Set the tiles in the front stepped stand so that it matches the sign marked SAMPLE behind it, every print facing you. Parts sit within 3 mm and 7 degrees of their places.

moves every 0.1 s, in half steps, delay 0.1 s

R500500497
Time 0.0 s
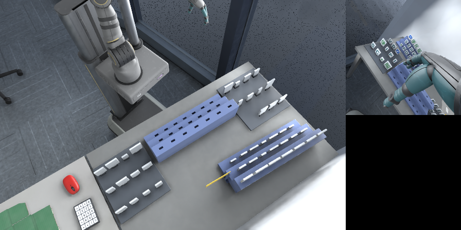C565 R523700465500600499573499432081t513490603i518589604m503589605e427662461

Rm500499500
Ri498500500m500484499
Ri496500500m500463488
Ri496500500m501453468
Ri497500500m502465463
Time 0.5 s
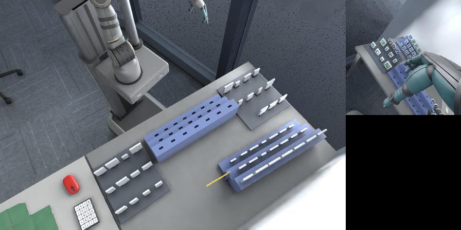C565 R523700465500600499573499432068t513490603i514589604m504552593e427662461

hold
hold
Rm500499494
Rm500500496
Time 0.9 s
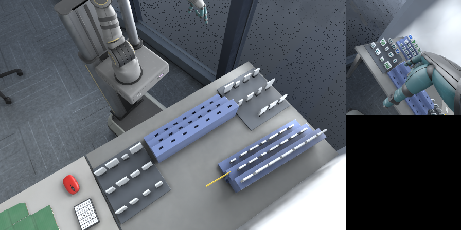C565 R523700465500600499573499432061t513489603i513589604m505536566e427662461

Rm500500497 B499498494
B495492480
B490485462
B486479447
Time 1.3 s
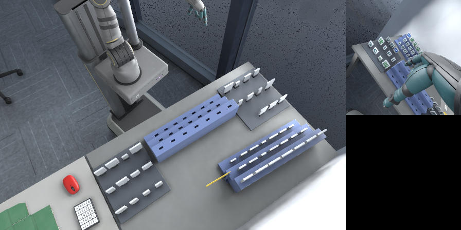C565 R520700458499600499569499428061t513489603i513589604m505536563e424662460

B484476439
R500498497 B484476439
B486479446
B490485461
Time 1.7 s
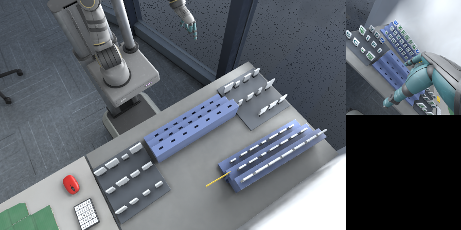C565 R509700440500600499556499417061t513489603i513589604m505536563e415662457

B495492480
hold
hold
hold
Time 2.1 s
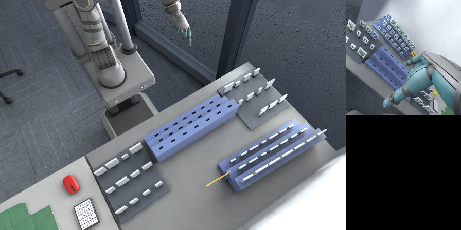C565 R506700436499600499553499415061t513489603i513589604m505536563e413662457

hold
hold
R492506476t500502500i500499500
R482512454t500507501i500494501
R471522422t500512501i500488501
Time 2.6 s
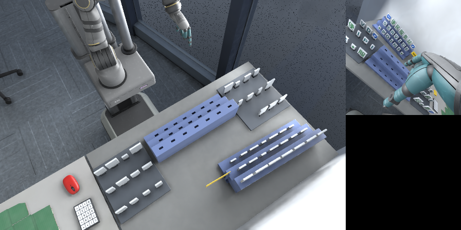C565 R506700435499600499553499415059t513491604i513588604m505536563e412662457

R461530400t500515501i500485501
R455536383499500499500t500513500i500487500
R450538379497498497500t500512500i500487500
R449538378t500513500i500488500
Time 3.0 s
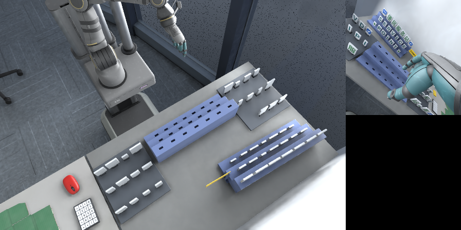C565 R499706418500600499553499415034t513507605i513571605m505536563e407663457

R449538378496498499500t500512500i500488500
R450540376496500499500t500509500i500495500
R450538376494500497500t500504500i500495500
R450538374t500503500
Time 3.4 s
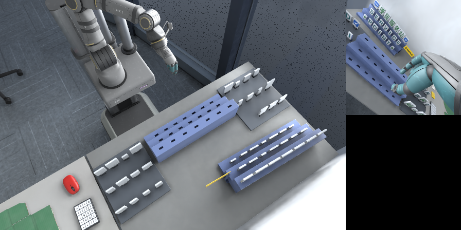C565 R491712397501600497554497416016t513519605i513559605m505536563e405662455

R450538374494500497500t500502499i500497499
R450540374t501514496i502486496m500500498
R450540374494498497500t500503499i500497499m500500499
R452540375t501511497i501490497m500500498
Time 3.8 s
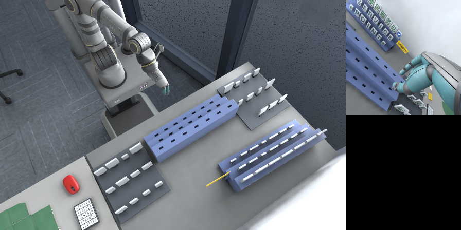C565 R482719376502600495554494416004t513527603i514550603m505536562e408660449

R452540375496498496500t499495502i498507502m500500501
R453538373t500502500i500498500m500501500
R453538373494500497500t499493502i499507502m500500501
R452538375m500500501
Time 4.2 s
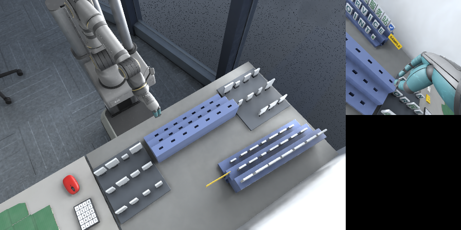C565 R474726354504600493555492417004t513528603i514551604m505537562e412658436

R452538375496498499500
R452536378
R456536382
R464530400
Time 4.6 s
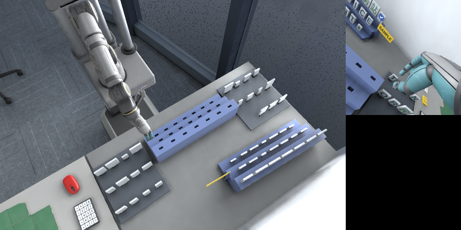C565 R467732336505600492556490418010t513523604i513555605m505537563e417658426

R474524422
R482514448
R490508469499500499500
R495502485
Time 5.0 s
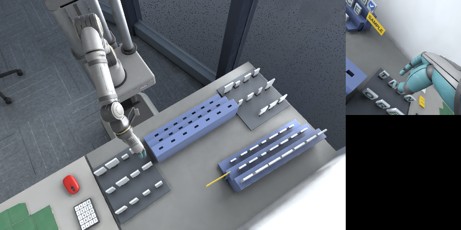C565 R461737320505600491556490418011t513523604i513555605m505537563e422661413

hold
hold
hold
R500500500
R500508500e499508501
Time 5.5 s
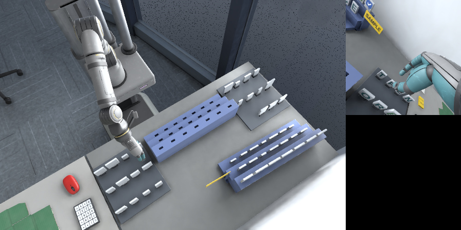C565 R461737319505599491556489418011t513523604i513555605m505537563e423662413

R500522500e499522501
R500538500e499538501
R500554500e499548499
R500562500e501552496
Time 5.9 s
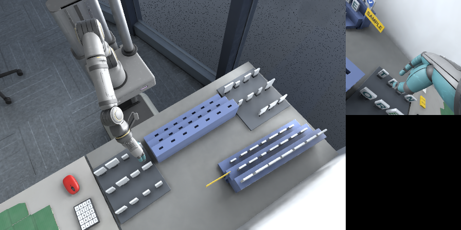C565 R461742319505599491556489418011t513523604i513555605m505537563e422667413

R499560499e501552496
R499554499e501552499
R499550499e500552500
R499552499e500552500
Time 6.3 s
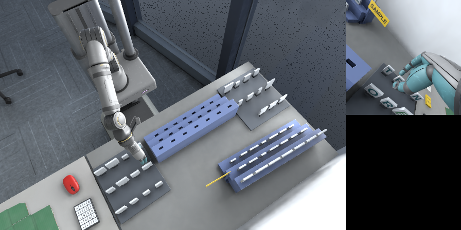C565 R461751319505599491556489418011t513523604i513555605m505537563e423674412

R501552499e500552500
R501550499e500552500
R500550500e499552501
R499546499e499552504
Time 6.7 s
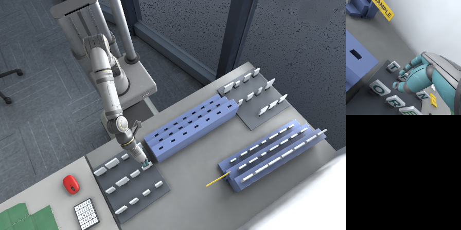C565 R461762319505599491556489418011t513523604i513555605m505537563e423685412

R499536499e497548506
R499520499
hold
hold
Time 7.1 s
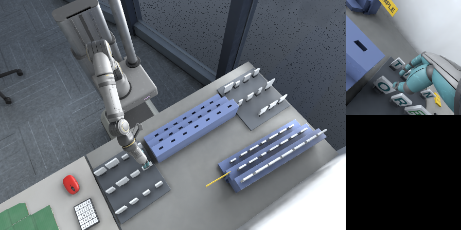C565 R461766319505599491556489418011t513523604i513555605m505537563e422691413

hold
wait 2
R501528499
R501554499t500501500i500499500
R501564499t500504499i500498499m500500499
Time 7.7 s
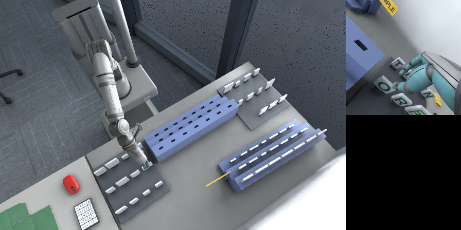C565 R461768319505599491556489418011t513523604i513555605m505537563e423691411

R500554500t500502500i499499500m500500499
R500534500i499500500
R499522499t500504499i500497499m500500499
Rt500501500i500499500m500500501
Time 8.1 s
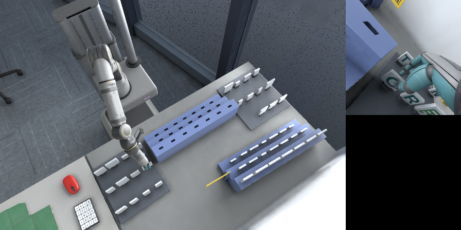C565 R461777319505599491556489418008t513525604i513554605m505537562e423693408

Rt500501500m500500501
Rt501504499i501497499m500500499
Rt500500501i500500501m500500501
Rt500503501i500498501
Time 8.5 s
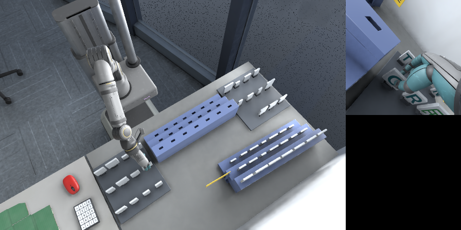C565 R461778319505599491556489418005t513527604i513553605m505537562e423693407

Rm500500501
Rt500505500i500495500
Rt500506500i501494500
Rt500506500i501494500
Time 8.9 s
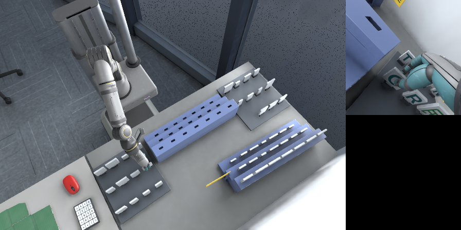C565 R461778319505599491556489418000t513531605i513550606m505536563e423693407

Rt500503499i500497499
Rt501507497i501493497m500500498
Rt501508496i502491496m500500497
R500498500t501510497i502490497
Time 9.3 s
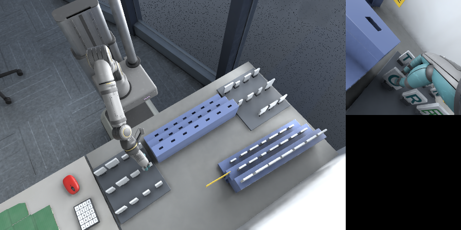C565 R461778319505599491556489418000t513532605i513549606m505537562e423693407

R500494500m500500497
R500478500m500500497
R501458501
R506426508m500500497
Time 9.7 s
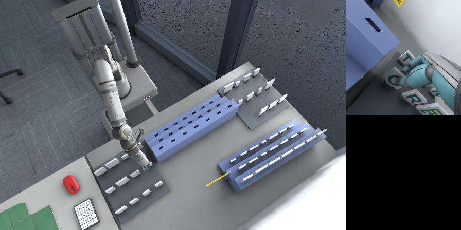C565 R461776319505599491556489418000t513532605i514548606m505537558e423692409

R515402516
R521384524
R527384533500502500500m500500498
R533402541
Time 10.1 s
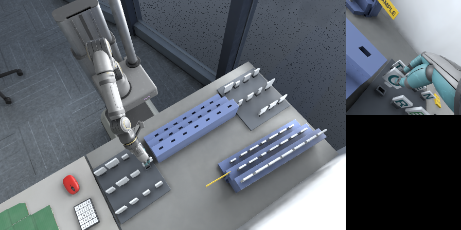C565 R464759322505599491556489418000t513532605i514548606m505537556e421689418

R541428550501504501500
R556456567m500501498
R568478583
R578492595500502500500
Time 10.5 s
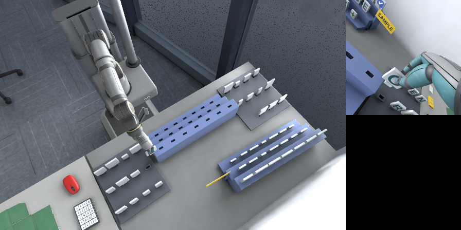C565 R470748330505599491554490417000t513532605i514548606m505537554e419688424

R581500601
R584506601503504500500
R584512601
R583522599
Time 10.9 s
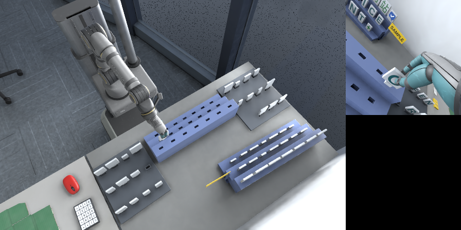C565 R484747347505599490553489416000t513532605i514548606m505538553e416687431

R583530599501502499500
R583538599501502501500
R581540598503504500500
R581540598t502510497
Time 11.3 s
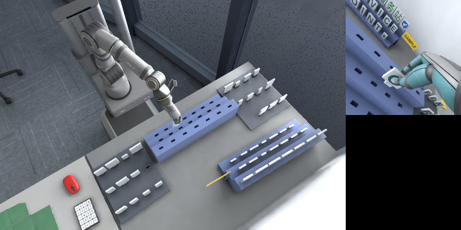C565 R498752364504600491552490415000t513532605i514548606m505538553e417687432

R578540595
R571552589
R560562576
R544566553
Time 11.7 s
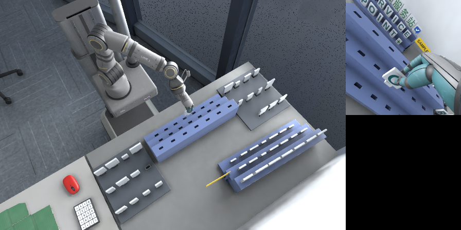C565 R513761383504600492551491415000t513532605i514548606m505538553e426688428

R527558533
R512544516
R505528507
hold
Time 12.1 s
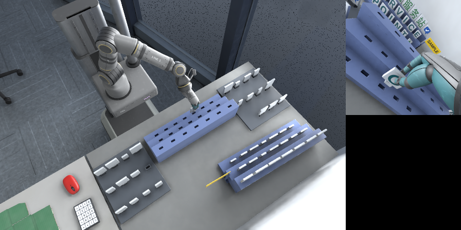C565 R518770389504600492551491415000t513532605i514548606m505538553e431690426

R499504499500502500500
hold
hold
hold
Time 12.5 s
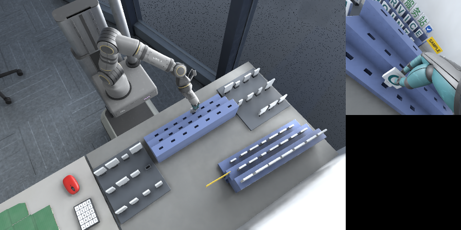C565 R518772389504600492550491414000t513532605i514548606m505538553e432690426

hold
hold
R498498496
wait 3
R499500499
R497504500499502499500
R494508500494502497500
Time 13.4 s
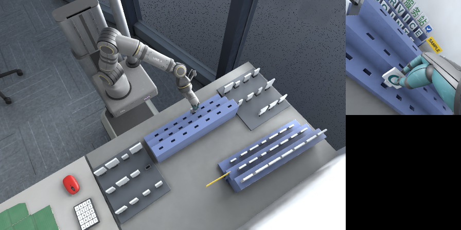C565 R518771389504600492550491414000t513532605i514548606m505538553e432690426

R494510500
R497512500
R499514499500502500500t503510497
R499514499
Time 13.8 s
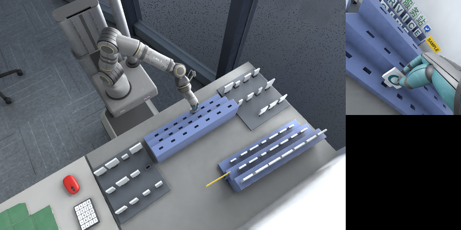C565 R517773389505599489549488414000t513532605i514548606m505538553e432690426

R499514499
R499512499
R500512497
R500498497
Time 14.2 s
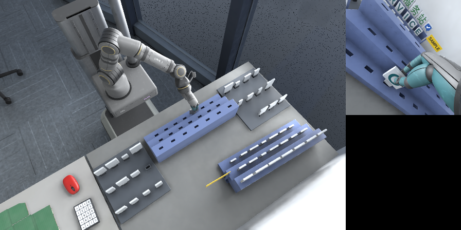C565 R517775389505599490549489413000t515533605i514548606m505538553e433690425

hold
R499492499t500509497
hold
hold
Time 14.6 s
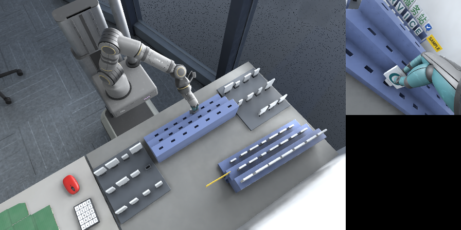C565 R517775389504599490549489413000t516533605i514548606m505538553e433690425

hold
R499494499
R500490497
R500490497
hold
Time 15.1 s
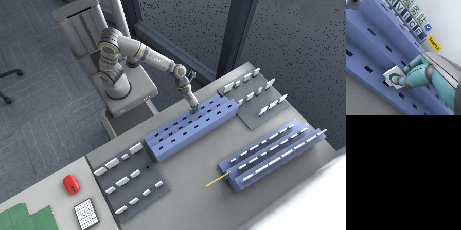C565 R517774389505599490549489413000t515533605i514548606m505538553e433690425

R499496499t499509496
hold
hold
R499500499500498500500
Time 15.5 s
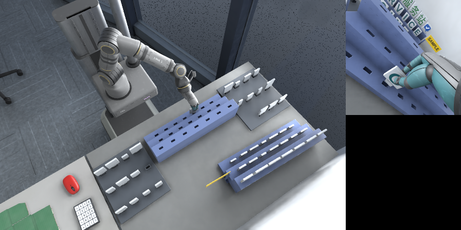C565 R517774389505599490549489413000t515532605i514548606m505538553e432690426

R499504499501490501500
R497508500500482503500
R497510500500484503500
R500512500
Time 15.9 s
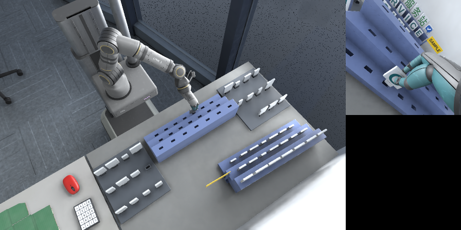C565 R517774389504599490553489416000t514532604i514548606m505538553e432690426

R500512500
R499512499
R499512499
R499500499
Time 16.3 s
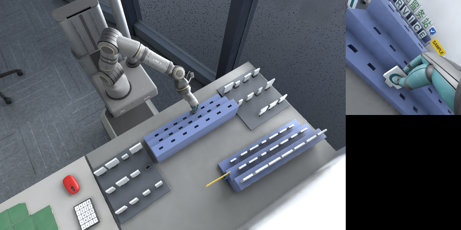C565 R517776389504599490556489418000t514533604i514548606m505538553e432690425

hold
hold
hold
hold
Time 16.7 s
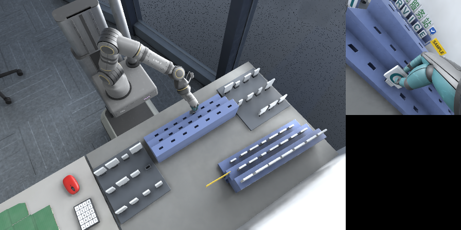C565 R517776389504599490556490418000t514533604i514548606m505538553e432690425

hold
R500498497
R500492497
R499486499
hold
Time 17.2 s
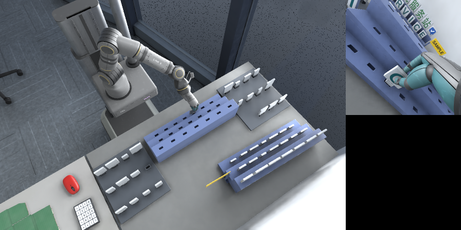C565 R517776389504599490556490418000t514533604i514548606m505538553e432690425

R499492499t500508498i501490496
hold
hold
hold
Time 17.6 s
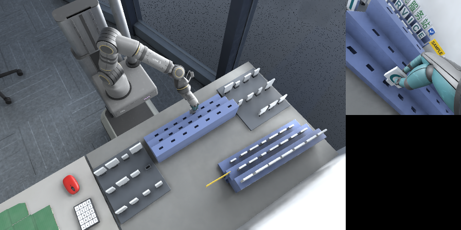C565 R517774389504599490556490418000t513532605i513547605m505538553e431690426

R499500499501500501500
R501504499507506504500
R504508496512512505500
R504510496512512505500
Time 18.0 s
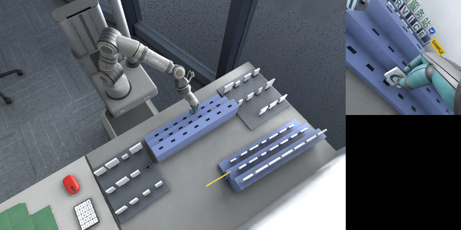C565 R517775389502600493554493416000t513532605i513547605m505538553e433690425

R501510496506506503500
R500512497
R499512499
R500512500
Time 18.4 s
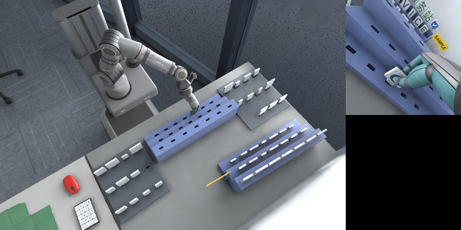C565 R518777389501600496552496414000t513531605i513547605m505538553e434691424

R499498499
hold
Rt501510497
hold
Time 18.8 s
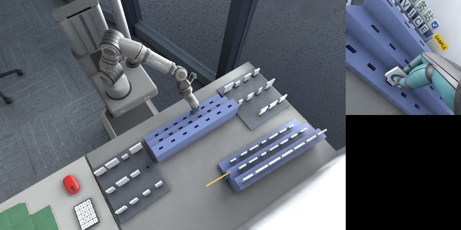C565 R517777389501600496552496415000t513532605i514547605m505538553e434691424

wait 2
R500494500
R500490500
R500490500
hold
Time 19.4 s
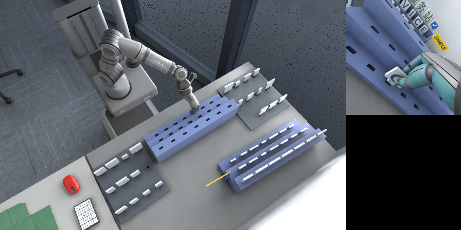C565 R518776389501600496552496415000t513531605i514547605m505538553e434691424

hold
hold
R499500499503502500500
R500502497506504500500
R498506496507504501500
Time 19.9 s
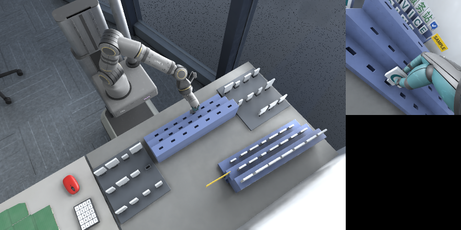C565 R518775389501600496551496414000t513531605i514547605m505538553e434691424

R498510496
R499512499
R499512499
R499512499t502511497i501492498
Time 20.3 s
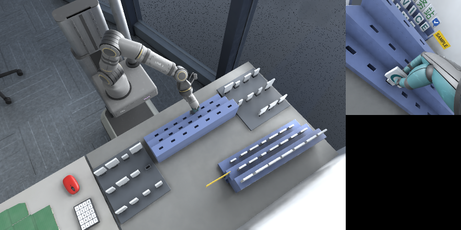C565 R518777389500600499550499413000t513531605i514547605m505538553e435691423

R499512499
R499512499
R499512499
R499508499
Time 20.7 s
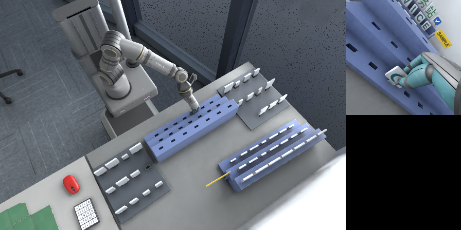C565 R517779389500600499550499413000t513532605i513548606m505538553e435691423

hold
hold
R499500499
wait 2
R500502500t501505498i501495498
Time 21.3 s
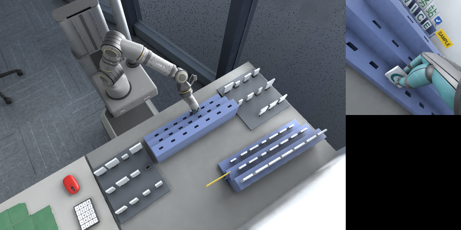C565 R517780389500600499550499413000t513533605i513548606m505538553e436692423

Rt499500500i500499500
Rt500499500i500501500
R497500500t500499500i500502500
R497498500t501498500i500502500
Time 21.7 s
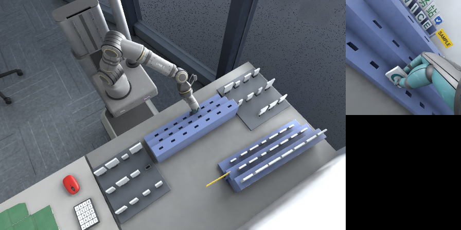C565 R518780389500600499550499413000t513531605i513549606m505538553e436692423

R497492500t500497500i499503500
R499476499t500494499i499506499m500499504
R500458497t500499499i500500499
R494442489t500495499i500505499m500499506
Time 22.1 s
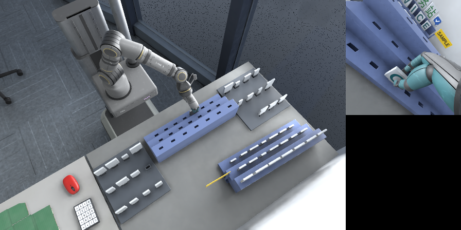C565 R517778389500600499550499413005t513527605i513552605m506537555e435691423

R483436477t500496500
R467442451i500503500m500501503
R451448426499500499500m500501503
R438454408m500500502
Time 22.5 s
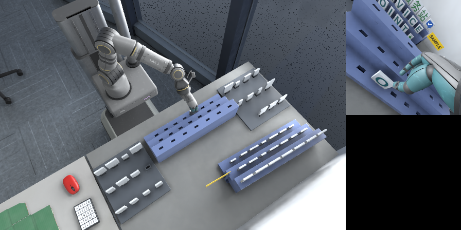C565 R514768384500600499550499413011t513523604i513556605m506537559e430689425

R429454400497498497500m500500502
R426456397
R426460394496498499500
R424470393
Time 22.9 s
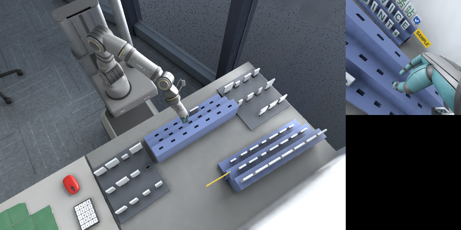C565 R502760367502600498551497414011t513523605i513556605m506537562e423688428

R421484390497498500500
R421492390497498500500
R423496389496496499500
R423496389
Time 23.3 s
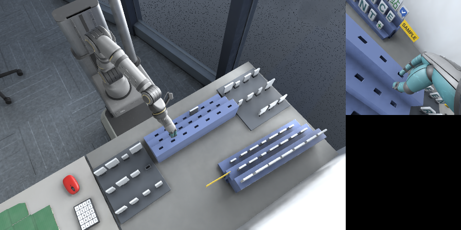C565 R487757346502600496552495415011t513523605i513556605m506537562e421688425

R421500390496498499500
R423500389496498499500
R424504390
R424508390496496499500
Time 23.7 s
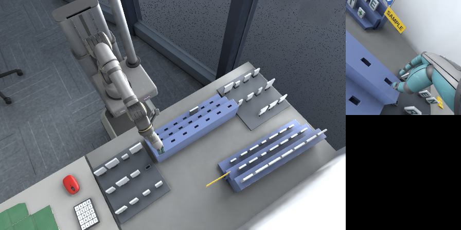C565 R476757330503600494553493415011t513523605i513556605m506537562e421689420

R421510390
R421512390497496497500
R421514390497498497500
R423514392496498499500
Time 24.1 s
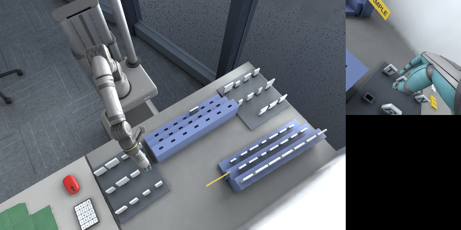C565 R462759311504600493554492416011t513523605i513556605m506537562e421692408

R424514393496498499500
R424514393496498499500
R423516392
R424516393
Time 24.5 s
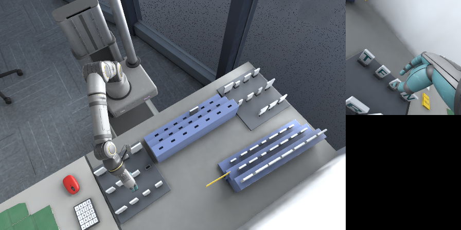C565 R447762290505600491556490417011t513523605i513556605m506537562e417703390

R427516399
R439518415
R454518434
R473518459
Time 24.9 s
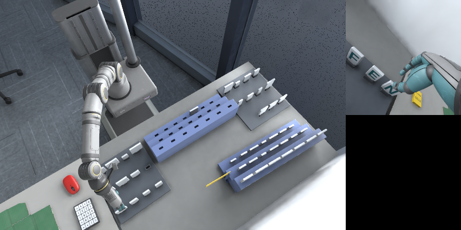C565 R437765276505600492556490418011t513523605i513556605m506537562e415715379

R488514478
R495508490
hold
hold
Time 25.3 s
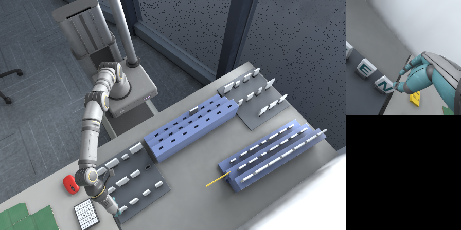C565 R435767272505599491555490417011t513523605i513556605m506537562e414724374

hold
R501500501
hold
hold
R500522500
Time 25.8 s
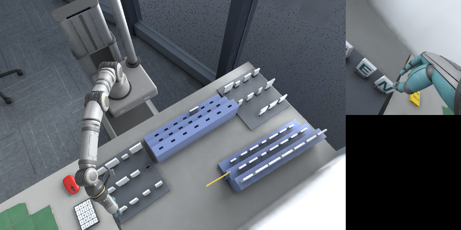C565 R435767272505599491555489417011t513523605i513556605m506537562e414724374

R500544500t500502500i500498500
R500554500t500504499i500497499
R500548500t500502500i500499500
R499532501t500502500i500499500
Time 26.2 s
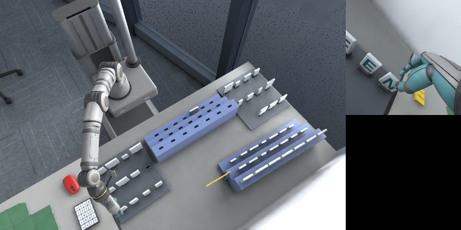C565 R435774272505599491555489417008t513525604i513554605m506537562e413724374

R499520501t500505499i500496499m500500499
Rt500499500i500499500m500500501
Rt500503499i500497499m500499500
Rt500498501i500501501m500500501
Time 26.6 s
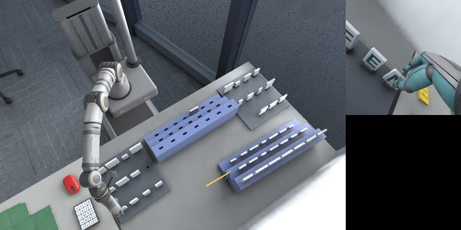C565 R435778272505599491555489417005t513527604i513553605m506537562e413724374

Rt500501500
Rt501505499i501496499m500500498
Rt500504500i500497500m499500500
Ri500497500
Rt500502501i500498501
R500500500t499503500i500496500m500500501
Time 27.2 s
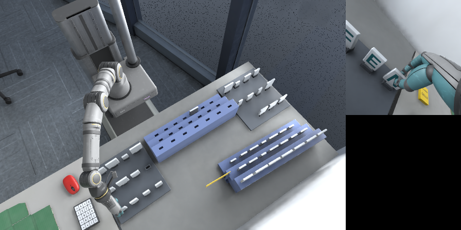C565 R435777272505599491555489417000t513530604i513550605m505537562e413724374

Rt499500500i500498500
R500498500t500504498i500496498m500500499
R500494500t501508497i501493497m500500497
R501478501
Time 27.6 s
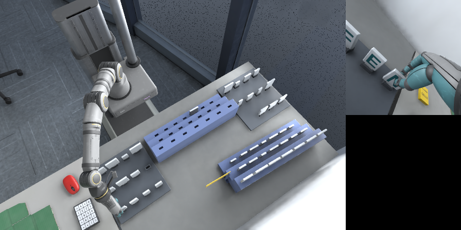C565 R435777272505599491555489417000t512531604i513548605m505537562e413724374

R503456506m500500497
R511432518m500500497
R520416537
R535422562m500500497
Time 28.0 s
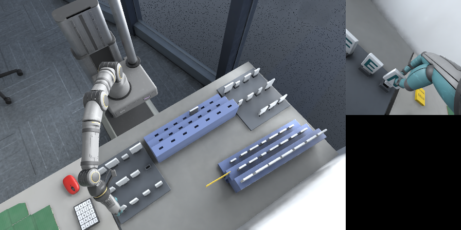C565 R436770273505599491555489417000t513532604i513548605m505537558e414719377

R549438585
R560454603500502500500
R565460613m500500498
R566464617503502500500
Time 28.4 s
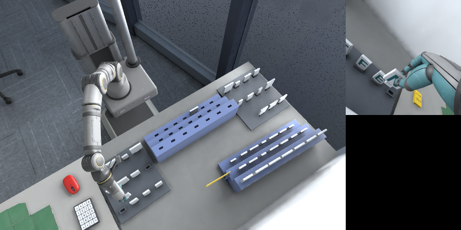C565 R443760285505599490555489417000t513532604i513548605m505537556e416706387

R566466617
R568468616504502501500m500501498
R569468617
R568468619501502501500
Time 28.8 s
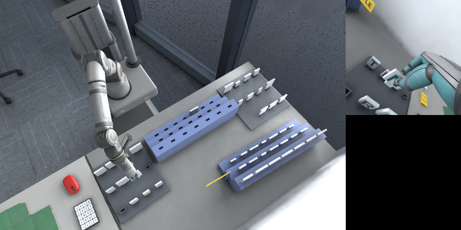C565 R454754306505599490554489416000t513532604i513548605m505537554e418694405

R566470617501502501500
R566476617
R568484619503502500500
R568494619503502500500
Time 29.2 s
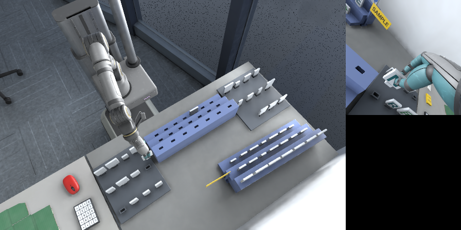C565 R468748329504599490553490416000t513532604i513548605m505538553e418688425

R565504619
R563520615501502501500
R563536612501502501500
R563550609
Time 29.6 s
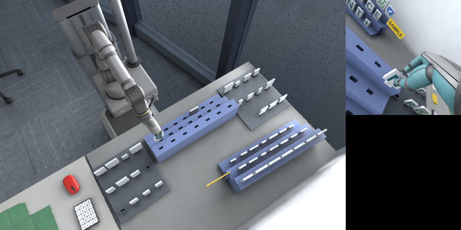C565 R478749347504600491552490415000t513532604i513548605m505538553e416687434

R563556606503502500500
R557566598
R548574584
R534576561
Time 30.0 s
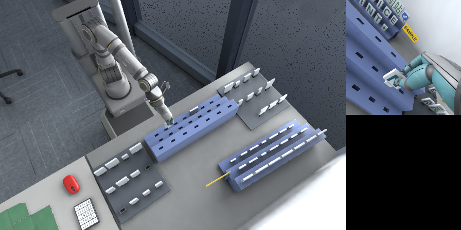C565 R488758366503600491551491414000t513532604i513548605m505538553e416687440

R523568540
R514548521
R508532510t502507498
hold
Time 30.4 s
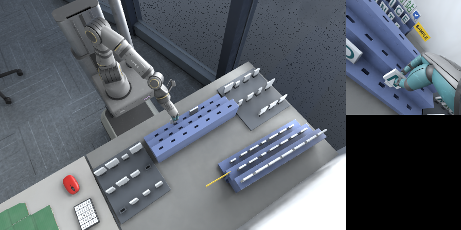C565 R493771375503600492551491414000t513532604i513548605m505538553e419687437

hold
hold
hold
R500502497
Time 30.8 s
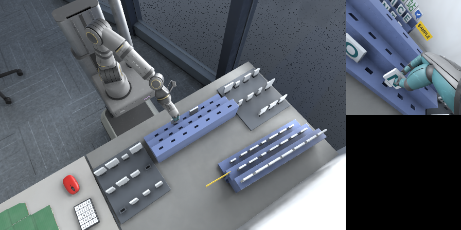C565 R494772375504600492551491414000t513532604i513548605m505538553e420687437

R498506496501498501500
R500510494
R498512496500498503500
R500514497
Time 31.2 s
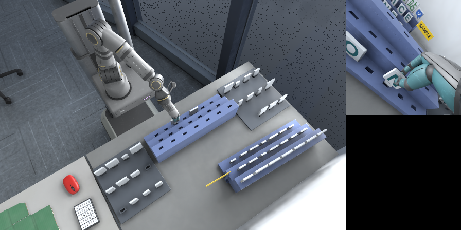C565 R494774374503600492552492415000t513532604i513548605m505538553e420687435

R501514499
R501514499
R501514499
R499514499
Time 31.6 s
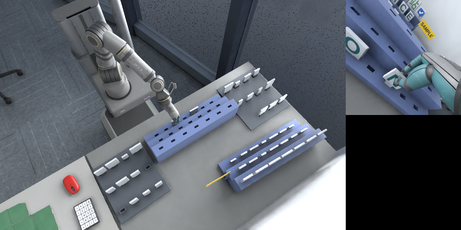C565 R494776374502600492552492415000t513532604i513548605m505538553e421687433

R499514499
R499512499
hold
hold
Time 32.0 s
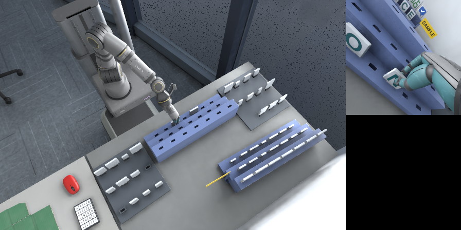C565 R494778374502600492552492415000t513532604i513548605m505538553e421688431

hold
Rt501506499i501495499
R499502499t500502500i500498500
Rt500499500i500501500
R497500500t500498500
Rt500498499i500502499
R499494499t500498500i500502500
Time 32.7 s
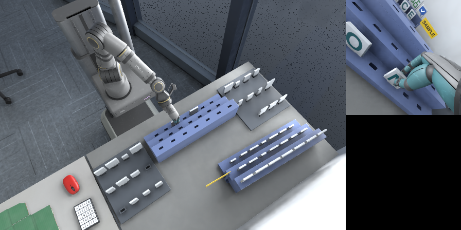C565 R494778375502600492552492415002t513530604i513550605m505538553e421688431

R500476497t500498500
R498456493t500496500i500503500m500499502
R495440476t500494500i500504500m500499503
R488434454m500499506
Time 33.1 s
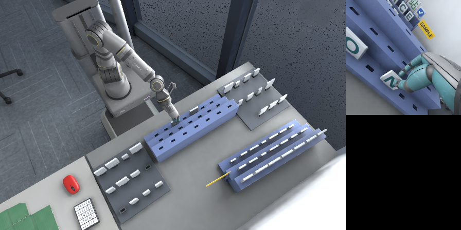C565 R494774374502600492552492415005t513527604i513552605m505538554e420687434

R481432426500498497500i499503500m500500504
R474434404m500500502
R471444387499496499500m500500502
R469460377
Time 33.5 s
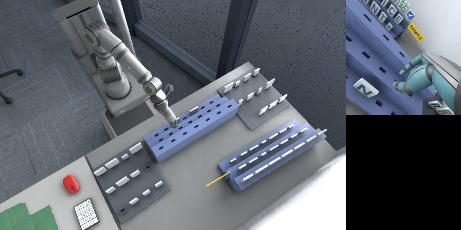C565 R490762361504600492552491415011t513523604i513556605m505537558e419687435

R466478371m500500502
R464490370499498499500m500500502
R466496369497498497500
R466500369497496497500m500500502
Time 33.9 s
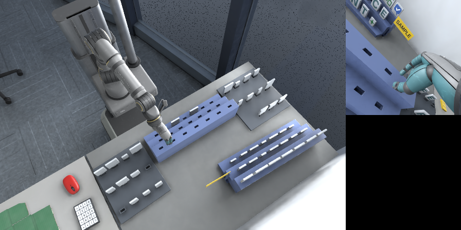C565 R485758340504600492554491416011t513523604i513556605m505537561e420688424

R467508370
R468518371
R469526374499498499500e491546400
R469532380e488552403
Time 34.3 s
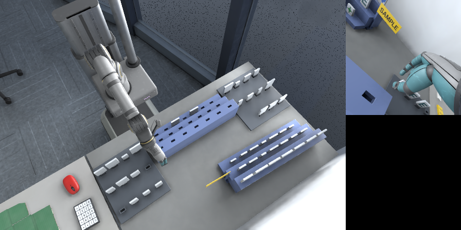C565 R479760314505600492555490417011t513523604i513556605m505536562e421695403

R473534399
R479532422
R489526452
R495518473
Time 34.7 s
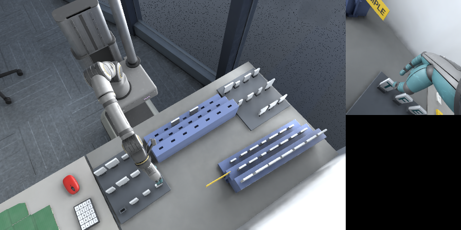C565 R475766300505600492556490417011t513523604i513556605m505536562e420701392

R498510490497500500500
hold
hold
hold
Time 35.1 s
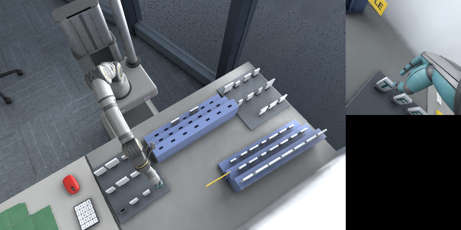C565 R474767298505599490556489418011t513523604i513556605m505536562e420704390

hold
hold
hold
R501500501
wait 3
R500522500
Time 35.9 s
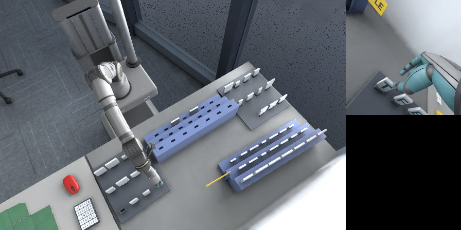C565 R475767298505599490556489418011t513523604i513556605m505536562e420703390

R500542500501498499500t500501500i500499500
R500552500t500502500i501498500
R499546499t500506499i501495499m500500498
R499530499t500502500i500497500m500500501
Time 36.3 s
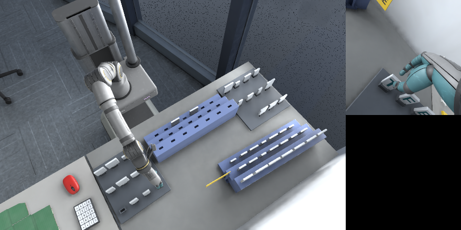C565 R475775298506599491556489418008t513525604i513554605m505537562e420705388

R499520501t500502500i500499500m500500501
Rt499499501i499501501
R500504500t499500500i499500500
Rt500505499i500495499m500500498
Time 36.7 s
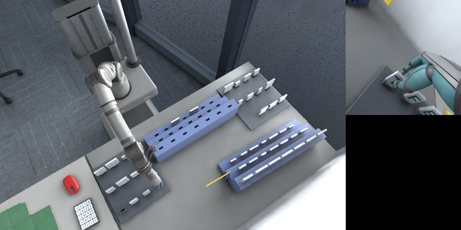C565 R475777299506599491556489418006t513526604i513554605m505536562e420706387

Rt500503500i500496500m500501500
Rt500503500m500500501
Rt500502501i500497501m500500501
Rt500503500i501496500
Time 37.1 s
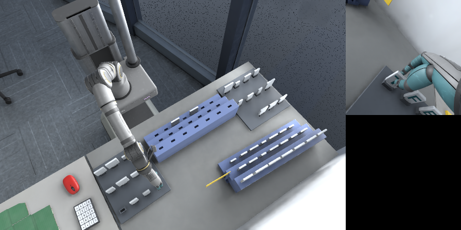C565 R475777298506599491556489418001t513529604i513550605m505537562e420706387

Rt500504500i501495500
Rt500502499i500497499
Rt501506498i501493498m500500498
Rt501508497i501491497m500500497
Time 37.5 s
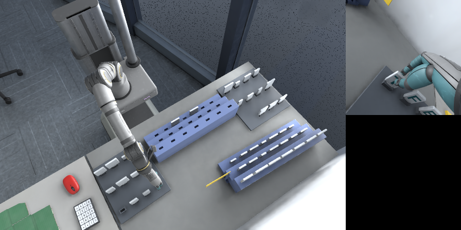C565 R475777298506599491556489418000t513530605i513548606m505537562e420706387

hold
R500498500t501509497m500500497
R500494500
R499480501m500500497
R499462504
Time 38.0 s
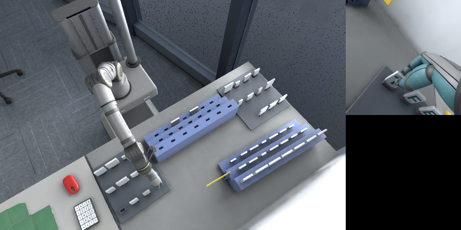C565 R475777298506599491556489418000t513531604i513547606m505537558e420706387

R500442521
R503428544m500500498
R507418569500502500500
R510414587501504501500
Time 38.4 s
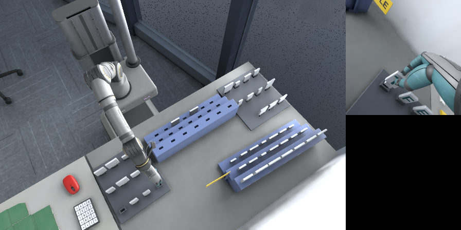C565 R475767303506599491556489418000t513531604i513547606m505537556e419699395

R512414597501504501500m500500498
R510416599501504501500
R509432600
R510450601501502501500m500501499
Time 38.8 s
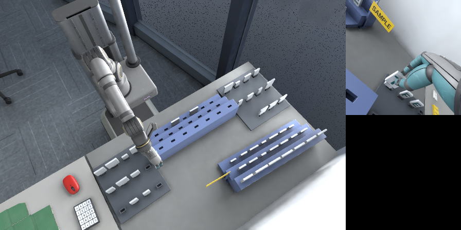C565 R477754317505599490554489417000t513531604i513547606m506537554e419692408

R512474611501504501500
R513490620
R514508621504504501500
R512524614
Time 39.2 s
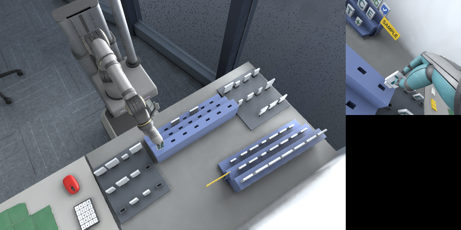C565 R479748336505599490553489416000t513531604i513547606m506538553e419688426

R512548606504504501500
R512568600
R510582587
R509588573
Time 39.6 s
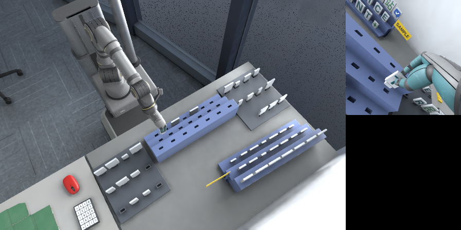C565 R481756358504600492551491414000t513531604i513547606m506538553e418688443

R507580552
R503566532
R501546517
R499530507
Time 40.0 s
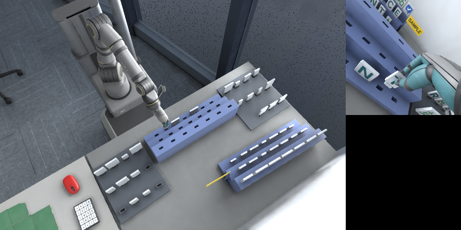C565 R482769366504600492551491414000t513531604i513547606m506538553e420688444

hold
hold
hold
hold
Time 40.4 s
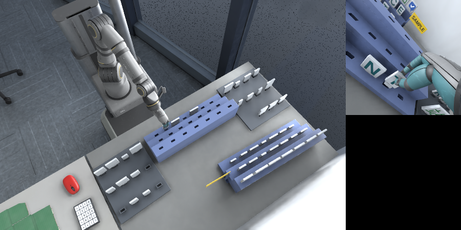C565 R482772367504600492551491414000t513531604i513547606m506538553e421688444

hold
hold
R500500497
hold
hold
R500500497
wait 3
R499502499497500497500
R497506500494500495500
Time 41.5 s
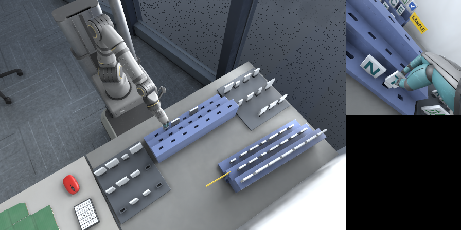C565 R482772367504600492551491414000t513531604i513547606m506538553e421688443

R497510500t501508498i502491497
R497512500497500497500
R499514499
R500514497
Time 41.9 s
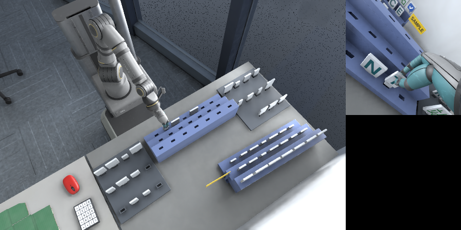C565 R482774367506599489551487415000t513531604i514547606m506538553e422688445

R499514499
R499512499
R499512499
R500512497
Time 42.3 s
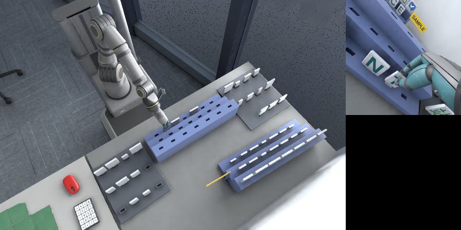C565 R482777367506599489551487415000t513531604i514547606m506538553e423688444

hold
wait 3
R500502500t501504499i500495499
Rt501500500i500499500
R499502501t500499500i500501500
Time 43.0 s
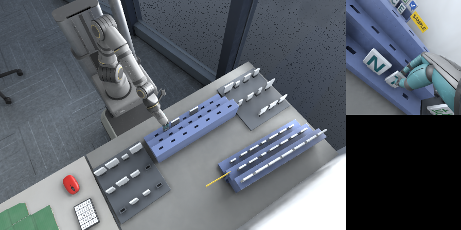C565 R482778367506599489551487415000t513531605i514548606m506538553e424689443

R497500500t500498500i500501500
R497498500t500498500i500502500
R497494500t500497500i500503500
R497478497t500496500i499505499m500499503
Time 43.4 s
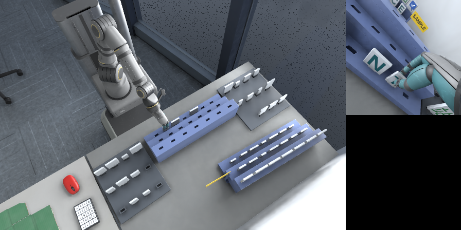C565 R482778367506599489551487415002t513529605i514550606m506538553e424689444

R493462493t500499500i499501499
R478458483t500495500i499505500m500499506
R459464468500498500500t500496500i499504500m500500504
R432474449499498499500m500500503
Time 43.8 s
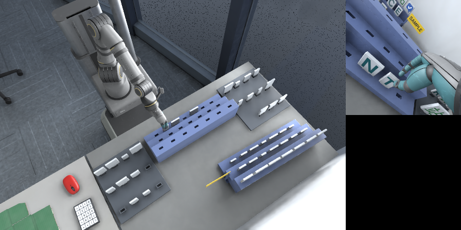C565 R479771365507599489551487415009t513524605i513555606m506537558e418688444

R410480432499496499500m500500502
R397484420
R393486416497496500500m500500502
R388488415
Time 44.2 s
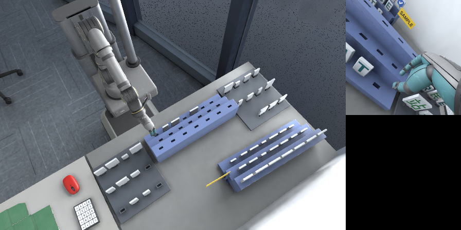C565 R465768355508599489553486416011t513523605i513556606m506537560e411687440

R388490415496496502500m500500502
R387492416497496500500e478504461
R394494420
R408498432
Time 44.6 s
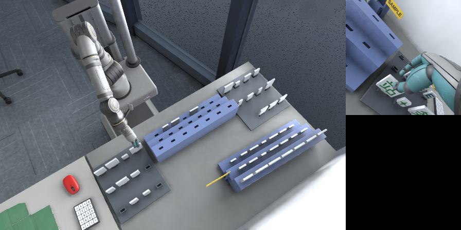C565 R444766339509599488555485418011t513523605i513556606m506536562e404688432

R427502444497500500500
R450506463
R469506477
R485504489
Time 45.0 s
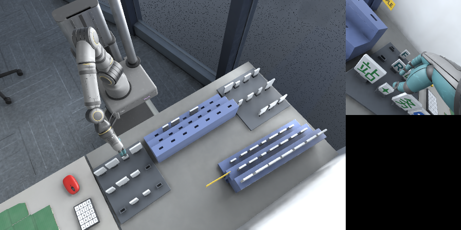C565 R434767332509599486555484418011t513523605i513556606m506536562e408688427

hold
hold
hold
R500516500
R501532501500498500500
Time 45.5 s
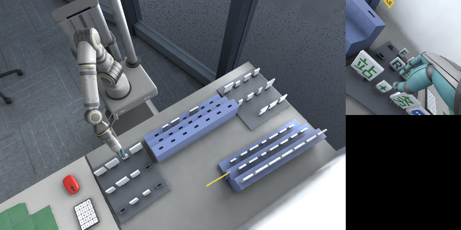C565 R433767331509599486555484418011t513523605i513556606m506536562e410688426

R503544500
R501546499t500502500i500498500e584508471
R500542497t500506499i501494499m500500499e576510470
R499538499t500503500i500497500m499500500
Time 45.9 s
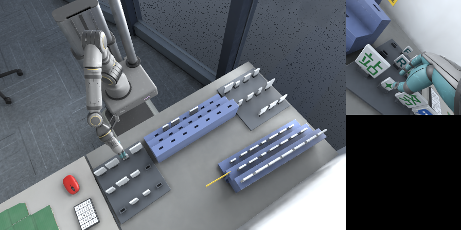C565 R434773331509599487556484418011t513523605i513556606m506536562e419688423

R499530499t500503499i500496499
R499520499t501506498i501494498m500500498
Rt500499500i500501500m500500501
Rt500498501i500502501m500500501
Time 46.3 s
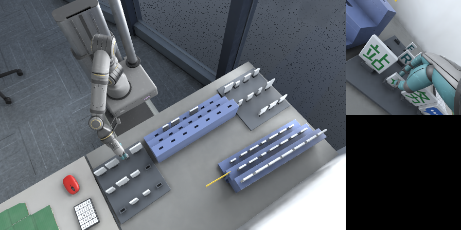C565 R434779331509599486556484418003t513528604i513550604m505536562e427690419

hold
Rt500503499i500496499m500500499
Rt500502500i500498500m500501500
Rt500504500i500496500m500501500
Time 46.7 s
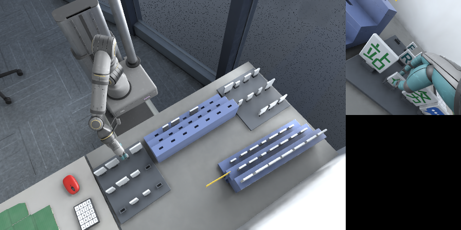C565 R434779331509599486556484418005t513527604i513551605m505536562e427690418

R500502500i500497501m500500501
Rt500504500i501496500
Rt499500500
Rt500504499i501495498m500500499
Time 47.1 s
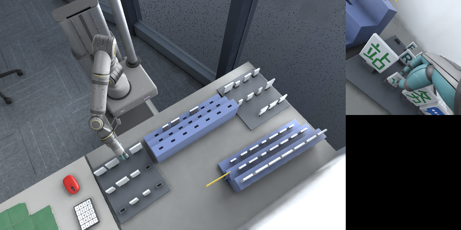C565 R434780331509599486556484418000t513530605i514548606m505537563e427690418

Rt501507497i501492496m500500497
Rt501508497i501493497
R500498497t501509498i501493498m500500497
R501492499t501508498m500500497
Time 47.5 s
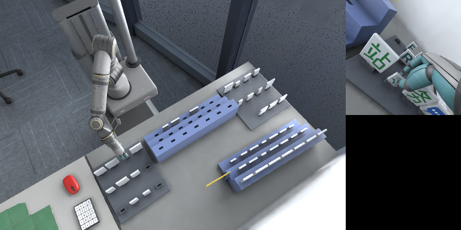C565 R434780331509599486556484418000t513530604i514547605m505537561e427690418

R500478500
R500460500i501492497m500500497
R503446503501500501500
R507438507
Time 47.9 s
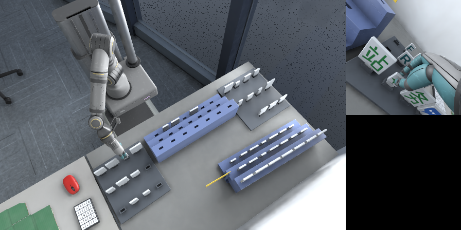C565 R434775331509599486556484418000t513531604i513547605m505537557e420688422

R510432507501502501500m500500498
R515422508
R520414513501504501500
R538426529501504501500m500500498
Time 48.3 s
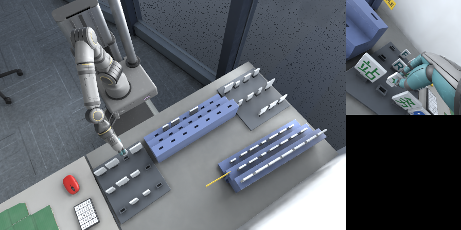C565 R436763333508599487555485418000t513531604i514547605m505537555e404688430

R556448543503504503500
R575476557503504503500
R590494568503504503500
R594516572504504501500
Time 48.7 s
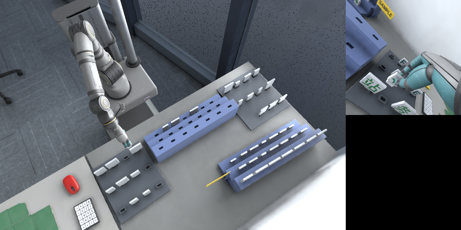C565 R446755341506599488553486416000t513531604i514547605m505537553e403688438

R594538569504504501500
R589558565504504501500
R585570561
R570572553503502500500
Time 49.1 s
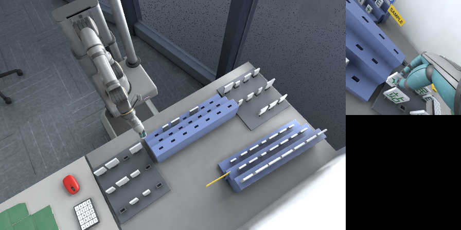C565 R461761353505599489551489415000t513531604i514547605m505537553e408688441

R550568537
R528554523
R515538511
R506522503
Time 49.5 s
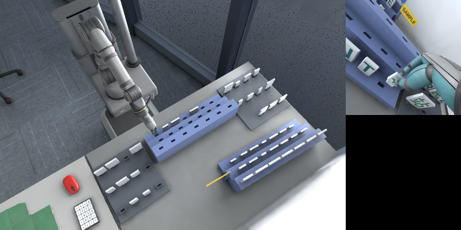C565 R469772359504599490550489414000t513531604i514547605m505537553e413687439

R503510500
hold
hold
R499500499
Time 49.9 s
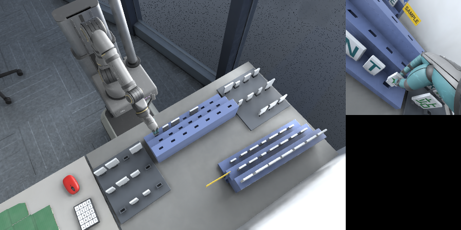C565 R470774359505599490551489414000t513531604i514547605m505537553e414687439

hold
R499502499
R499506499504500501500
R499510499
R499512499
R500512497
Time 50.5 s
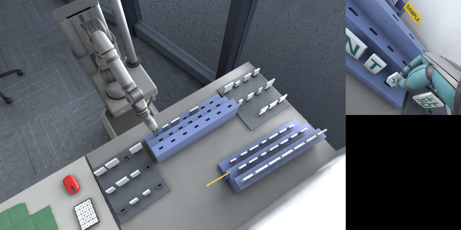C565 R470776359504600492551491414000t513531604i514547605m505537553e414687438

R499512499
R499512499
R500512500
R500512500
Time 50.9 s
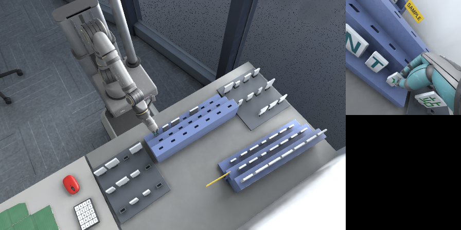C565 R470778359504600492551491414000t513531604i514547605m505537553e415687436

R500514500
hold
R501506499
hold
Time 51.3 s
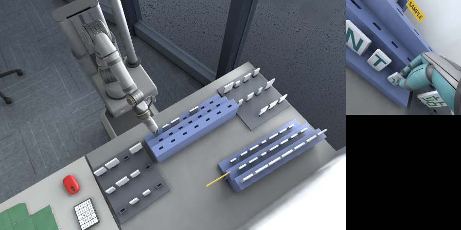C565 R470780360504600492551491414000t513531604i514547605m505537553e416687435

hold
R499500499
hold
Rt502508497i501493498m500501499
hold
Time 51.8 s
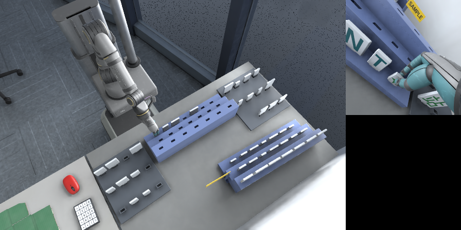C565 R470780360504600492551491414000t513531604i514547605m505537553e417687435

Rt501504499i501496499
R499502499t499500500i500499499m500499501
Rt500499500i500500499
R499500501t500498500i500501500
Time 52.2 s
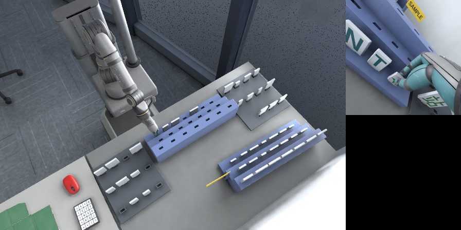C565 R470780360504600492551491414000t513530604i514548606m505538553e417687435

Rt500498500i500502500
R499496501t500497500i500503500
R499484499i499503500
R498464496i499503500m500500501
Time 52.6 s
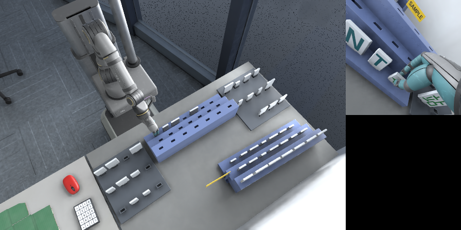C565 R470780360504600492551491414003t513528604i514550605m505537554e416687436

R495444482t500496500i499505500m500500503
R488432459m500500503
R481424434500498500500i500503500m500498504
R476420411m500500505
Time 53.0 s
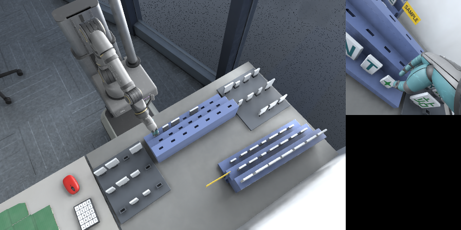C565 R469772357504600492551491414009t513524604i513554605m505537556e413687438

R472430397t500499500
R469450388499496499500m500501503
R466476380497496500500
R466496371497496500500m500500502
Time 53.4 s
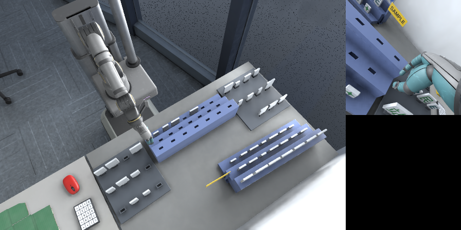C565 R464760341504600493552491415011t513523604i513556605m505537561e414687431

R463510366
R461516365497496500500
R461518365
R462518363496496499500
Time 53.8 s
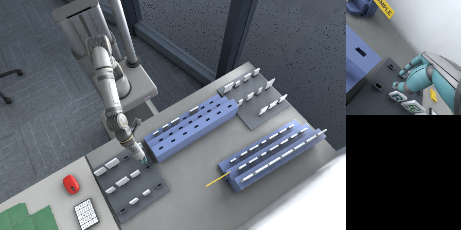C565 R458760319504600492553491416011t513523604i513556605m505536562e423690415

R464518364
R463518369
R466518383499498499500
R471520401
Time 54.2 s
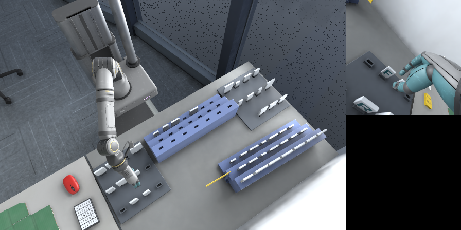C565 R452763296505599491555490417011t513523604i513556605m505537562e427700396

R480522430
R488520457
R495514479
hold
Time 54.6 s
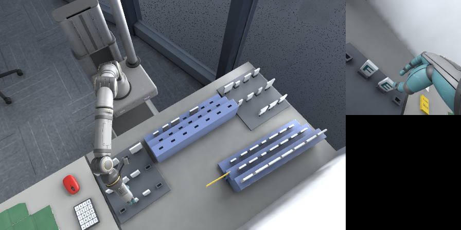C565 R448767281505599491556490418011t513523604i513556605m505537562e426712383

hold
hold
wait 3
R499500501
hold
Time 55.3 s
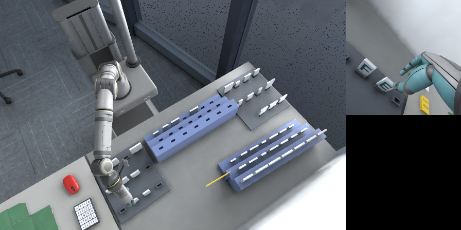C565 R448767281505599491556489418011t513523604i513556605m505537562e426712382

hold
hold
R501520499
R501542499t500502500i500498500
R501552499500498500500t500504499i500496499m500500499
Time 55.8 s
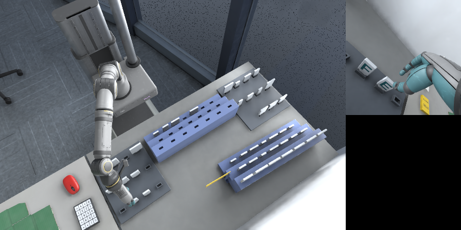C565 R448768281505599491556489418011t513523604i513556605m505537562e426712383

R501546499t500502500i500498500m499500500
R500532500t500501500i500499500
R500518500t500504499i500496499m500500499
Rt500499500i500499500m501500500
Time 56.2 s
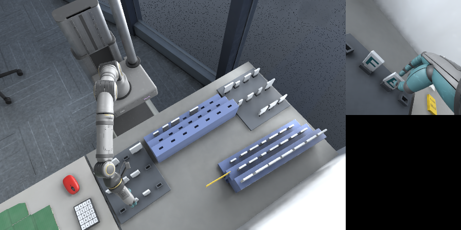C565 R448777281505599491556489418007t513525604i513553605m505536562e425714381

R500502500t500503499i500497499m500500499
Rt500499501i500501501m500500501
Rt500502501i500498501
Rt500502501i500498501
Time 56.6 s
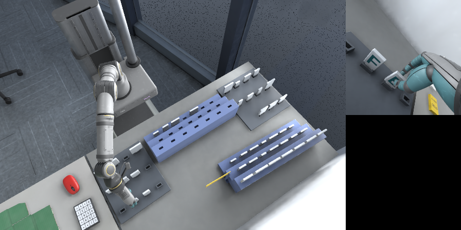C565 R448777281505599491556489418005t513527604i513552605m505536562e425714381

Rt500504500i501495500
Rt500505500i501494500
Rt500505500i501494500
Rt500502499i500497499
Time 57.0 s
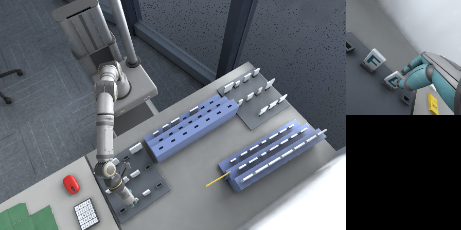C565 R448777281505599491556489418000t513530605i514548606m505536562e425714381

Rt501506498i501493497m500500498
Rt501508497i502491496m500500497
Rt501510497i501494497
Rt501510497i501496497m500500497
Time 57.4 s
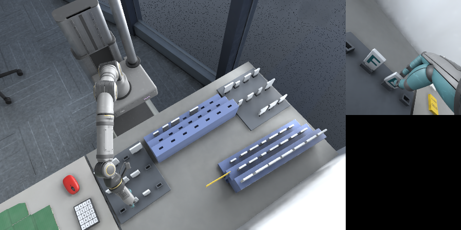C565 R448777281505599491556489418000t513528605i514544606m505536560e425714381

R500488500m500500497
R500470500t501510497
R508444510i501493497m500500497
R522422523
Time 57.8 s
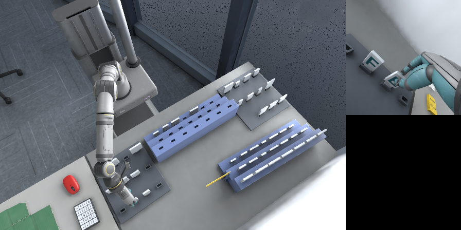C565 R448774281505599491556489418000t513531604i514547605m505537557e425714381

R536414541
R548420554500502500500t501507498m500500498
R558436569
R572454584
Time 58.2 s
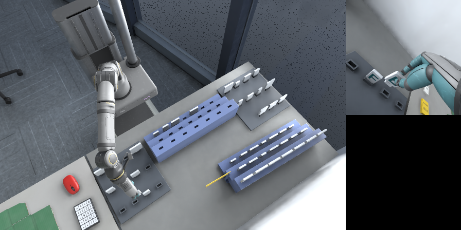C565 R454761288505599490556489418000t513531604i514547605m505537555e428707388

R580468597501502501500m500501499
R583476602
R583476602
R583476599503502500500
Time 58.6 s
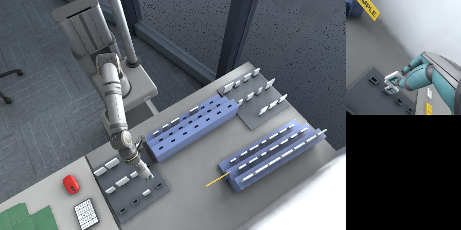C565 R470755306505599490555489417000t513531604i514547605m505538553e431696405

R584474598
R584474598503502500500
R583474599501502501500
R584476601
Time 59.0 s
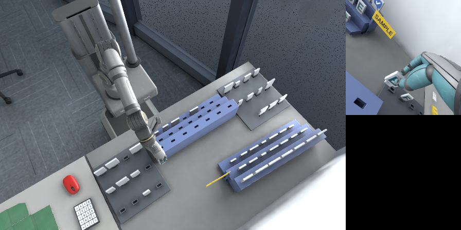C565 R484750324505599491554490416000t513531604i514547605m505538553e430691417

R586482602501502501500
R586488602
R583494602501504499500
R583498602
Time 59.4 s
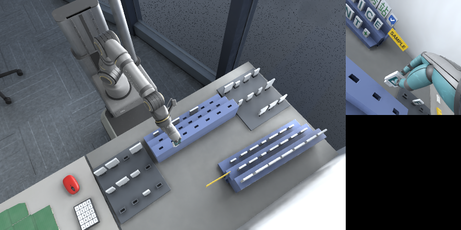C565 R497748339504600491553490416000t513531604i514547605m505538553e430690422

R584498601
R586498602501502501500
R586500602e532508524
R587500604501502501500
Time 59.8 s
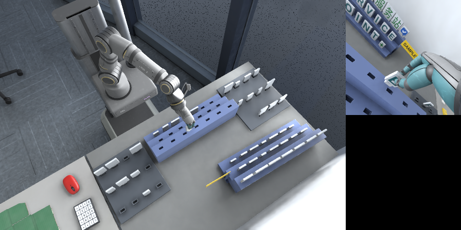C565 R512748357504600491552490415000t513531604i514547605m505538553e431690426

R584502601
R580504597
R572520587501502499500
R565542578
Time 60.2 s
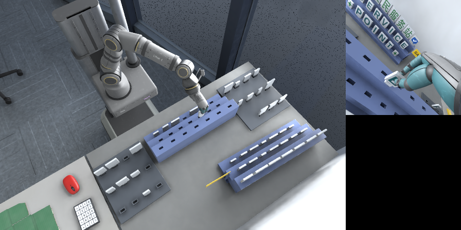C565 R528749376504600492551491414000t513531604i514547605m505538553e439692432

R550558561
R535560542
R520550526
R510534512
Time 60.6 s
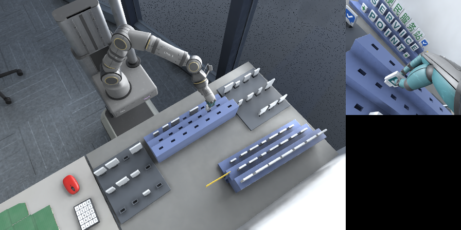C565 R536758385504600492550491414000t513531604i514547605m505538553e446695435

R504520504
hold
hold
hold
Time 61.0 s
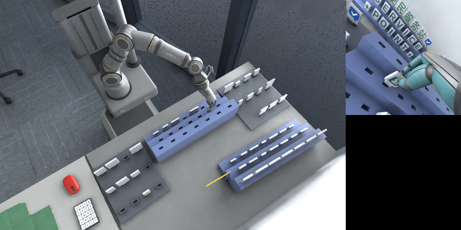C565 R536761386504600492550491414000t513531604i514547605m505538553e447696435

hold
hold
hold
R497498497
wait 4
R498502496502502504500
R500506494505504507500
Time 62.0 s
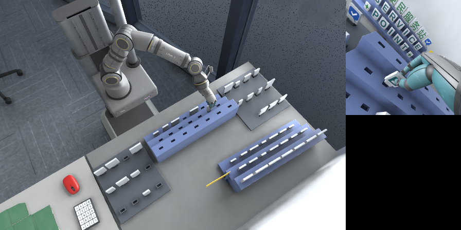C565 R536761386504600492550491414000t513531604i514547605m505538553e447696435

R501508496505504507500
R501510499
R499512499
R497512497
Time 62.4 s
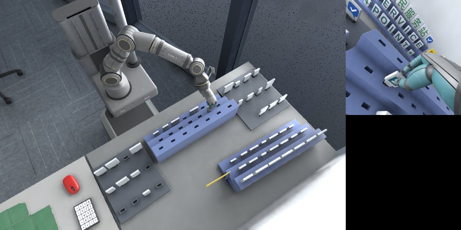C565 R536762386500600494549495413000t513531604i514547605m505538553e449697434

R497512497
R500510497
R500510497
R499510499
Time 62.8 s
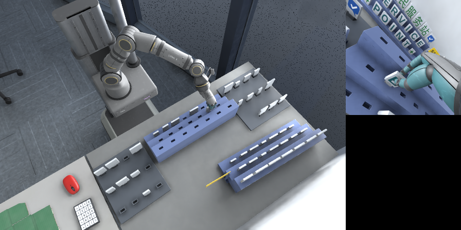C565 R536765385500600494549495413000t513531604i514547605m505538553e449697435

R499508499t502508497m500500499
R499504499
hold
hold
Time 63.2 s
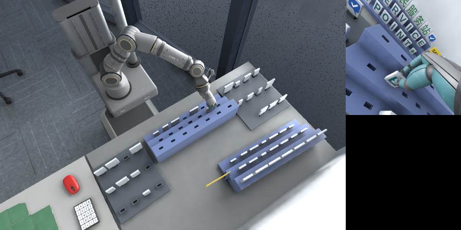C565 R536766386500600494549495413000t514531604i514547605m505538553e450698435

R499500499t501505498i500495498
Rt500502499i500498499
R497500500t500499500i500501500
R497498500t500499500i500501500
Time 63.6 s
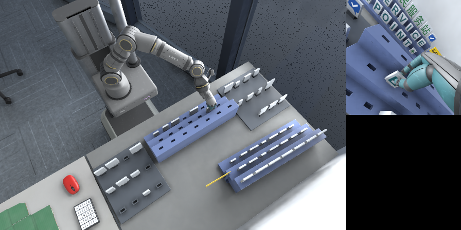C565 R536766386500600494549495413000t514530604i514547605m505538552e450698435

Rt500498500i500502500
R497494500t500498500i500502500
R496478499t500497500i500503500
R493462496i500504500m500499502
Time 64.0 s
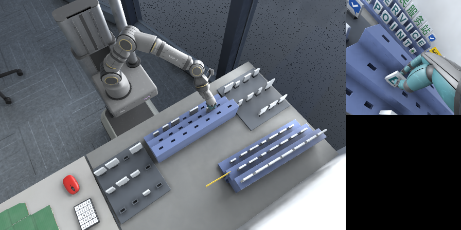C565 R536766386500600494549495413003t513528604i514549605m505538552e449698435

R479458481t500496500i499506500m500499503
R463466466t500496500m500499507
R435480444m500501505
R416488429500498500500m500500503
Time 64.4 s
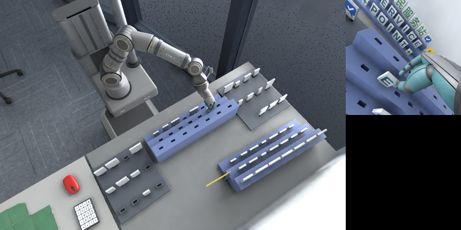C565 R533760383500600494549494413009t513524604i513555605m505536556e446695434

R403494417m500500502
R400496411499496499500m500500502
R397498409
R395500410499496499500m500500502
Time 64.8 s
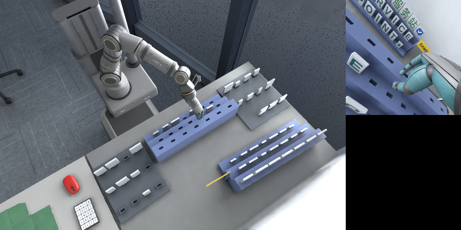C565 R518759370501600494550494414011t513523604i513556605m505536560e435691430

R394500412499498499500
R394500412499496499500
R394500412499496499500m500500501
R395500410499496499500
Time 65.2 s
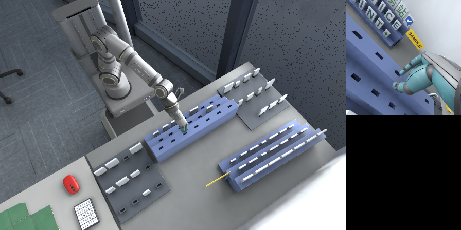C565 R498759353502600493552492415011t513523604i513556605m506536562e424688427

R397500411497498497500
R398500410497498497500
R397502411
R397502411499496499500
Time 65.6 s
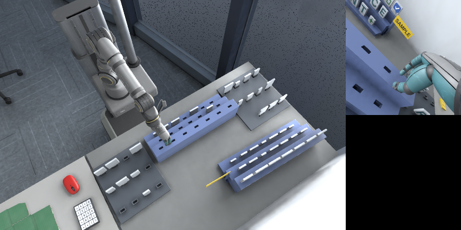C565 R482759340504600492553491416011t513523604i513556605m506536562e422688425

R397510411499496499500
R398518413499496499500
R403524414
R407528418497498500500e524520441
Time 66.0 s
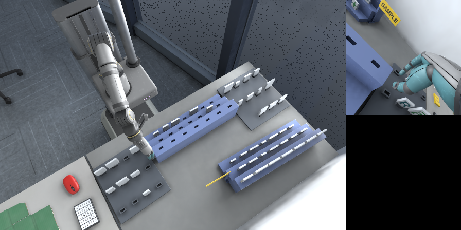C565 R462761323505600491555490417011t513523604i513556605m506536562e425690417

R422528431
R438526446
R462520465
R478516480
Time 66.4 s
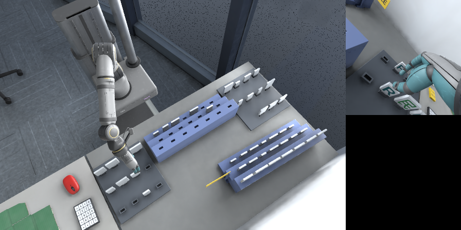C565 R449766312505599491555490417011t513523604i513556605m506536562e428693409

hold
hold
hold
hold
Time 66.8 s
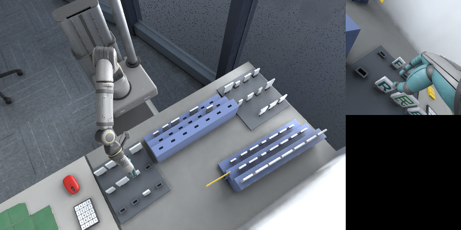C565 R447767310505599490555489417011t513523604i513556605m506536562e428694407

hold
hold
R500500500
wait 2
R501522501
R501544501501498499500t500501500i500498500
R501554501t500502500i500496499
R500548500t500501500i500498500
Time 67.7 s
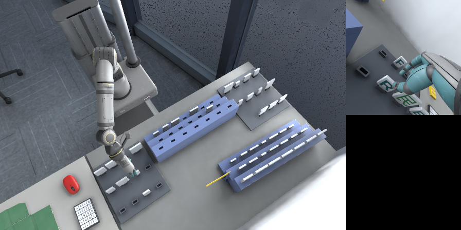C565 R448770310505599490556489418011t513523604i513556605m506536562e428694407

R500532500i500499500
R499520499t500504499i501495499m500500499
Rt499500500i499500500m499500500
Rt500502499i500497499
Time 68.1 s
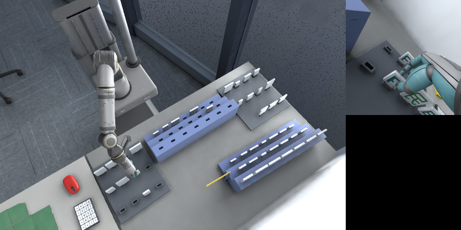C565 R448777310505599491556489418006t513526604i513552605m506536562e428696404

Rt499499501i499501501m500500501
Rt500501500i500499500
Rt500504499i501495499m500500498
R500500500t500503500i501496500m500501500
hold
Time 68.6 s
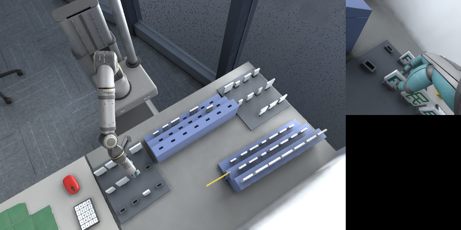C565 R448777310506599491556489418004t513527604i513550605m505536562e428696404

Rt500501501i500498501m500500501
Rt500502501i500496501
Rt500503500i500495500
R499498499t500501500i500496499
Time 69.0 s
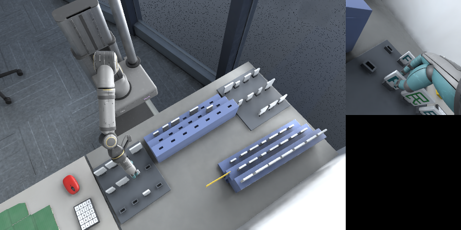C565 R448777311506599491556489418001t513529605i514547606m505537562e428696404

R500494500t500505498i501494497m500500499
R500480500t501509497i502491496m500500497
R504460504
R518440516m500500497
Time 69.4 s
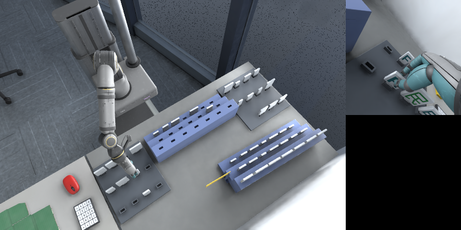C565 R448776311506599491556489418000t513529604i514545605m505537560e428695405

R534426528m500500497
R552418544
R566414555500502500500
R574414562m500500497
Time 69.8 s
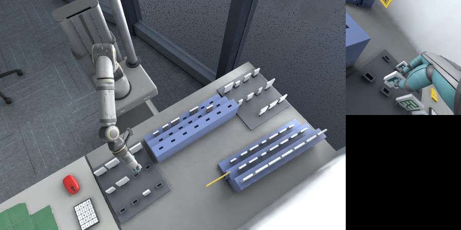C565 R454763316506599491556489418000t513529604i514545605m505537557e426691415

R574416564501504501500
R575432566
R578452569m500500498
R586474575500502500500
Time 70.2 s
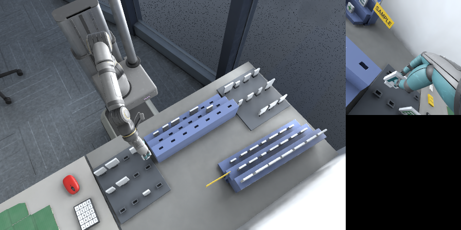C565 R467750327505599491555490417000t513529604i514545605m505537555e420688424

R592488581500504500500
R595496586
R597500586503504500500
R597500586
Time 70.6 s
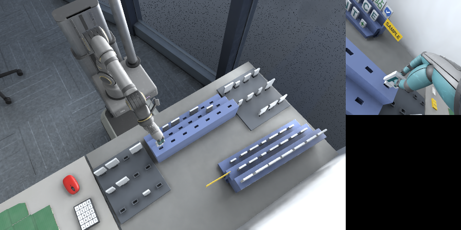C565 R483747341504599491553490416000t513529604i514545605m505537553e418687427

R599500587
R599500587501502501500
R599504587
R597510586501504499500
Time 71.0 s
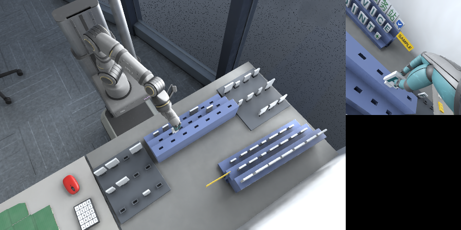C565 R498747355504600492552491415000t513529604i514545605m505537553e420688428

R595520583501504499500
R590536579t502509498i501493498m500501499
R583550573
R565554556e554514512
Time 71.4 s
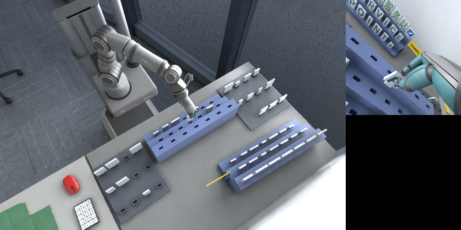C565 R516752371503600492550491414000t513530604i515546606m505537553e431690428

R546548539
R524536522
R510524509
R501512501
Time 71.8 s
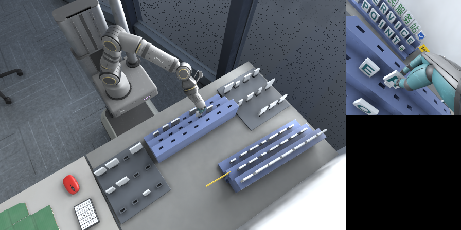C565 R524760378504600492550491414000t513530605i515546606m505538552e437691430

hold
hold
R499500499
hold
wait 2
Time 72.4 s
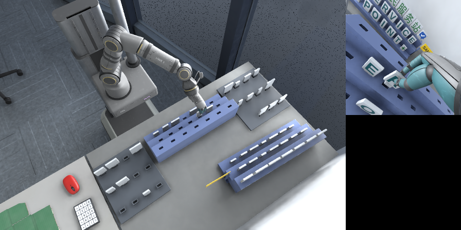C565 R524761378504600492550491414000t513530605i515546606m505538552e437691430

hold
R497498497
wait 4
R500502500499502501500
R500504500497506503500
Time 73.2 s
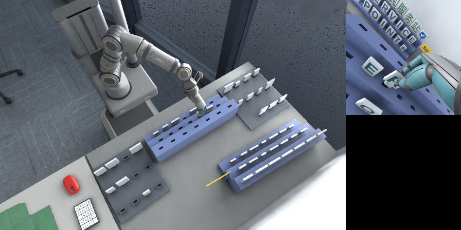C565 R524761378504600492550491414000t513530605i515546606m505538552e437691430

R500508500497508503500
R500510500
R499512499
R500512497
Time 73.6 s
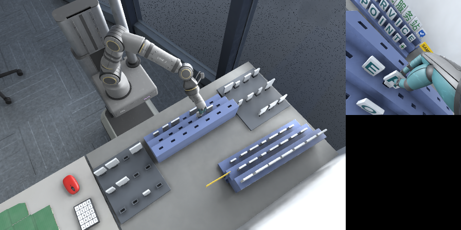C565 R524763378502600491547491412000t513530605i515546606m505538552e439692430

R500512497
R499512499
R499512499
R499512499
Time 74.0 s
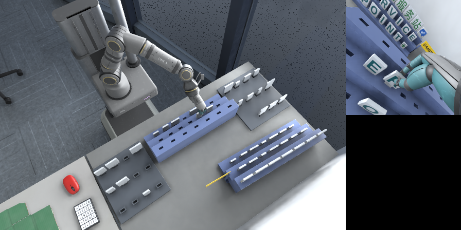C565 R524765378502600491547491412000t513530605i515546606m505538552e440692430

R499510499
hold
hold
hold
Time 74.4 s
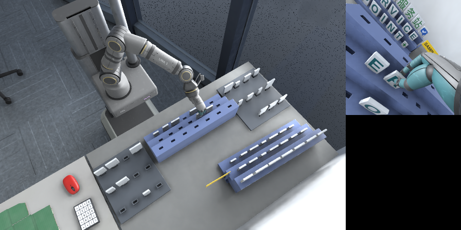C565 R524766378502600491547491412000t513530604i515546606m505538552e440692430

Rt502506498i500493498
R499500499t501502499i500498499
Rt500499500i500501500
R499500501t500499500
R499498501t500498500i500502500
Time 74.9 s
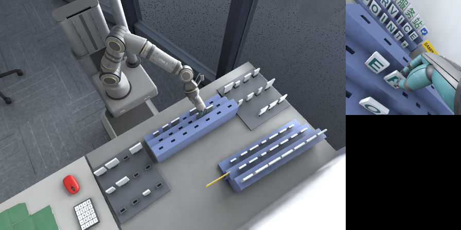C565 R524766378502600491547491412001t513529605i514548606m505538552e440692430

R497494500t500498500i500502500
R496476499t500495500i500506500m500500501
R493460493t500498500i499503500m500500502
R478456480t500495500i499506499m500499506
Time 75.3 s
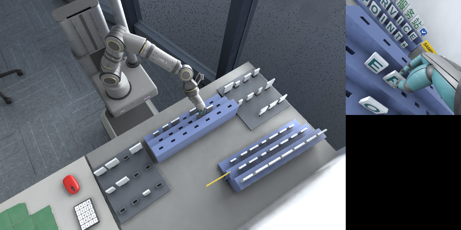C565 R524764379502600491547491412006t513526605i514551606m505538553e439692430

R457466464t500497500m500498505
R431480442m500499506
R409492425500498500500i499502500m500501503
R395498413m500501503
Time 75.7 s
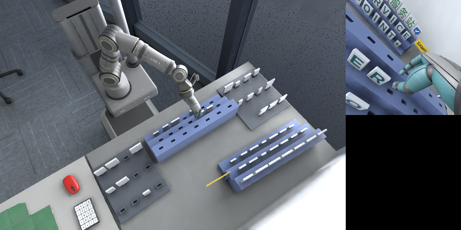C565 R516759372502600490547491412011t513523605i513556605m505536560e433690429

R391498409501496499500m500500502
R391498409
R391500409499496499500m500500501
R392502410
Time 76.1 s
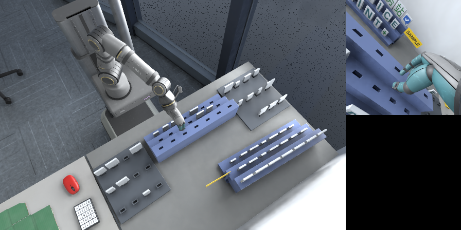C565 R495759355503600491550490414012t513522605i513556605m505536562e421688427

R392502410500496500500
R392500410500496500500
R394498409500496500500
R392500407499496499500
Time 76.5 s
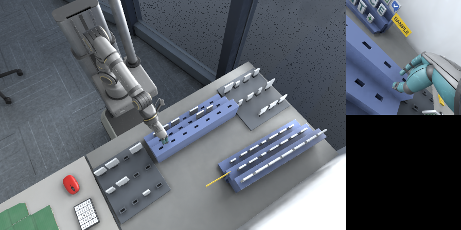C565 R479759342504600491551490415012t513522605i513556605m505537562e418688427

R392504407499496499500
R392508407499496499500
R392510407
R394514409499496499500
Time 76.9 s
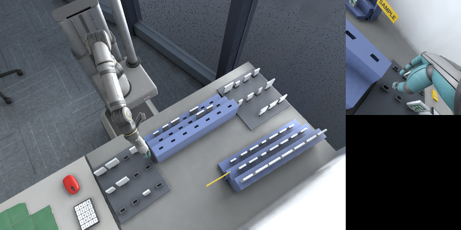C565 R460760326505599491553490416012t513522605i513556605m505537562e421688423

R395516410499496499500
R395516410499494499500
R392516410e517538413
R394516412
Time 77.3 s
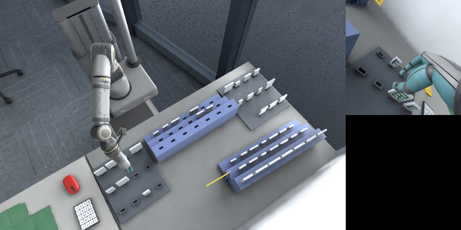C565 R442762310505599491555490417012t513522605i513556605m505537562e426692411

R398516416
R412516428
R431516442
R456514462
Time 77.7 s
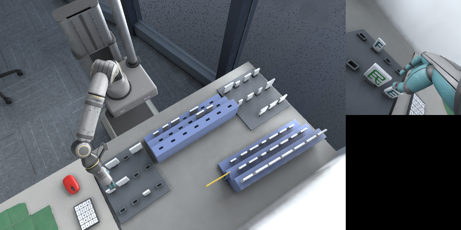C565 R425765297506599491555489417012t513522605i513556605m505537562e426700395

R476512478
R490508491
R496502496
hold
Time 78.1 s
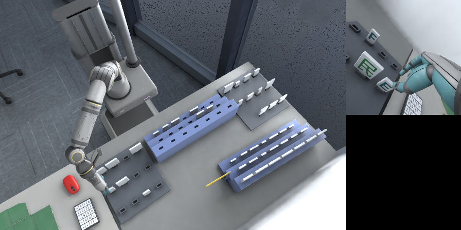C565 R421767293506599491555489417012t513522605i513556605m505537562e424704390

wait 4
R501500501
hold
hold
hold
R500522500
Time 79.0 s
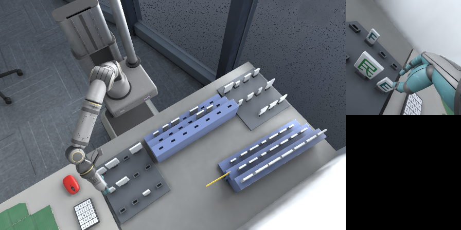C565 R421767293506599491555489417012t513522605i513556605m505537562e424704390

R501544499500498500500t500502500i500498500
R500554497t500504499i501496499
R501548499t500502500i500498500
R499532499t500502500i500498500
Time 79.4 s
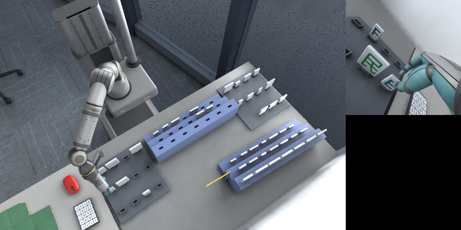C565 R421775293506599491556489418008t513525604i513554605m505537562e423706388

R500518500t500505499i500495499m500500498
R500508500t499500500i499500500m500500501
Rt500503499i500497499m500500499
Rt500499501i500501501m500500501
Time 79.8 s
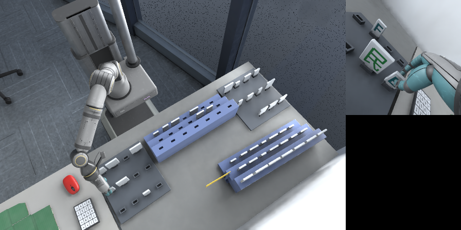C565 R421777293506599491556489418004t513527604i513551605m505537562e423707387

R500500500t500502500i500498500
Rt500500501i500501501
Rt500504500i501496500
Rt500504500
Rt500505500i501495500
Rt500503500i500497500
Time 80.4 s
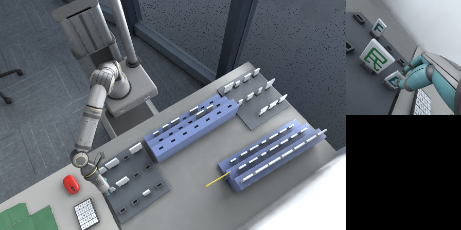C565 R421777293506599491556489418000t513530605i514549605m505537562e423707387

Rt500503499i500496499
Rt501507497i501492497m500500497
hold
Rt500510497i501492497
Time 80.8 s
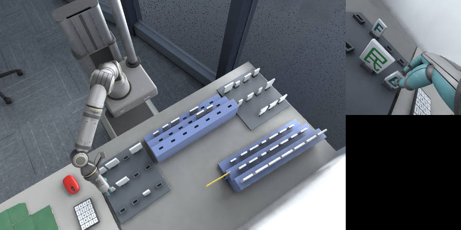C565 R421777293506599491556489418000t513531605i514548605m505537562e423707387

R500494500m500500497
R500480500
R501460501t501509497m500500497
R507430507
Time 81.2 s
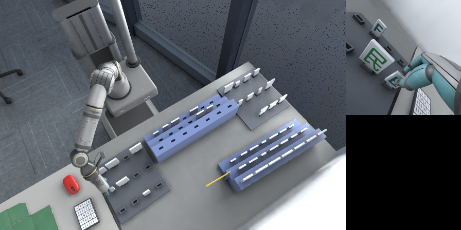C565 R421776293506599491556489418000t512532604i513547605m506537558e423706387

R515406513m500500497
R521398522500502500500
R530406533501502501500e515466549
R545430546501504501500m500501498
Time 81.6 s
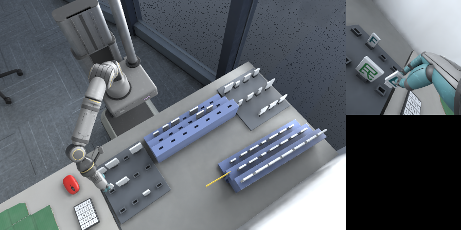C565 R424761295506599490556489418000t512532604i513548605m506537555e424700395

R561452561
R574470573
R582478583501502501500
R588482588501502501500
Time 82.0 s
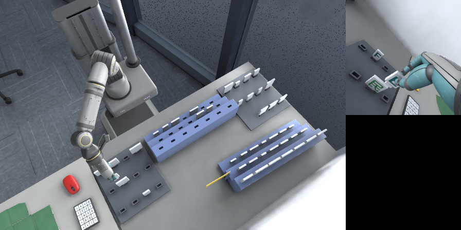C565 R434752306505599490554489417000t512532604i513548605m506538553e425693409

R592482589501504501500
R591482591
R591482591503502500500
R591484591503502500500
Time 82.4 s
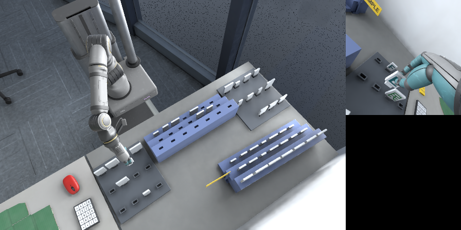C565 R448750319504599491553490416000t512532604i513548605m506538553e421689420

R589486589
R586498587501504501500
R582512580
R574536573
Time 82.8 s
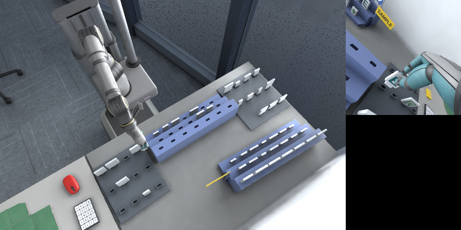C565 R465748337504600491551491415000t512532604i513548605m506538553e411687430

R565554565
R548560549
R531554531501500499500
R516540515
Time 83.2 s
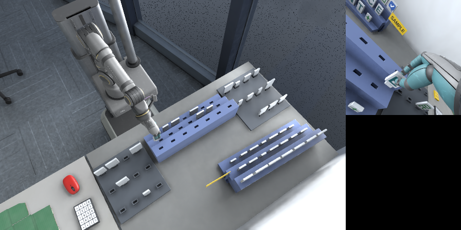C565 R476756348503600491551491414000t512532604i513548605m506538553e412687431

R506528505
hold
hold
hold
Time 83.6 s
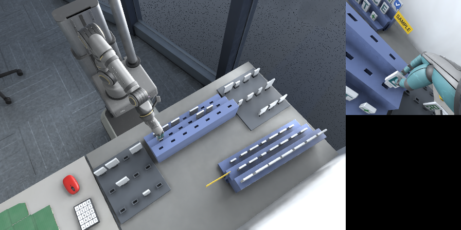C565 R477761349504600492551491414000t512532604i513548605m506538553e413687430

R500500500
hold
hold
hold
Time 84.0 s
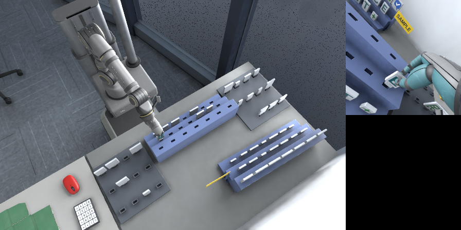C565 R477761349504600492551491414000t512532604i513548605m506538553e413687430

R499504499501504499500
R497506500500506497500
R497510500
R497512500
R499514501
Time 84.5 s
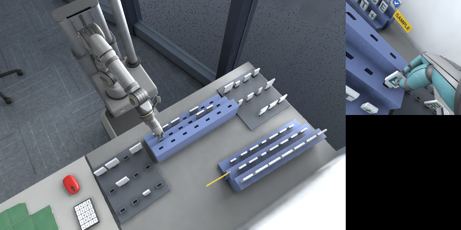C565 R477762349505600491548490413000t512532604i513548605m506538553e413687430

R500512500
R499512499
R500512497
R499512499
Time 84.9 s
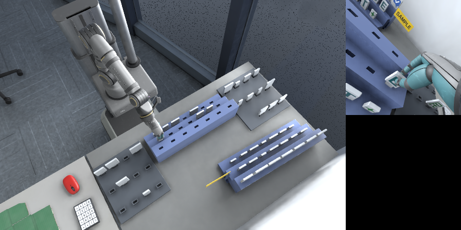C565 R477764349505600491548490413000t512532604i513548605m506538553e414687430

R500512500
hold
hold
hold
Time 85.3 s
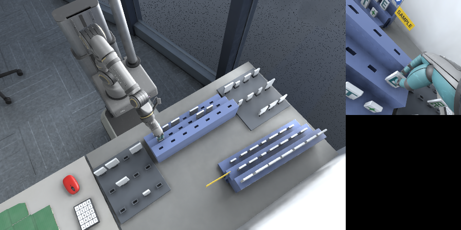C565 R477766349505600491548490413000t512532604i513548605m506538553e415687429

Rt501506498i501494498
R499502499t500502499i500498499
Rt500499500i500501500
R499500499t500499500i500501500
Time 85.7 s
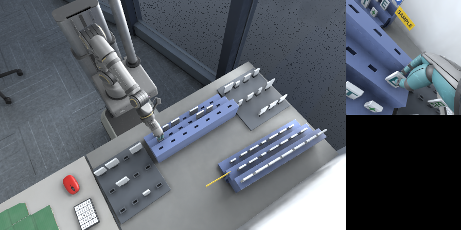C565 R477766349505600491548490413000t512531604i513549605m506538553e415687429

R499498501t500498500i500502500
R497494500t500497500i500502500
R497478500t500496500i499504500
R494462497t500497500i499502500m500499502
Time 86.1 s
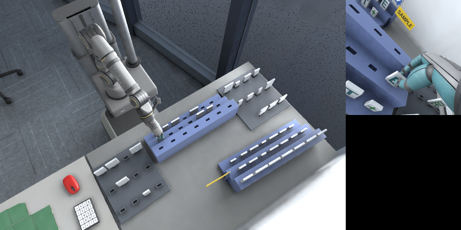C565 R476766350505600491548490413003t512529604i513551605m506538553e414687430

R483458489t500495500i499505500m500499503
R467466480m500499506
R439482466500498500500i500503500m500500504
R414498454
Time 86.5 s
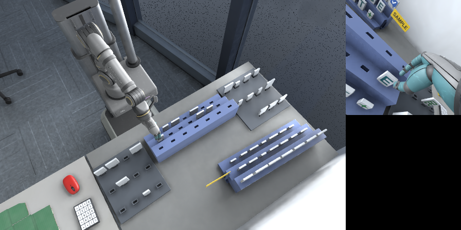C565 R471759347505600491549490413010t512523604i512556605m506537558e410687431

R395508445500496500500m500500502
R387510440500496500500
R382510436499494501500e474504479
R381510435499494501500m500500502
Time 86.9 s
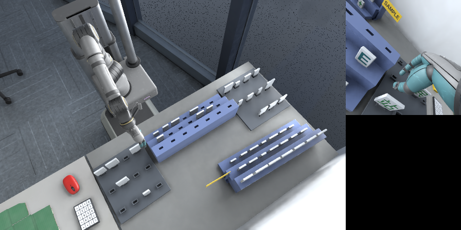C565 R453760337505599492551490414011t512523604i513556605m506537560e406688430

R382512436499494501500
R384510435497496500500e478508461
R382508436497496500500m499500502e454516455
R382510436499496501500
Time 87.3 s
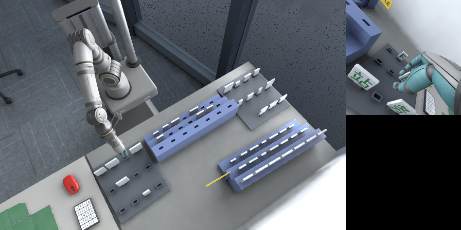C565 R433762327506599491554489416011t512523604i513556605m506536562e401689423

R382514439499496501500
R387516443
R404518451
R425518461
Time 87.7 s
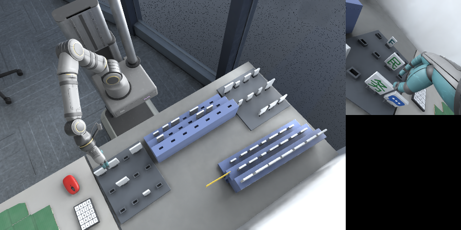C565 R414764317506599490555489418011t512523604i513556606m505536563e388695415

R452518473
R472514486
R490510493
R497504497
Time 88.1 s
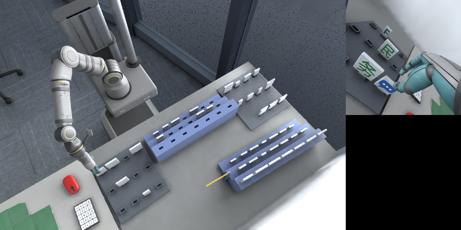C565 R407767313506599490555489417011t512523604i513556606m505536563e384698412

hold
hold
R500516500
R500534500501498501500t501500500i500499500
R500542500t501504499i501495499m500500499
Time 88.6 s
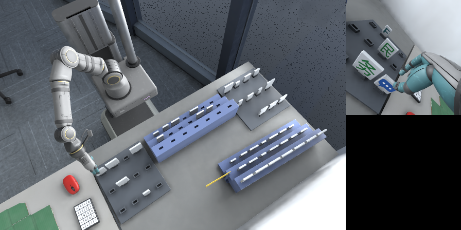C565 R407768313505599490555489417011t512523604i513556606m505536563e384698412

R500536500t501502500i500497500m501500500
R500526500500500500500t500502500i500497500
R500518500t500505499i500495499m500500498
Rt500499500i500499500m499500500
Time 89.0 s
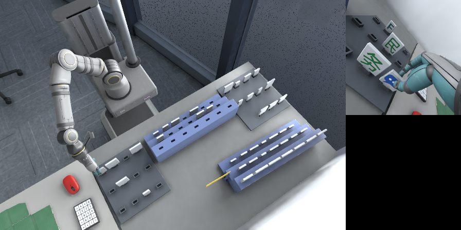C565 R407775314505599491556489418006t513525604i513553605m506536562e381701410

Rt500503500i500496499m500500499
R501500499t500499501i500502501m500500501
Ri500499501
Rt500503501i500497501
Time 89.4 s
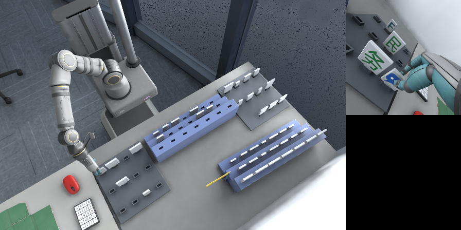C565 R407775313505599491556489418004t513527604i513551606m505536562e381701410

Rt500505500i501494500
Rt500506500i501493499
hold
Rt500505498i500494498
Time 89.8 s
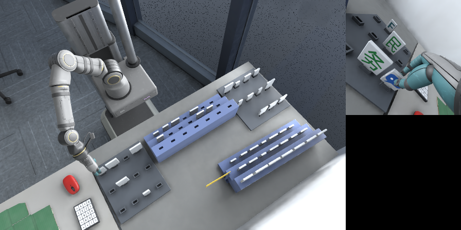C565 R407775313505599491556489418000t513530605i514547606m505536562e381701410

Rt501509497i501491497m500500498
Ri502490496m500500497
Rt501510497
Rm500500497
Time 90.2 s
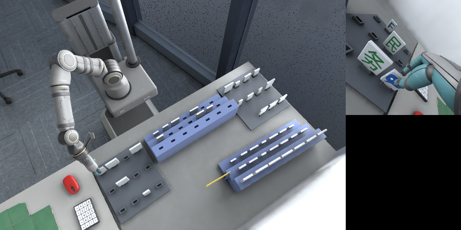C565 R407775313505599491556489418000t513530605i514546606m505536560e381701410

R500494500i501491497
R500478500
R500456500m500500497e520482513
R504422501
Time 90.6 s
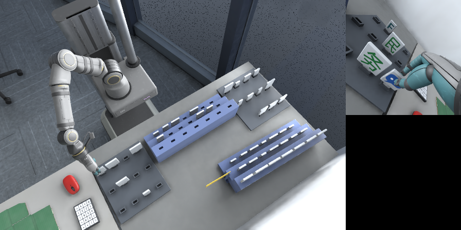C565 R407772314505599491556489418000t513530605i514546606m505536557e382700411

R510396504
R524388509m500500498
R540396518
R566424528500502500500
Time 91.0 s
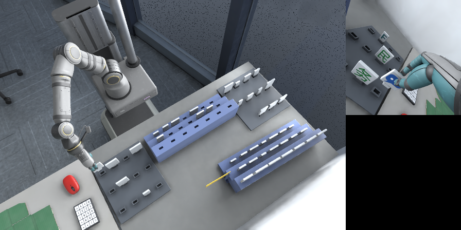C565 R410754315505599490556489418000t513530605i514546606m505537554e390694416

R587450538m500501499e578466542
R590474541e585470540
R582486537e584476536
R574494535e561486531
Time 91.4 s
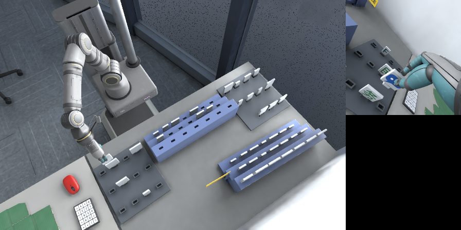C565 R423748321505599490555489417000t513530605i514546606m505537553e400690422

R581496539503500500500e518494530
R598492546503502500500
R616482554
R623480558
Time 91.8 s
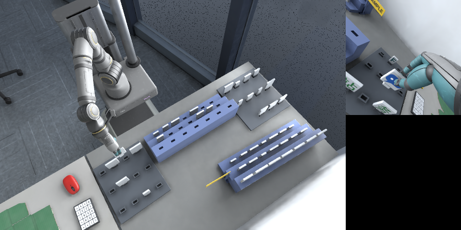C565 R440746329505600491554490416000t513530605i514546606m505538553e405688429

R626482558500500500500
R626484558
R625486559500502500500
R625490559
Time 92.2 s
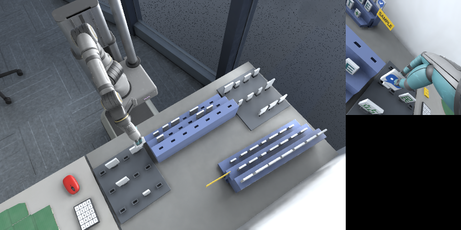C565 R462743339504599491554490416000t513530605i514546606m505538553e406688431

R625492559501502499500
R625496559
R623496558501502499500
R622498559
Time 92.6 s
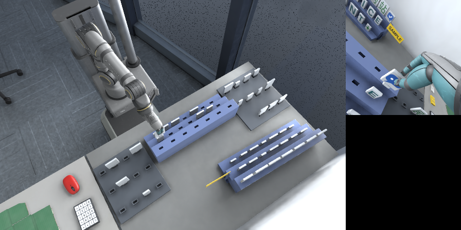C565 R483742349504600491553490416000t513530605i514546606m505538553e412687431

R625500559
R625500559
R625500559501502499500
R623498558
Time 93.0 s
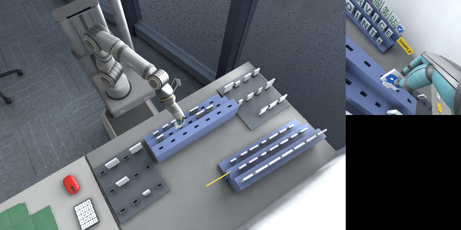C565 R502742359504600491552491415000t513530605i514546606m505538553e420688429

R623496558
R622498559500502500500
R620498558
R622498559e598540500
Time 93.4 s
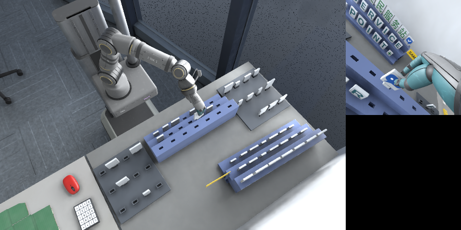C565 R526742370503600492551491414000t513530605i514546606m505538553e437692425

R623496558
R624496556
R617498553
R606502547
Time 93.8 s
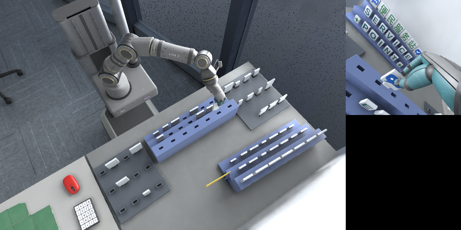C565 R548741380503600492551492414000t513530605i514546606m505538553e455702425

R580510540
R552524526
R527530511
R513528504
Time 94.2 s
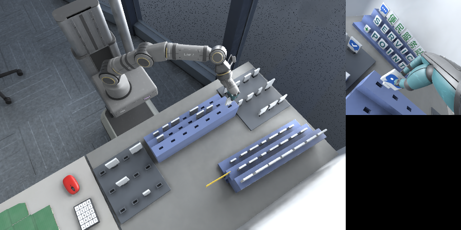C565 R559745386503600492551491414000t513530605i514546606m505538553e466713425

R504518498t502510497m500500499
hold
hold
hold
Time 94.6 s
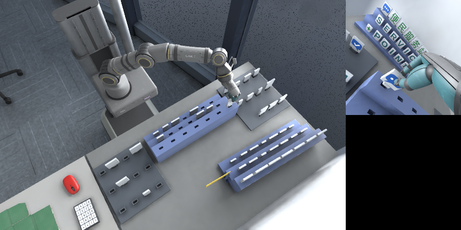C565 R560747386504600492551491414000t513530605i514546606m505538553e466714425

hold
hold
hold
R497498497
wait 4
R499502499503500500500
R500506497
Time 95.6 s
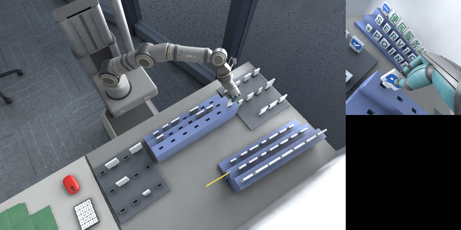C565 R560747385504600492551491414000t513530605i514546606m505538553e466713425

R500510497
R499512499501500501500
R499512499
R499512499
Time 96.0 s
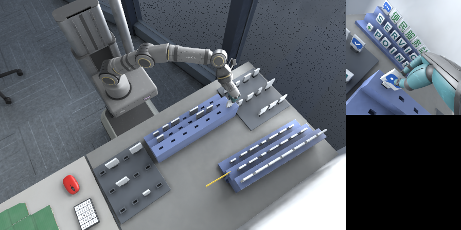C565 R560749385503600493551493414000t513530605i514546606m505538553e466714425

R499512499
R499512499
R499512499
R499510499
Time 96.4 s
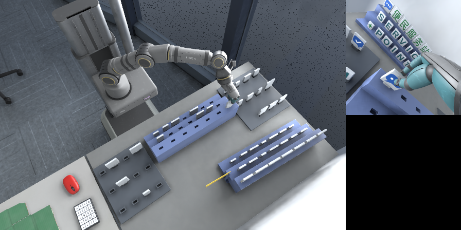C565 R560752385503600493551493414000t513530605i514546606m505538553e466713425

hold
hold
R499500499
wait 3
Rt501508498i501493498
R497502500t500503499i500498499
Rt500499500i500501500
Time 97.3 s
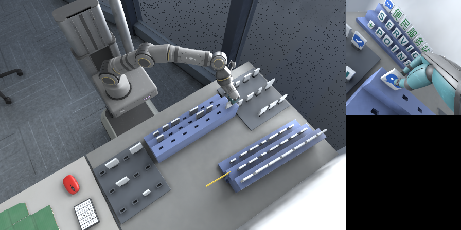C565 R560753385503600493551493414000t513530605i513547606m505538553e466713425

R497500500t500498500
Rt500498500i500501500
R499492499t500497500i500502500
R496478499t500495500i499507500m500500501
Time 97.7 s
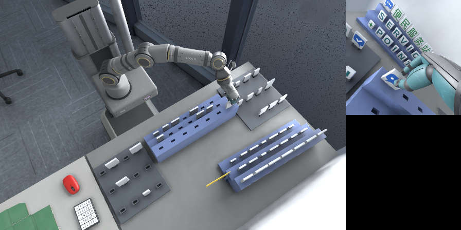C565 R560753386503600493551493414003t513528605i513548606m505538553e466713425

R491462495t500499500i499503500m500500502
R477458484t500495500i499506500m500499506
R458466469t500497499i500504499m500499504
R431484454m500498504
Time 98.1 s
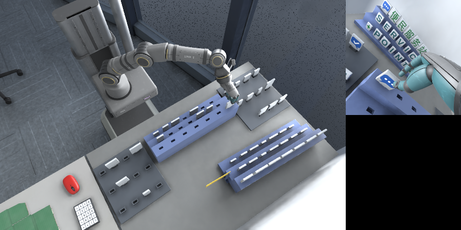C565 R558748384503600493551493414009t513524605i513554606m505537556e465712425

R409498439t500499500m500499503
R393510430m500499503
R389514426500498500500m500500502
R386516423
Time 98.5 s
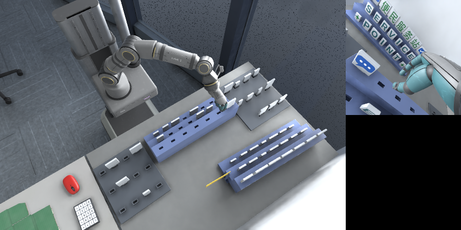C565 R540748373504600493551492414011t513522605i513556605m505535560e449698424

R386516423499498499500m500501501
R386518423m500501501
R389518423m500501501
R389518423499498501500m500501501
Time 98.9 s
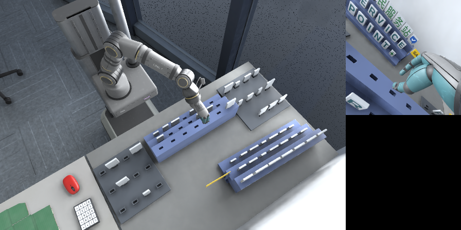C565 R521751360505600492552491415012t513522605i513556605m506536561e436692423

R390518424
R389516426
R388516427500498500500
R386516426
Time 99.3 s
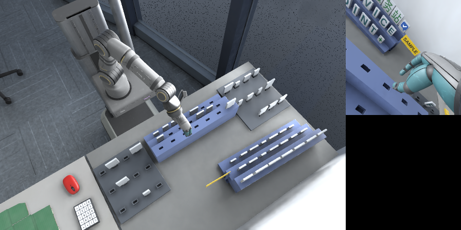C565 R502754347504600492553491416012t513522605i513556605m506537562e428689423

R386518423500498500500
R389518423
R389518423500498500500
R390516424
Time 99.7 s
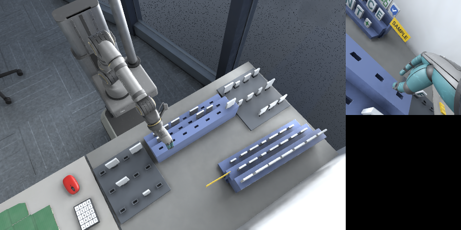C565 R485757336505600492554491416012t513522605i513556605m506537562e424689422

R389518423497498500500
R389520423497498500500
R389520423
R390520424
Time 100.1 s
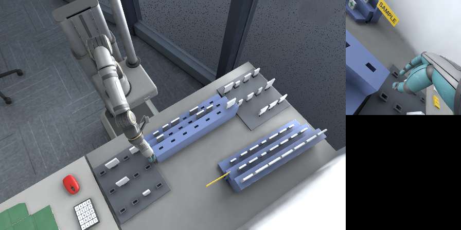C565 R463760321505599491555490417012t513522605i513556605m506537562e422690416

R389520426499498499500
R390522427
R393522430
R409520439
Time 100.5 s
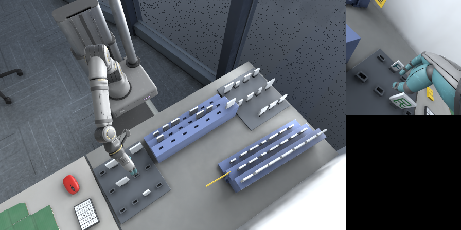C565 R444764308506599491555489417012t513522605i513556605m506537562e420693406

R428518454
R455516470
R474512481
R488508492
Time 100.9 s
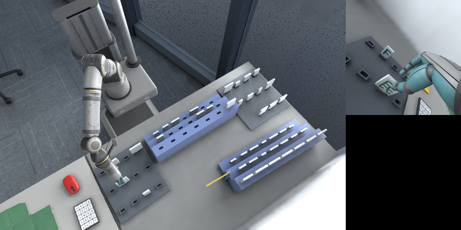C565 R434767302506599491555489417012t513522605i513556605m506537562e417696400

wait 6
R501500499
hold
hold
R500500500
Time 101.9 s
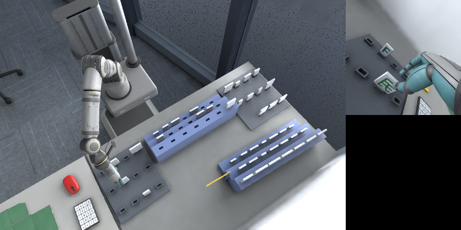C565 R434768301506599490555489417012t513522605i513556605m506537562e417697399

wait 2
R501512501
R503524500t500502500i500498500
R503530500t500504499
R501524499t501508498i501495499m500500498
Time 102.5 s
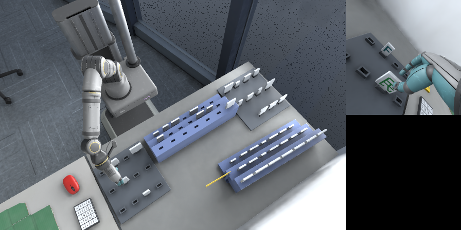C565 R434770302506599491555489417011t513523605i513556605m506537562e417697399

R500518500t500502500i500497500m500500501
R500512500t500502500i500498500m499500500
R500508500t499498501i499501501m500500501
Rt500501500i500499500
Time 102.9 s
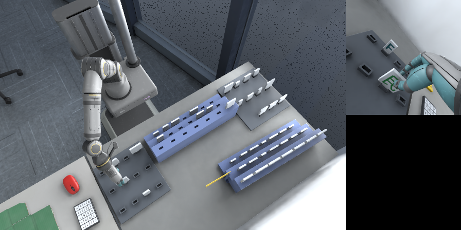C565 R434773302506599491555489417005t513527604i513552605m505537562e417698398

Rt501506498i501494498m500500498
Rt500502500i500497500m500500501
Rt500503501i500497501m500500501
Rt499497501i499503501
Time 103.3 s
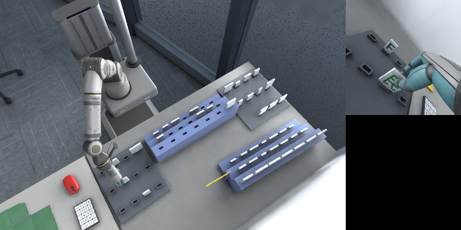C565 R434773302506599490555489417001t513529604i513550605m505537562e417698398

Rt500505499i501496499m500500499
Rt501509497i502491497m500500497
R500498500
R500494500i501493498m500500497
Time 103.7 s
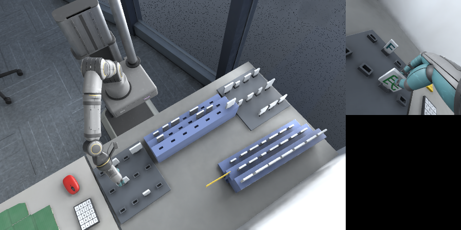C565 R434773302506599490555489417000t513531604i514548605m505537561e417698398

R503478500m500500497
R506462503
R520448513m500500497
R538442527
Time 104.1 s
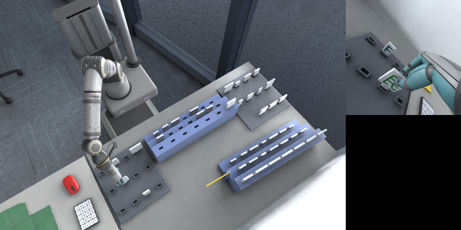C565 R435769302506599490555489417000t513531604i514548605m506537557e417697399

R561438542501500501500
R579436556m500500498
R591436564501502501500
R595438565
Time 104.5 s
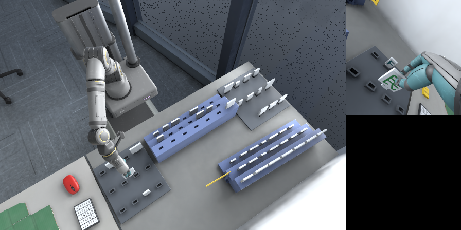C565 R446759309505599491555489417000t513531604i514548605m506537555e419693407

R595438565m500501498
R596438563500502500500
R599446566
R601456567501502501500
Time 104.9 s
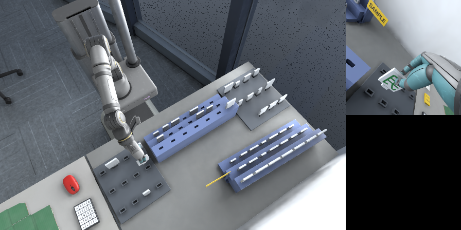C565 R465747322505599490554490417000t513531604i514548605m506538553e420689419

R604472570503502500500
R607484573
R608492574501502499500
R607494576
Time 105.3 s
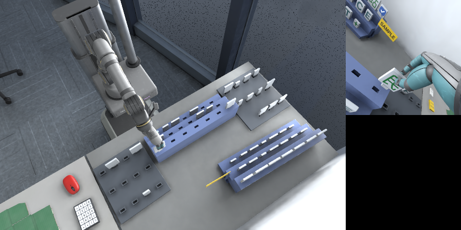C565 R483743335504600491553490416000t513531604i514548605m506538553e421688423

R607496576500504500500
R608496574
R610496573501504501500
R610496573
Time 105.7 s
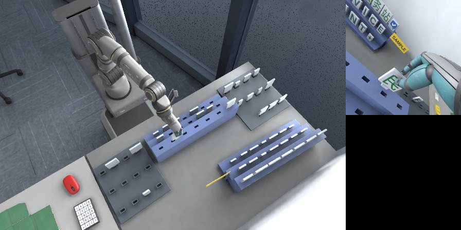C565 R499743346504600491552491415000t513531604i514548605m506538553e424689424

R608498574
R608498574501502499500
R604496573
R598498568
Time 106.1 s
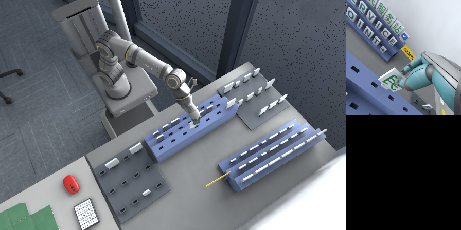C565 R520742361503600492551492414000t513531604i514548605m506538553e434691422

R578506554
R557514538
R531518520
R515516508
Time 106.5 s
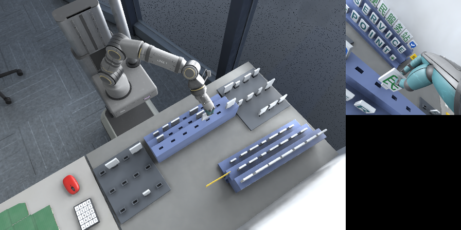C565 R532744369503600492550492414000t513531604i514548605m506538553e442694421

R504510501
R500504500
hold
hold
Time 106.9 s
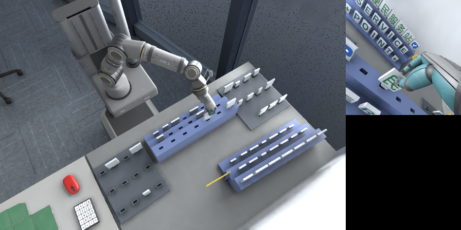C565 R533745369504600492551491414000t513531604i514548605m506538553e442695421

hold
hold
hold
R497498497
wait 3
R499500499
R499504499496502499500
R499508499494504497500
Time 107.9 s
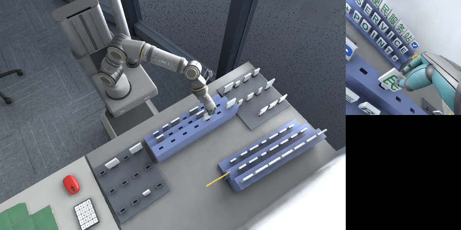C565 R532745369504600492551491414000t513531604i514548605m506538553e442694421

R499510499494504497500
R499512499
R499512499
R499512499500502500500
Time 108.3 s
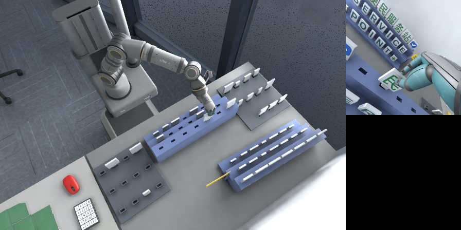C565 R533747369505599489549488413000t513531604i514548605m506538553e442694422

R499512499
R499512499
R499512499
R499512499
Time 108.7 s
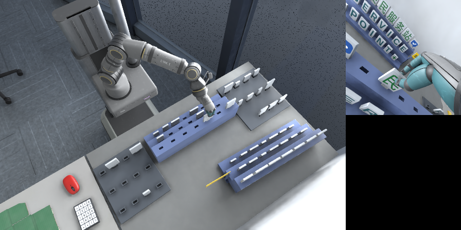C565 R532749369504599489548488413000t513531604i514548605m506538553e442695422

hold
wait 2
R499502499t501505499i500494498
Rt500502500i500498500
R497502500t500499500i500501500
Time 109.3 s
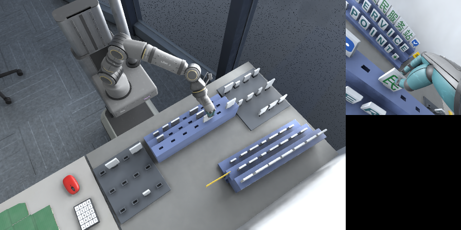C565 R533751369505599489548488413000t513531604i513548605m506538553e442695422

Rt500499500i500501500
R497498500t500498500i500502500
R497494500t500497500i500502500
R496478499i500502500
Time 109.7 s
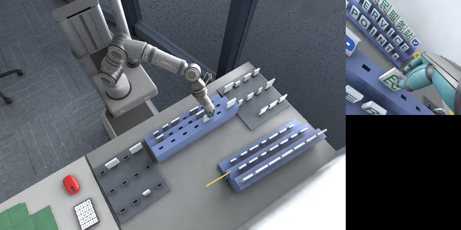C565 R532751369504599489548488413003t513529604i514550605m506538553e442694422

R494462497m500500502
R481456491t500495500i499505500m500499506
R465464485m500499504
R436482472m500498504
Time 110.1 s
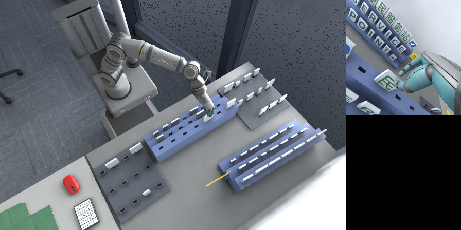C565 R531745369505599489548488413007t513526604i513554605m506537556e441694422

R413498462500498500500m500499503
R392512453m500499503
R383520447501496501500
R380524448m500500502
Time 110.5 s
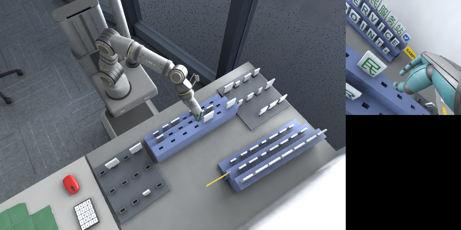C565 R513746361505599489549488414010t513523604i513556605m506535560e428689425

R380526448501496501500
R380524450
R379524449500496500500m500501501
R379524449
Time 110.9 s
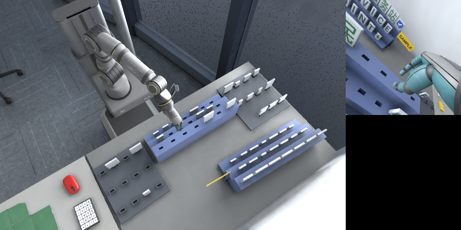C565 R492750353505599489551488415010t513523604i513556605m506536562e418687429

R380526448501496501500
R380526448
R380526448501496501500
R380524448
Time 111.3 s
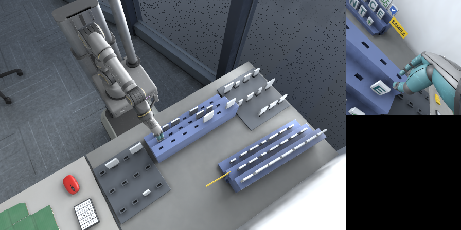C565 R474754345505599490553489416010t513523604i513556605m506536562e413687431

R380522448
R380524448500496500500e481502485
R379526449
R379528449501496501500
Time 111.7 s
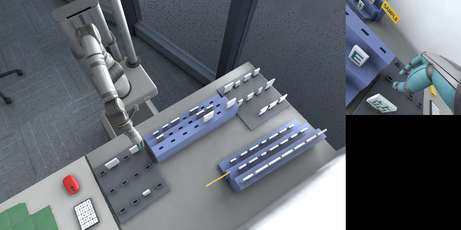C565 R454758336506599490554489417010t513523604i513556605m506536562e409687431

R377526448500498503500
R381524446
R387522449
R407520456
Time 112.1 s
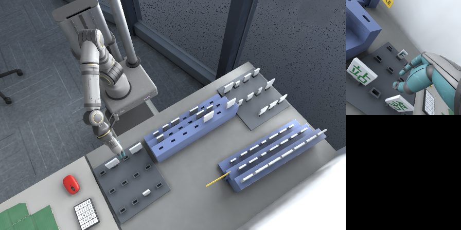C565 R433763328505599492555490417010t513523604i513556605m506536562e413688425

R428520467
R457520479
R475516488
R488510495
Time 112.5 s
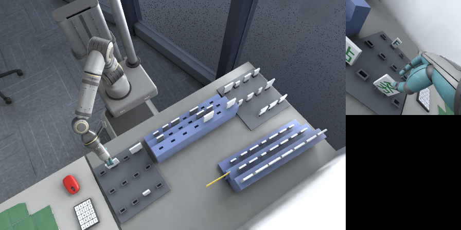C565 R421767322505599491555490417010t513523604i513556605m506536562e424691415

hold
hold
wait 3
R503500500
hold
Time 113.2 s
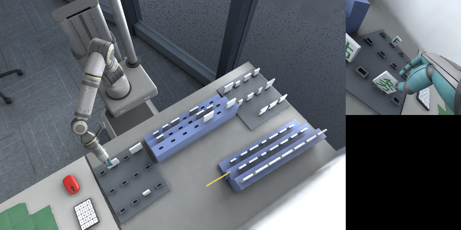C565 R420767322505599491555490417010t513523604i513556605m506536562e424691414

R503500500
hold
hold
R500514500
R501526501t500501500i500498500
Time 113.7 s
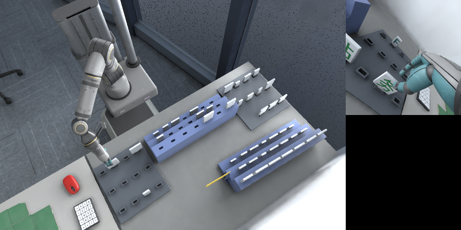C565 R420768322505599491555489417010t513523604i513556605m506536562e424691414

R501530501t500503500i500495499
R500524500t500501500i500497500
R500518500t500501500i500498500
R500514500t500505499i501495499m500500499
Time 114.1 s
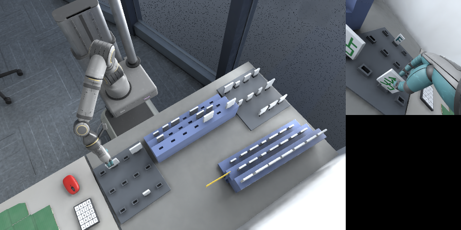C565 R421772322505599491555490417007t513525604i513553605m506536562e425692412

Rt499500500i500499500m499500500
Rt500504499i500496499m499500499
R500500497t500499501i500503501m500500501
Rt500500501i500499501
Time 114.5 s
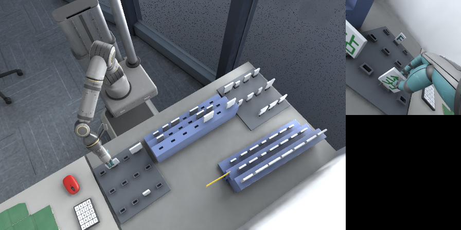C565 R421773323505599491555490417003t513528604i513549605m505536561e425692412

Rt500503501i500497501
R500500500t500505500i500494500
Rt500506500i501493499
Rt500503499i501496499
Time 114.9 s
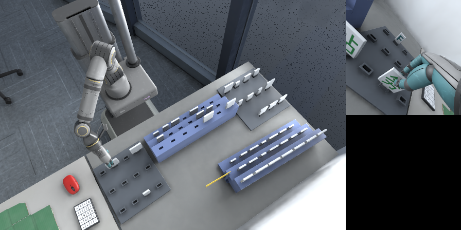C565 R421773322505599491555490417000t513529605i513548606m506536562e426692411

Rt501505498i501494498m500500499
R500494500t501509496i502490496m500500497
R501478499
R507460501m500500497
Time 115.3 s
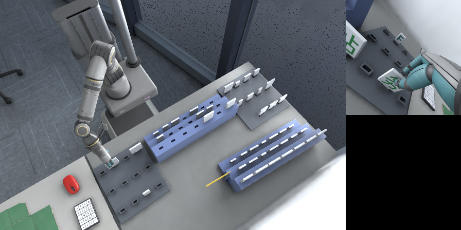C565 R421773323505599491555490417000t513530604i514546606m506536561e425692412

R526448507i501492497m500500497
R547444516t501509498
R576442529
R597444537503502500500m500500497
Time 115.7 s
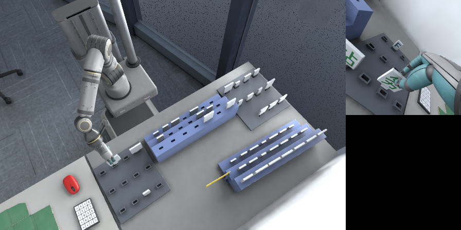C565 R428763325505599491555490417000t513530604i514546605m506536557e419689421

R611442539
R615440537500504500500
R618436537m500500498
R618436540
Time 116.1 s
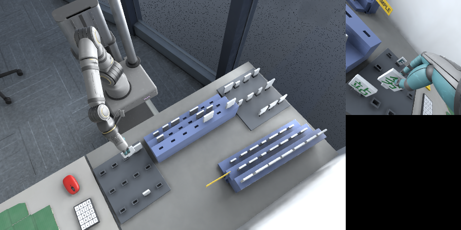C565 R447753332504600491554490416000t513530605i514546605m506537555e408688429

R618442540500504500500
R619450541t502509497m500501499
R624464542503504500500
R628480546
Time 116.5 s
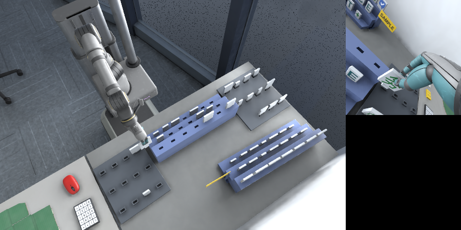C565 R465745338504600491553490416000t513530605i514546605m506537553e409687430

R630490545503504500500
R628494544
R625494544
R618498540
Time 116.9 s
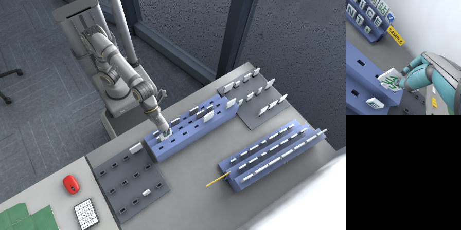C565 R487742346503600492551492414000t513530605i514546605m506538553e417687428

R596504534
R572512525
R542518514
R522518506
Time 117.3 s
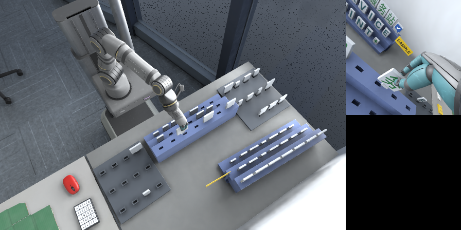C565 R504743352503600492551492414000t513530605i514546605m506538553e425689425

R507512501
hold
hold
hold
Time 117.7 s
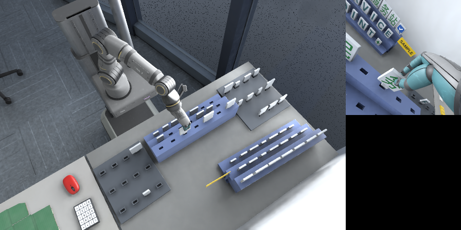C565 R505745352504600492551491414000t513530605i514546605m506538553e427689425

hold
hold
R497500497
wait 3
R499498499500502500500
R500502497500506503500
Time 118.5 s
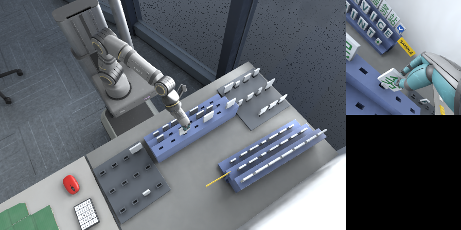C565 R505746352504600492551491414000t513530605i514546605m506538553e427689425

R503504497500510503500
R503510497500508503500
R500512500
R497512500
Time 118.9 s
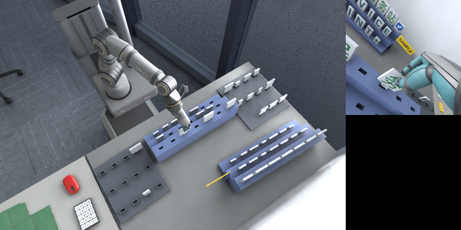C565 R506747352502600492547492412000t513530605i514546605m506538553e429689425

R497512500
R499512499
R501512499
R501512499
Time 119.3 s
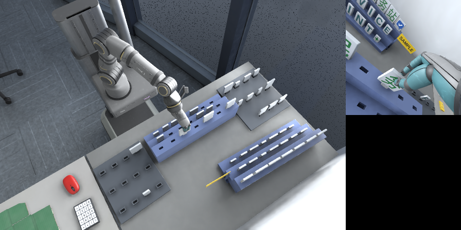C565 R505749352502600492547492412000t513530605i514546605m506538553e429689425

R499510499
R499508499
hold
hold
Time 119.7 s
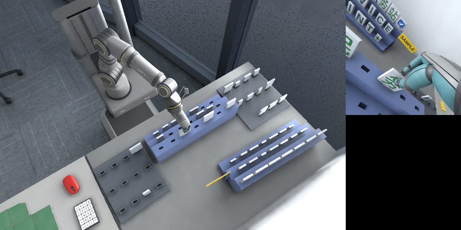C565 R505751352502600492547492412000t513530605i514546605m506538553e429690424

hold
R499500499t502507498i501494498
R499502499t501502499i500498499
R499500501t500499500i500501500
Rt500499500i500501500
R499498501t500498500i500502500
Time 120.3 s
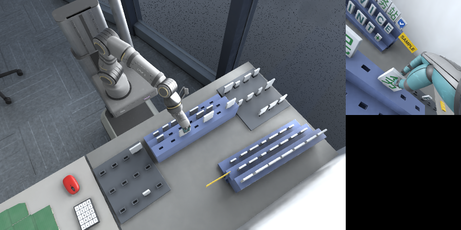C565 R505751352502600492547492412001t513529605i514547606m506538553e429690424

R497494500t500497500i500502500
R497478500t500496500i499505500m500500501
R494462497t500498500i499503500m500499504
R481458494t500496500i499506500
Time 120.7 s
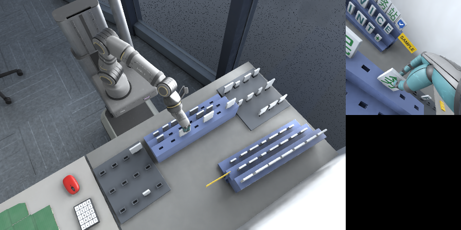C565 R505748352502600492547492412006t513525605i513551606m506537554e428689425

R463466490m500499506
R434486483500498500500
R408506479499494499500t500499500m500500504
R391526474
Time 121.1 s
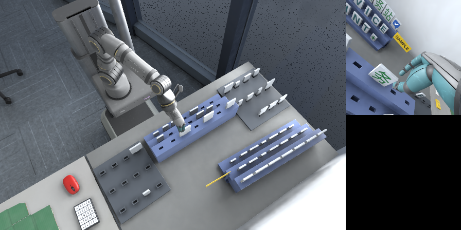C565 R498744351502600492548492412011t513523605i513555606m506536560e424688426

R386540474500492497500m500500502
R384548476499492499500
R383550474499492499500
R383552474499494499500
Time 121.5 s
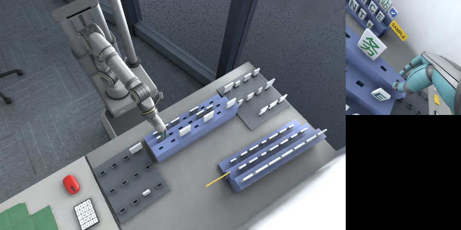C565 R476752346504599491552490415011t513522605i513556606m506536562e411687431

R384552473500494500500e452502502
R386552474500494500500e452504497
R393550475500494500500
R411546479
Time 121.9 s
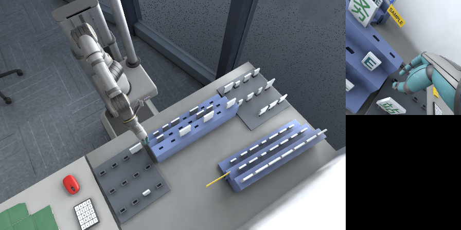C565 R458760342505599490555489417011t513522605i513556606m506536562e405688431

R436540485
R460530491
R477520495
hold
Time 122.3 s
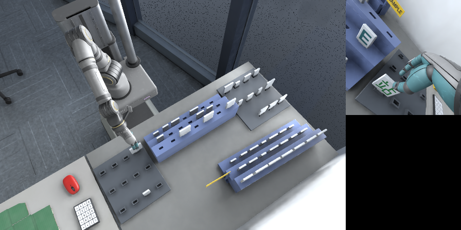C565 R448766340505599490556489418011t513522605i513556606m506536562e400689429

hold
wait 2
R500500497
R500502497
R501514499
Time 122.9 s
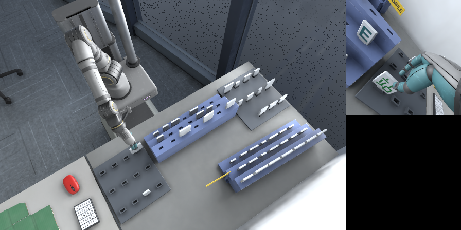C565 R447767340505599490556489418011t513522605i513556606m506536562e400689429

R503526500t500501500i500498500
R503530500t500502500
R501526499t500503500i500497500
R500518500t500504499i500496499
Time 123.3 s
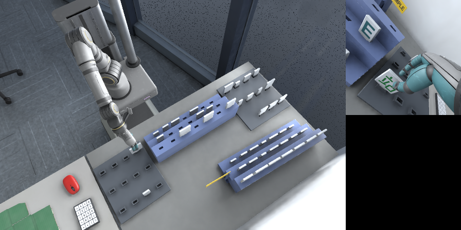C565 R447772340505599490556489418008t513524605i513554606m506536562e400689427

R500514500t500508498i501492498m500500498
Rt500501500i500499500m499501500
Ri500502501
hold
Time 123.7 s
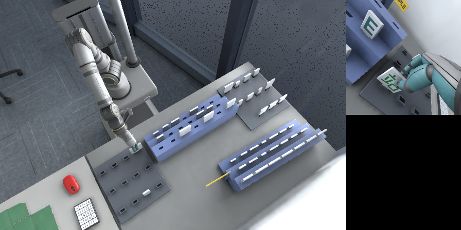C565 R447773340505599490556489418003t513528604i513550605m505537561e400689426

Rt500501500i500498500m500500501
Rt500504500i501494500
hold
Rt500504500i501494500
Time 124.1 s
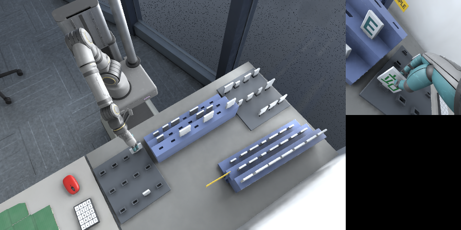C565 R447773340505599490556489418001t513529604i514548606m505537562e400689426

Rt500501500i500497499
Rt500505498i500493497m500500499
Rt500508497i501491496m500500497
Rt501510497i501494497
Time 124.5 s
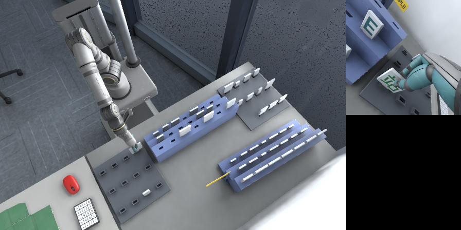C565 R447773340505599490556489418000t513528605i514544606m505537562e400689426

R500494500t501509497i501496497m500500497
R503478500m500500497
R508456500t501510497i501495497
R528430501500502500500
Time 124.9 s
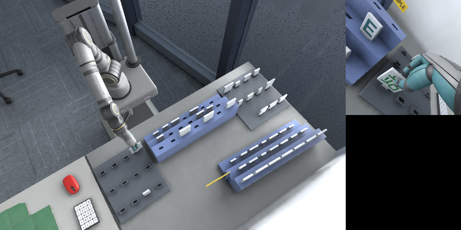C565 R447771340505599490556489418000t513530604i514546605m505537558e400689427

R551410503t501507498m500500497
R574400505503504500500
R589402506503506500500
R605414506501506501500m500500498
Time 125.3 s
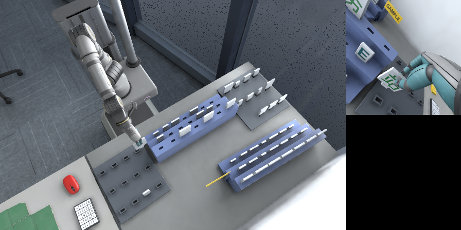C565 R456756341505599491554490417000t513530604i514546605m505537555e403688432

R617428509501506501500
R626448510501504501500
R628466511503504500500
R612486510
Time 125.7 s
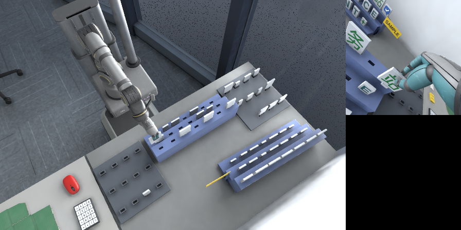C565 R479744343503600492551492415000t513530604i514546605m505537554e415687429

R588500507
R555510504
R530514500499500499500
hold
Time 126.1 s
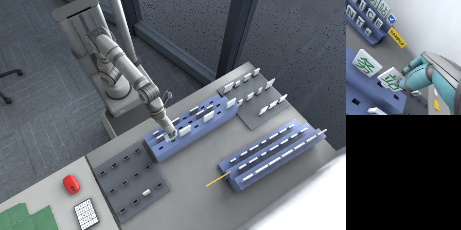C565 R491744344503600493551492414000t513530604i514546605m505537554e421688426

R501506499
hold
hold
hold
R500502500500502500500
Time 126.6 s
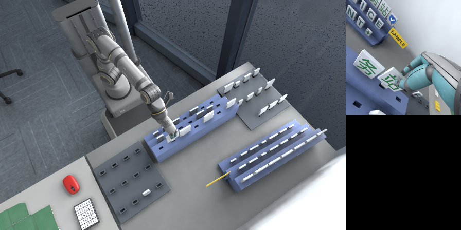C565 R492745344504600492551491414000t513530604i514546605m505537554e422688426

R501506499500504503500
R501510499500504506500
R500512497
R500512497
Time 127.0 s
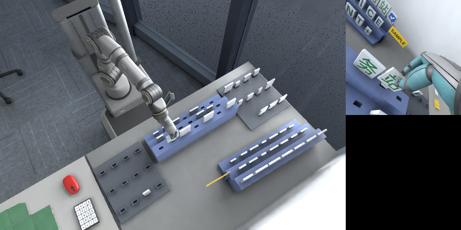C565 R492747344501600492549493413000t513530604i514546605m505537554e423688425

R499512499
R499512499
R499512499
R500512497
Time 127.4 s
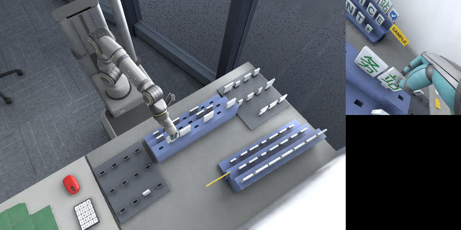C565 R492749344501600492549493413000t513530604i514546605m505537554e424688425

R500512497
R499510499
hold
hold
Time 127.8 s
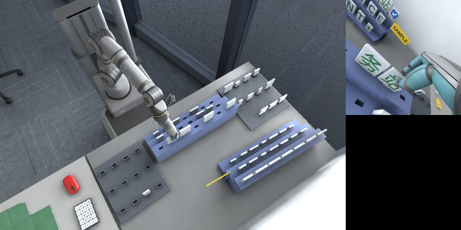C565 R492751343501600492549493413000t513530604i514546605m505537554e424688425

hold
R500502500t501505498i501495498m500501499
Rt500502500i500498500m500500499
Rt500499500i500501500m500499500
R497500500t500499500i500501500m500499501
Rt500498500i500502500
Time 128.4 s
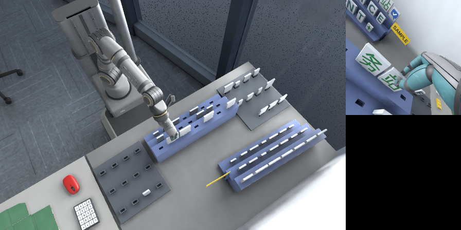C565 R492751344501600492549493413001t512529604i513547606m505537553e424688425

R497494500t500497500i499502500
R499482499i499503500
R500466500500498497500i499503500m500500502
R497454503498496496500t500496500i499506500m500498503
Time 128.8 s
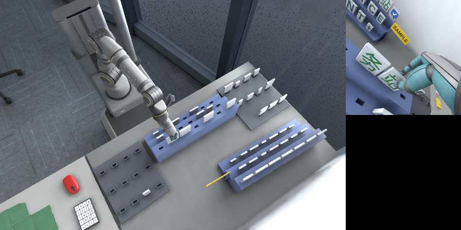C565 R491749344501600492549493413005t512526604i513550606m505537554e423688425

R495450506497494494500m500500505
R493452507497494494500i500504500m500500504
R492460509498494496500m500500503
R493470507m500500502
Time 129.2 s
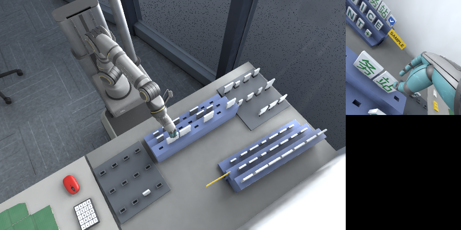C565 R491742345504599491551490415010t512523604i513555606m505536559e420688427

R496480504m500500502
R499490501
Rm500500502
Rm500501501
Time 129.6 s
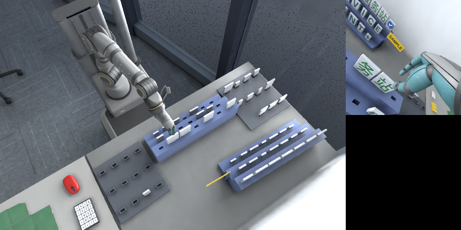C565 R490738346505599491553489416011t512523604i513556606m505536561e418687428

Rm500501501
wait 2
B500505500
B500515500
B500527500
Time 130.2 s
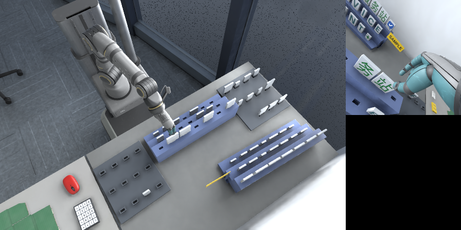C565 R490738346505599491553489416011t512523604i513556606m505537562e419687428

B500537500
B500546500
B500554500
B500560500
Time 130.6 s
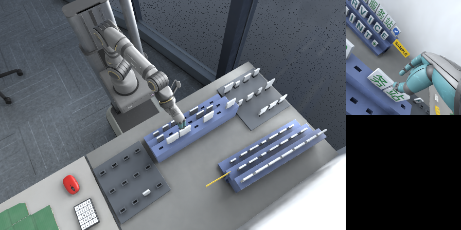C565 R505738355505599491553489416011t512523604i513556606m505537562e436687439

B500565499
B500569499
B499571500
B499570500
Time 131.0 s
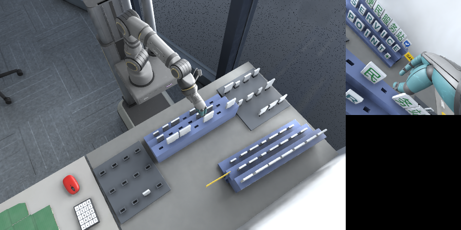C565 R525738367505599491552489416011t512523604i513556606m505537562e454687449

B500567500
B500563500
B500558500
B500551499
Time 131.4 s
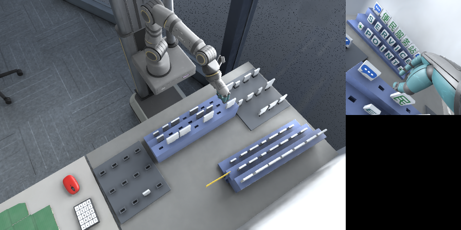C565 R552738384505599491553489416011t512523604i513556606m505537562e483687468

B500542499
B500531500
B500521500
B500510500
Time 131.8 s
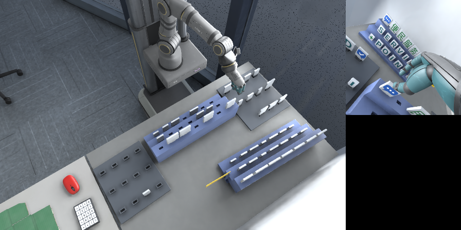C565 R566738393505599490552489416011t512523604i513556606m505537562e494687475

hold
hold
hold
hold
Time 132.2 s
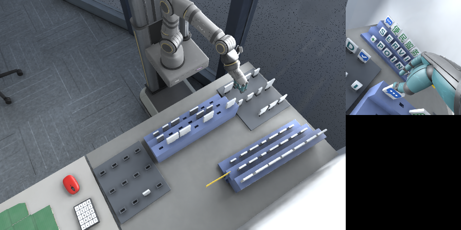C565 R567738393505599491552489415011t512523604i513556606m505537562e495687475

R513502506
R526508516
R548524530
R566542541
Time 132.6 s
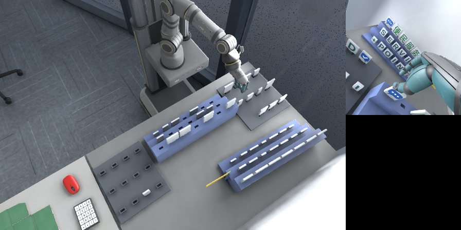C565 R570739395505599490552489416011t512523604i513556606m505537562e496687475

R580558551
R588564555
R591568558
R590568555
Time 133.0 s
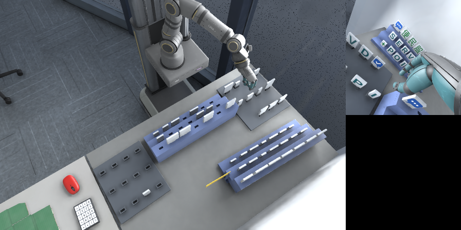C565 R581747402505599490552489415011t512523604i513556606m505537562e501688474

R589566554
R582562550
R566554541
R548544530
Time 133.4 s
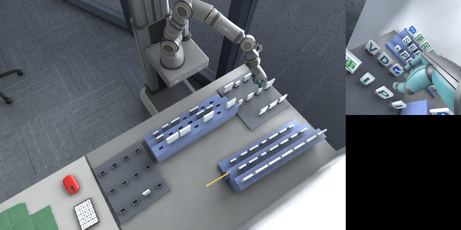C565 R598760413505599491552490415011t512523604i513556606m505537562e515692473

R529532518
R516520509
R506510503
hold
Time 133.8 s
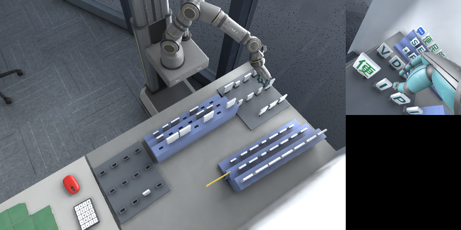C565 R604765416505599491552489415011t512523604i513556606m505537562e518694473

hold
hold
R501528496500496500500
R503556494500492500500t501502501i500498500
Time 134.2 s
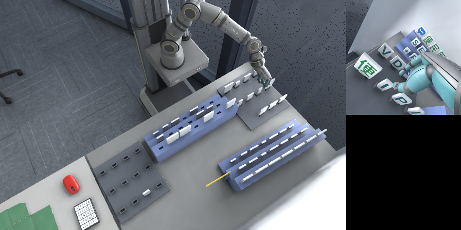C565 R604766416505599490553489416011t512523604i513556606m505537562e519694473

R503566494t500503500i500495499
R501552496t500501500i500497500
R499532499t500502499i500497499
R499520499t501506499i501495499m500500499
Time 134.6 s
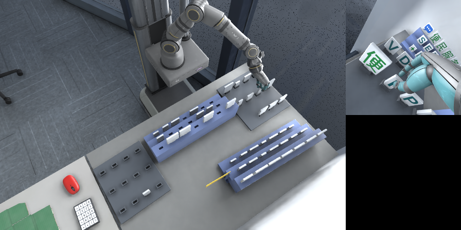C565 R605776416505599491555489417007t513525604i513552605m505537562e523696472

Rt500501500i500499500m499500500
Rt500503499i500496499m500500499
Rt499498501i499503501m500500501
Rt500500501i500500501
Rt500502501i500498501
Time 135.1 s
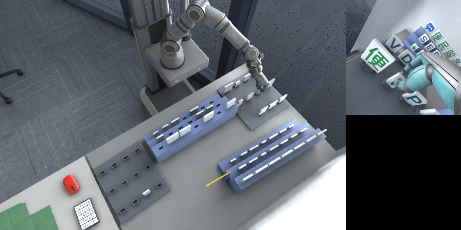C565 R605778416505599491555489417004t513527604i513550605m505537562e524696472

Rt500505500i501495500
Rt500506500i501494500
Rt500504500i501495500
Rt501504499i501495498m500500499
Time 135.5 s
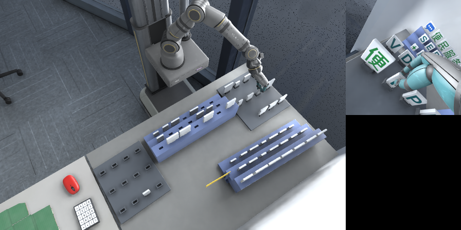C565 R605777416505599491555489417000t513530605i514548607m505537563e524696472

Rt501508497i501491496m500500497
hold
Rt501511497i502490497m500500497
R499498499i502490497m500500497
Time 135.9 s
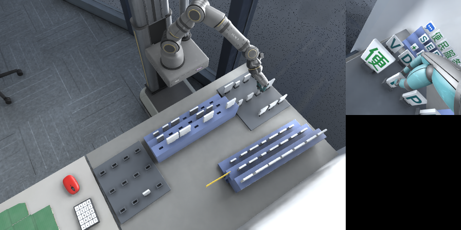C565 R605778416505599491555489417000t513530605i514546605m505537560e524696472

R499494499t501510497
R499478499
R494458497m500500497
R481432494
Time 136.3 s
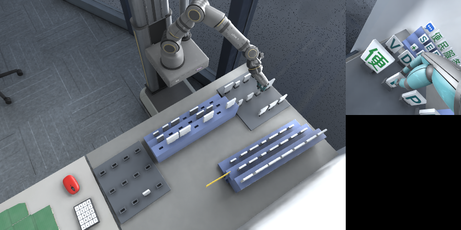C565 R605776416505599491555489417000t513531605i514547606m505537557e522695472

R467414489
R453414484m500500498
R437428477500502500500
R416454470
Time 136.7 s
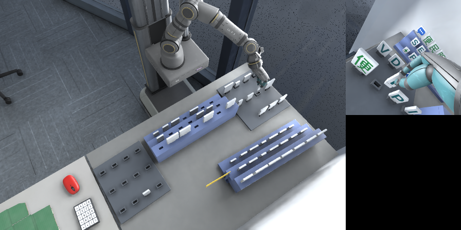C565 R600764415506599490555489417000t513531605i514547606m505537555e515692473

R401474464501502501500m500501499
R386490456501502501500
R377496453501502501500
R373498452501504501500
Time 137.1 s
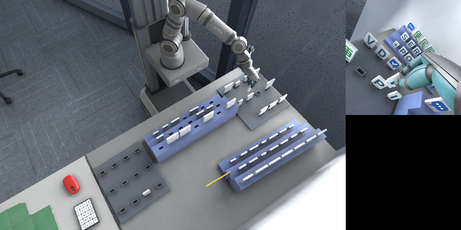C565 R584758409505599491555489417000t513531605i514547606m505538553e503688474

R372498454
R375498454
R375498454501502501500
R376498452
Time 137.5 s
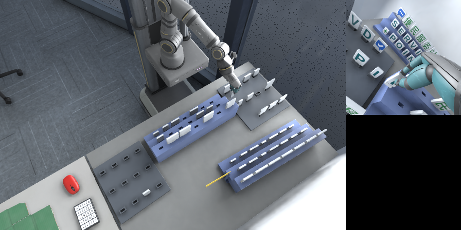C565 R560757400505599491553490416000t513531605i514547606m505538553e488687478

R376500452501502501500e445504510
R376500455501502501500e444506505
R375502456501504501500
R372502456
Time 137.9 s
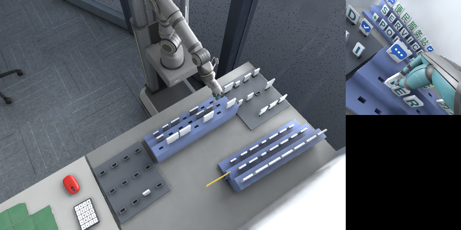C565 R541757393505600492552490415000t513531605i514547606m505538553e481688480

R375504456
R383508459
R398516461500502503500
R418536468
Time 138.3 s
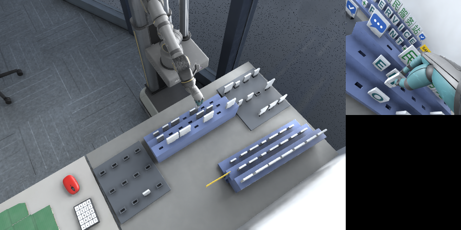C565 R519758386505600492551491415000t513531605i514547606m505538553e473690480

R439556477t503509497
R462566485
R478562491
R490544493500500500500
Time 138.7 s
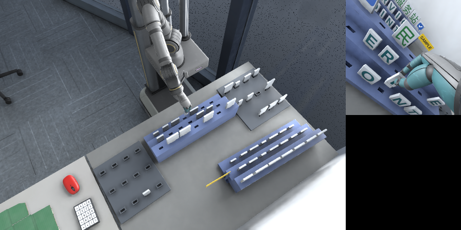C565 R507767382504600492551491414000t514531605i514547606m505538553e468691474

R496528499
R499514499
hold
hold
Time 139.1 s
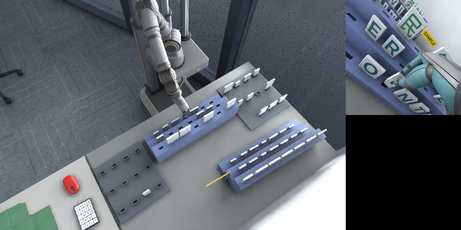C565 R506772381504600492551491414000t514531605i514546606m505538553e468692473

hold
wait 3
R503500500
hold
hold
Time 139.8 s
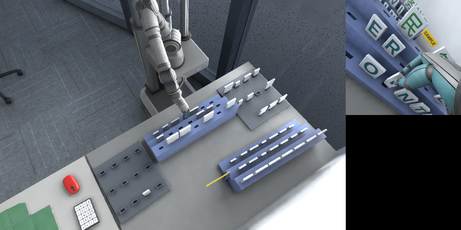C565 R506772381504600492551491414000t514531605i514546606m505538553e468692473

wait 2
R500504500499498501500
R500508500497494500500t500510497
R500510500
R499512499
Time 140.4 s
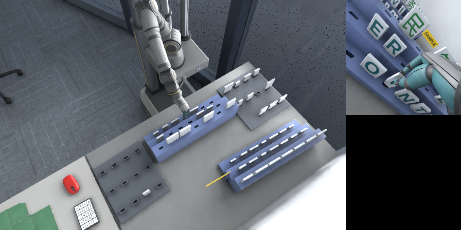C565 R506773382504600491552491415000t514531605i514547606m505538553e467692473

R499512499
R500512500
R500512500
R499512499
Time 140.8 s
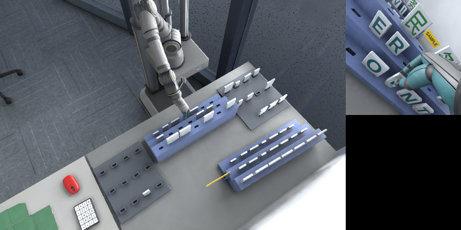C565 R506776382504600491553490416000t513531605i514547606m505538553e466693471

R499512499
R501512499
R500510500
hold
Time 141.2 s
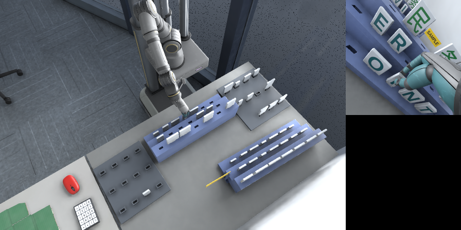C565 R506777382504599491553490416000t513531605i514547606m505538553e465693470

hold
hold
Rt501507498i500492497
Rt500502499i500497499
Rt500499500i500501500
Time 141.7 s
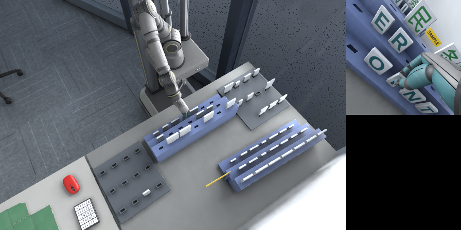C565 R506778382504599491553490416000t513531605i514547606m505538553e465693470

R497500500t500499500i501501500
Rt500499500i500502500
R499494501t500498500i500502500
R503478500t500495500i499507500m500500501
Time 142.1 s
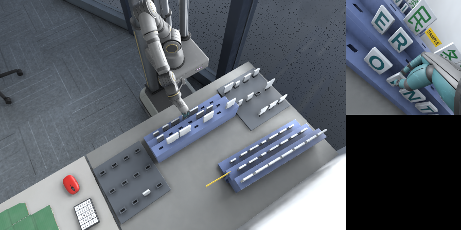C565 R505778382504599491553490416002t513529605i514549606m505538553e465693470

R507458501t500498500i500502500m500500502
R527444506t500494499i499506499m500498504
R552438515t500497499m500499503
R579436523t500497500m500498504
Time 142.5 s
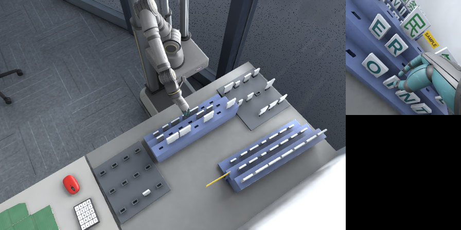C565 R507772382504599491553490416007t513525605i514553606m505537555e467692473

R598438529m500499503
R612448534m500499503
R622460538m500500502
R626470539m500500502
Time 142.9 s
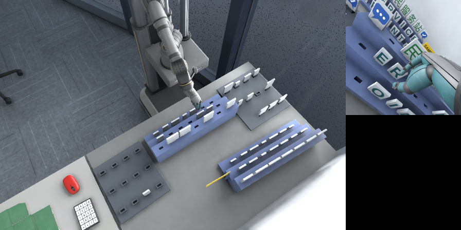C565 R522761387504599491553490416011t513522605i513556605m505535559e475689479

R629474539
R629476539i500499500m500501501
R629478539500500497500m500501501
R628484538
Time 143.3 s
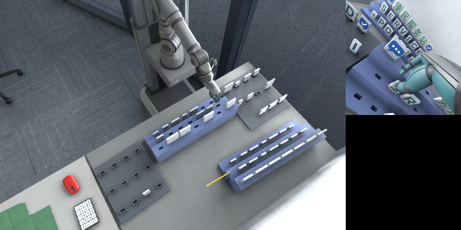C565 R547756394503600491553490416011t513522605i513556605m505536561e486687479

R625492535m500501501
R622512535
R618532534
R615546534
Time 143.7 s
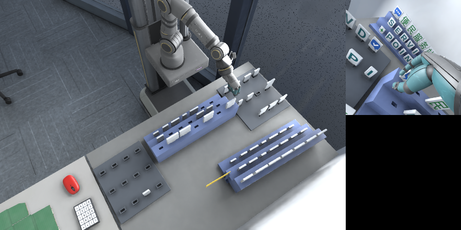C565 R566755400504599491552490415011t513522605i513556605m505536562e494687477

R609550532
R592546530
R569540522
R543530512
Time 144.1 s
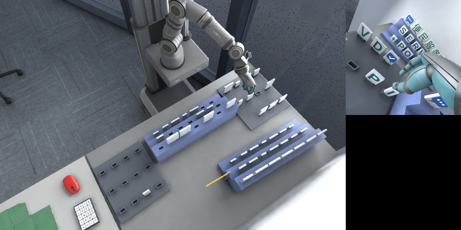C565 R586764406504599491553490416012t513522605i513556605m505537562e509690471

R524520506e526508502
R511510502
hold
hold
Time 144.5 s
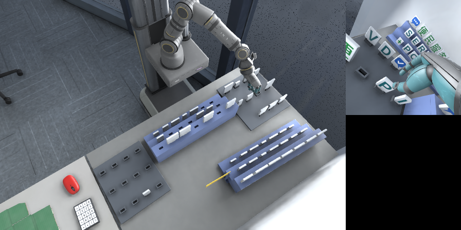C565 R591767408504599491553490416012t513522605i513556605m505537562e512691471

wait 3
R497498497
hold
hold
R499500499
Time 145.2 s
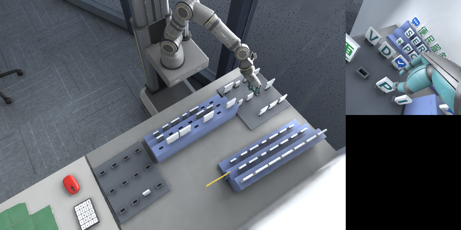C565 R591767408505599491553490416012t513522605i513556605m505537562e512691471

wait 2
R499522499499498499500
R496544499t500502500i500498500
R496552499t500505499i500497499
R499546499t500503500i500499500
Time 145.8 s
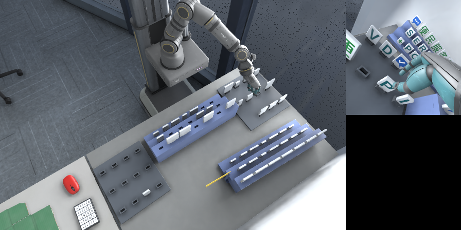C565 R591770408505599490553489416011t513523605i513556605m505537562e513692471

R500530500t500503499i500499500
R499520499t500505499i500495499m500500498
Rt499500500i500501500m499500500
Rt500503499i500498499m500500499
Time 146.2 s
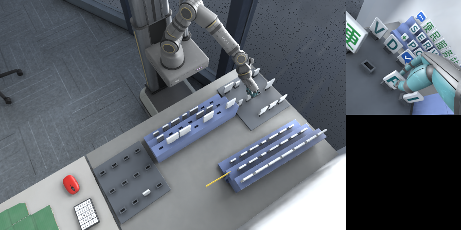C565 R591777407505599490553489416004t513528604i513552604m505537561e516693471

Rt500498501i500501501m500500501
Rt500501500i500499500
Rt500499501i500501501
Rt500504500i500497500
hold
Rt500505500i500495500
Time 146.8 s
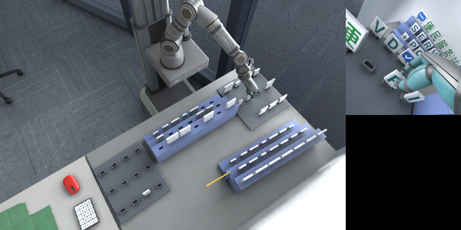C565 R590777408505599490553489416004t513528604i513552605m505537562e516693471

Rt500504500i500496500
Rt500500499i500499500
Rt501504498i501496498m500500499
R499494499t501508497i501493497m500500497
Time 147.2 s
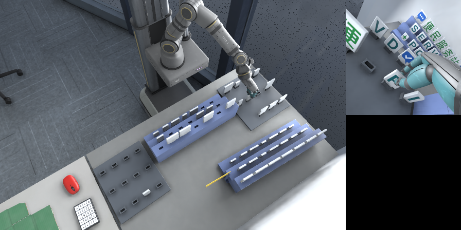C565 R590777408505599490553489416000t513531604i513549606m505537562e516693471

R497478497
R491456498m500500497
R471432493t500507498m500500497
R447418490501500501500
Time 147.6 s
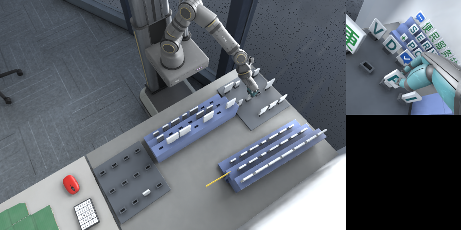C565 R590774407505599490553489416000t513532604i513548605m505537559e514692471

R424424485m500500497
R407442483501502501500
R391468480
R377486477501504501500m500500498
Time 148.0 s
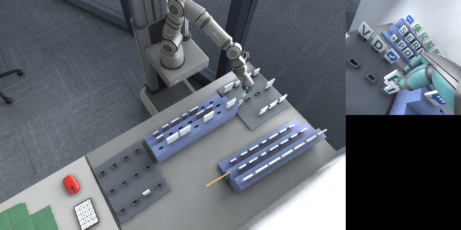C565 R579762405505599490553489416000t513532604i513548605m505537556e502688474

R367496474
R363500472
R366500472503502503500t501506498m500501498
R370506474
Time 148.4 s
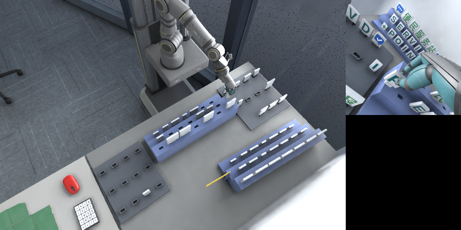C565 R557760401505599490552489415000t513532604i513548605m505537554e488687479

R386522477
R403542482501502501500
R429556486
R450558490
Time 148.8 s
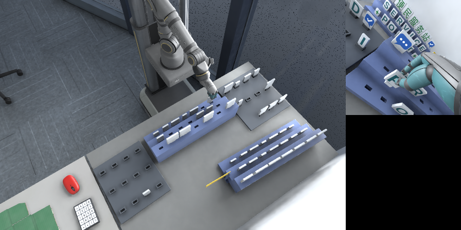C565 R535764397504600492551491415000t513532604i513548605m505538553e477688482

R471546493
R483530495
R494516497
hold
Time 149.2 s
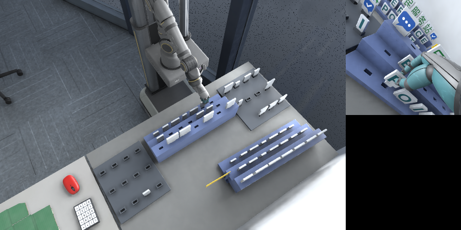C565 R530772397504600492551491414000t513532604i513548605m505538553e478688481

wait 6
R501500499
hold
hold
R501502499
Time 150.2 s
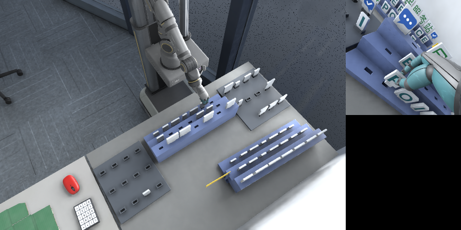C565 R530772396503600492551491414000t513532604i513548605m505538553e479688480

R499506499501502499500
R499510499
R499510499501502499500
R500512497
R500512497
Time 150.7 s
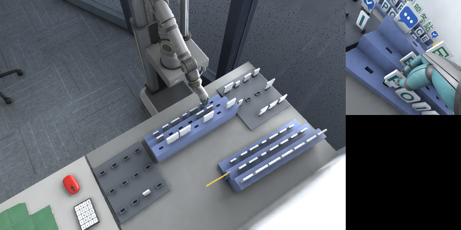C565 R530774396504600492550491414000t513532604i513548605m505538553e479688479

R501512499
R500512500
R500512500
R500514500
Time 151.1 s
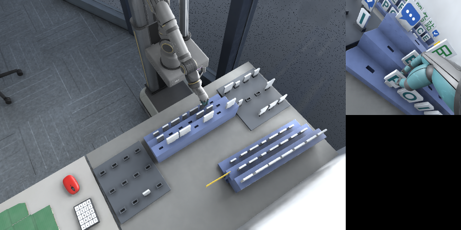C565 R530776396504600492550491414000t513532604i513548605m505538553e480688478

hold
R501506499
R500502497
hold
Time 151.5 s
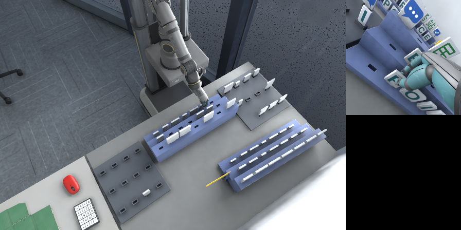C565 R530778397504600492550491414000t513532604i513548605m505538553e481688477

hold
hold
R500502500t501503499i501497499
Rt499500500i500499500
Rt500499500i500501500
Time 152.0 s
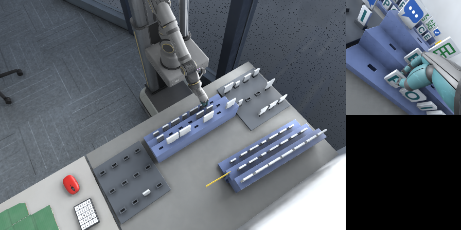C565 R530778396504600492550491414000t513532604i513548605m505538553e481688477

R500500500t500498500i500502500
R499498501t500498500i499502500
R499494501t500498500i499502500
R500478500t500497500m500500502
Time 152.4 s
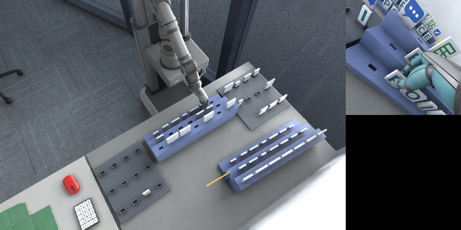C565 R529778397504600492550491414002t512530604i513551605m505538553e481688478

R506462503t501496500i500502500m500499504
R520456513t501495500i500504500m500497505
R540462528t500496500m500499504
R566472544497498500500t500497500
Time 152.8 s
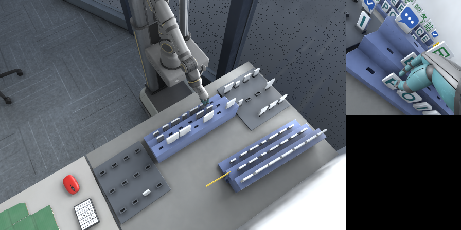C565 R531772398504600492550491414007t513525604i513554605m506536557e479688482

R586478557496498499500m500500502e515498528
R601480567494496497500m500500502
R608482571496496496500
R611484574496496496500m500500502
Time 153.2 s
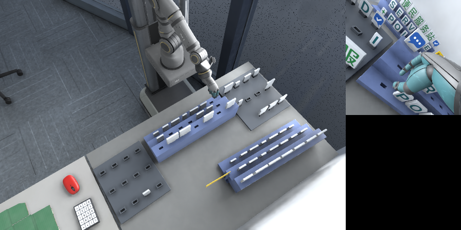C565 R544768406504599490551489414010t513523604i513556605m506536559e482688486

R612490573496496496500
R610494573496498496500m500500502
R605496569496498496500
R589500560
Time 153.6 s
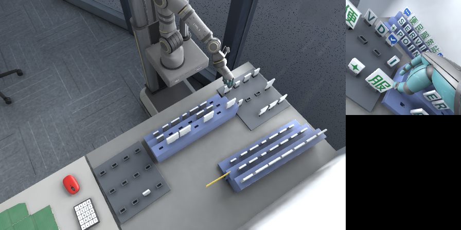C565 R565766420506599486552485416010t513523604i513556605m506536561e489687486

R570502548500498497500
R545506530
R525508517
R510506507
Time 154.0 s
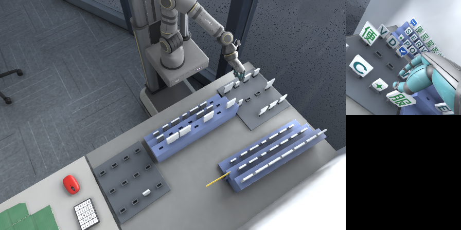C565 R576766428507599486552484416010t513523604i513556605m506536562e493687484

hold
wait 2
R500500497
R500502497
R500514497
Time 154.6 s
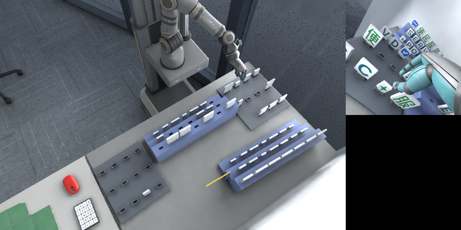C565 R578767429508599486553484416010t513523604i513556605m506536562e494687483

R499530499
R497540497
R497544497t500501500i500499500
R499542499t500503500i500497500
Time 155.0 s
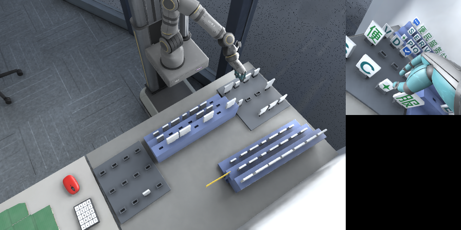C565 R578772429508599486553484416010t513523604i513556605m506536562e497687480

R499540499t500501500i500499500
R499528499t500501500i500499500
R499518499t500505499i500495499m500501499
R499508499t500499500i500499500m500501501
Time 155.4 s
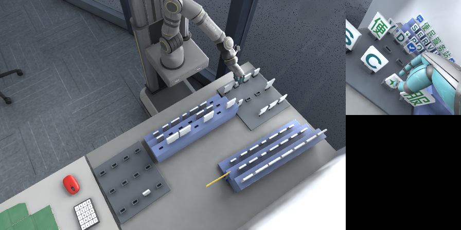C565 R577778429508599486553484416008t513525604i513554605m506536562e499688477

Rt500503499i500496499m500501500
Rt500499501i500501501m500500501
Rt500501500i500498500
Rt500499501i500500501
Rt500504500i501495500
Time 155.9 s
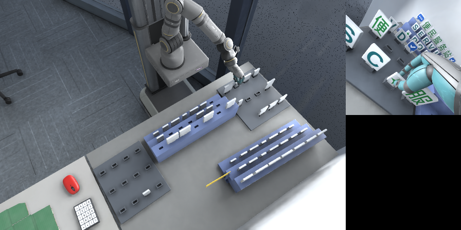C565 R577779429508599486553484416005t513527604i513551605m506537562e500688477

hold
Rt500505500i501494500
Rt499502500i500495500
Rt500502499i500496498
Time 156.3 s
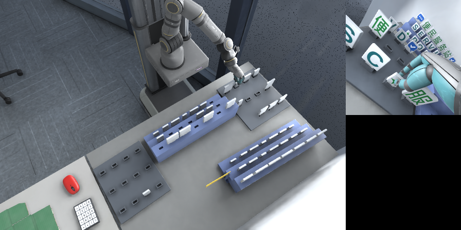C565 R577779429508599486553484416000t513529605i514547606m506537562e500688477

Rt501507497i501493496m500500498
Rt501508497i501493496m500500497
Rt501509498
R500496497i501492498m500500497
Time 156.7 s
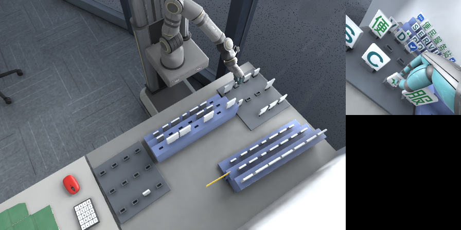C565 R577779429508599486553484416000t513530604i514546605m506537560e500688477

R500480497
R500460497m500500497
R493430493
R484408488501500501500
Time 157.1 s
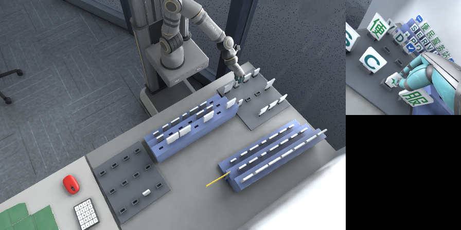C565 R577774428508599486552484416000t513530604i514546606m506537557e497687480

R475400480m500500497
R466408475503502503500
R452436464
R436464455504502501500
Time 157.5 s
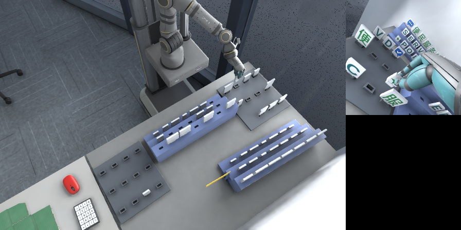C565 R572758424507599487552485416000t513530605i514546606m506537554e489687487

R418486442m500501499
R408500432503502503500
R408522432503502503500
R412544436503502503500
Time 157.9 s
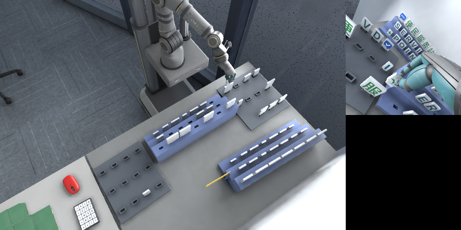C565 R559757416506599489551487415000t513530605i514546606m506538553e484688490

R421562441503502503500
R427572447
R444568460
R462558473
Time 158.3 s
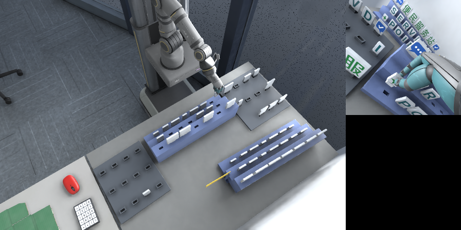C565 R544769405505599491551489414000t513530605i514546606m506538553e484688486

R480540487
R490526493
R497512497
hold
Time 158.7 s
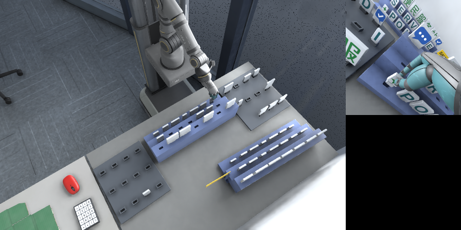C565 R542774404505599490551489414000t513530605i514546606m506538553e486687483

hold
hold
R499502499
R499504499501502501500
R499506499503504503500
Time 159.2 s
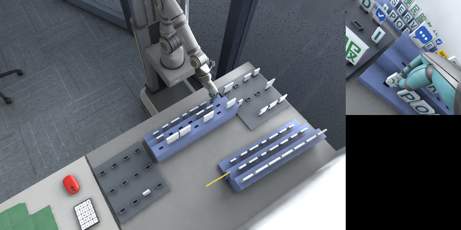C565 R542775404505599490551489414000t513530605i514546606m506538553e486687483

R500508497
R500510497
R501512499
R500512500
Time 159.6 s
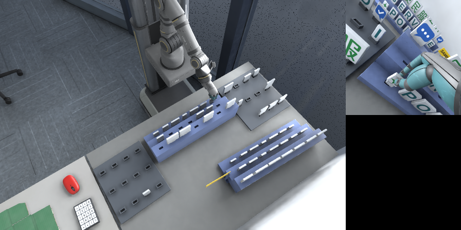C565 R541776404503600491549491413000t513530605i514546606m506538553e488687482

R500512500
R500512497
R500514497
R500512497
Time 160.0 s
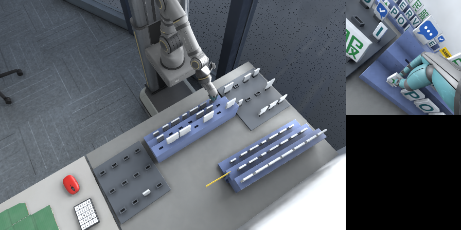C565 R542778404503600491549491413000t513530605i514546606m506538553e489687482

R500508500
hold
hold
hold
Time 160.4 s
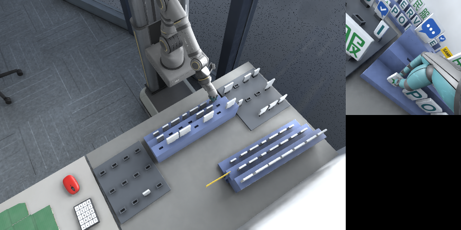C565 R542780404503600491549491413000t513530605i514546606m506538553e490687481

R499502499t501506498i501494498
Rt500502499i500498499
Rt500499500i500501500
R499500501t500499500i500501500
R499498501t500498500i500502500
R499494501t500497500i500502500
R501478501t500495500i499506500m500500501
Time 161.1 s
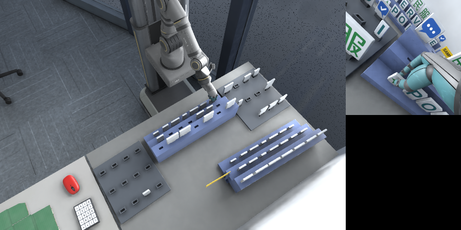C565 R541780404503600491549491413003t513528604i513548606m506538553e490687481

R509462505t500498500i499503500m500501503
R528452517t500495500i499506500m500499506
R550452532500498500500t500497500m500499503
R574452546t500498500m500498504
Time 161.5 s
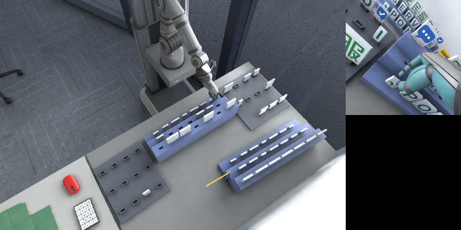C565 R543775405504600491549491413008t512525604i513553606m506538556e487687484

R593454558499496499500m499499503
R604464567
R607478573500496497500m500500502
R608490574m500500502
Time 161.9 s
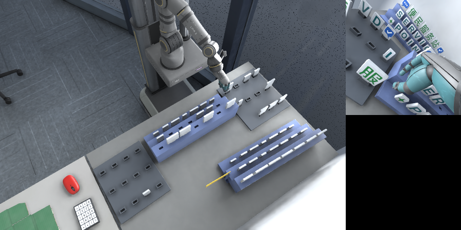C565 R557767414504599490551490414011t512523604i512556606m505536560e488687487

R608496574500496497500
R610498573
R604500570
R589502560500498500500
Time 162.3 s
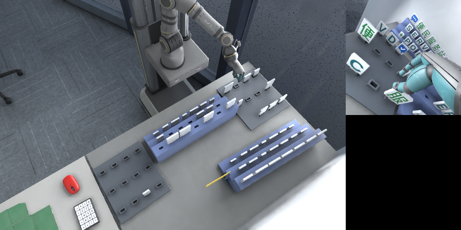C565 R576765427505599490552489415011t512523604i512556606m505536562e494687483

R570506545
R545508528
R525508514
R510506507
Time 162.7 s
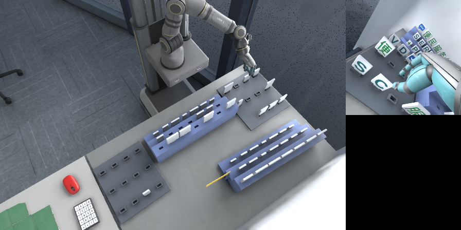C565 R590767437504599490553489416011t512523604i512556606m505536562e503688475

hold
hold
hold
hold
hold
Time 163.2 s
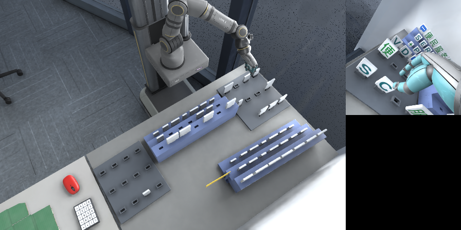C565 R591767437505599490553489416011t512523604i512556606m505536562e503688475

hold
R497498497
hold
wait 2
R500524500
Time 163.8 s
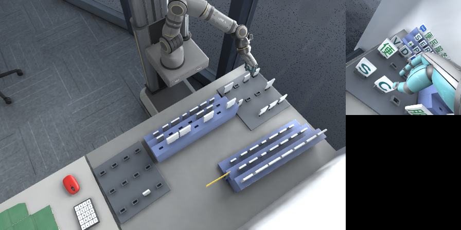C565 R591767437505599490553489416011t512523604i512556606m505536562e503688475

R501546501501498499500i500498500
R500556500t501505499i501494499m500501499
R500546500t500502500i500496500m500501500
R500530497t500503499i500496499
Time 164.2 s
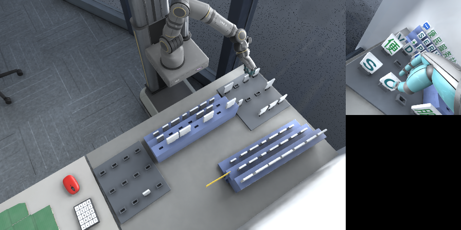C565 R591775437505599491553489416007t513525604i513552605m505537562e506689472

R500520497t501506499i501494498m500500499
Rt500499500i500499500m500500501
R499504499t500502500i500497500m500500499
Rt499498501i499504501m500500501
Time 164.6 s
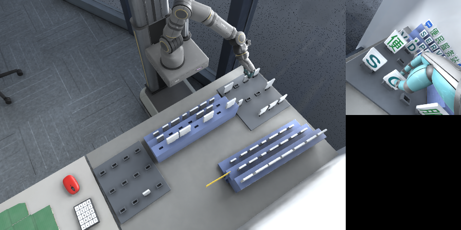C565 R591777437505599491553489416003t513527604i513549605m505537562e507690471

Rt500500501i500499501
Rt500503501i500497501
Rt500505500i501495500
Rt500506500i501493499
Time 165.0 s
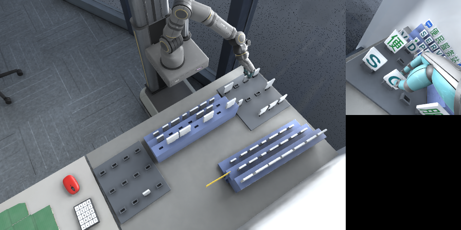C565 R591777437505599491553489416001t513529605i513548606m505537562e507690471

Rt500502499i501496499
Rt501505498i501493498m500500499
R499494499t501509496i502490496m500500497
R497480497t501510497
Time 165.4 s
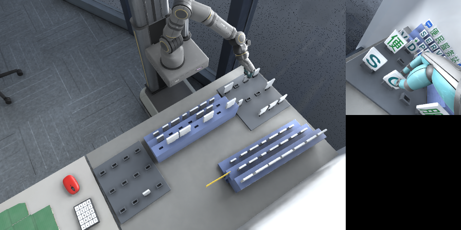C565 R591777437505599491553489416000t513529604i514546606m505537561e507690471

R494462495m500500497
R481444482m500500497
R463434469
R443428453
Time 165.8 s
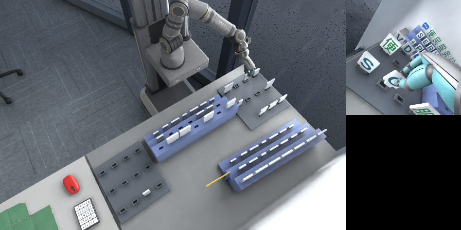C565 R588769435505599491553489416000t513530604i515546606m505537557e502688476

R426426441500502500500m500500497
R418430433e440498554
R410438429e445500542
R406454425m500500498
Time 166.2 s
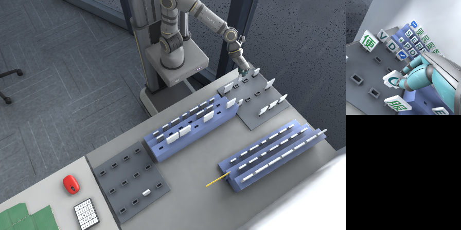C565 R575757424506599491553489416000t513530604i515546606m505537555e491687485

R400470420500502503500
R397482417
R396488416
R396488416
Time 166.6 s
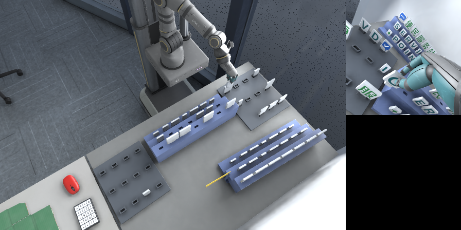C565 R560753413505599491552490415000t513530604i515546606m505537553e486687488

R397488417501500501500
R397486417
R397486417501502501500t502509497m500501499
R397488417
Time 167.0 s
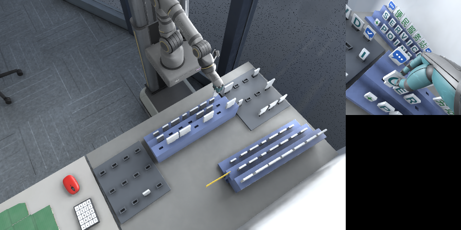C565 R540751397505600492552491415000t513530604i515546606m505537553e482688486

R397488417
R397488414
R397490414
R397500417499502501500
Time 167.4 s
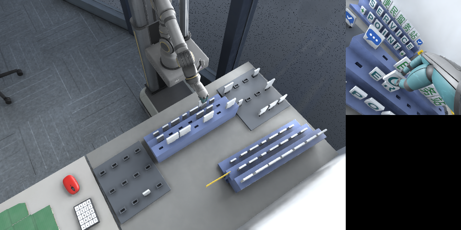C565 R524749384505600492551491415000t513530604i515546606m505538552e482687482

R397514420500502503500
R397524420
R400530420
R403532420
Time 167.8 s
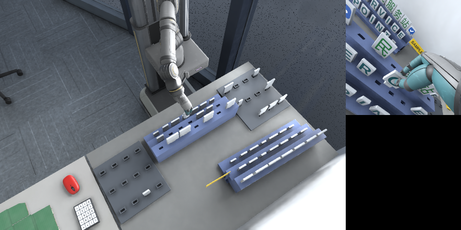C565 R506751371504600493551492414000t513530604i515546606m505538552e491687472

R407534424t503509497i500492497
R425536437
R446538456
R469532475
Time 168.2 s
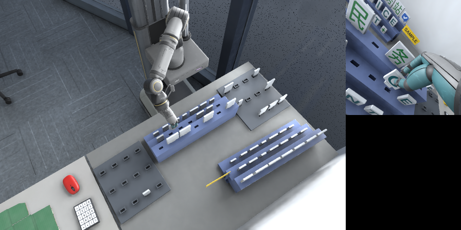C565 R491757358503600493551492414000t514530604i514546605m505538552e501693455

R485522489
R496512496
hold
hold
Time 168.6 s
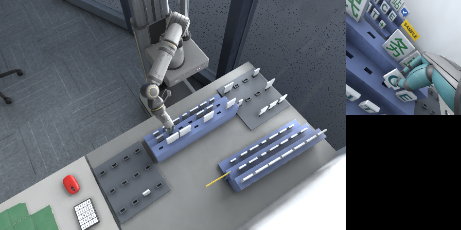C565 R488761356504600492551492414000t515530604i514546605m505538552e501695450

hold
Rt500509497
hold
hold
hold
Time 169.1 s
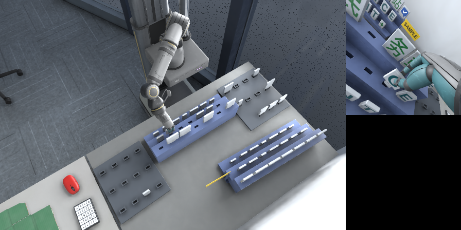C565 R488761356503600492551492414000t514530604i514546606m505538552e501695450

R501500501
hold
hold
hold
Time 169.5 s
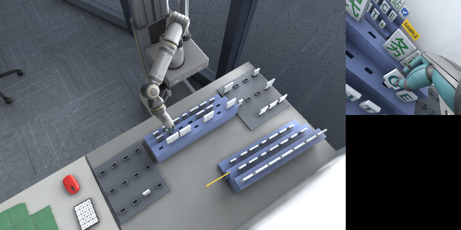C565 R489761356503600492551492414000t514530604i514546606m505538552e501695450

R499500499499498499500
R500502497500490500500
R498506496499480501500
R500508497499482501500
R500510497
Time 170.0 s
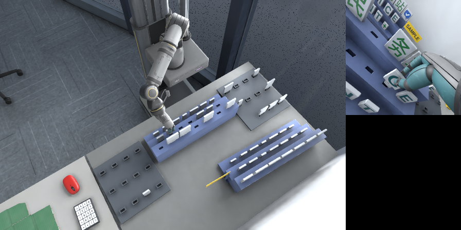C565 R489762356504600492558491419000t514530604i514546606m505538552e500696448

R500510500
R500512500t499509497
R500514500
R501514499
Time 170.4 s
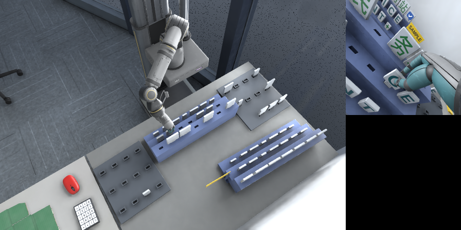C565 R488764356504600492559491420000t514530604i514546606m505538552e500697447

R501512499
R499512499
hold
hold
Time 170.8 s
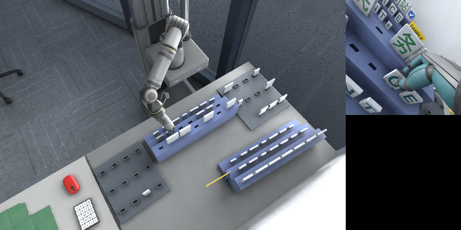C565 R488766356504600492559491420000t513530604i514546606m505538552e500697447

R500500500
hold
hold
R500500500t500504499i501495499
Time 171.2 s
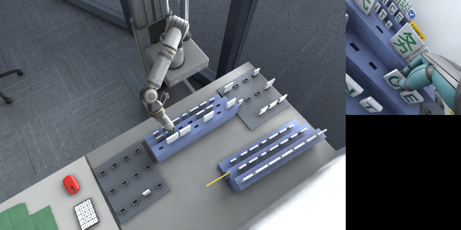C565 R488766356504600492559491420000t513530604i514546606m505538552e500697447

R500502500t501500500i500499500
Rt500499500i500501500
R499500501t500498500
R499498501t500498500i500502500e507504498
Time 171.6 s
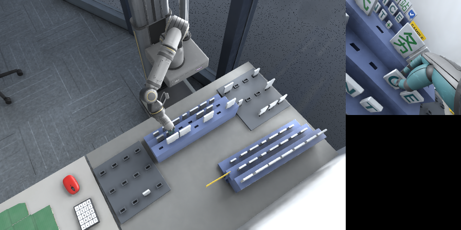C565 R489766356504600492559491420001t513529604i513547606m505538552e500697447

R499492501t500497500i500503500e506502500
R500476500t500497500i500504500
R504458501t500499500m500499504
R519446509t499496500i499506499
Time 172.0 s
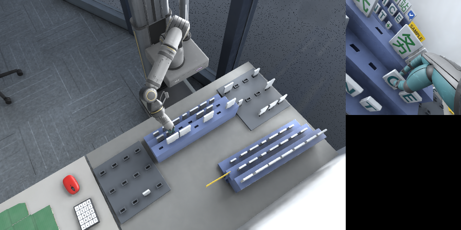C565 R488764356504600492559491419006t513526604i514551606m505538553e501697447

R540442518m500499506
R568442532m500500504
R590444544t500499500i500502500m500501503
R607450552501502499500m500500502
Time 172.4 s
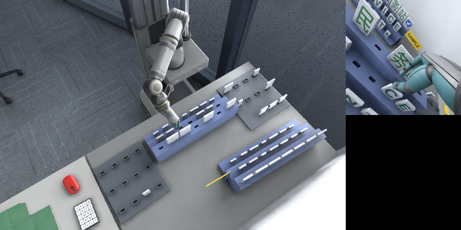C565 R498753361504600491559491419011t512523604i513556605m505537559e500692458

R614458555m500500502
R619462557501504499500
R620464558m500500502
R619468557499504499500
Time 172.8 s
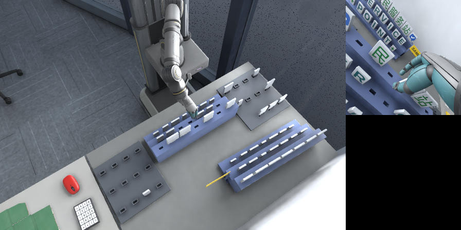C565 R518746371504600492557491418012t513522604i513556605m506537561e493688471

R617472555
R617482555
R619494557500502497500
R620502558501504499500
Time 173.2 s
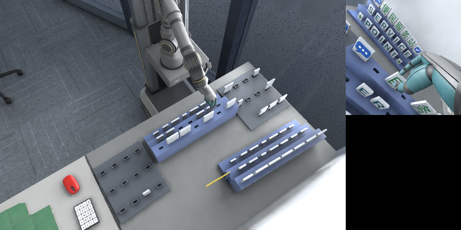C565 R539743381504599491556490418012t513522604i513556605m506537562e489687476

R620506558
R619510557500504500500
R613516554499502499500
R597534545499502499500
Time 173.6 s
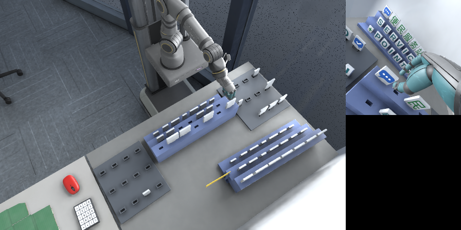C565 R557744389504599491554490416012t513522604i513556605m506537562e491687476

R580554537500502497500
R565580532
R558594528
R546588523
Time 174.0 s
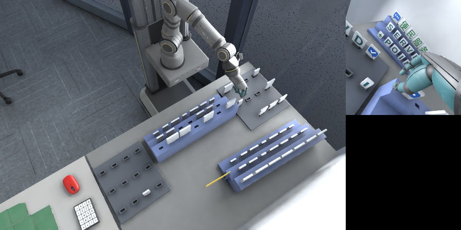C565 R571754396505599490553489416011t513522604i513556605m506537562e498688474

R533572517
R519548509
R510530504
R503514500
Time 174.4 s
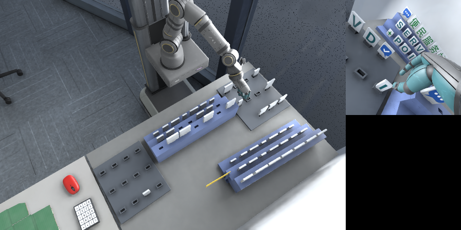C565 R577766399505599490553489416011t513522604i513556605m506537562e506689472

hold
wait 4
R497500497
hold
hold
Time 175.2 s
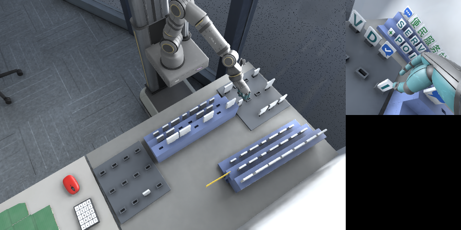C565 R577767399505599490553489416011t513522604i513556605m506537562e506689472

hold
R500522500
R500544500t500502500i500498500
R500554500t500503500
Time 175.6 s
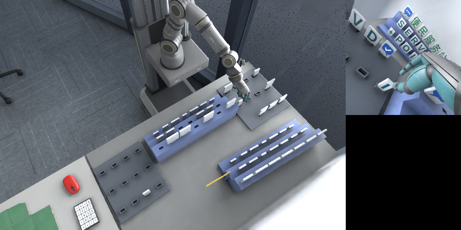C565 R577769399505599490553489416011t513522604i513556605m506537562e506689472

R500546500t501507499i501495499m500500498
R500532500t500502500i500497500m500500501
R499520499t500503499i500497499m499500500
Rt499499501i499501501m500500501
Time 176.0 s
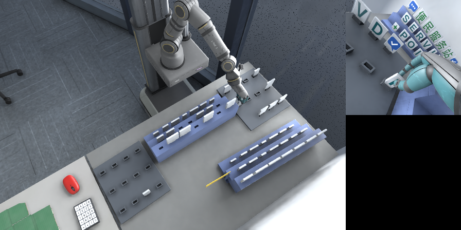C565 R577777399505599490553489416005t513527604i513552605m506537562e510691471

Rt500501500i500499500
Rt500505499i500496499m500500498
Rt500502500i500498500m500500501
Rt500504501i500497501m500500501
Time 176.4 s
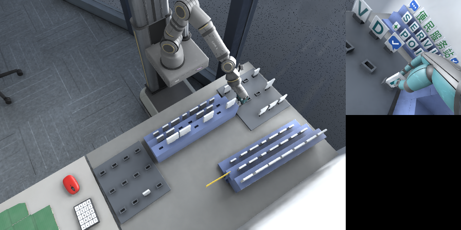C565 R577777399505599490553489416001t513529604i513550604m505537561e511691471

hold
Rt500505500i501495500
Rt500503499i500497499
Rt500506498i501494498m500500499
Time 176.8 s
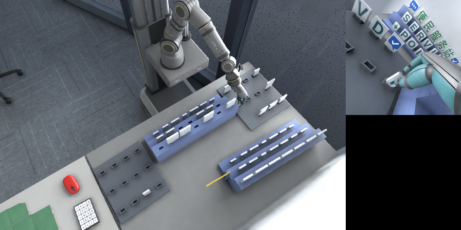C565 R577777399505599490553489416000t513531605i513549606m505537563e511691471

R499496499t501509496i502491496m500500497
R499480499
R496458496t501509497i501491497m500500497
R487426494m500500497
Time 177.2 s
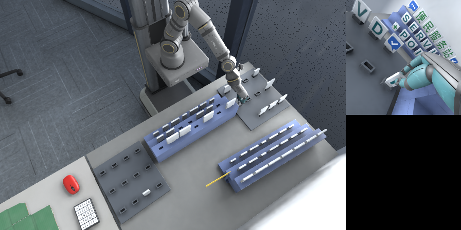C565 R577774399505599490553489416000t513532604i514548605m505537560e509690471

R473404489500502500500
R464386486
R461378481m500500497
R459376479501500501500
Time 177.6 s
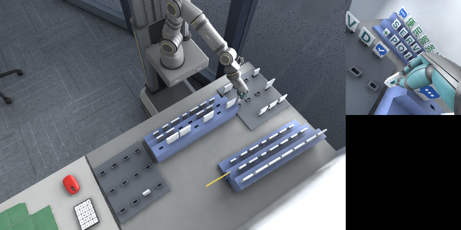C565 R572756397505599490552489416000t513532604i513548605m506537557e499688474

R457382479
R455404481m500500498
R452430478501502501500
R438466470
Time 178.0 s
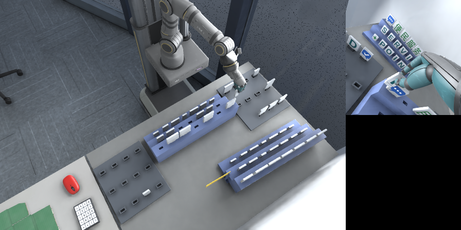C565 R564739394505599491552489415000t513532604i513548605m506537554e493687476

R420496460m500501499
R400518452
R391530447501502501500
R386532445
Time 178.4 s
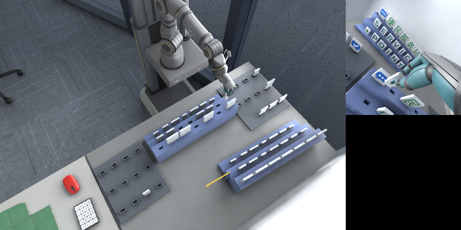C565 R549740386505599491552490415000t513532604i513548605m506538553e489687477

R384534443
R383536442
R383536442
R384538443501502501500
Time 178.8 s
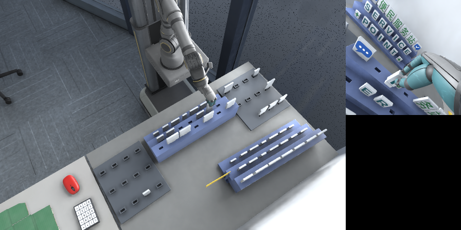C565 R531745378504600492551491415000t513532604i513548605m506538553e489687476

R384542446
R387546446e549508452
R393548451e554514444
R414546457
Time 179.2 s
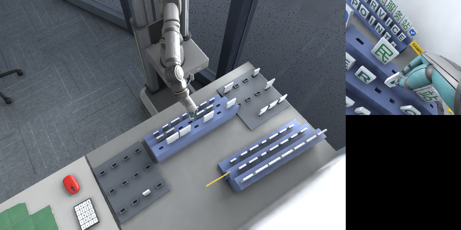C565 R509754368504600493550492414000t513532604i513548605m506538553e497689467

R436542469
R464534480
R481522491
R493512496
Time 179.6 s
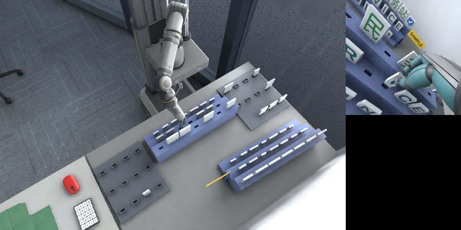C565 R501760364504600492550491414000t513532604i513548605m506538553e501691461

hold
hold
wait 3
R503500500
hold
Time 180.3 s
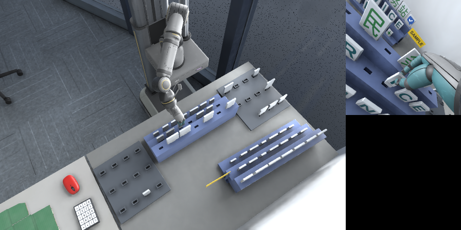C565 R500761364504600492550491414000t513532604i513548605m506538553e501691460

hold
hold
hold
R500502500
R500506500500502500500
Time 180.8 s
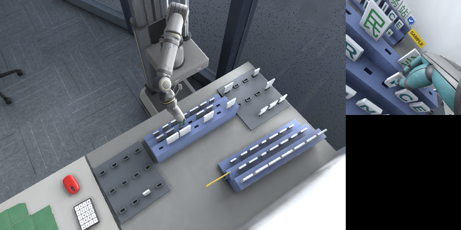C565 R501761364504600492550491414000t513532604i513548605m506538553e501691460

R500510500
R500512500
R499512499
R499512499
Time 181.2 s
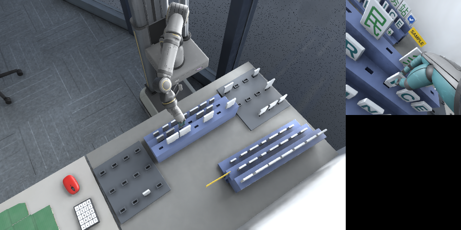C565 R501763364504600492550491414000t513532604i513548605m506538553e501691460

R499512499
R500512500
R500514500
R500514500
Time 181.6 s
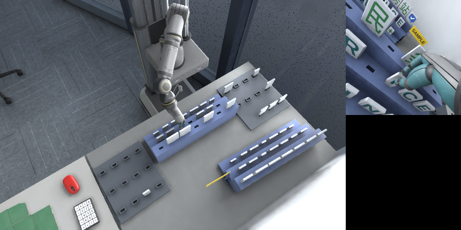C565 R500765364504600492550491414000t513532604i513548605m506538553e501691459

R500512500
hold
hold
hold
Rt501505499i501496499
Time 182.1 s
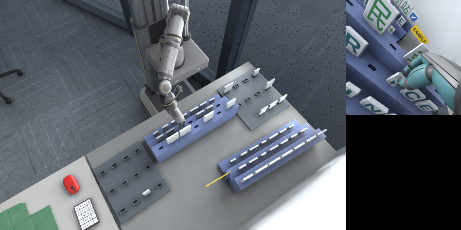C565 R500766364504600492550491414000t513532605i513548605m506538553e502692459

R500502500t500499500i500499500
Ri500501500
R499500501t500498500i500501500
Rt500498500i500502500
R499494501t500497500i499503500
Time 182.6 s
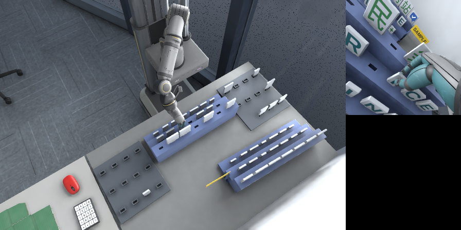C565 R500766364504600492550491414002t513529605i513550606m506538553e501692459

R500478500t500497500i499504500
R507456501t500498500i500501500m500498503
R526436507t500495500i500504500m500499503
R550426516m500499506
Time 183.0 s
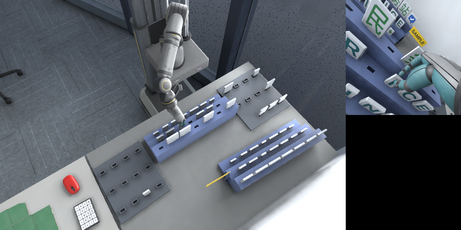C565 R501762364503600492550491414005t512527605i513552606m506537555e501691460

R578424525
R598428529
R609438532499500499500m500500502
R616452533
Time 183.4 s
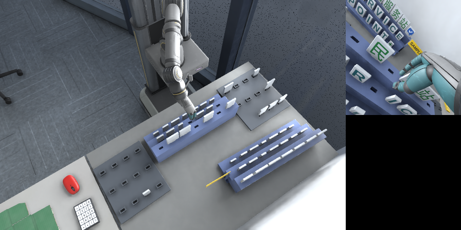C565 R514749369503600492550491414011t512523605i513556606m506536559e496688469

R622470535499498499500m500500502
R626486537
R629496539m499500502
R631504538
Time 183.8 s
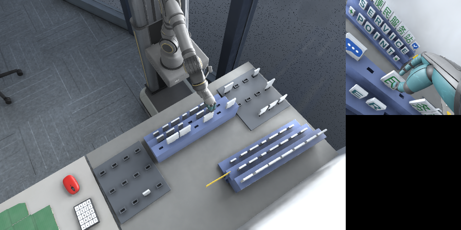C565 R538744376504600491550490414011t512523605i513556606m506536562e493688473

R631506538
R631508538500498497500
R629508539
R628512538499498499500
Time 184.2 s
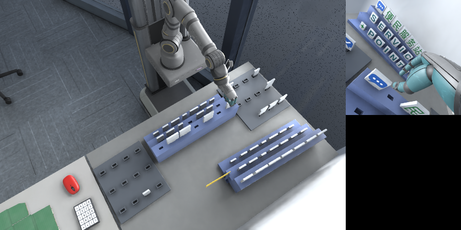C565 R558745381504600491551490414011t512523605i513556606m505536562e499688472

R628520538e574516502
R626530537500498500500
R625536538
R623540537499498499500
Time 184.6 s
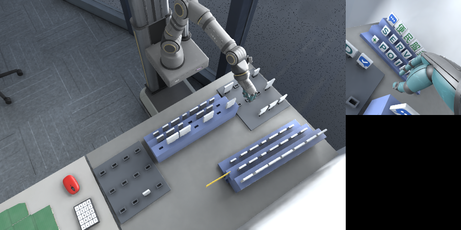C565 R580749388504600491552490415011t512523605i513556606m505536562e511691472

R622542535
R622544535499498499500
R622544535
R622542535499498499500
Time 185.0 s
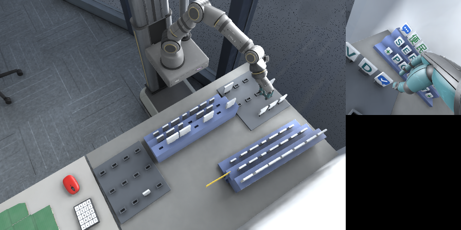C565 R604757395504599491552490415011t512523605i513556606m505536562e529700472

R621540537
R614538536
R596534531
R575530522
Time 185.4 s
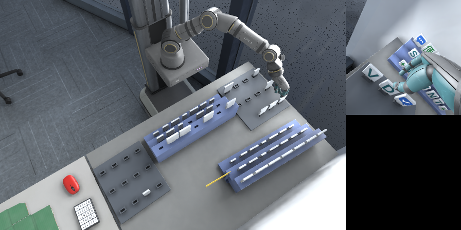C565 R623763401504599490553489416011t512523605i513556606m505536562e539709471

R547522513
R527516506
R511508502
hold
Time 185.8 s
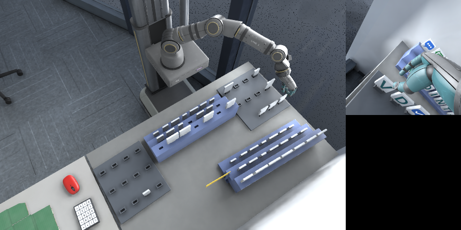C565 R631767403504599490553489416011t512523605i513556606m505536562e546718469

R500500500
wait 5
R496498499
hold
hold
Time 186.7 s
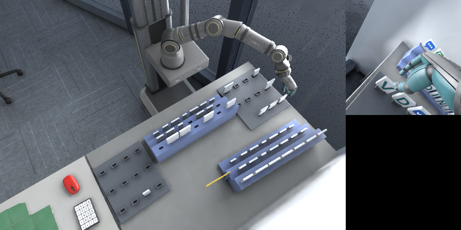C565 R631768403505599490553489416011t512523605i513556606m505536562e546718469

hold
R499498499
hold
R499510499
R498530496
R498546496501498499500t501502500i500498500
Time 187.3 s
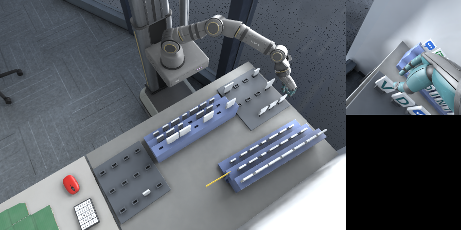C565 R631768403505599490553489416011t512523605i513556606m505536562e546719469

R498548496
R499538499t500503499i500496499
R497524500500500500500t500507498i500492498m500501498
R499512499t500501500i500499500m500501500
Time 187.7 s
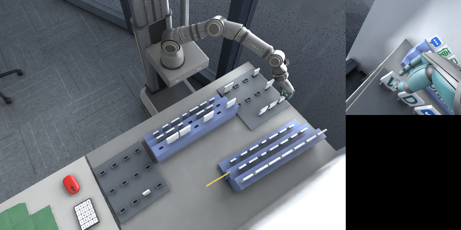C565 R631776403505599490553489416007t513525604i513553605m505536562e547720470

R499504499
hold
hold
Rt500504500i500495500
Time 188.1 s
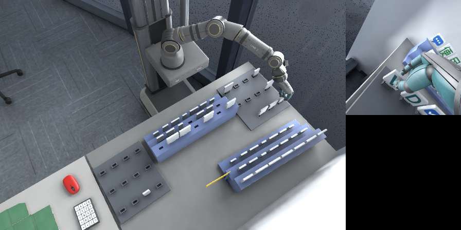C565 R631777403505599490553489416006t513526604i513553606m505537562e547720470

hold
Rt500505500i501494500
Rt500504500i501494500
Rt500501499i500497499
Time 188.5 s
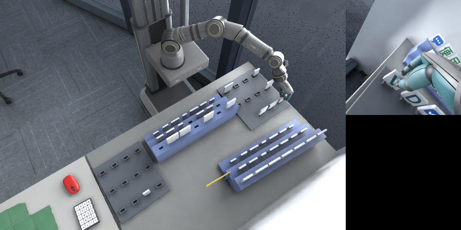C565 R631777403505599490553489416000t513530605i514548606m505537562e547720470

Rt501505498i501494497m500500499
Rt501508497i502491496m500500497
Rt501509497
Rt501510497i501492497m500500497
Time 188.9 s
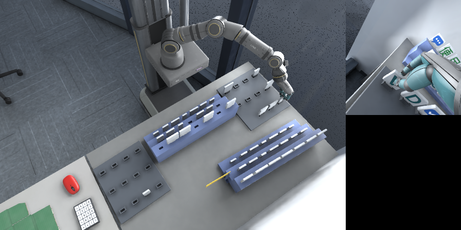C565 R631777403505599490553489416000t513530604i514546605m505537560e547720470

R499496499m500500497
R497484497i501491497
R497466497
R490438496t501508498m500500498
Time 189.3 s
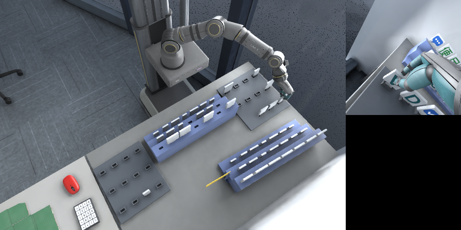C565 R631775403505599490553489416000t513531604i514547606m505537557e547720470

R477410493
R453398487
R428406481m500500498
R407424475501502501500
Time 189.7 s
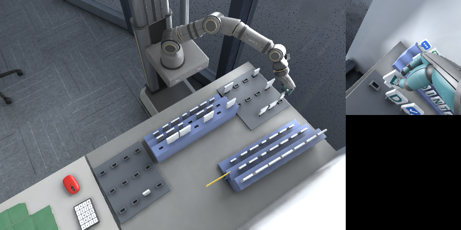C565 R625760401506599490553489416000t513530604i514546606m505537555e541711470

R390438470e430428517
R379444466m500501498
R375446465
R374446463
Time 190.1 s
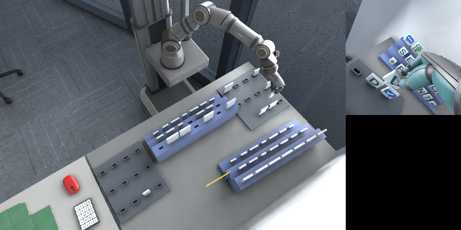C565 R605749396505599490553489416000t513530604i514546606m505538553e528699472

R374448463501502501500
R374446463
R374446463
R375448465
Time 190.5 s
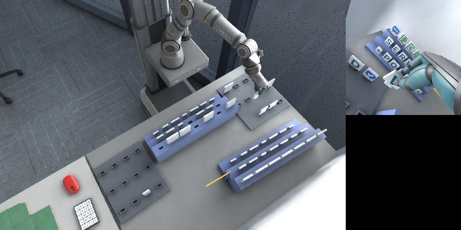C565 R583740390505599491552489415000t513530604i514546606m505538553e512691472

R372452465501502501500
R371462464
R368476464
R367492462501502501500
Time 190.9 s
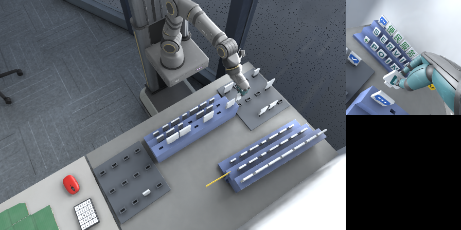C565 R561733384505599491552490415000t513530604i514546606m505538553e499688473

R365504461
R367520462
R372538465
R378552468
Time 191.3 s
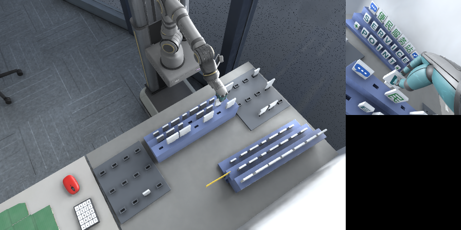C565 R541735378505600491551490415000t513530604i514546606m505538553e491687474

R382562469501502501500
R390570470
R402584473
R425584478
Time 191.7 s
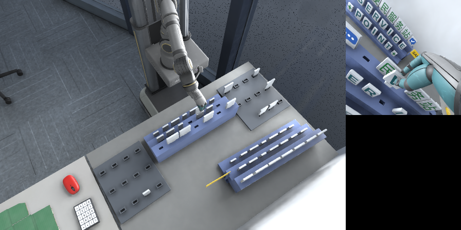C565 R519748373505600492550491414000t513530604i514546606m505538553e490687473

R451578485e553506475
R474560490
R488540495
R494522497
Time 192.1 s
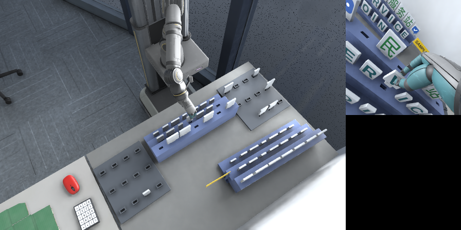C565 R513759371504600492550491414000t513530604i514546606m505538553e496688470

R499510499
hold
hold
Rt502509497
hold
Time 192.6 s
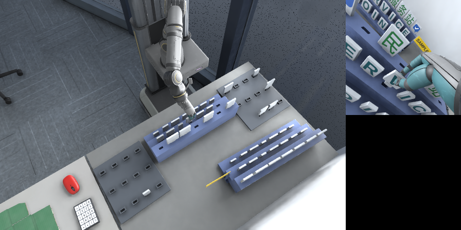C565 R512761371504600492550491414000t513530604i514546606m505538553e498688469

hold
hold
R501500499
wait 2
R500500500
hold
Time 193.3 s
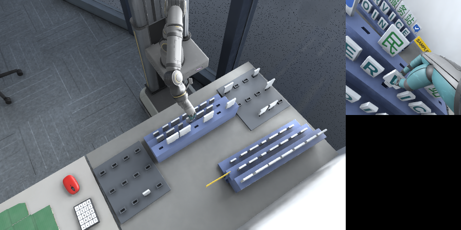C565 R512761371504600492550491414000t514530604i514546606m505538553e498688469

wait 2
R500504500500500503500
R500508500502500504500
R500510500
R501512499
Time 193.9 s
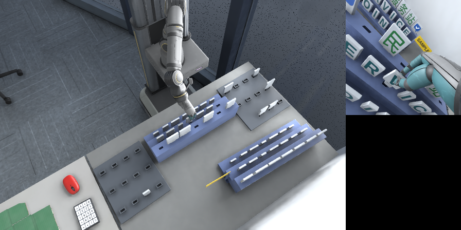C565 R512762371502600492550492414000t514530604i514546606m505538553e499688469

R500512497
R500512497
R500512500
R500512500
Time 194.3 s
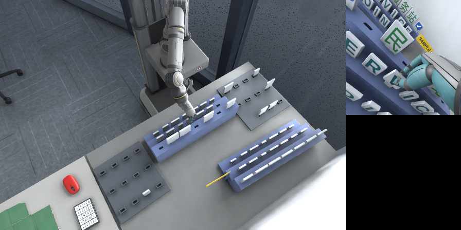C565 R512764371502600493550493414000t514530604i514546606m505538553e500689468

R500512500
R499512499
hold
hold
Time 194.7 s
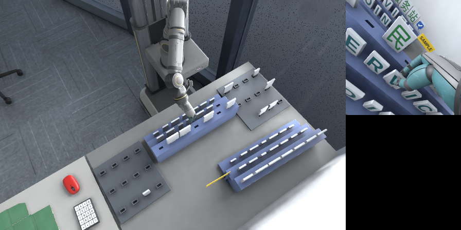C565 R512766371502600493551493414000t514530604i514546606m505538553e501689467

hold
hold
R500502500t501504499i500496499
Rt501500500i500499500
Rt500499500i500501500
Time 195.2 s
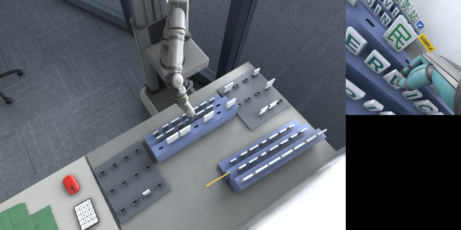C565 R512766371502600493550492414000t514530605i513547606m505538553e501689467

R499500501t500498500i500501500
Rt500498500i500502500
R499494501t500497500i500503500
R501478501t500496500i500505499m500498503
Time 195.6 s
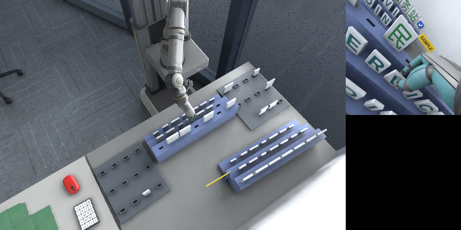C565 R512766371502600493550492414003t513528605i514549606m505538553e501689467

R506460503t499499500i499502500m500499503
R518456513t499496500i499506500m500500504
R532464527m500500503
R559480548m500498504
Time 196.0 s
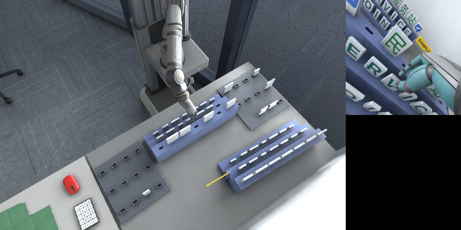C565 R514760373502600492550492414009t513524605i513554606m505537556e497688470

R582490564t500499500m500499504
R600496575m500500504
R606496580499498499500m500500502
R606500583499498499500m500500502
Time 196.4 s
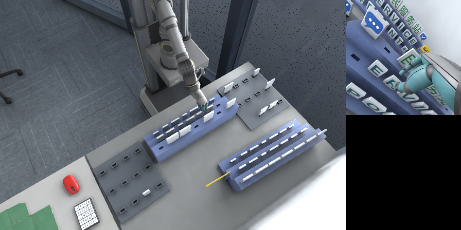C565 R528759384502600492551492414011t512523605i513556606m505536561e484688476

R606504586
R605508587m500501501
R606510588500498497500
R606510588
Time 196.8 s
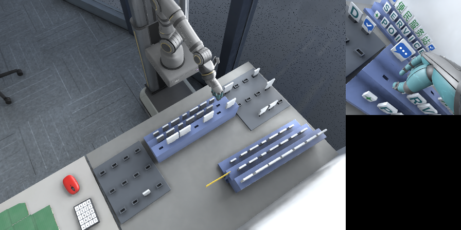C565 R549760400503600491551491415012t512522605i513556606m505537562e484687482

R606510588
R607510587
R607512587500498497500
R606512586
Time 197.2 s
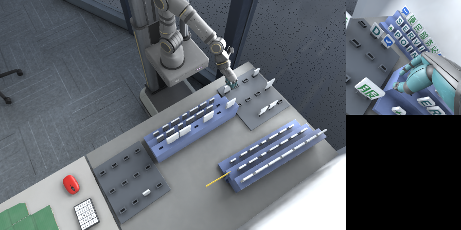C565 R565761414503600491552490415012t512522605i513556606m505537563e488687482

R606512586
R606512586
R604512584500498497500
R603510583
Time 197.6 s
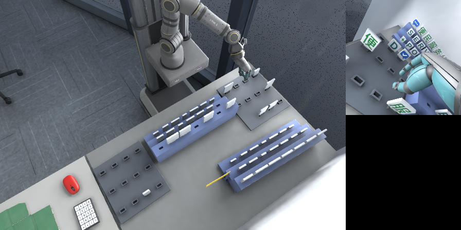C565 R586764431504599490553490416012t512522605i513556606m505537563e499688478

R599510579
R585512570
R568514553
R544514535
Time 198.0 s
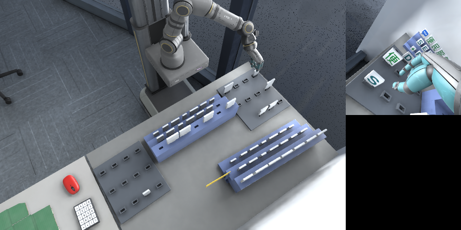C565 R601766443505599490553489416012t512522605i513556606m505537563e511690475

R524510519
R510506507
hold
hold
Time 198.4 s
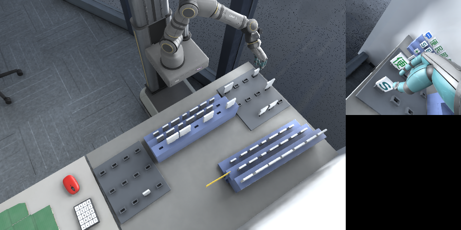C565 R604767446505599490553489416012t512522605i513556606m505537563e514691474

R499500499
hold
R499502499
R499522499
R501542499500498500500t500501500i500497500
R501550499t500502500i500498500
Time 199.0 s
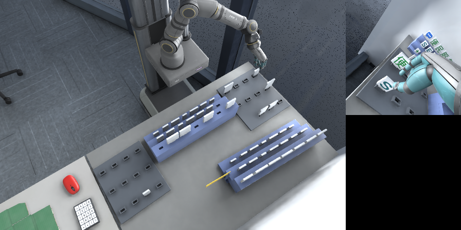C565 R605770446505599490553489416011t512523605i513556606m505537563e515692474

R501544499t500503500i500497500
R499530499t500505499i500495499m500500499
R499518499t500502500i500498500m500499500
R499508499m500499500
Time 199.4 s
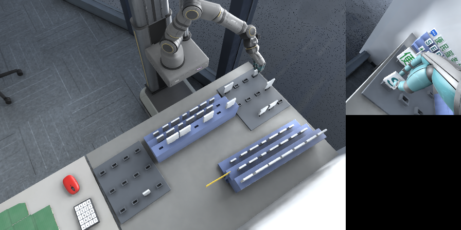C565 R605777446505599490554489416005t513527604i513551605m505537562e518693473

Ri500501500m500500501
hold
Rt500503500i500496500
Rt500505500i500495500
Rt500505500i501494500
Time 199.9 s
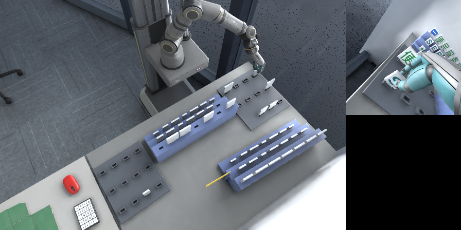C565 R605777446505599490554489416004t513527605i513551606m505537563e518693473

R500500497t500505500i501494500m500500499
Rt500502499i500497499
R499498499t501505498i501494497
R499494499t501508497i502490496m500500497
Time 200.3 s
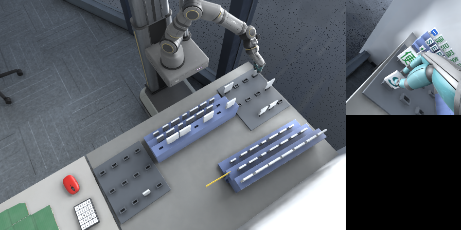C565 R605777446505599490554489416000t512530605i513547606m505537562e518693473

R497478497t501509497i501492496
R494464495t501511497i501491497m500500497
R481456482t501510497m500500497
R466458466
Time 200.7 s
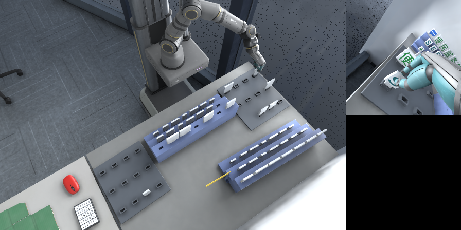C565 R605774446505599490554489416000t513531604i513547606m505537559e516693473

R442464445
R423470427501502501500m500500497
R410472415
R405474411501504501500
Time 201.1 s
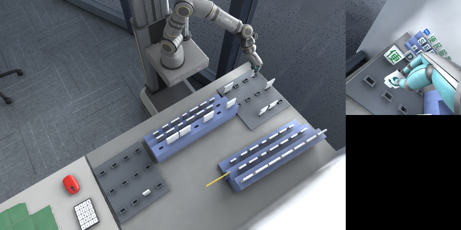C565 R596768438505599490554489416000t513531604i513547606m505537557e508689475

R402474408m500500498
R405474408
R404474410501502501500
R404476410m500501499
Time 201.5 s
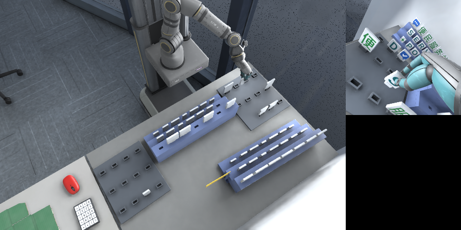C565 R580764422505599491552490415000t513531604i513547606m505537554e497687478

R402476411501504501500
R402478411
R407482412
R411486416
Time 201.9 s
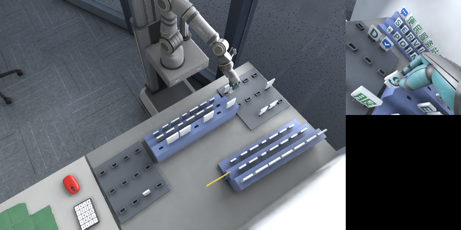C565 R561759405505600492551491414000t513531604i513547606m505538553e490687481

R429498433
R447508449
R469514469
R484514482
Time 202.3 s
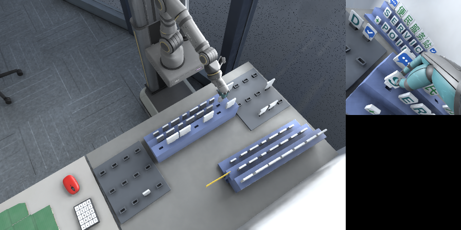C565 R549759395504600492551491414000t513531604i513547606m505538553e489687479

R494510495
R497506497
hold
hold
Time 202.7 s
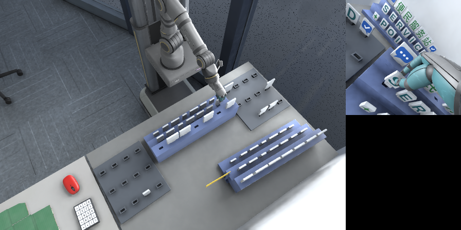C565 R548761393504600492551491414000t513531604i513547606m505538553e490687479

hold
hold
R501504499501502501500
R501508499
R501512499
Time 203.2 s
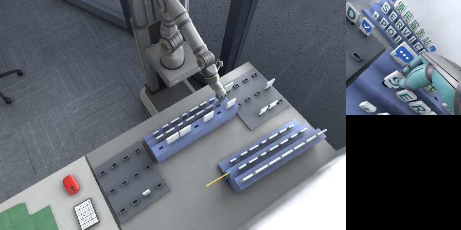C565 R548761393504600492550491414000t513531604i513547606m505538553e490687478

R501514499499502501500
R500514500
R499514499
R499512499
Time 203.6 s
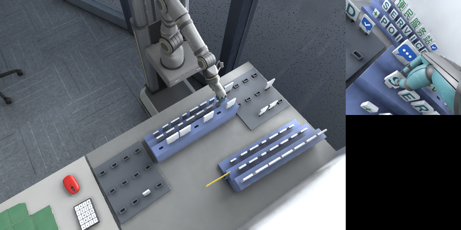C565 R548764393503600492550491414000t513531604i513547606m505538553e491687478

R500512497
R500512497
R500514497
hold
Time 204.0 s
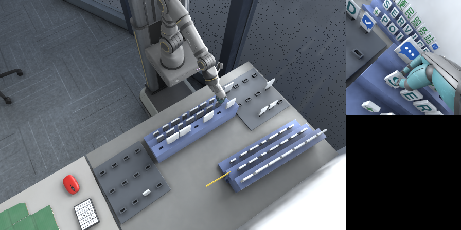C565 R548766393503600491550491414000t513531604i513547606m505538553e492687477

hold
hold
R500502500t501506498i501492497
Rt500502499i500497499
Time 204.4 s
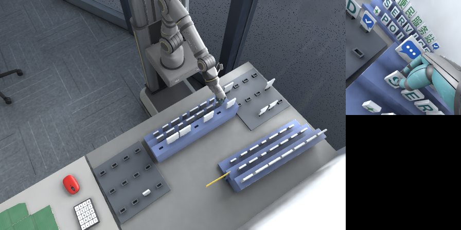C565 R548766393503600491550491414000t513531604i513547606m505538553e492687477

R499502501t500499500i500501500
Rt500499500i500502500
R497500500t500498500i500502500
R499494499t500498500i499502500
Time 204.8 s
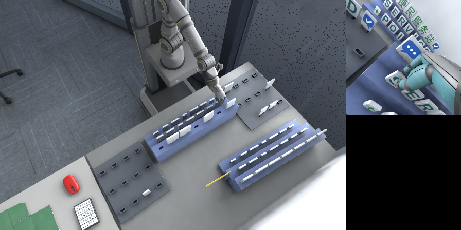C565 R548767393503600491550491414002t512529604i513549606m505538553e492687477

R499476499t500495500i499506500m500500501
R503454500t500498500i499503499m500501503
R515426498t500494500i499506499m500499505
R531406496500498500500t500497500i500504500m500497505
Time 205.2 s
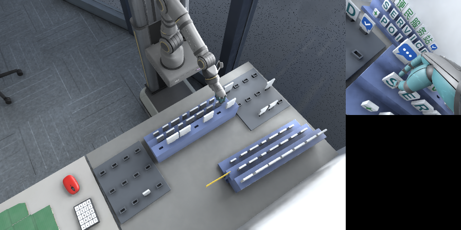C565 R548762393503600491549491414007t512526604i513552605m505538555e491687478

R551406492i500503500m500499505
R565420491500498497500m500500504
R586454489500498497500
R604486487m500500502
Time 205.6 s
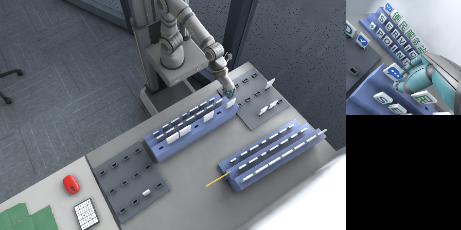C565 R559746392504600491550491414011t512523604i513556605m505537561e493687477

R615520483499496499500
R619544482
R618560483e591528453
R620566484499498499500e597538459
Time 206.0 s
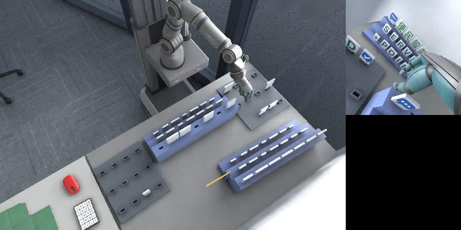C565 R579751389504600491552491415011t512523604i513556605m505536562e507690468

R618564486
R611560488497498497500
R591554489
R568548491
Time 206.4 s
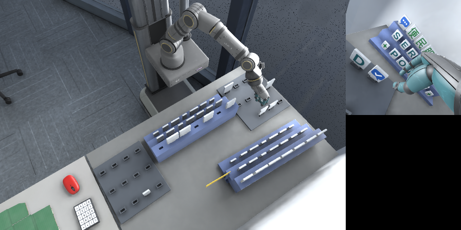C565 R598762387504599491552490415011t512523604i513556605m505536562e522698462

R541536494
R521524495
R507512495
R500506497
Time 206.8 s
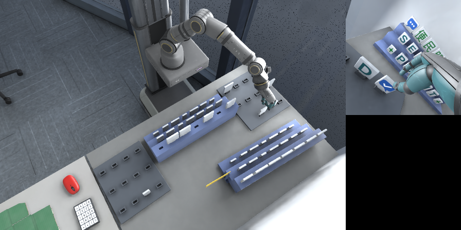C565 R604767386505599490553489416011t512523604i513556605m505536562e527702460

hold
hold
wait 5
R496516499
R494532497t500501500i500498500
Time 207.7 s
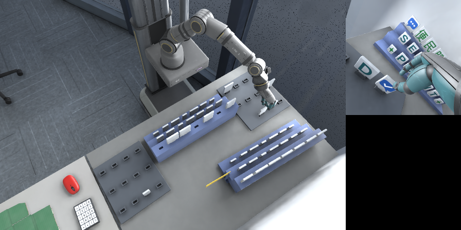C565 R604767386505599490553489416011t512523604i513556605m505536562e527702460

R496540499t501504499i501496499
R499534499t500502500i500498500
R500526500i500499500
R499516499t500504499i500496499m500500498
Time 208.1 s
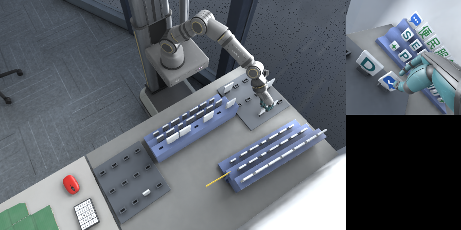C565 R604774386505599490553489416007t513525604i513554605m505536562e529703460

Rt500499500i499500500m499500500
Rt500503499i500497499
Rt500499501i500501501m500500501
Rt500501500i500499500
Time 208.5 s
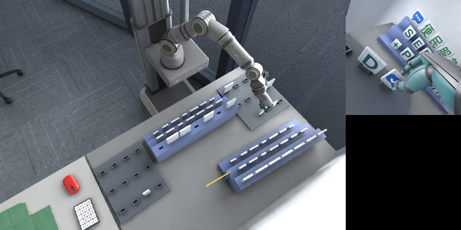C565 R603775386505599490553489416005t513527604i513552605m505536562e529704459

R500500500t500499501i500501501
Rt500504500i500496500
hold
Rt500505500i500495500
Rt500504500i501495500
Rt501500500i500498500
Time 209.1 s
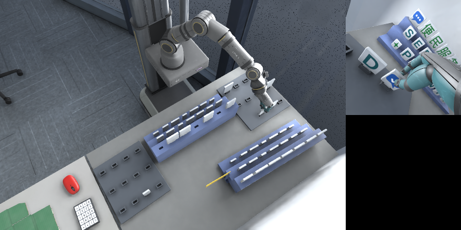C565 R604775386505599490553489416000t513530605i513549606m505536562e529704460

R499498499t501504498i501496498
R499494499t501508497i501492497m500500497
R499478499i501493497
R496458499
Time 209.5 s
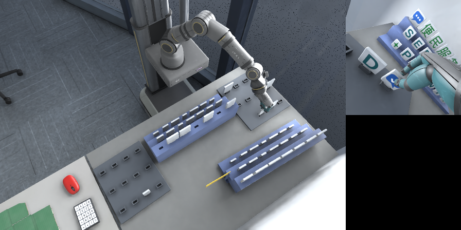C565 R604775386505599490553489416000t513531604i513547605m505536561e529704460

R488442495m500500497
R475436488
R448440477m500500497
R418448466
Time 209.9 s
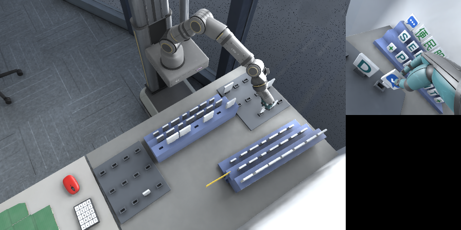C565 R602767386505599490553489416000t513531604i514547605m505537558e526701460

R396454457m500500497
R384456452501500501500
R380454450
R380454450m500501498
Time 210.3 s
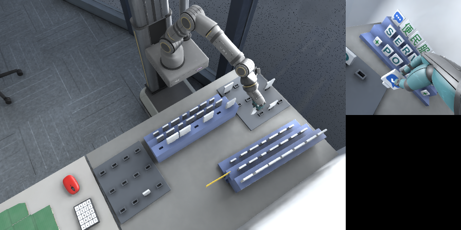C565 R584757378505599490553489416000t513531604i514547605m505537554e513694460

R380456450
R382458449501502501500
R379458449
R380456450
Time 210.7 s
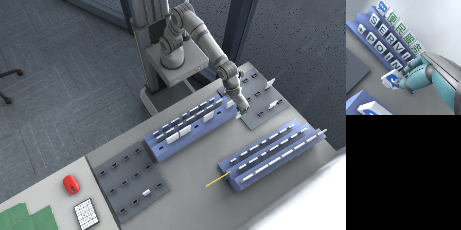C565 R563750370505599491552490415000t513531604i514547605m505538553e504692460

R380456450
R380456450
R379456449
R379456449501502501500
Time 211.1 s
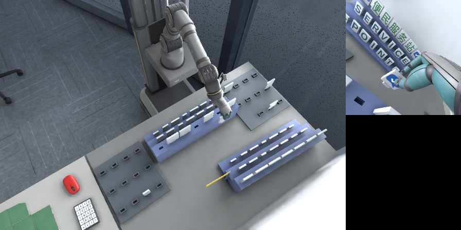C565 R543742361504599491552490415000t513531604i514547605m505538553e499691459

R379458449
R380458450
R380458450
R380458450
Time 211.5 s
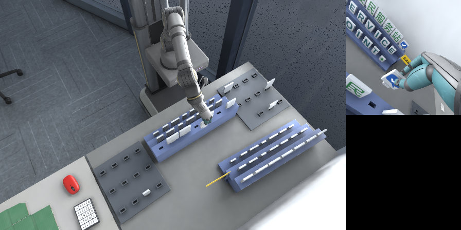C565 R522735353504600492551491415000t513531604i514547605m505538553e495693454

R380460450
R380462450500502500500
R379472449
R380488450
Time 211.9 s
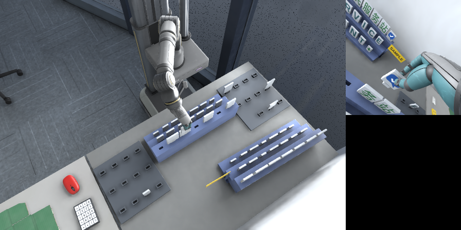C565 R503729345504600492551491415000t513531604i514547605m505538553e491697447

R393510457
R412530463
R435560473
R454586480
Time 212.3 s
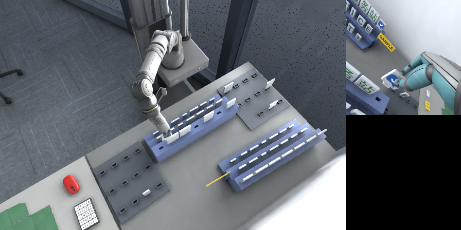C565 R485729338504600492551491414000t513531604i514547605m505538553e483706435

R473590489
R486578495
R494552497
R500532500
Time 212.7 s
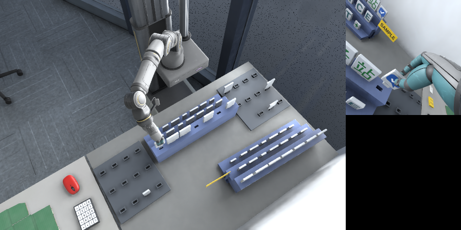C565 R478744335504600492551491414000t513531604i514547605m505538553e481707435

R501516499
hold
hold
hold
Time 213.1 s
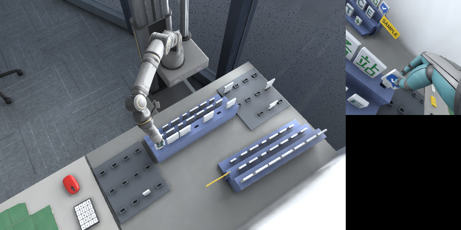C565 R478747335504600492551491414000t513531604i514547605m505538553e481707435

hold
hold
R501498501
hold
hold
R503500500
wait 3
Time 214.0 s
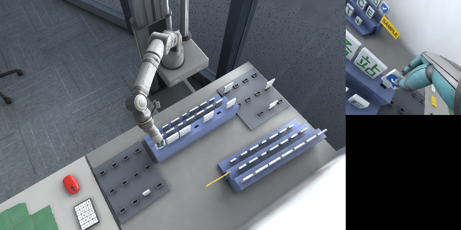C565 R478748335504600492551491414000t513531604i514547605m505538553e481707435

R500500500501500501500
R499504499503500503500
R499508499
R499512499
R500512500501502501500
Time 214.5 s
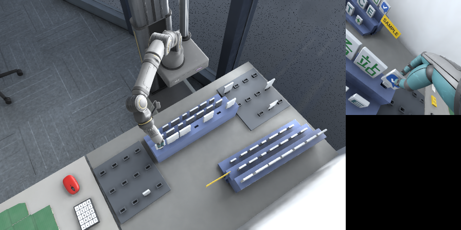C565 R478748335503600493551493414000t513531604i514547605m505538553e481707434

R500512500
R500512500
R500512500
R500512500
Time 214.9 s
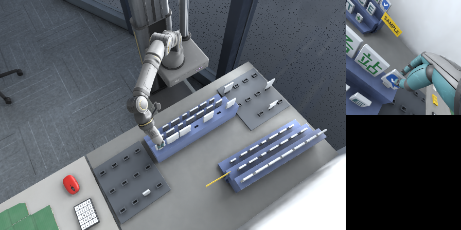C565 R478751335502600494550493414000t513531604i514547605m505538553e481707435

R500512500
R500508500
R500504500
hold
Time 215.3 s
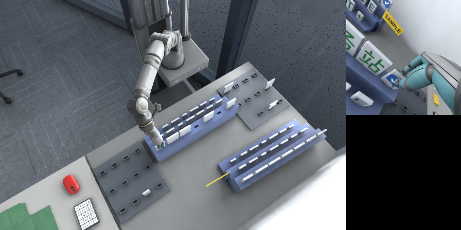C565 R478752335502600494550493414000t513531604i514547605m505538553e481707435

hold
R500502500t500504499i500497499
Rt501500500i500499500
R499502501t500499500i500501500
R499500501t500498500i500502500
R500498503t500498500i500502500
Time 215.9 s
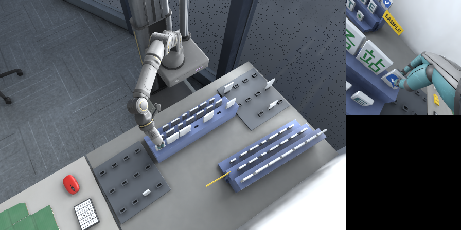C565 R478753335502600493550493414001t513529604i513548605m505538553e481707435

R501494501t500498500i500502500
R503476503t500498500i500502500m500500501
R507460507t500498500i499503500m500500502
R522454520t500496500i499505500m500499506
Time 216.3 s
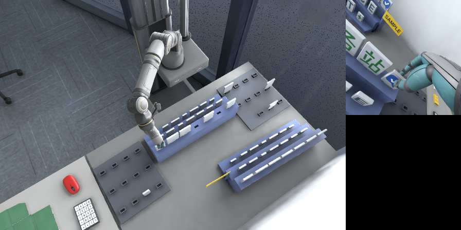C565 R478750336502600494550493414005t513527604i513551605m505538554e482706435

R540458539t500496500m500499503
R565474562500498500500i500503500m500499505
R585486582m500500505
R597496596499498499500i500501500
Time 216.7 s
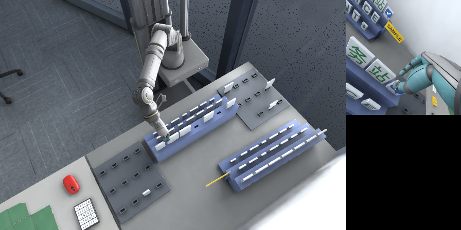C565 R486745343502600493550493414010t513523604i513555605m506536559e484700441

R600502601
R598510600
R597520599501498499500
R597528599
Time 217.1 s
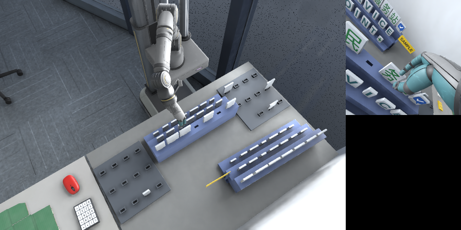C565 R505746362503600492551491414011t513523604i513556605m506537562e491689464

R595530597
R595532595500498500500
R595532595
R596534593499498499500
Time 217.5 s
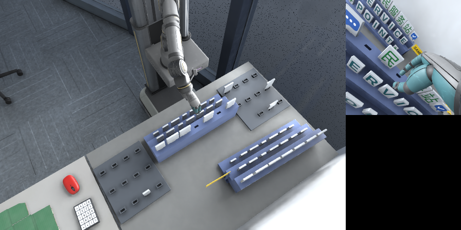C565 R519750377503600491551491415011t513523604i513556605m506537562e492687475

R596532593
R596532593500498497500
R595532592
R596532593
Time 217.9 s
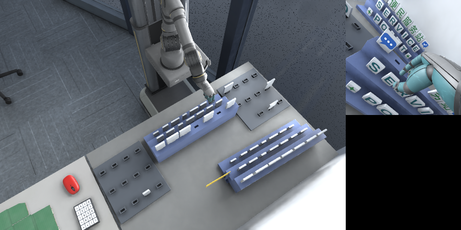C565 R538757395504599490552490415011t513523604i513556605m506537562e492688489

R598532595500498500500
R595532595
R591532591
R577530576
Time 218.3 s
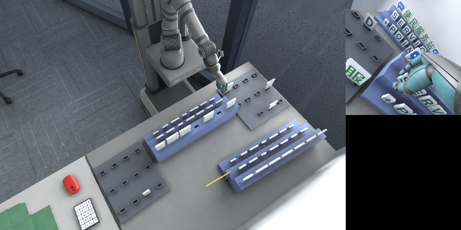C565 R553762409504599490553489416011t513523604i513556605m506537562e494689495

R562528559
R540522539
R524516522
R510508509
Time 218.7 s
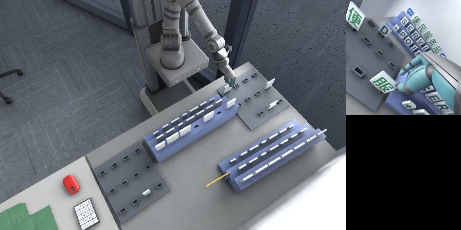C565 R563767420504599490553489416011t513523604i513556605m506537562e498690499

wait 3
R500500497
hold
R500502497
R500512497
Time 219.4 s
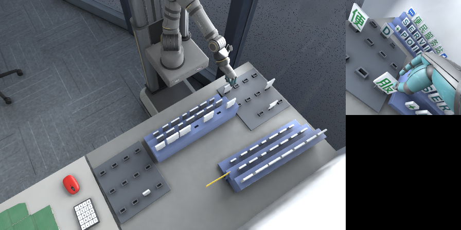C565 R564767420504599490553489416011t513523604i513556605m506537562e499690499

R500526497t500501500i500498500
R500530497t500503499i500497499
R500526497t500502500i500499500
R499520499i500499500
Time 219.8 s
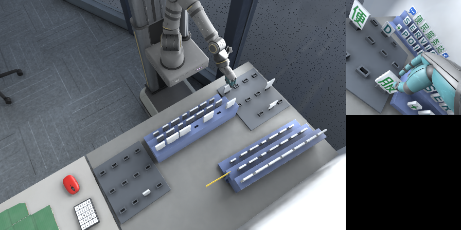C565 R564770420504599490553490416009t513524604i513554605m506537562e500690498

R499514499t501504499i501496499m500500499
Rt500500501i500499500m500500501
Rt500501500i500499500m499500500
Rt500504499i500497499m500500499
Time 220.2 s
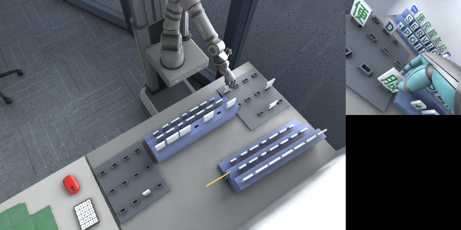C565 R564773420504599490553490416005t513527604i513552604m506537562e501690497

Rt500503500i500498501m500500501
Rt500503501i500498501m500500501
Ri500498501m500500501
Rt499504500i500495500
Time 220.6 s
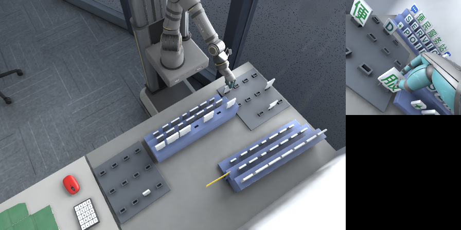C565 R564773420504599490553489416002t513529605i513550606m505537563e501690497

Rt500506500i501494500
Rt500503500i501496500
Rt501505498i501495498m500500499
Rt501509496i501491496m500500497
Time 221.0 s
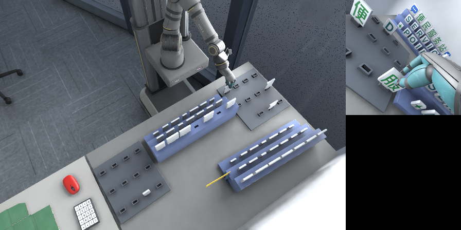C565 R564773420504599490553489416000t513531605i514548606m505537563e501690497

hold
Rt501510497i502491497m500500497
R501494499m500500497
R500478500
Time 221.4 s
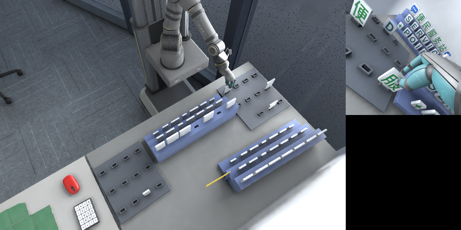C565 R564773420504599490553490416000t513532604i514548606m505537559e501690497

R500458497
R492436488m500500497
R483422474e475500512
R465418452
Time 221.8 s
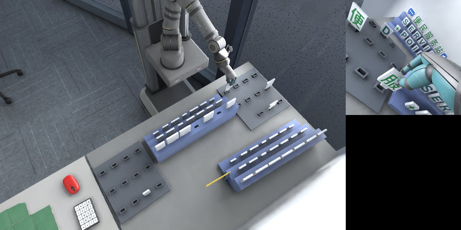C565 R563766419504599490553489416000t513532605i515548606m505537556e499690499

R449416432m500500498
R438416417500502500500
R433416410
R433418410501502501500t502509497m500501499
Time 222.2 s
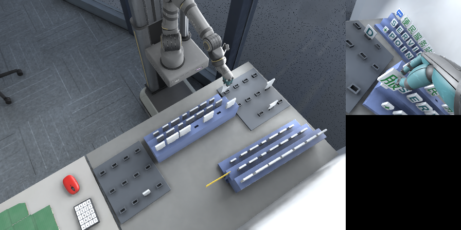C565 R554749406505599491552490415000t513532605i515548606m505537554e494689496

R432422406
R429430403
R426438400500502500500
R424442399
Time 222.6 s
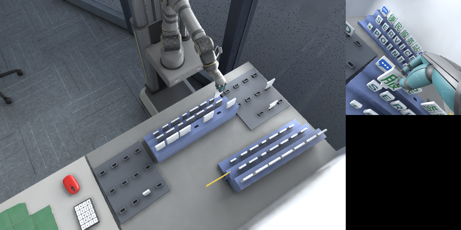C565 R543738392504600491552490415000t513532605i515548606m505538553e493688489

R424444399500502500500
R424448399
R426454400
R433480410500502500500
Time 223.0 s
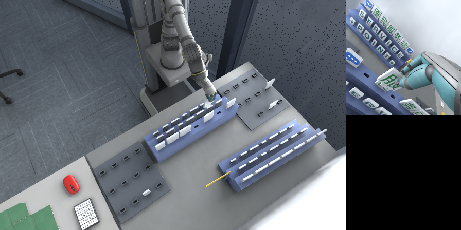C565 R529727373504600492551491415000t513532605i515548606m505538553e493688473

R445512423
R459554444
R471584460
R482590475
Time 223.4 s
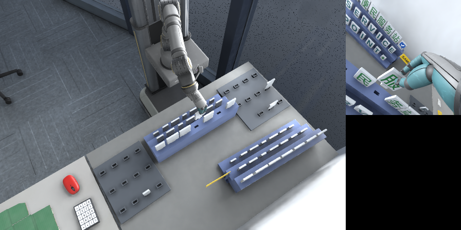C565 R521734362504600492551491414000t513532605i515548606m505538553e492689464

R490578488
R496554496
R500532500
R500516500t503509497
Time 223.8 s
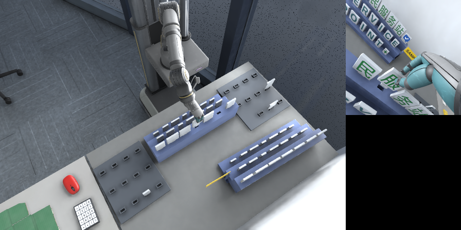C565 R519745360504600492551491414000t513532605i515548606m505538553e492690462

R500506500
hold
hold
hold
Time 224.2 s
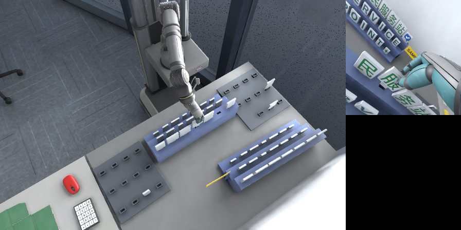C565 R519745360504600492551491414000t515532605i515548606m505538553e492690462

R497502500497500503500
R496504502496500504500
R496508502496500504500
R497510500
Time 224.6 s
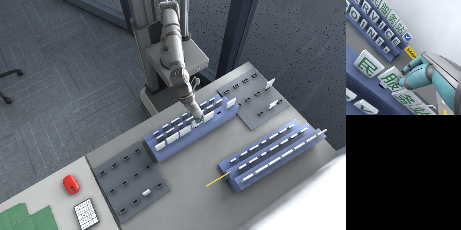C565 R519746360503599490551490414000t515532605i515548606m505538553e492690462

R500512500
R500512500
R500512500
R500512500
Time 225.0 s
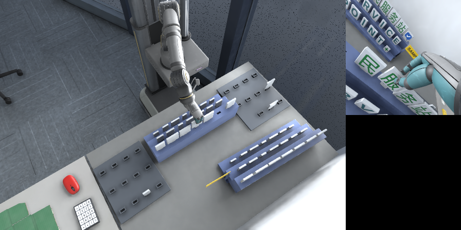C565 R519748361502599490551490414000t515532605i515548606m505538553e492690463

R500512500
R501512499
R500508497
hold
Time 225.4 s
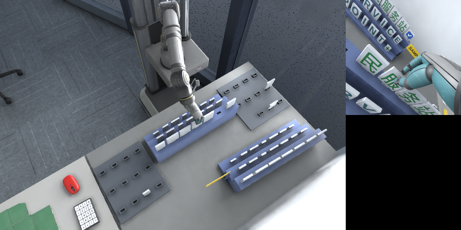C565 R519750360502599490551490414000t515532605i515548606m505538553e492690462

hold
hold
R500500500t500507498i500492497
R499502501t500502499i500497499
Rt500499500i500501500
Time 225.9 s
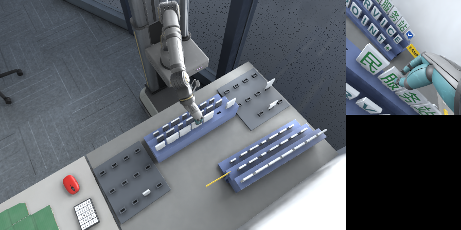C565 R519750360502599490551490414000t515532605i514548606m505538553e492690462

R499500501t501499500i501502500
R499498501t500498500i500502500
R499492501t500498500i500502500
R501478501t500496500i499504500m500500501
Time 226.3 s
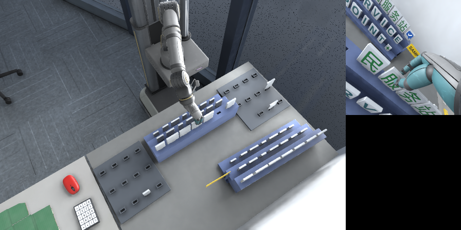C565 R518750361502599490551490414002t514530605i515550606m505538553e492690462

R506462503t499498500i499502500m500499505
R523460513t499494500i499505500m500500505
R542470528
R572486546m500501503
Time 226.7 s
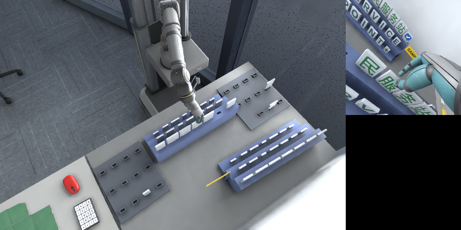C565 R519746362502599490551490414006t514526605i514553606m505537557e492689464

R593498561m500500502
R609502570m500500502
R614504574m500500502
R615504575500498497500
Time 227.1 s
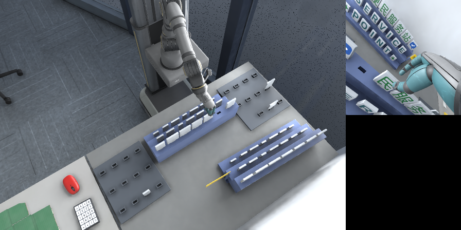C565 R534744371502599490551490414012t513523605i513556606m505538560e494688470

R617506574
R617506574m500499501
R618510572501498499500
R617518571
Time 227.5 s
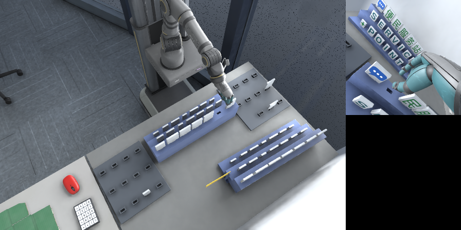C565 R557745385503599489551489415012t513522605i513556606m506537562e496688475

R614528571m500500501
R612534570
R612538570500498497500
R612540570
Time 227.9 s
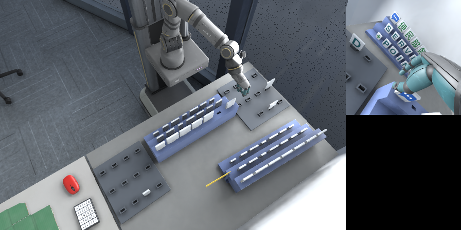C565 R576750398503599490552490415012t513522605i513556606m506537562e500689470

R611544571e546518455
R611544571
R609544570501500496500
R608542569
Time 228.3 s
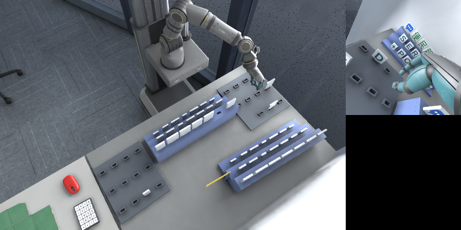C565 R596758410503599490552489416012t513522605i513556606m506537563e509692463

R604540567
R588536555
R569532543500498500500
R542524528
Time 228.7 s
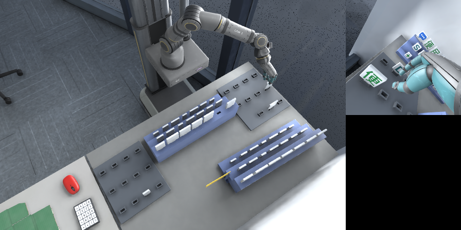C565 R613764421505599490552489415012t513522605i513556606m506537563e522699459

R525516517
hold
R503502500
hold
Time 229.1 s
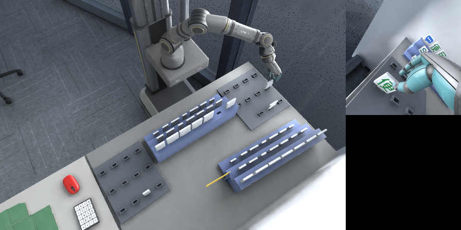C565 R618767424504599490553490416012t513522605i513556606m506537563e525701459

hold
hold
hold
R497498497
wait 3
R499512499
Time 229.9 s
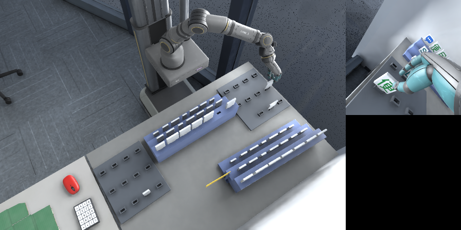C565 R618767424505599490553489416012t513522605i513556606m506537563e524701459

R499524499t499502499i499497499
R499530501t499502500i499498500
R499526501t500503500i500497500
R499518501t500503499i500496499m500500499
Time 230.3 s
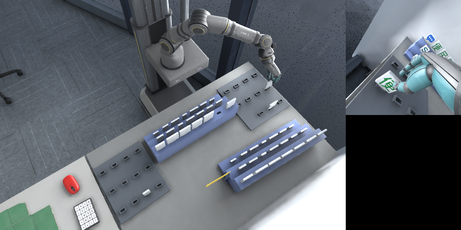C565 R618771424505599490553489416009t513524604i513555606m506537563e525701459

R499512499t500502500i500498500m499500500
hold
hold
hold
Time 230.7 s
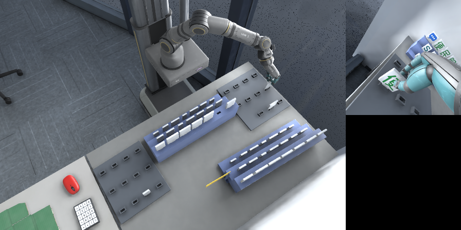C565 R618773424505599490553489416006t513526604i513552606m505537562e526702459

Rt500505500i501493500
R499500499
Rt500505500i501493500
Ri501494499
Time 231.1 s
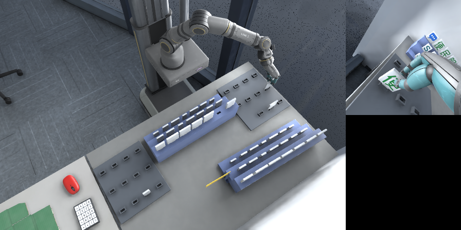C565 R618773424505599490553489416000t513529605i513548606m505537562e526702459

Rt500504499i501494498m501500499
R499498499t501508497i502490496m501500497
R499488499t501509496
R499470499t501511497i501490497m500500497
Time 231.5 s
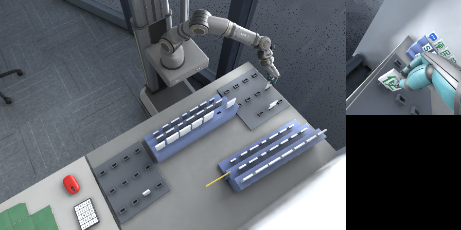C565 R618773424505599490553489416000t513530605i514546606m505537561e526702459

R493450493t501510497m500500497
R482438487
R462432473
R437430459m500500497
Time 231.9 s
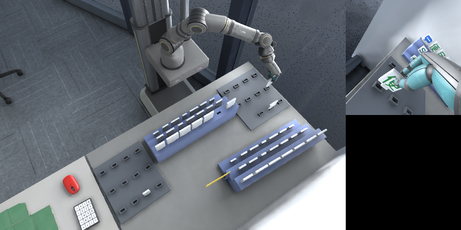C565 R615764423505599490553489416000t513530605i513546606m505537557e522699460

R418428447
R408428441501502501500
R406428436m500500498
R405430435
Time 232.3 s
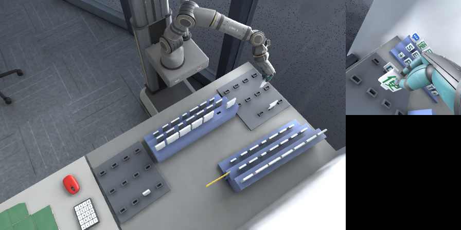C565 R603753414505599491553489416000t513530605i513546606m505537555e512693462

R405428435501502501500
R404430437
R404430437
R404432437
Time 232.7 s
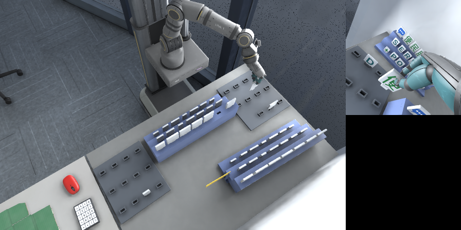C565 R584739402504600491552490415000t513530605i513546606m506537553e501689470

R404434437501502501500
R404440437
R401454434
R396474430
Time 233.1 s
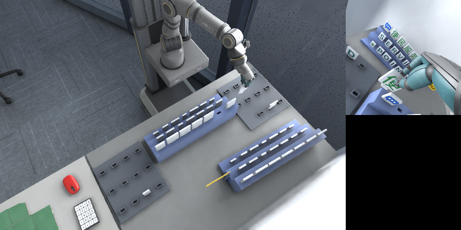C565 R570730393504600492551491415000t513530605i513546606m506537553e498688473

R400494431501502501500
R409510439
R424534450
R443562462
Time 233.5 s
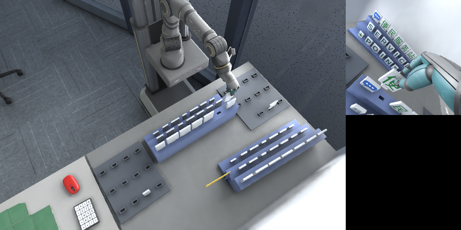C565 R551730381504600492551491414000t513530605i513546606m506537553e495688473

R460578472
R476576481
R488560492
R496540496
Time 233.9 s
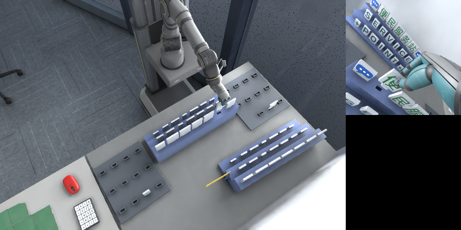C565 R546742377504600492551492414000t513530605i513546606m506537553e495688472

R499522499
hold
hold
hold
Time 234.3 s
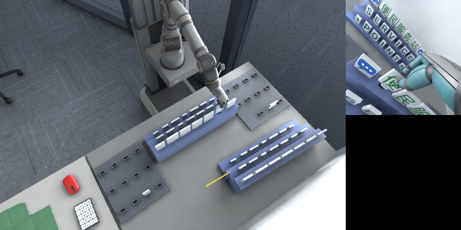C565 R546745377503600492551492414000t513530605i513546606m506537553e495688471

R499500499
hold
R500502497497498497500
R501504499493492493500
R500508497490490493500
R499510499
R497512497
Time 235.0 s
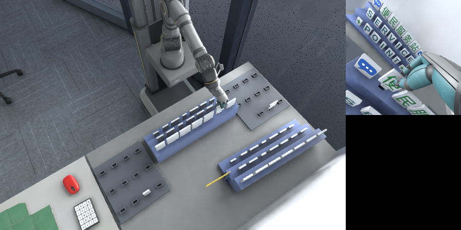C565 R546746377506599489553487416000t513530605i513546606m506537553e495688472

R499512499
R499512499
R500512500
R500500497
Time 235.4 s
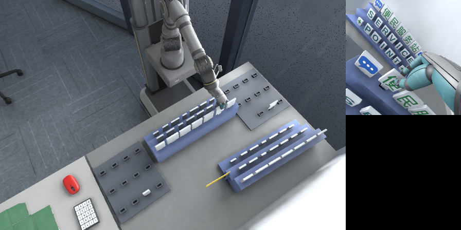C565 R546748377507599487554486417000t513530604i513546606m506537553e495688472

R501498499
hold
hold
hold
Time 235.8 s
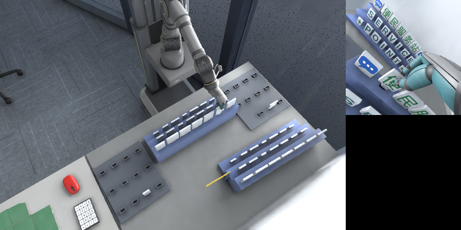C565 R546747377507599488554486417000t513531604i513546606m506537553e495688472

hold
R500494500
R500490500
hold
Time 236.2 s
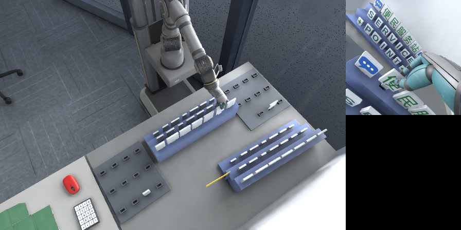C565 R546747377507599488554486417000t513531604i513546606m506537553e495688472

R499494499
hold
hold
hold
R501500499501502501500
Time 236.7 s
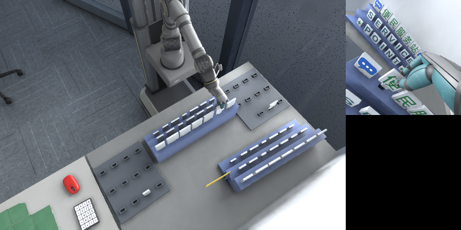C565 R546746377507599488554486417000t513531604i513546606m506537553e495688473

R500500500504508501500
R500502500509512502500
R499506499507510501500t503509497m500501499
R500510500506506500500
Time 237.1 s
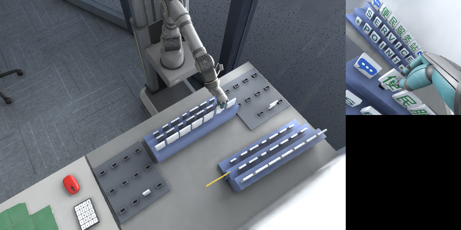C565 R546746377506599490551488415000t513531604i513546606m506537553e495688472

R501512499
R501512499
R500512497
R499500499t501509497
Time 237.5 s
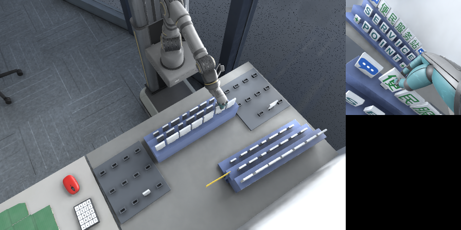C565 R546748377506599492549490413000t514530604i513546606m506538553e495688471

R500498500
hold
hold
Rt500509497i502490496
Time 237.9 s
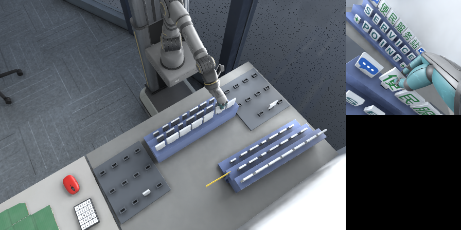C565 R546748377506600492549490413000t514530604i513546606m506538552e495688471

hold
hold
R499496499
R499490499
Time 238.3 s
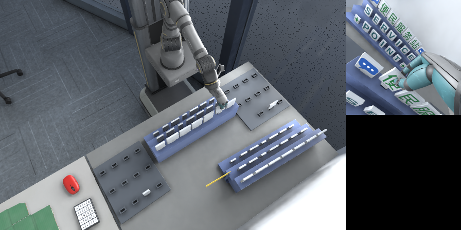C565 R546748377506600492549490413000t514530604i514546606m506538552e495688471

R499488499
hold
hold
Rt499509498
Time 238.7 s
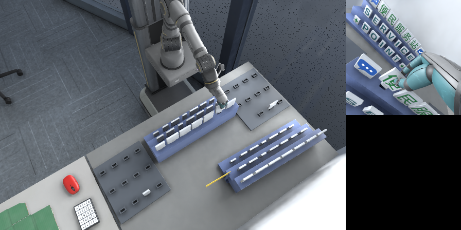C565 R546746377506599492549490413000t514530604i514546606m506538552e495688472

hold
hold
hold
hold
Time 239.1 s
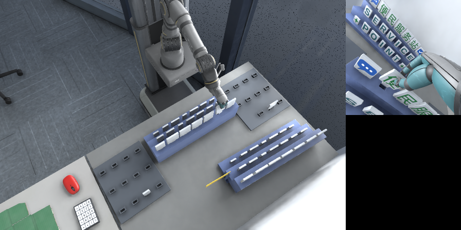C565 R546746377506599492549490413000t513530605i514546606m506538552e495688472

R500502500
hold
hold
hold
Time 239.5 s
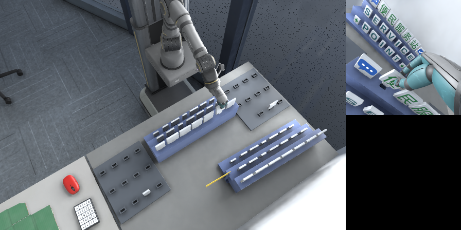C565 R546746377506600492549490413000t513530605i514546606m506538552e495688472

R501500499503502503500
R503502497508508510500
R503504497512512514500
R501506496509512511500
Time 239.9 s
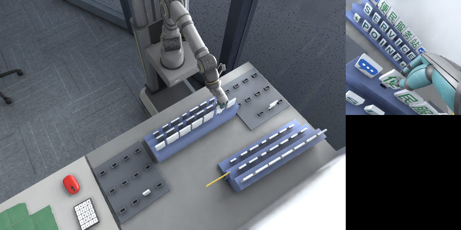C565 R546747377503600494547494412000t513530605i514546606m506538552e495688471

R498508496
R499510499
R499512499t502510497
R500514500
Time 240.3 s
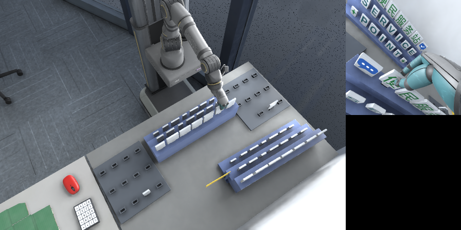C565 R546748377499600497544498410000t513530605i514546606m506538552e496688468

R500514500
R500512500
R499510499
R499508499
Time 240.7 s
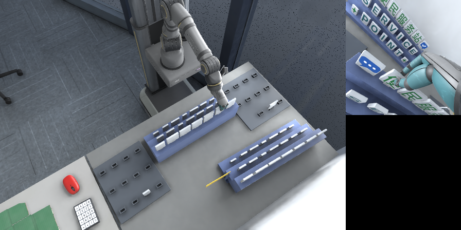C565 R546751377499600497544498410000t513530605i514546606m506538552e496688468

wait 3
Rt501506498i501494498
Rt500502500i500499500
Rt500499500i500501500
R499500501t500498500i500501500
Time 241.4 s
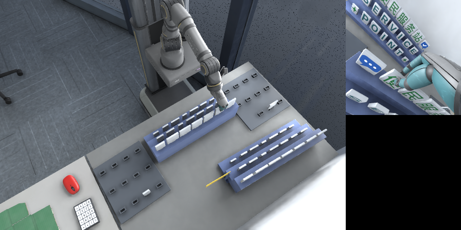C565 R546751377499600497544498410000t513529605i514547606m506538552e496688468

Rt500498500i500501500
R499494501t500497500i500502500
R497480500t500495499i499506499m500500502
R496462502t500500499i499502499m500497504
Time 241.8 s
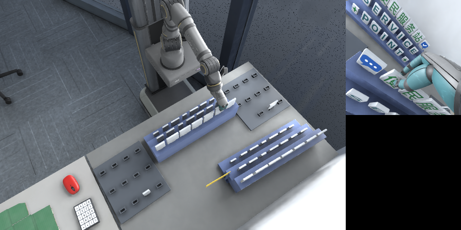C565 R546751378499600497544498410003t513527605i514548606m506538552e496688468

R491452510499498499500t500496499i499506499m500500504
R484450523497496497500t500499500i500503500m500500506
R470454548496492496500t500493500i500508500m500500505
R455458570496490496500t500489500i500512500m500500504
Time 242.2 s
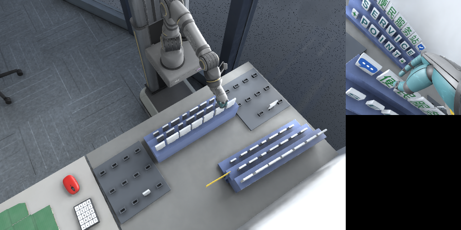C565 R545744379500600497544497410009t513524604i513553605m506537557e495688472

R445462588494490495500t500485500i500516500m500500503
R441464595494490495500t500483500i500517500
R442466593494490495500t500482500i500518500
R449470586496490496500t500481499i500515500
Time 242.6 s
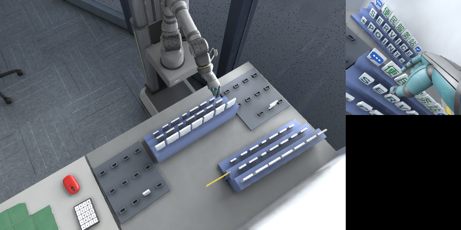C565 R535736395503600492550491414035t513507605i513573606m506537562e490689495

R457476569t500486498i500513498
R468482550
R479488532t500497499
R487494518i500503499
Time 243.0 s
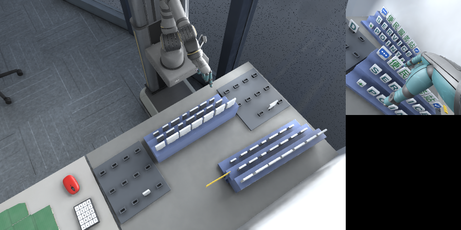C565 R528732406506599490553489416058t513491603i513585605m506537562e486692506

R492496509
hold
hold
hold
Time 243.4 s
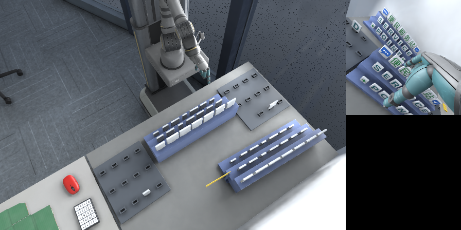C565 R527732408505599490553489416060t513490603i513587604m506537562e486693508

hold
hold
hold
hold
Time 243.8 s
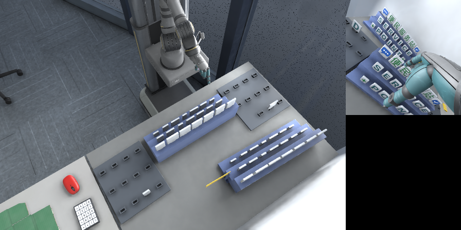C565 R527732408505599491553489416060t513490603i513588604m506537562e486693508

hold
hold
hold
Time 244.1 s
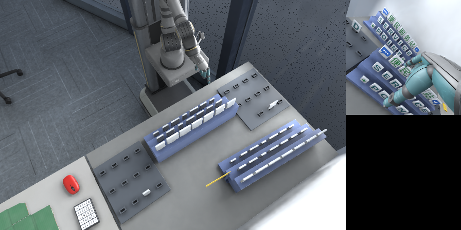C565 R527732408505599491553489416060t513490603i513588604m506537562e486693508

hold
hold
hold
hold
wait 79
done
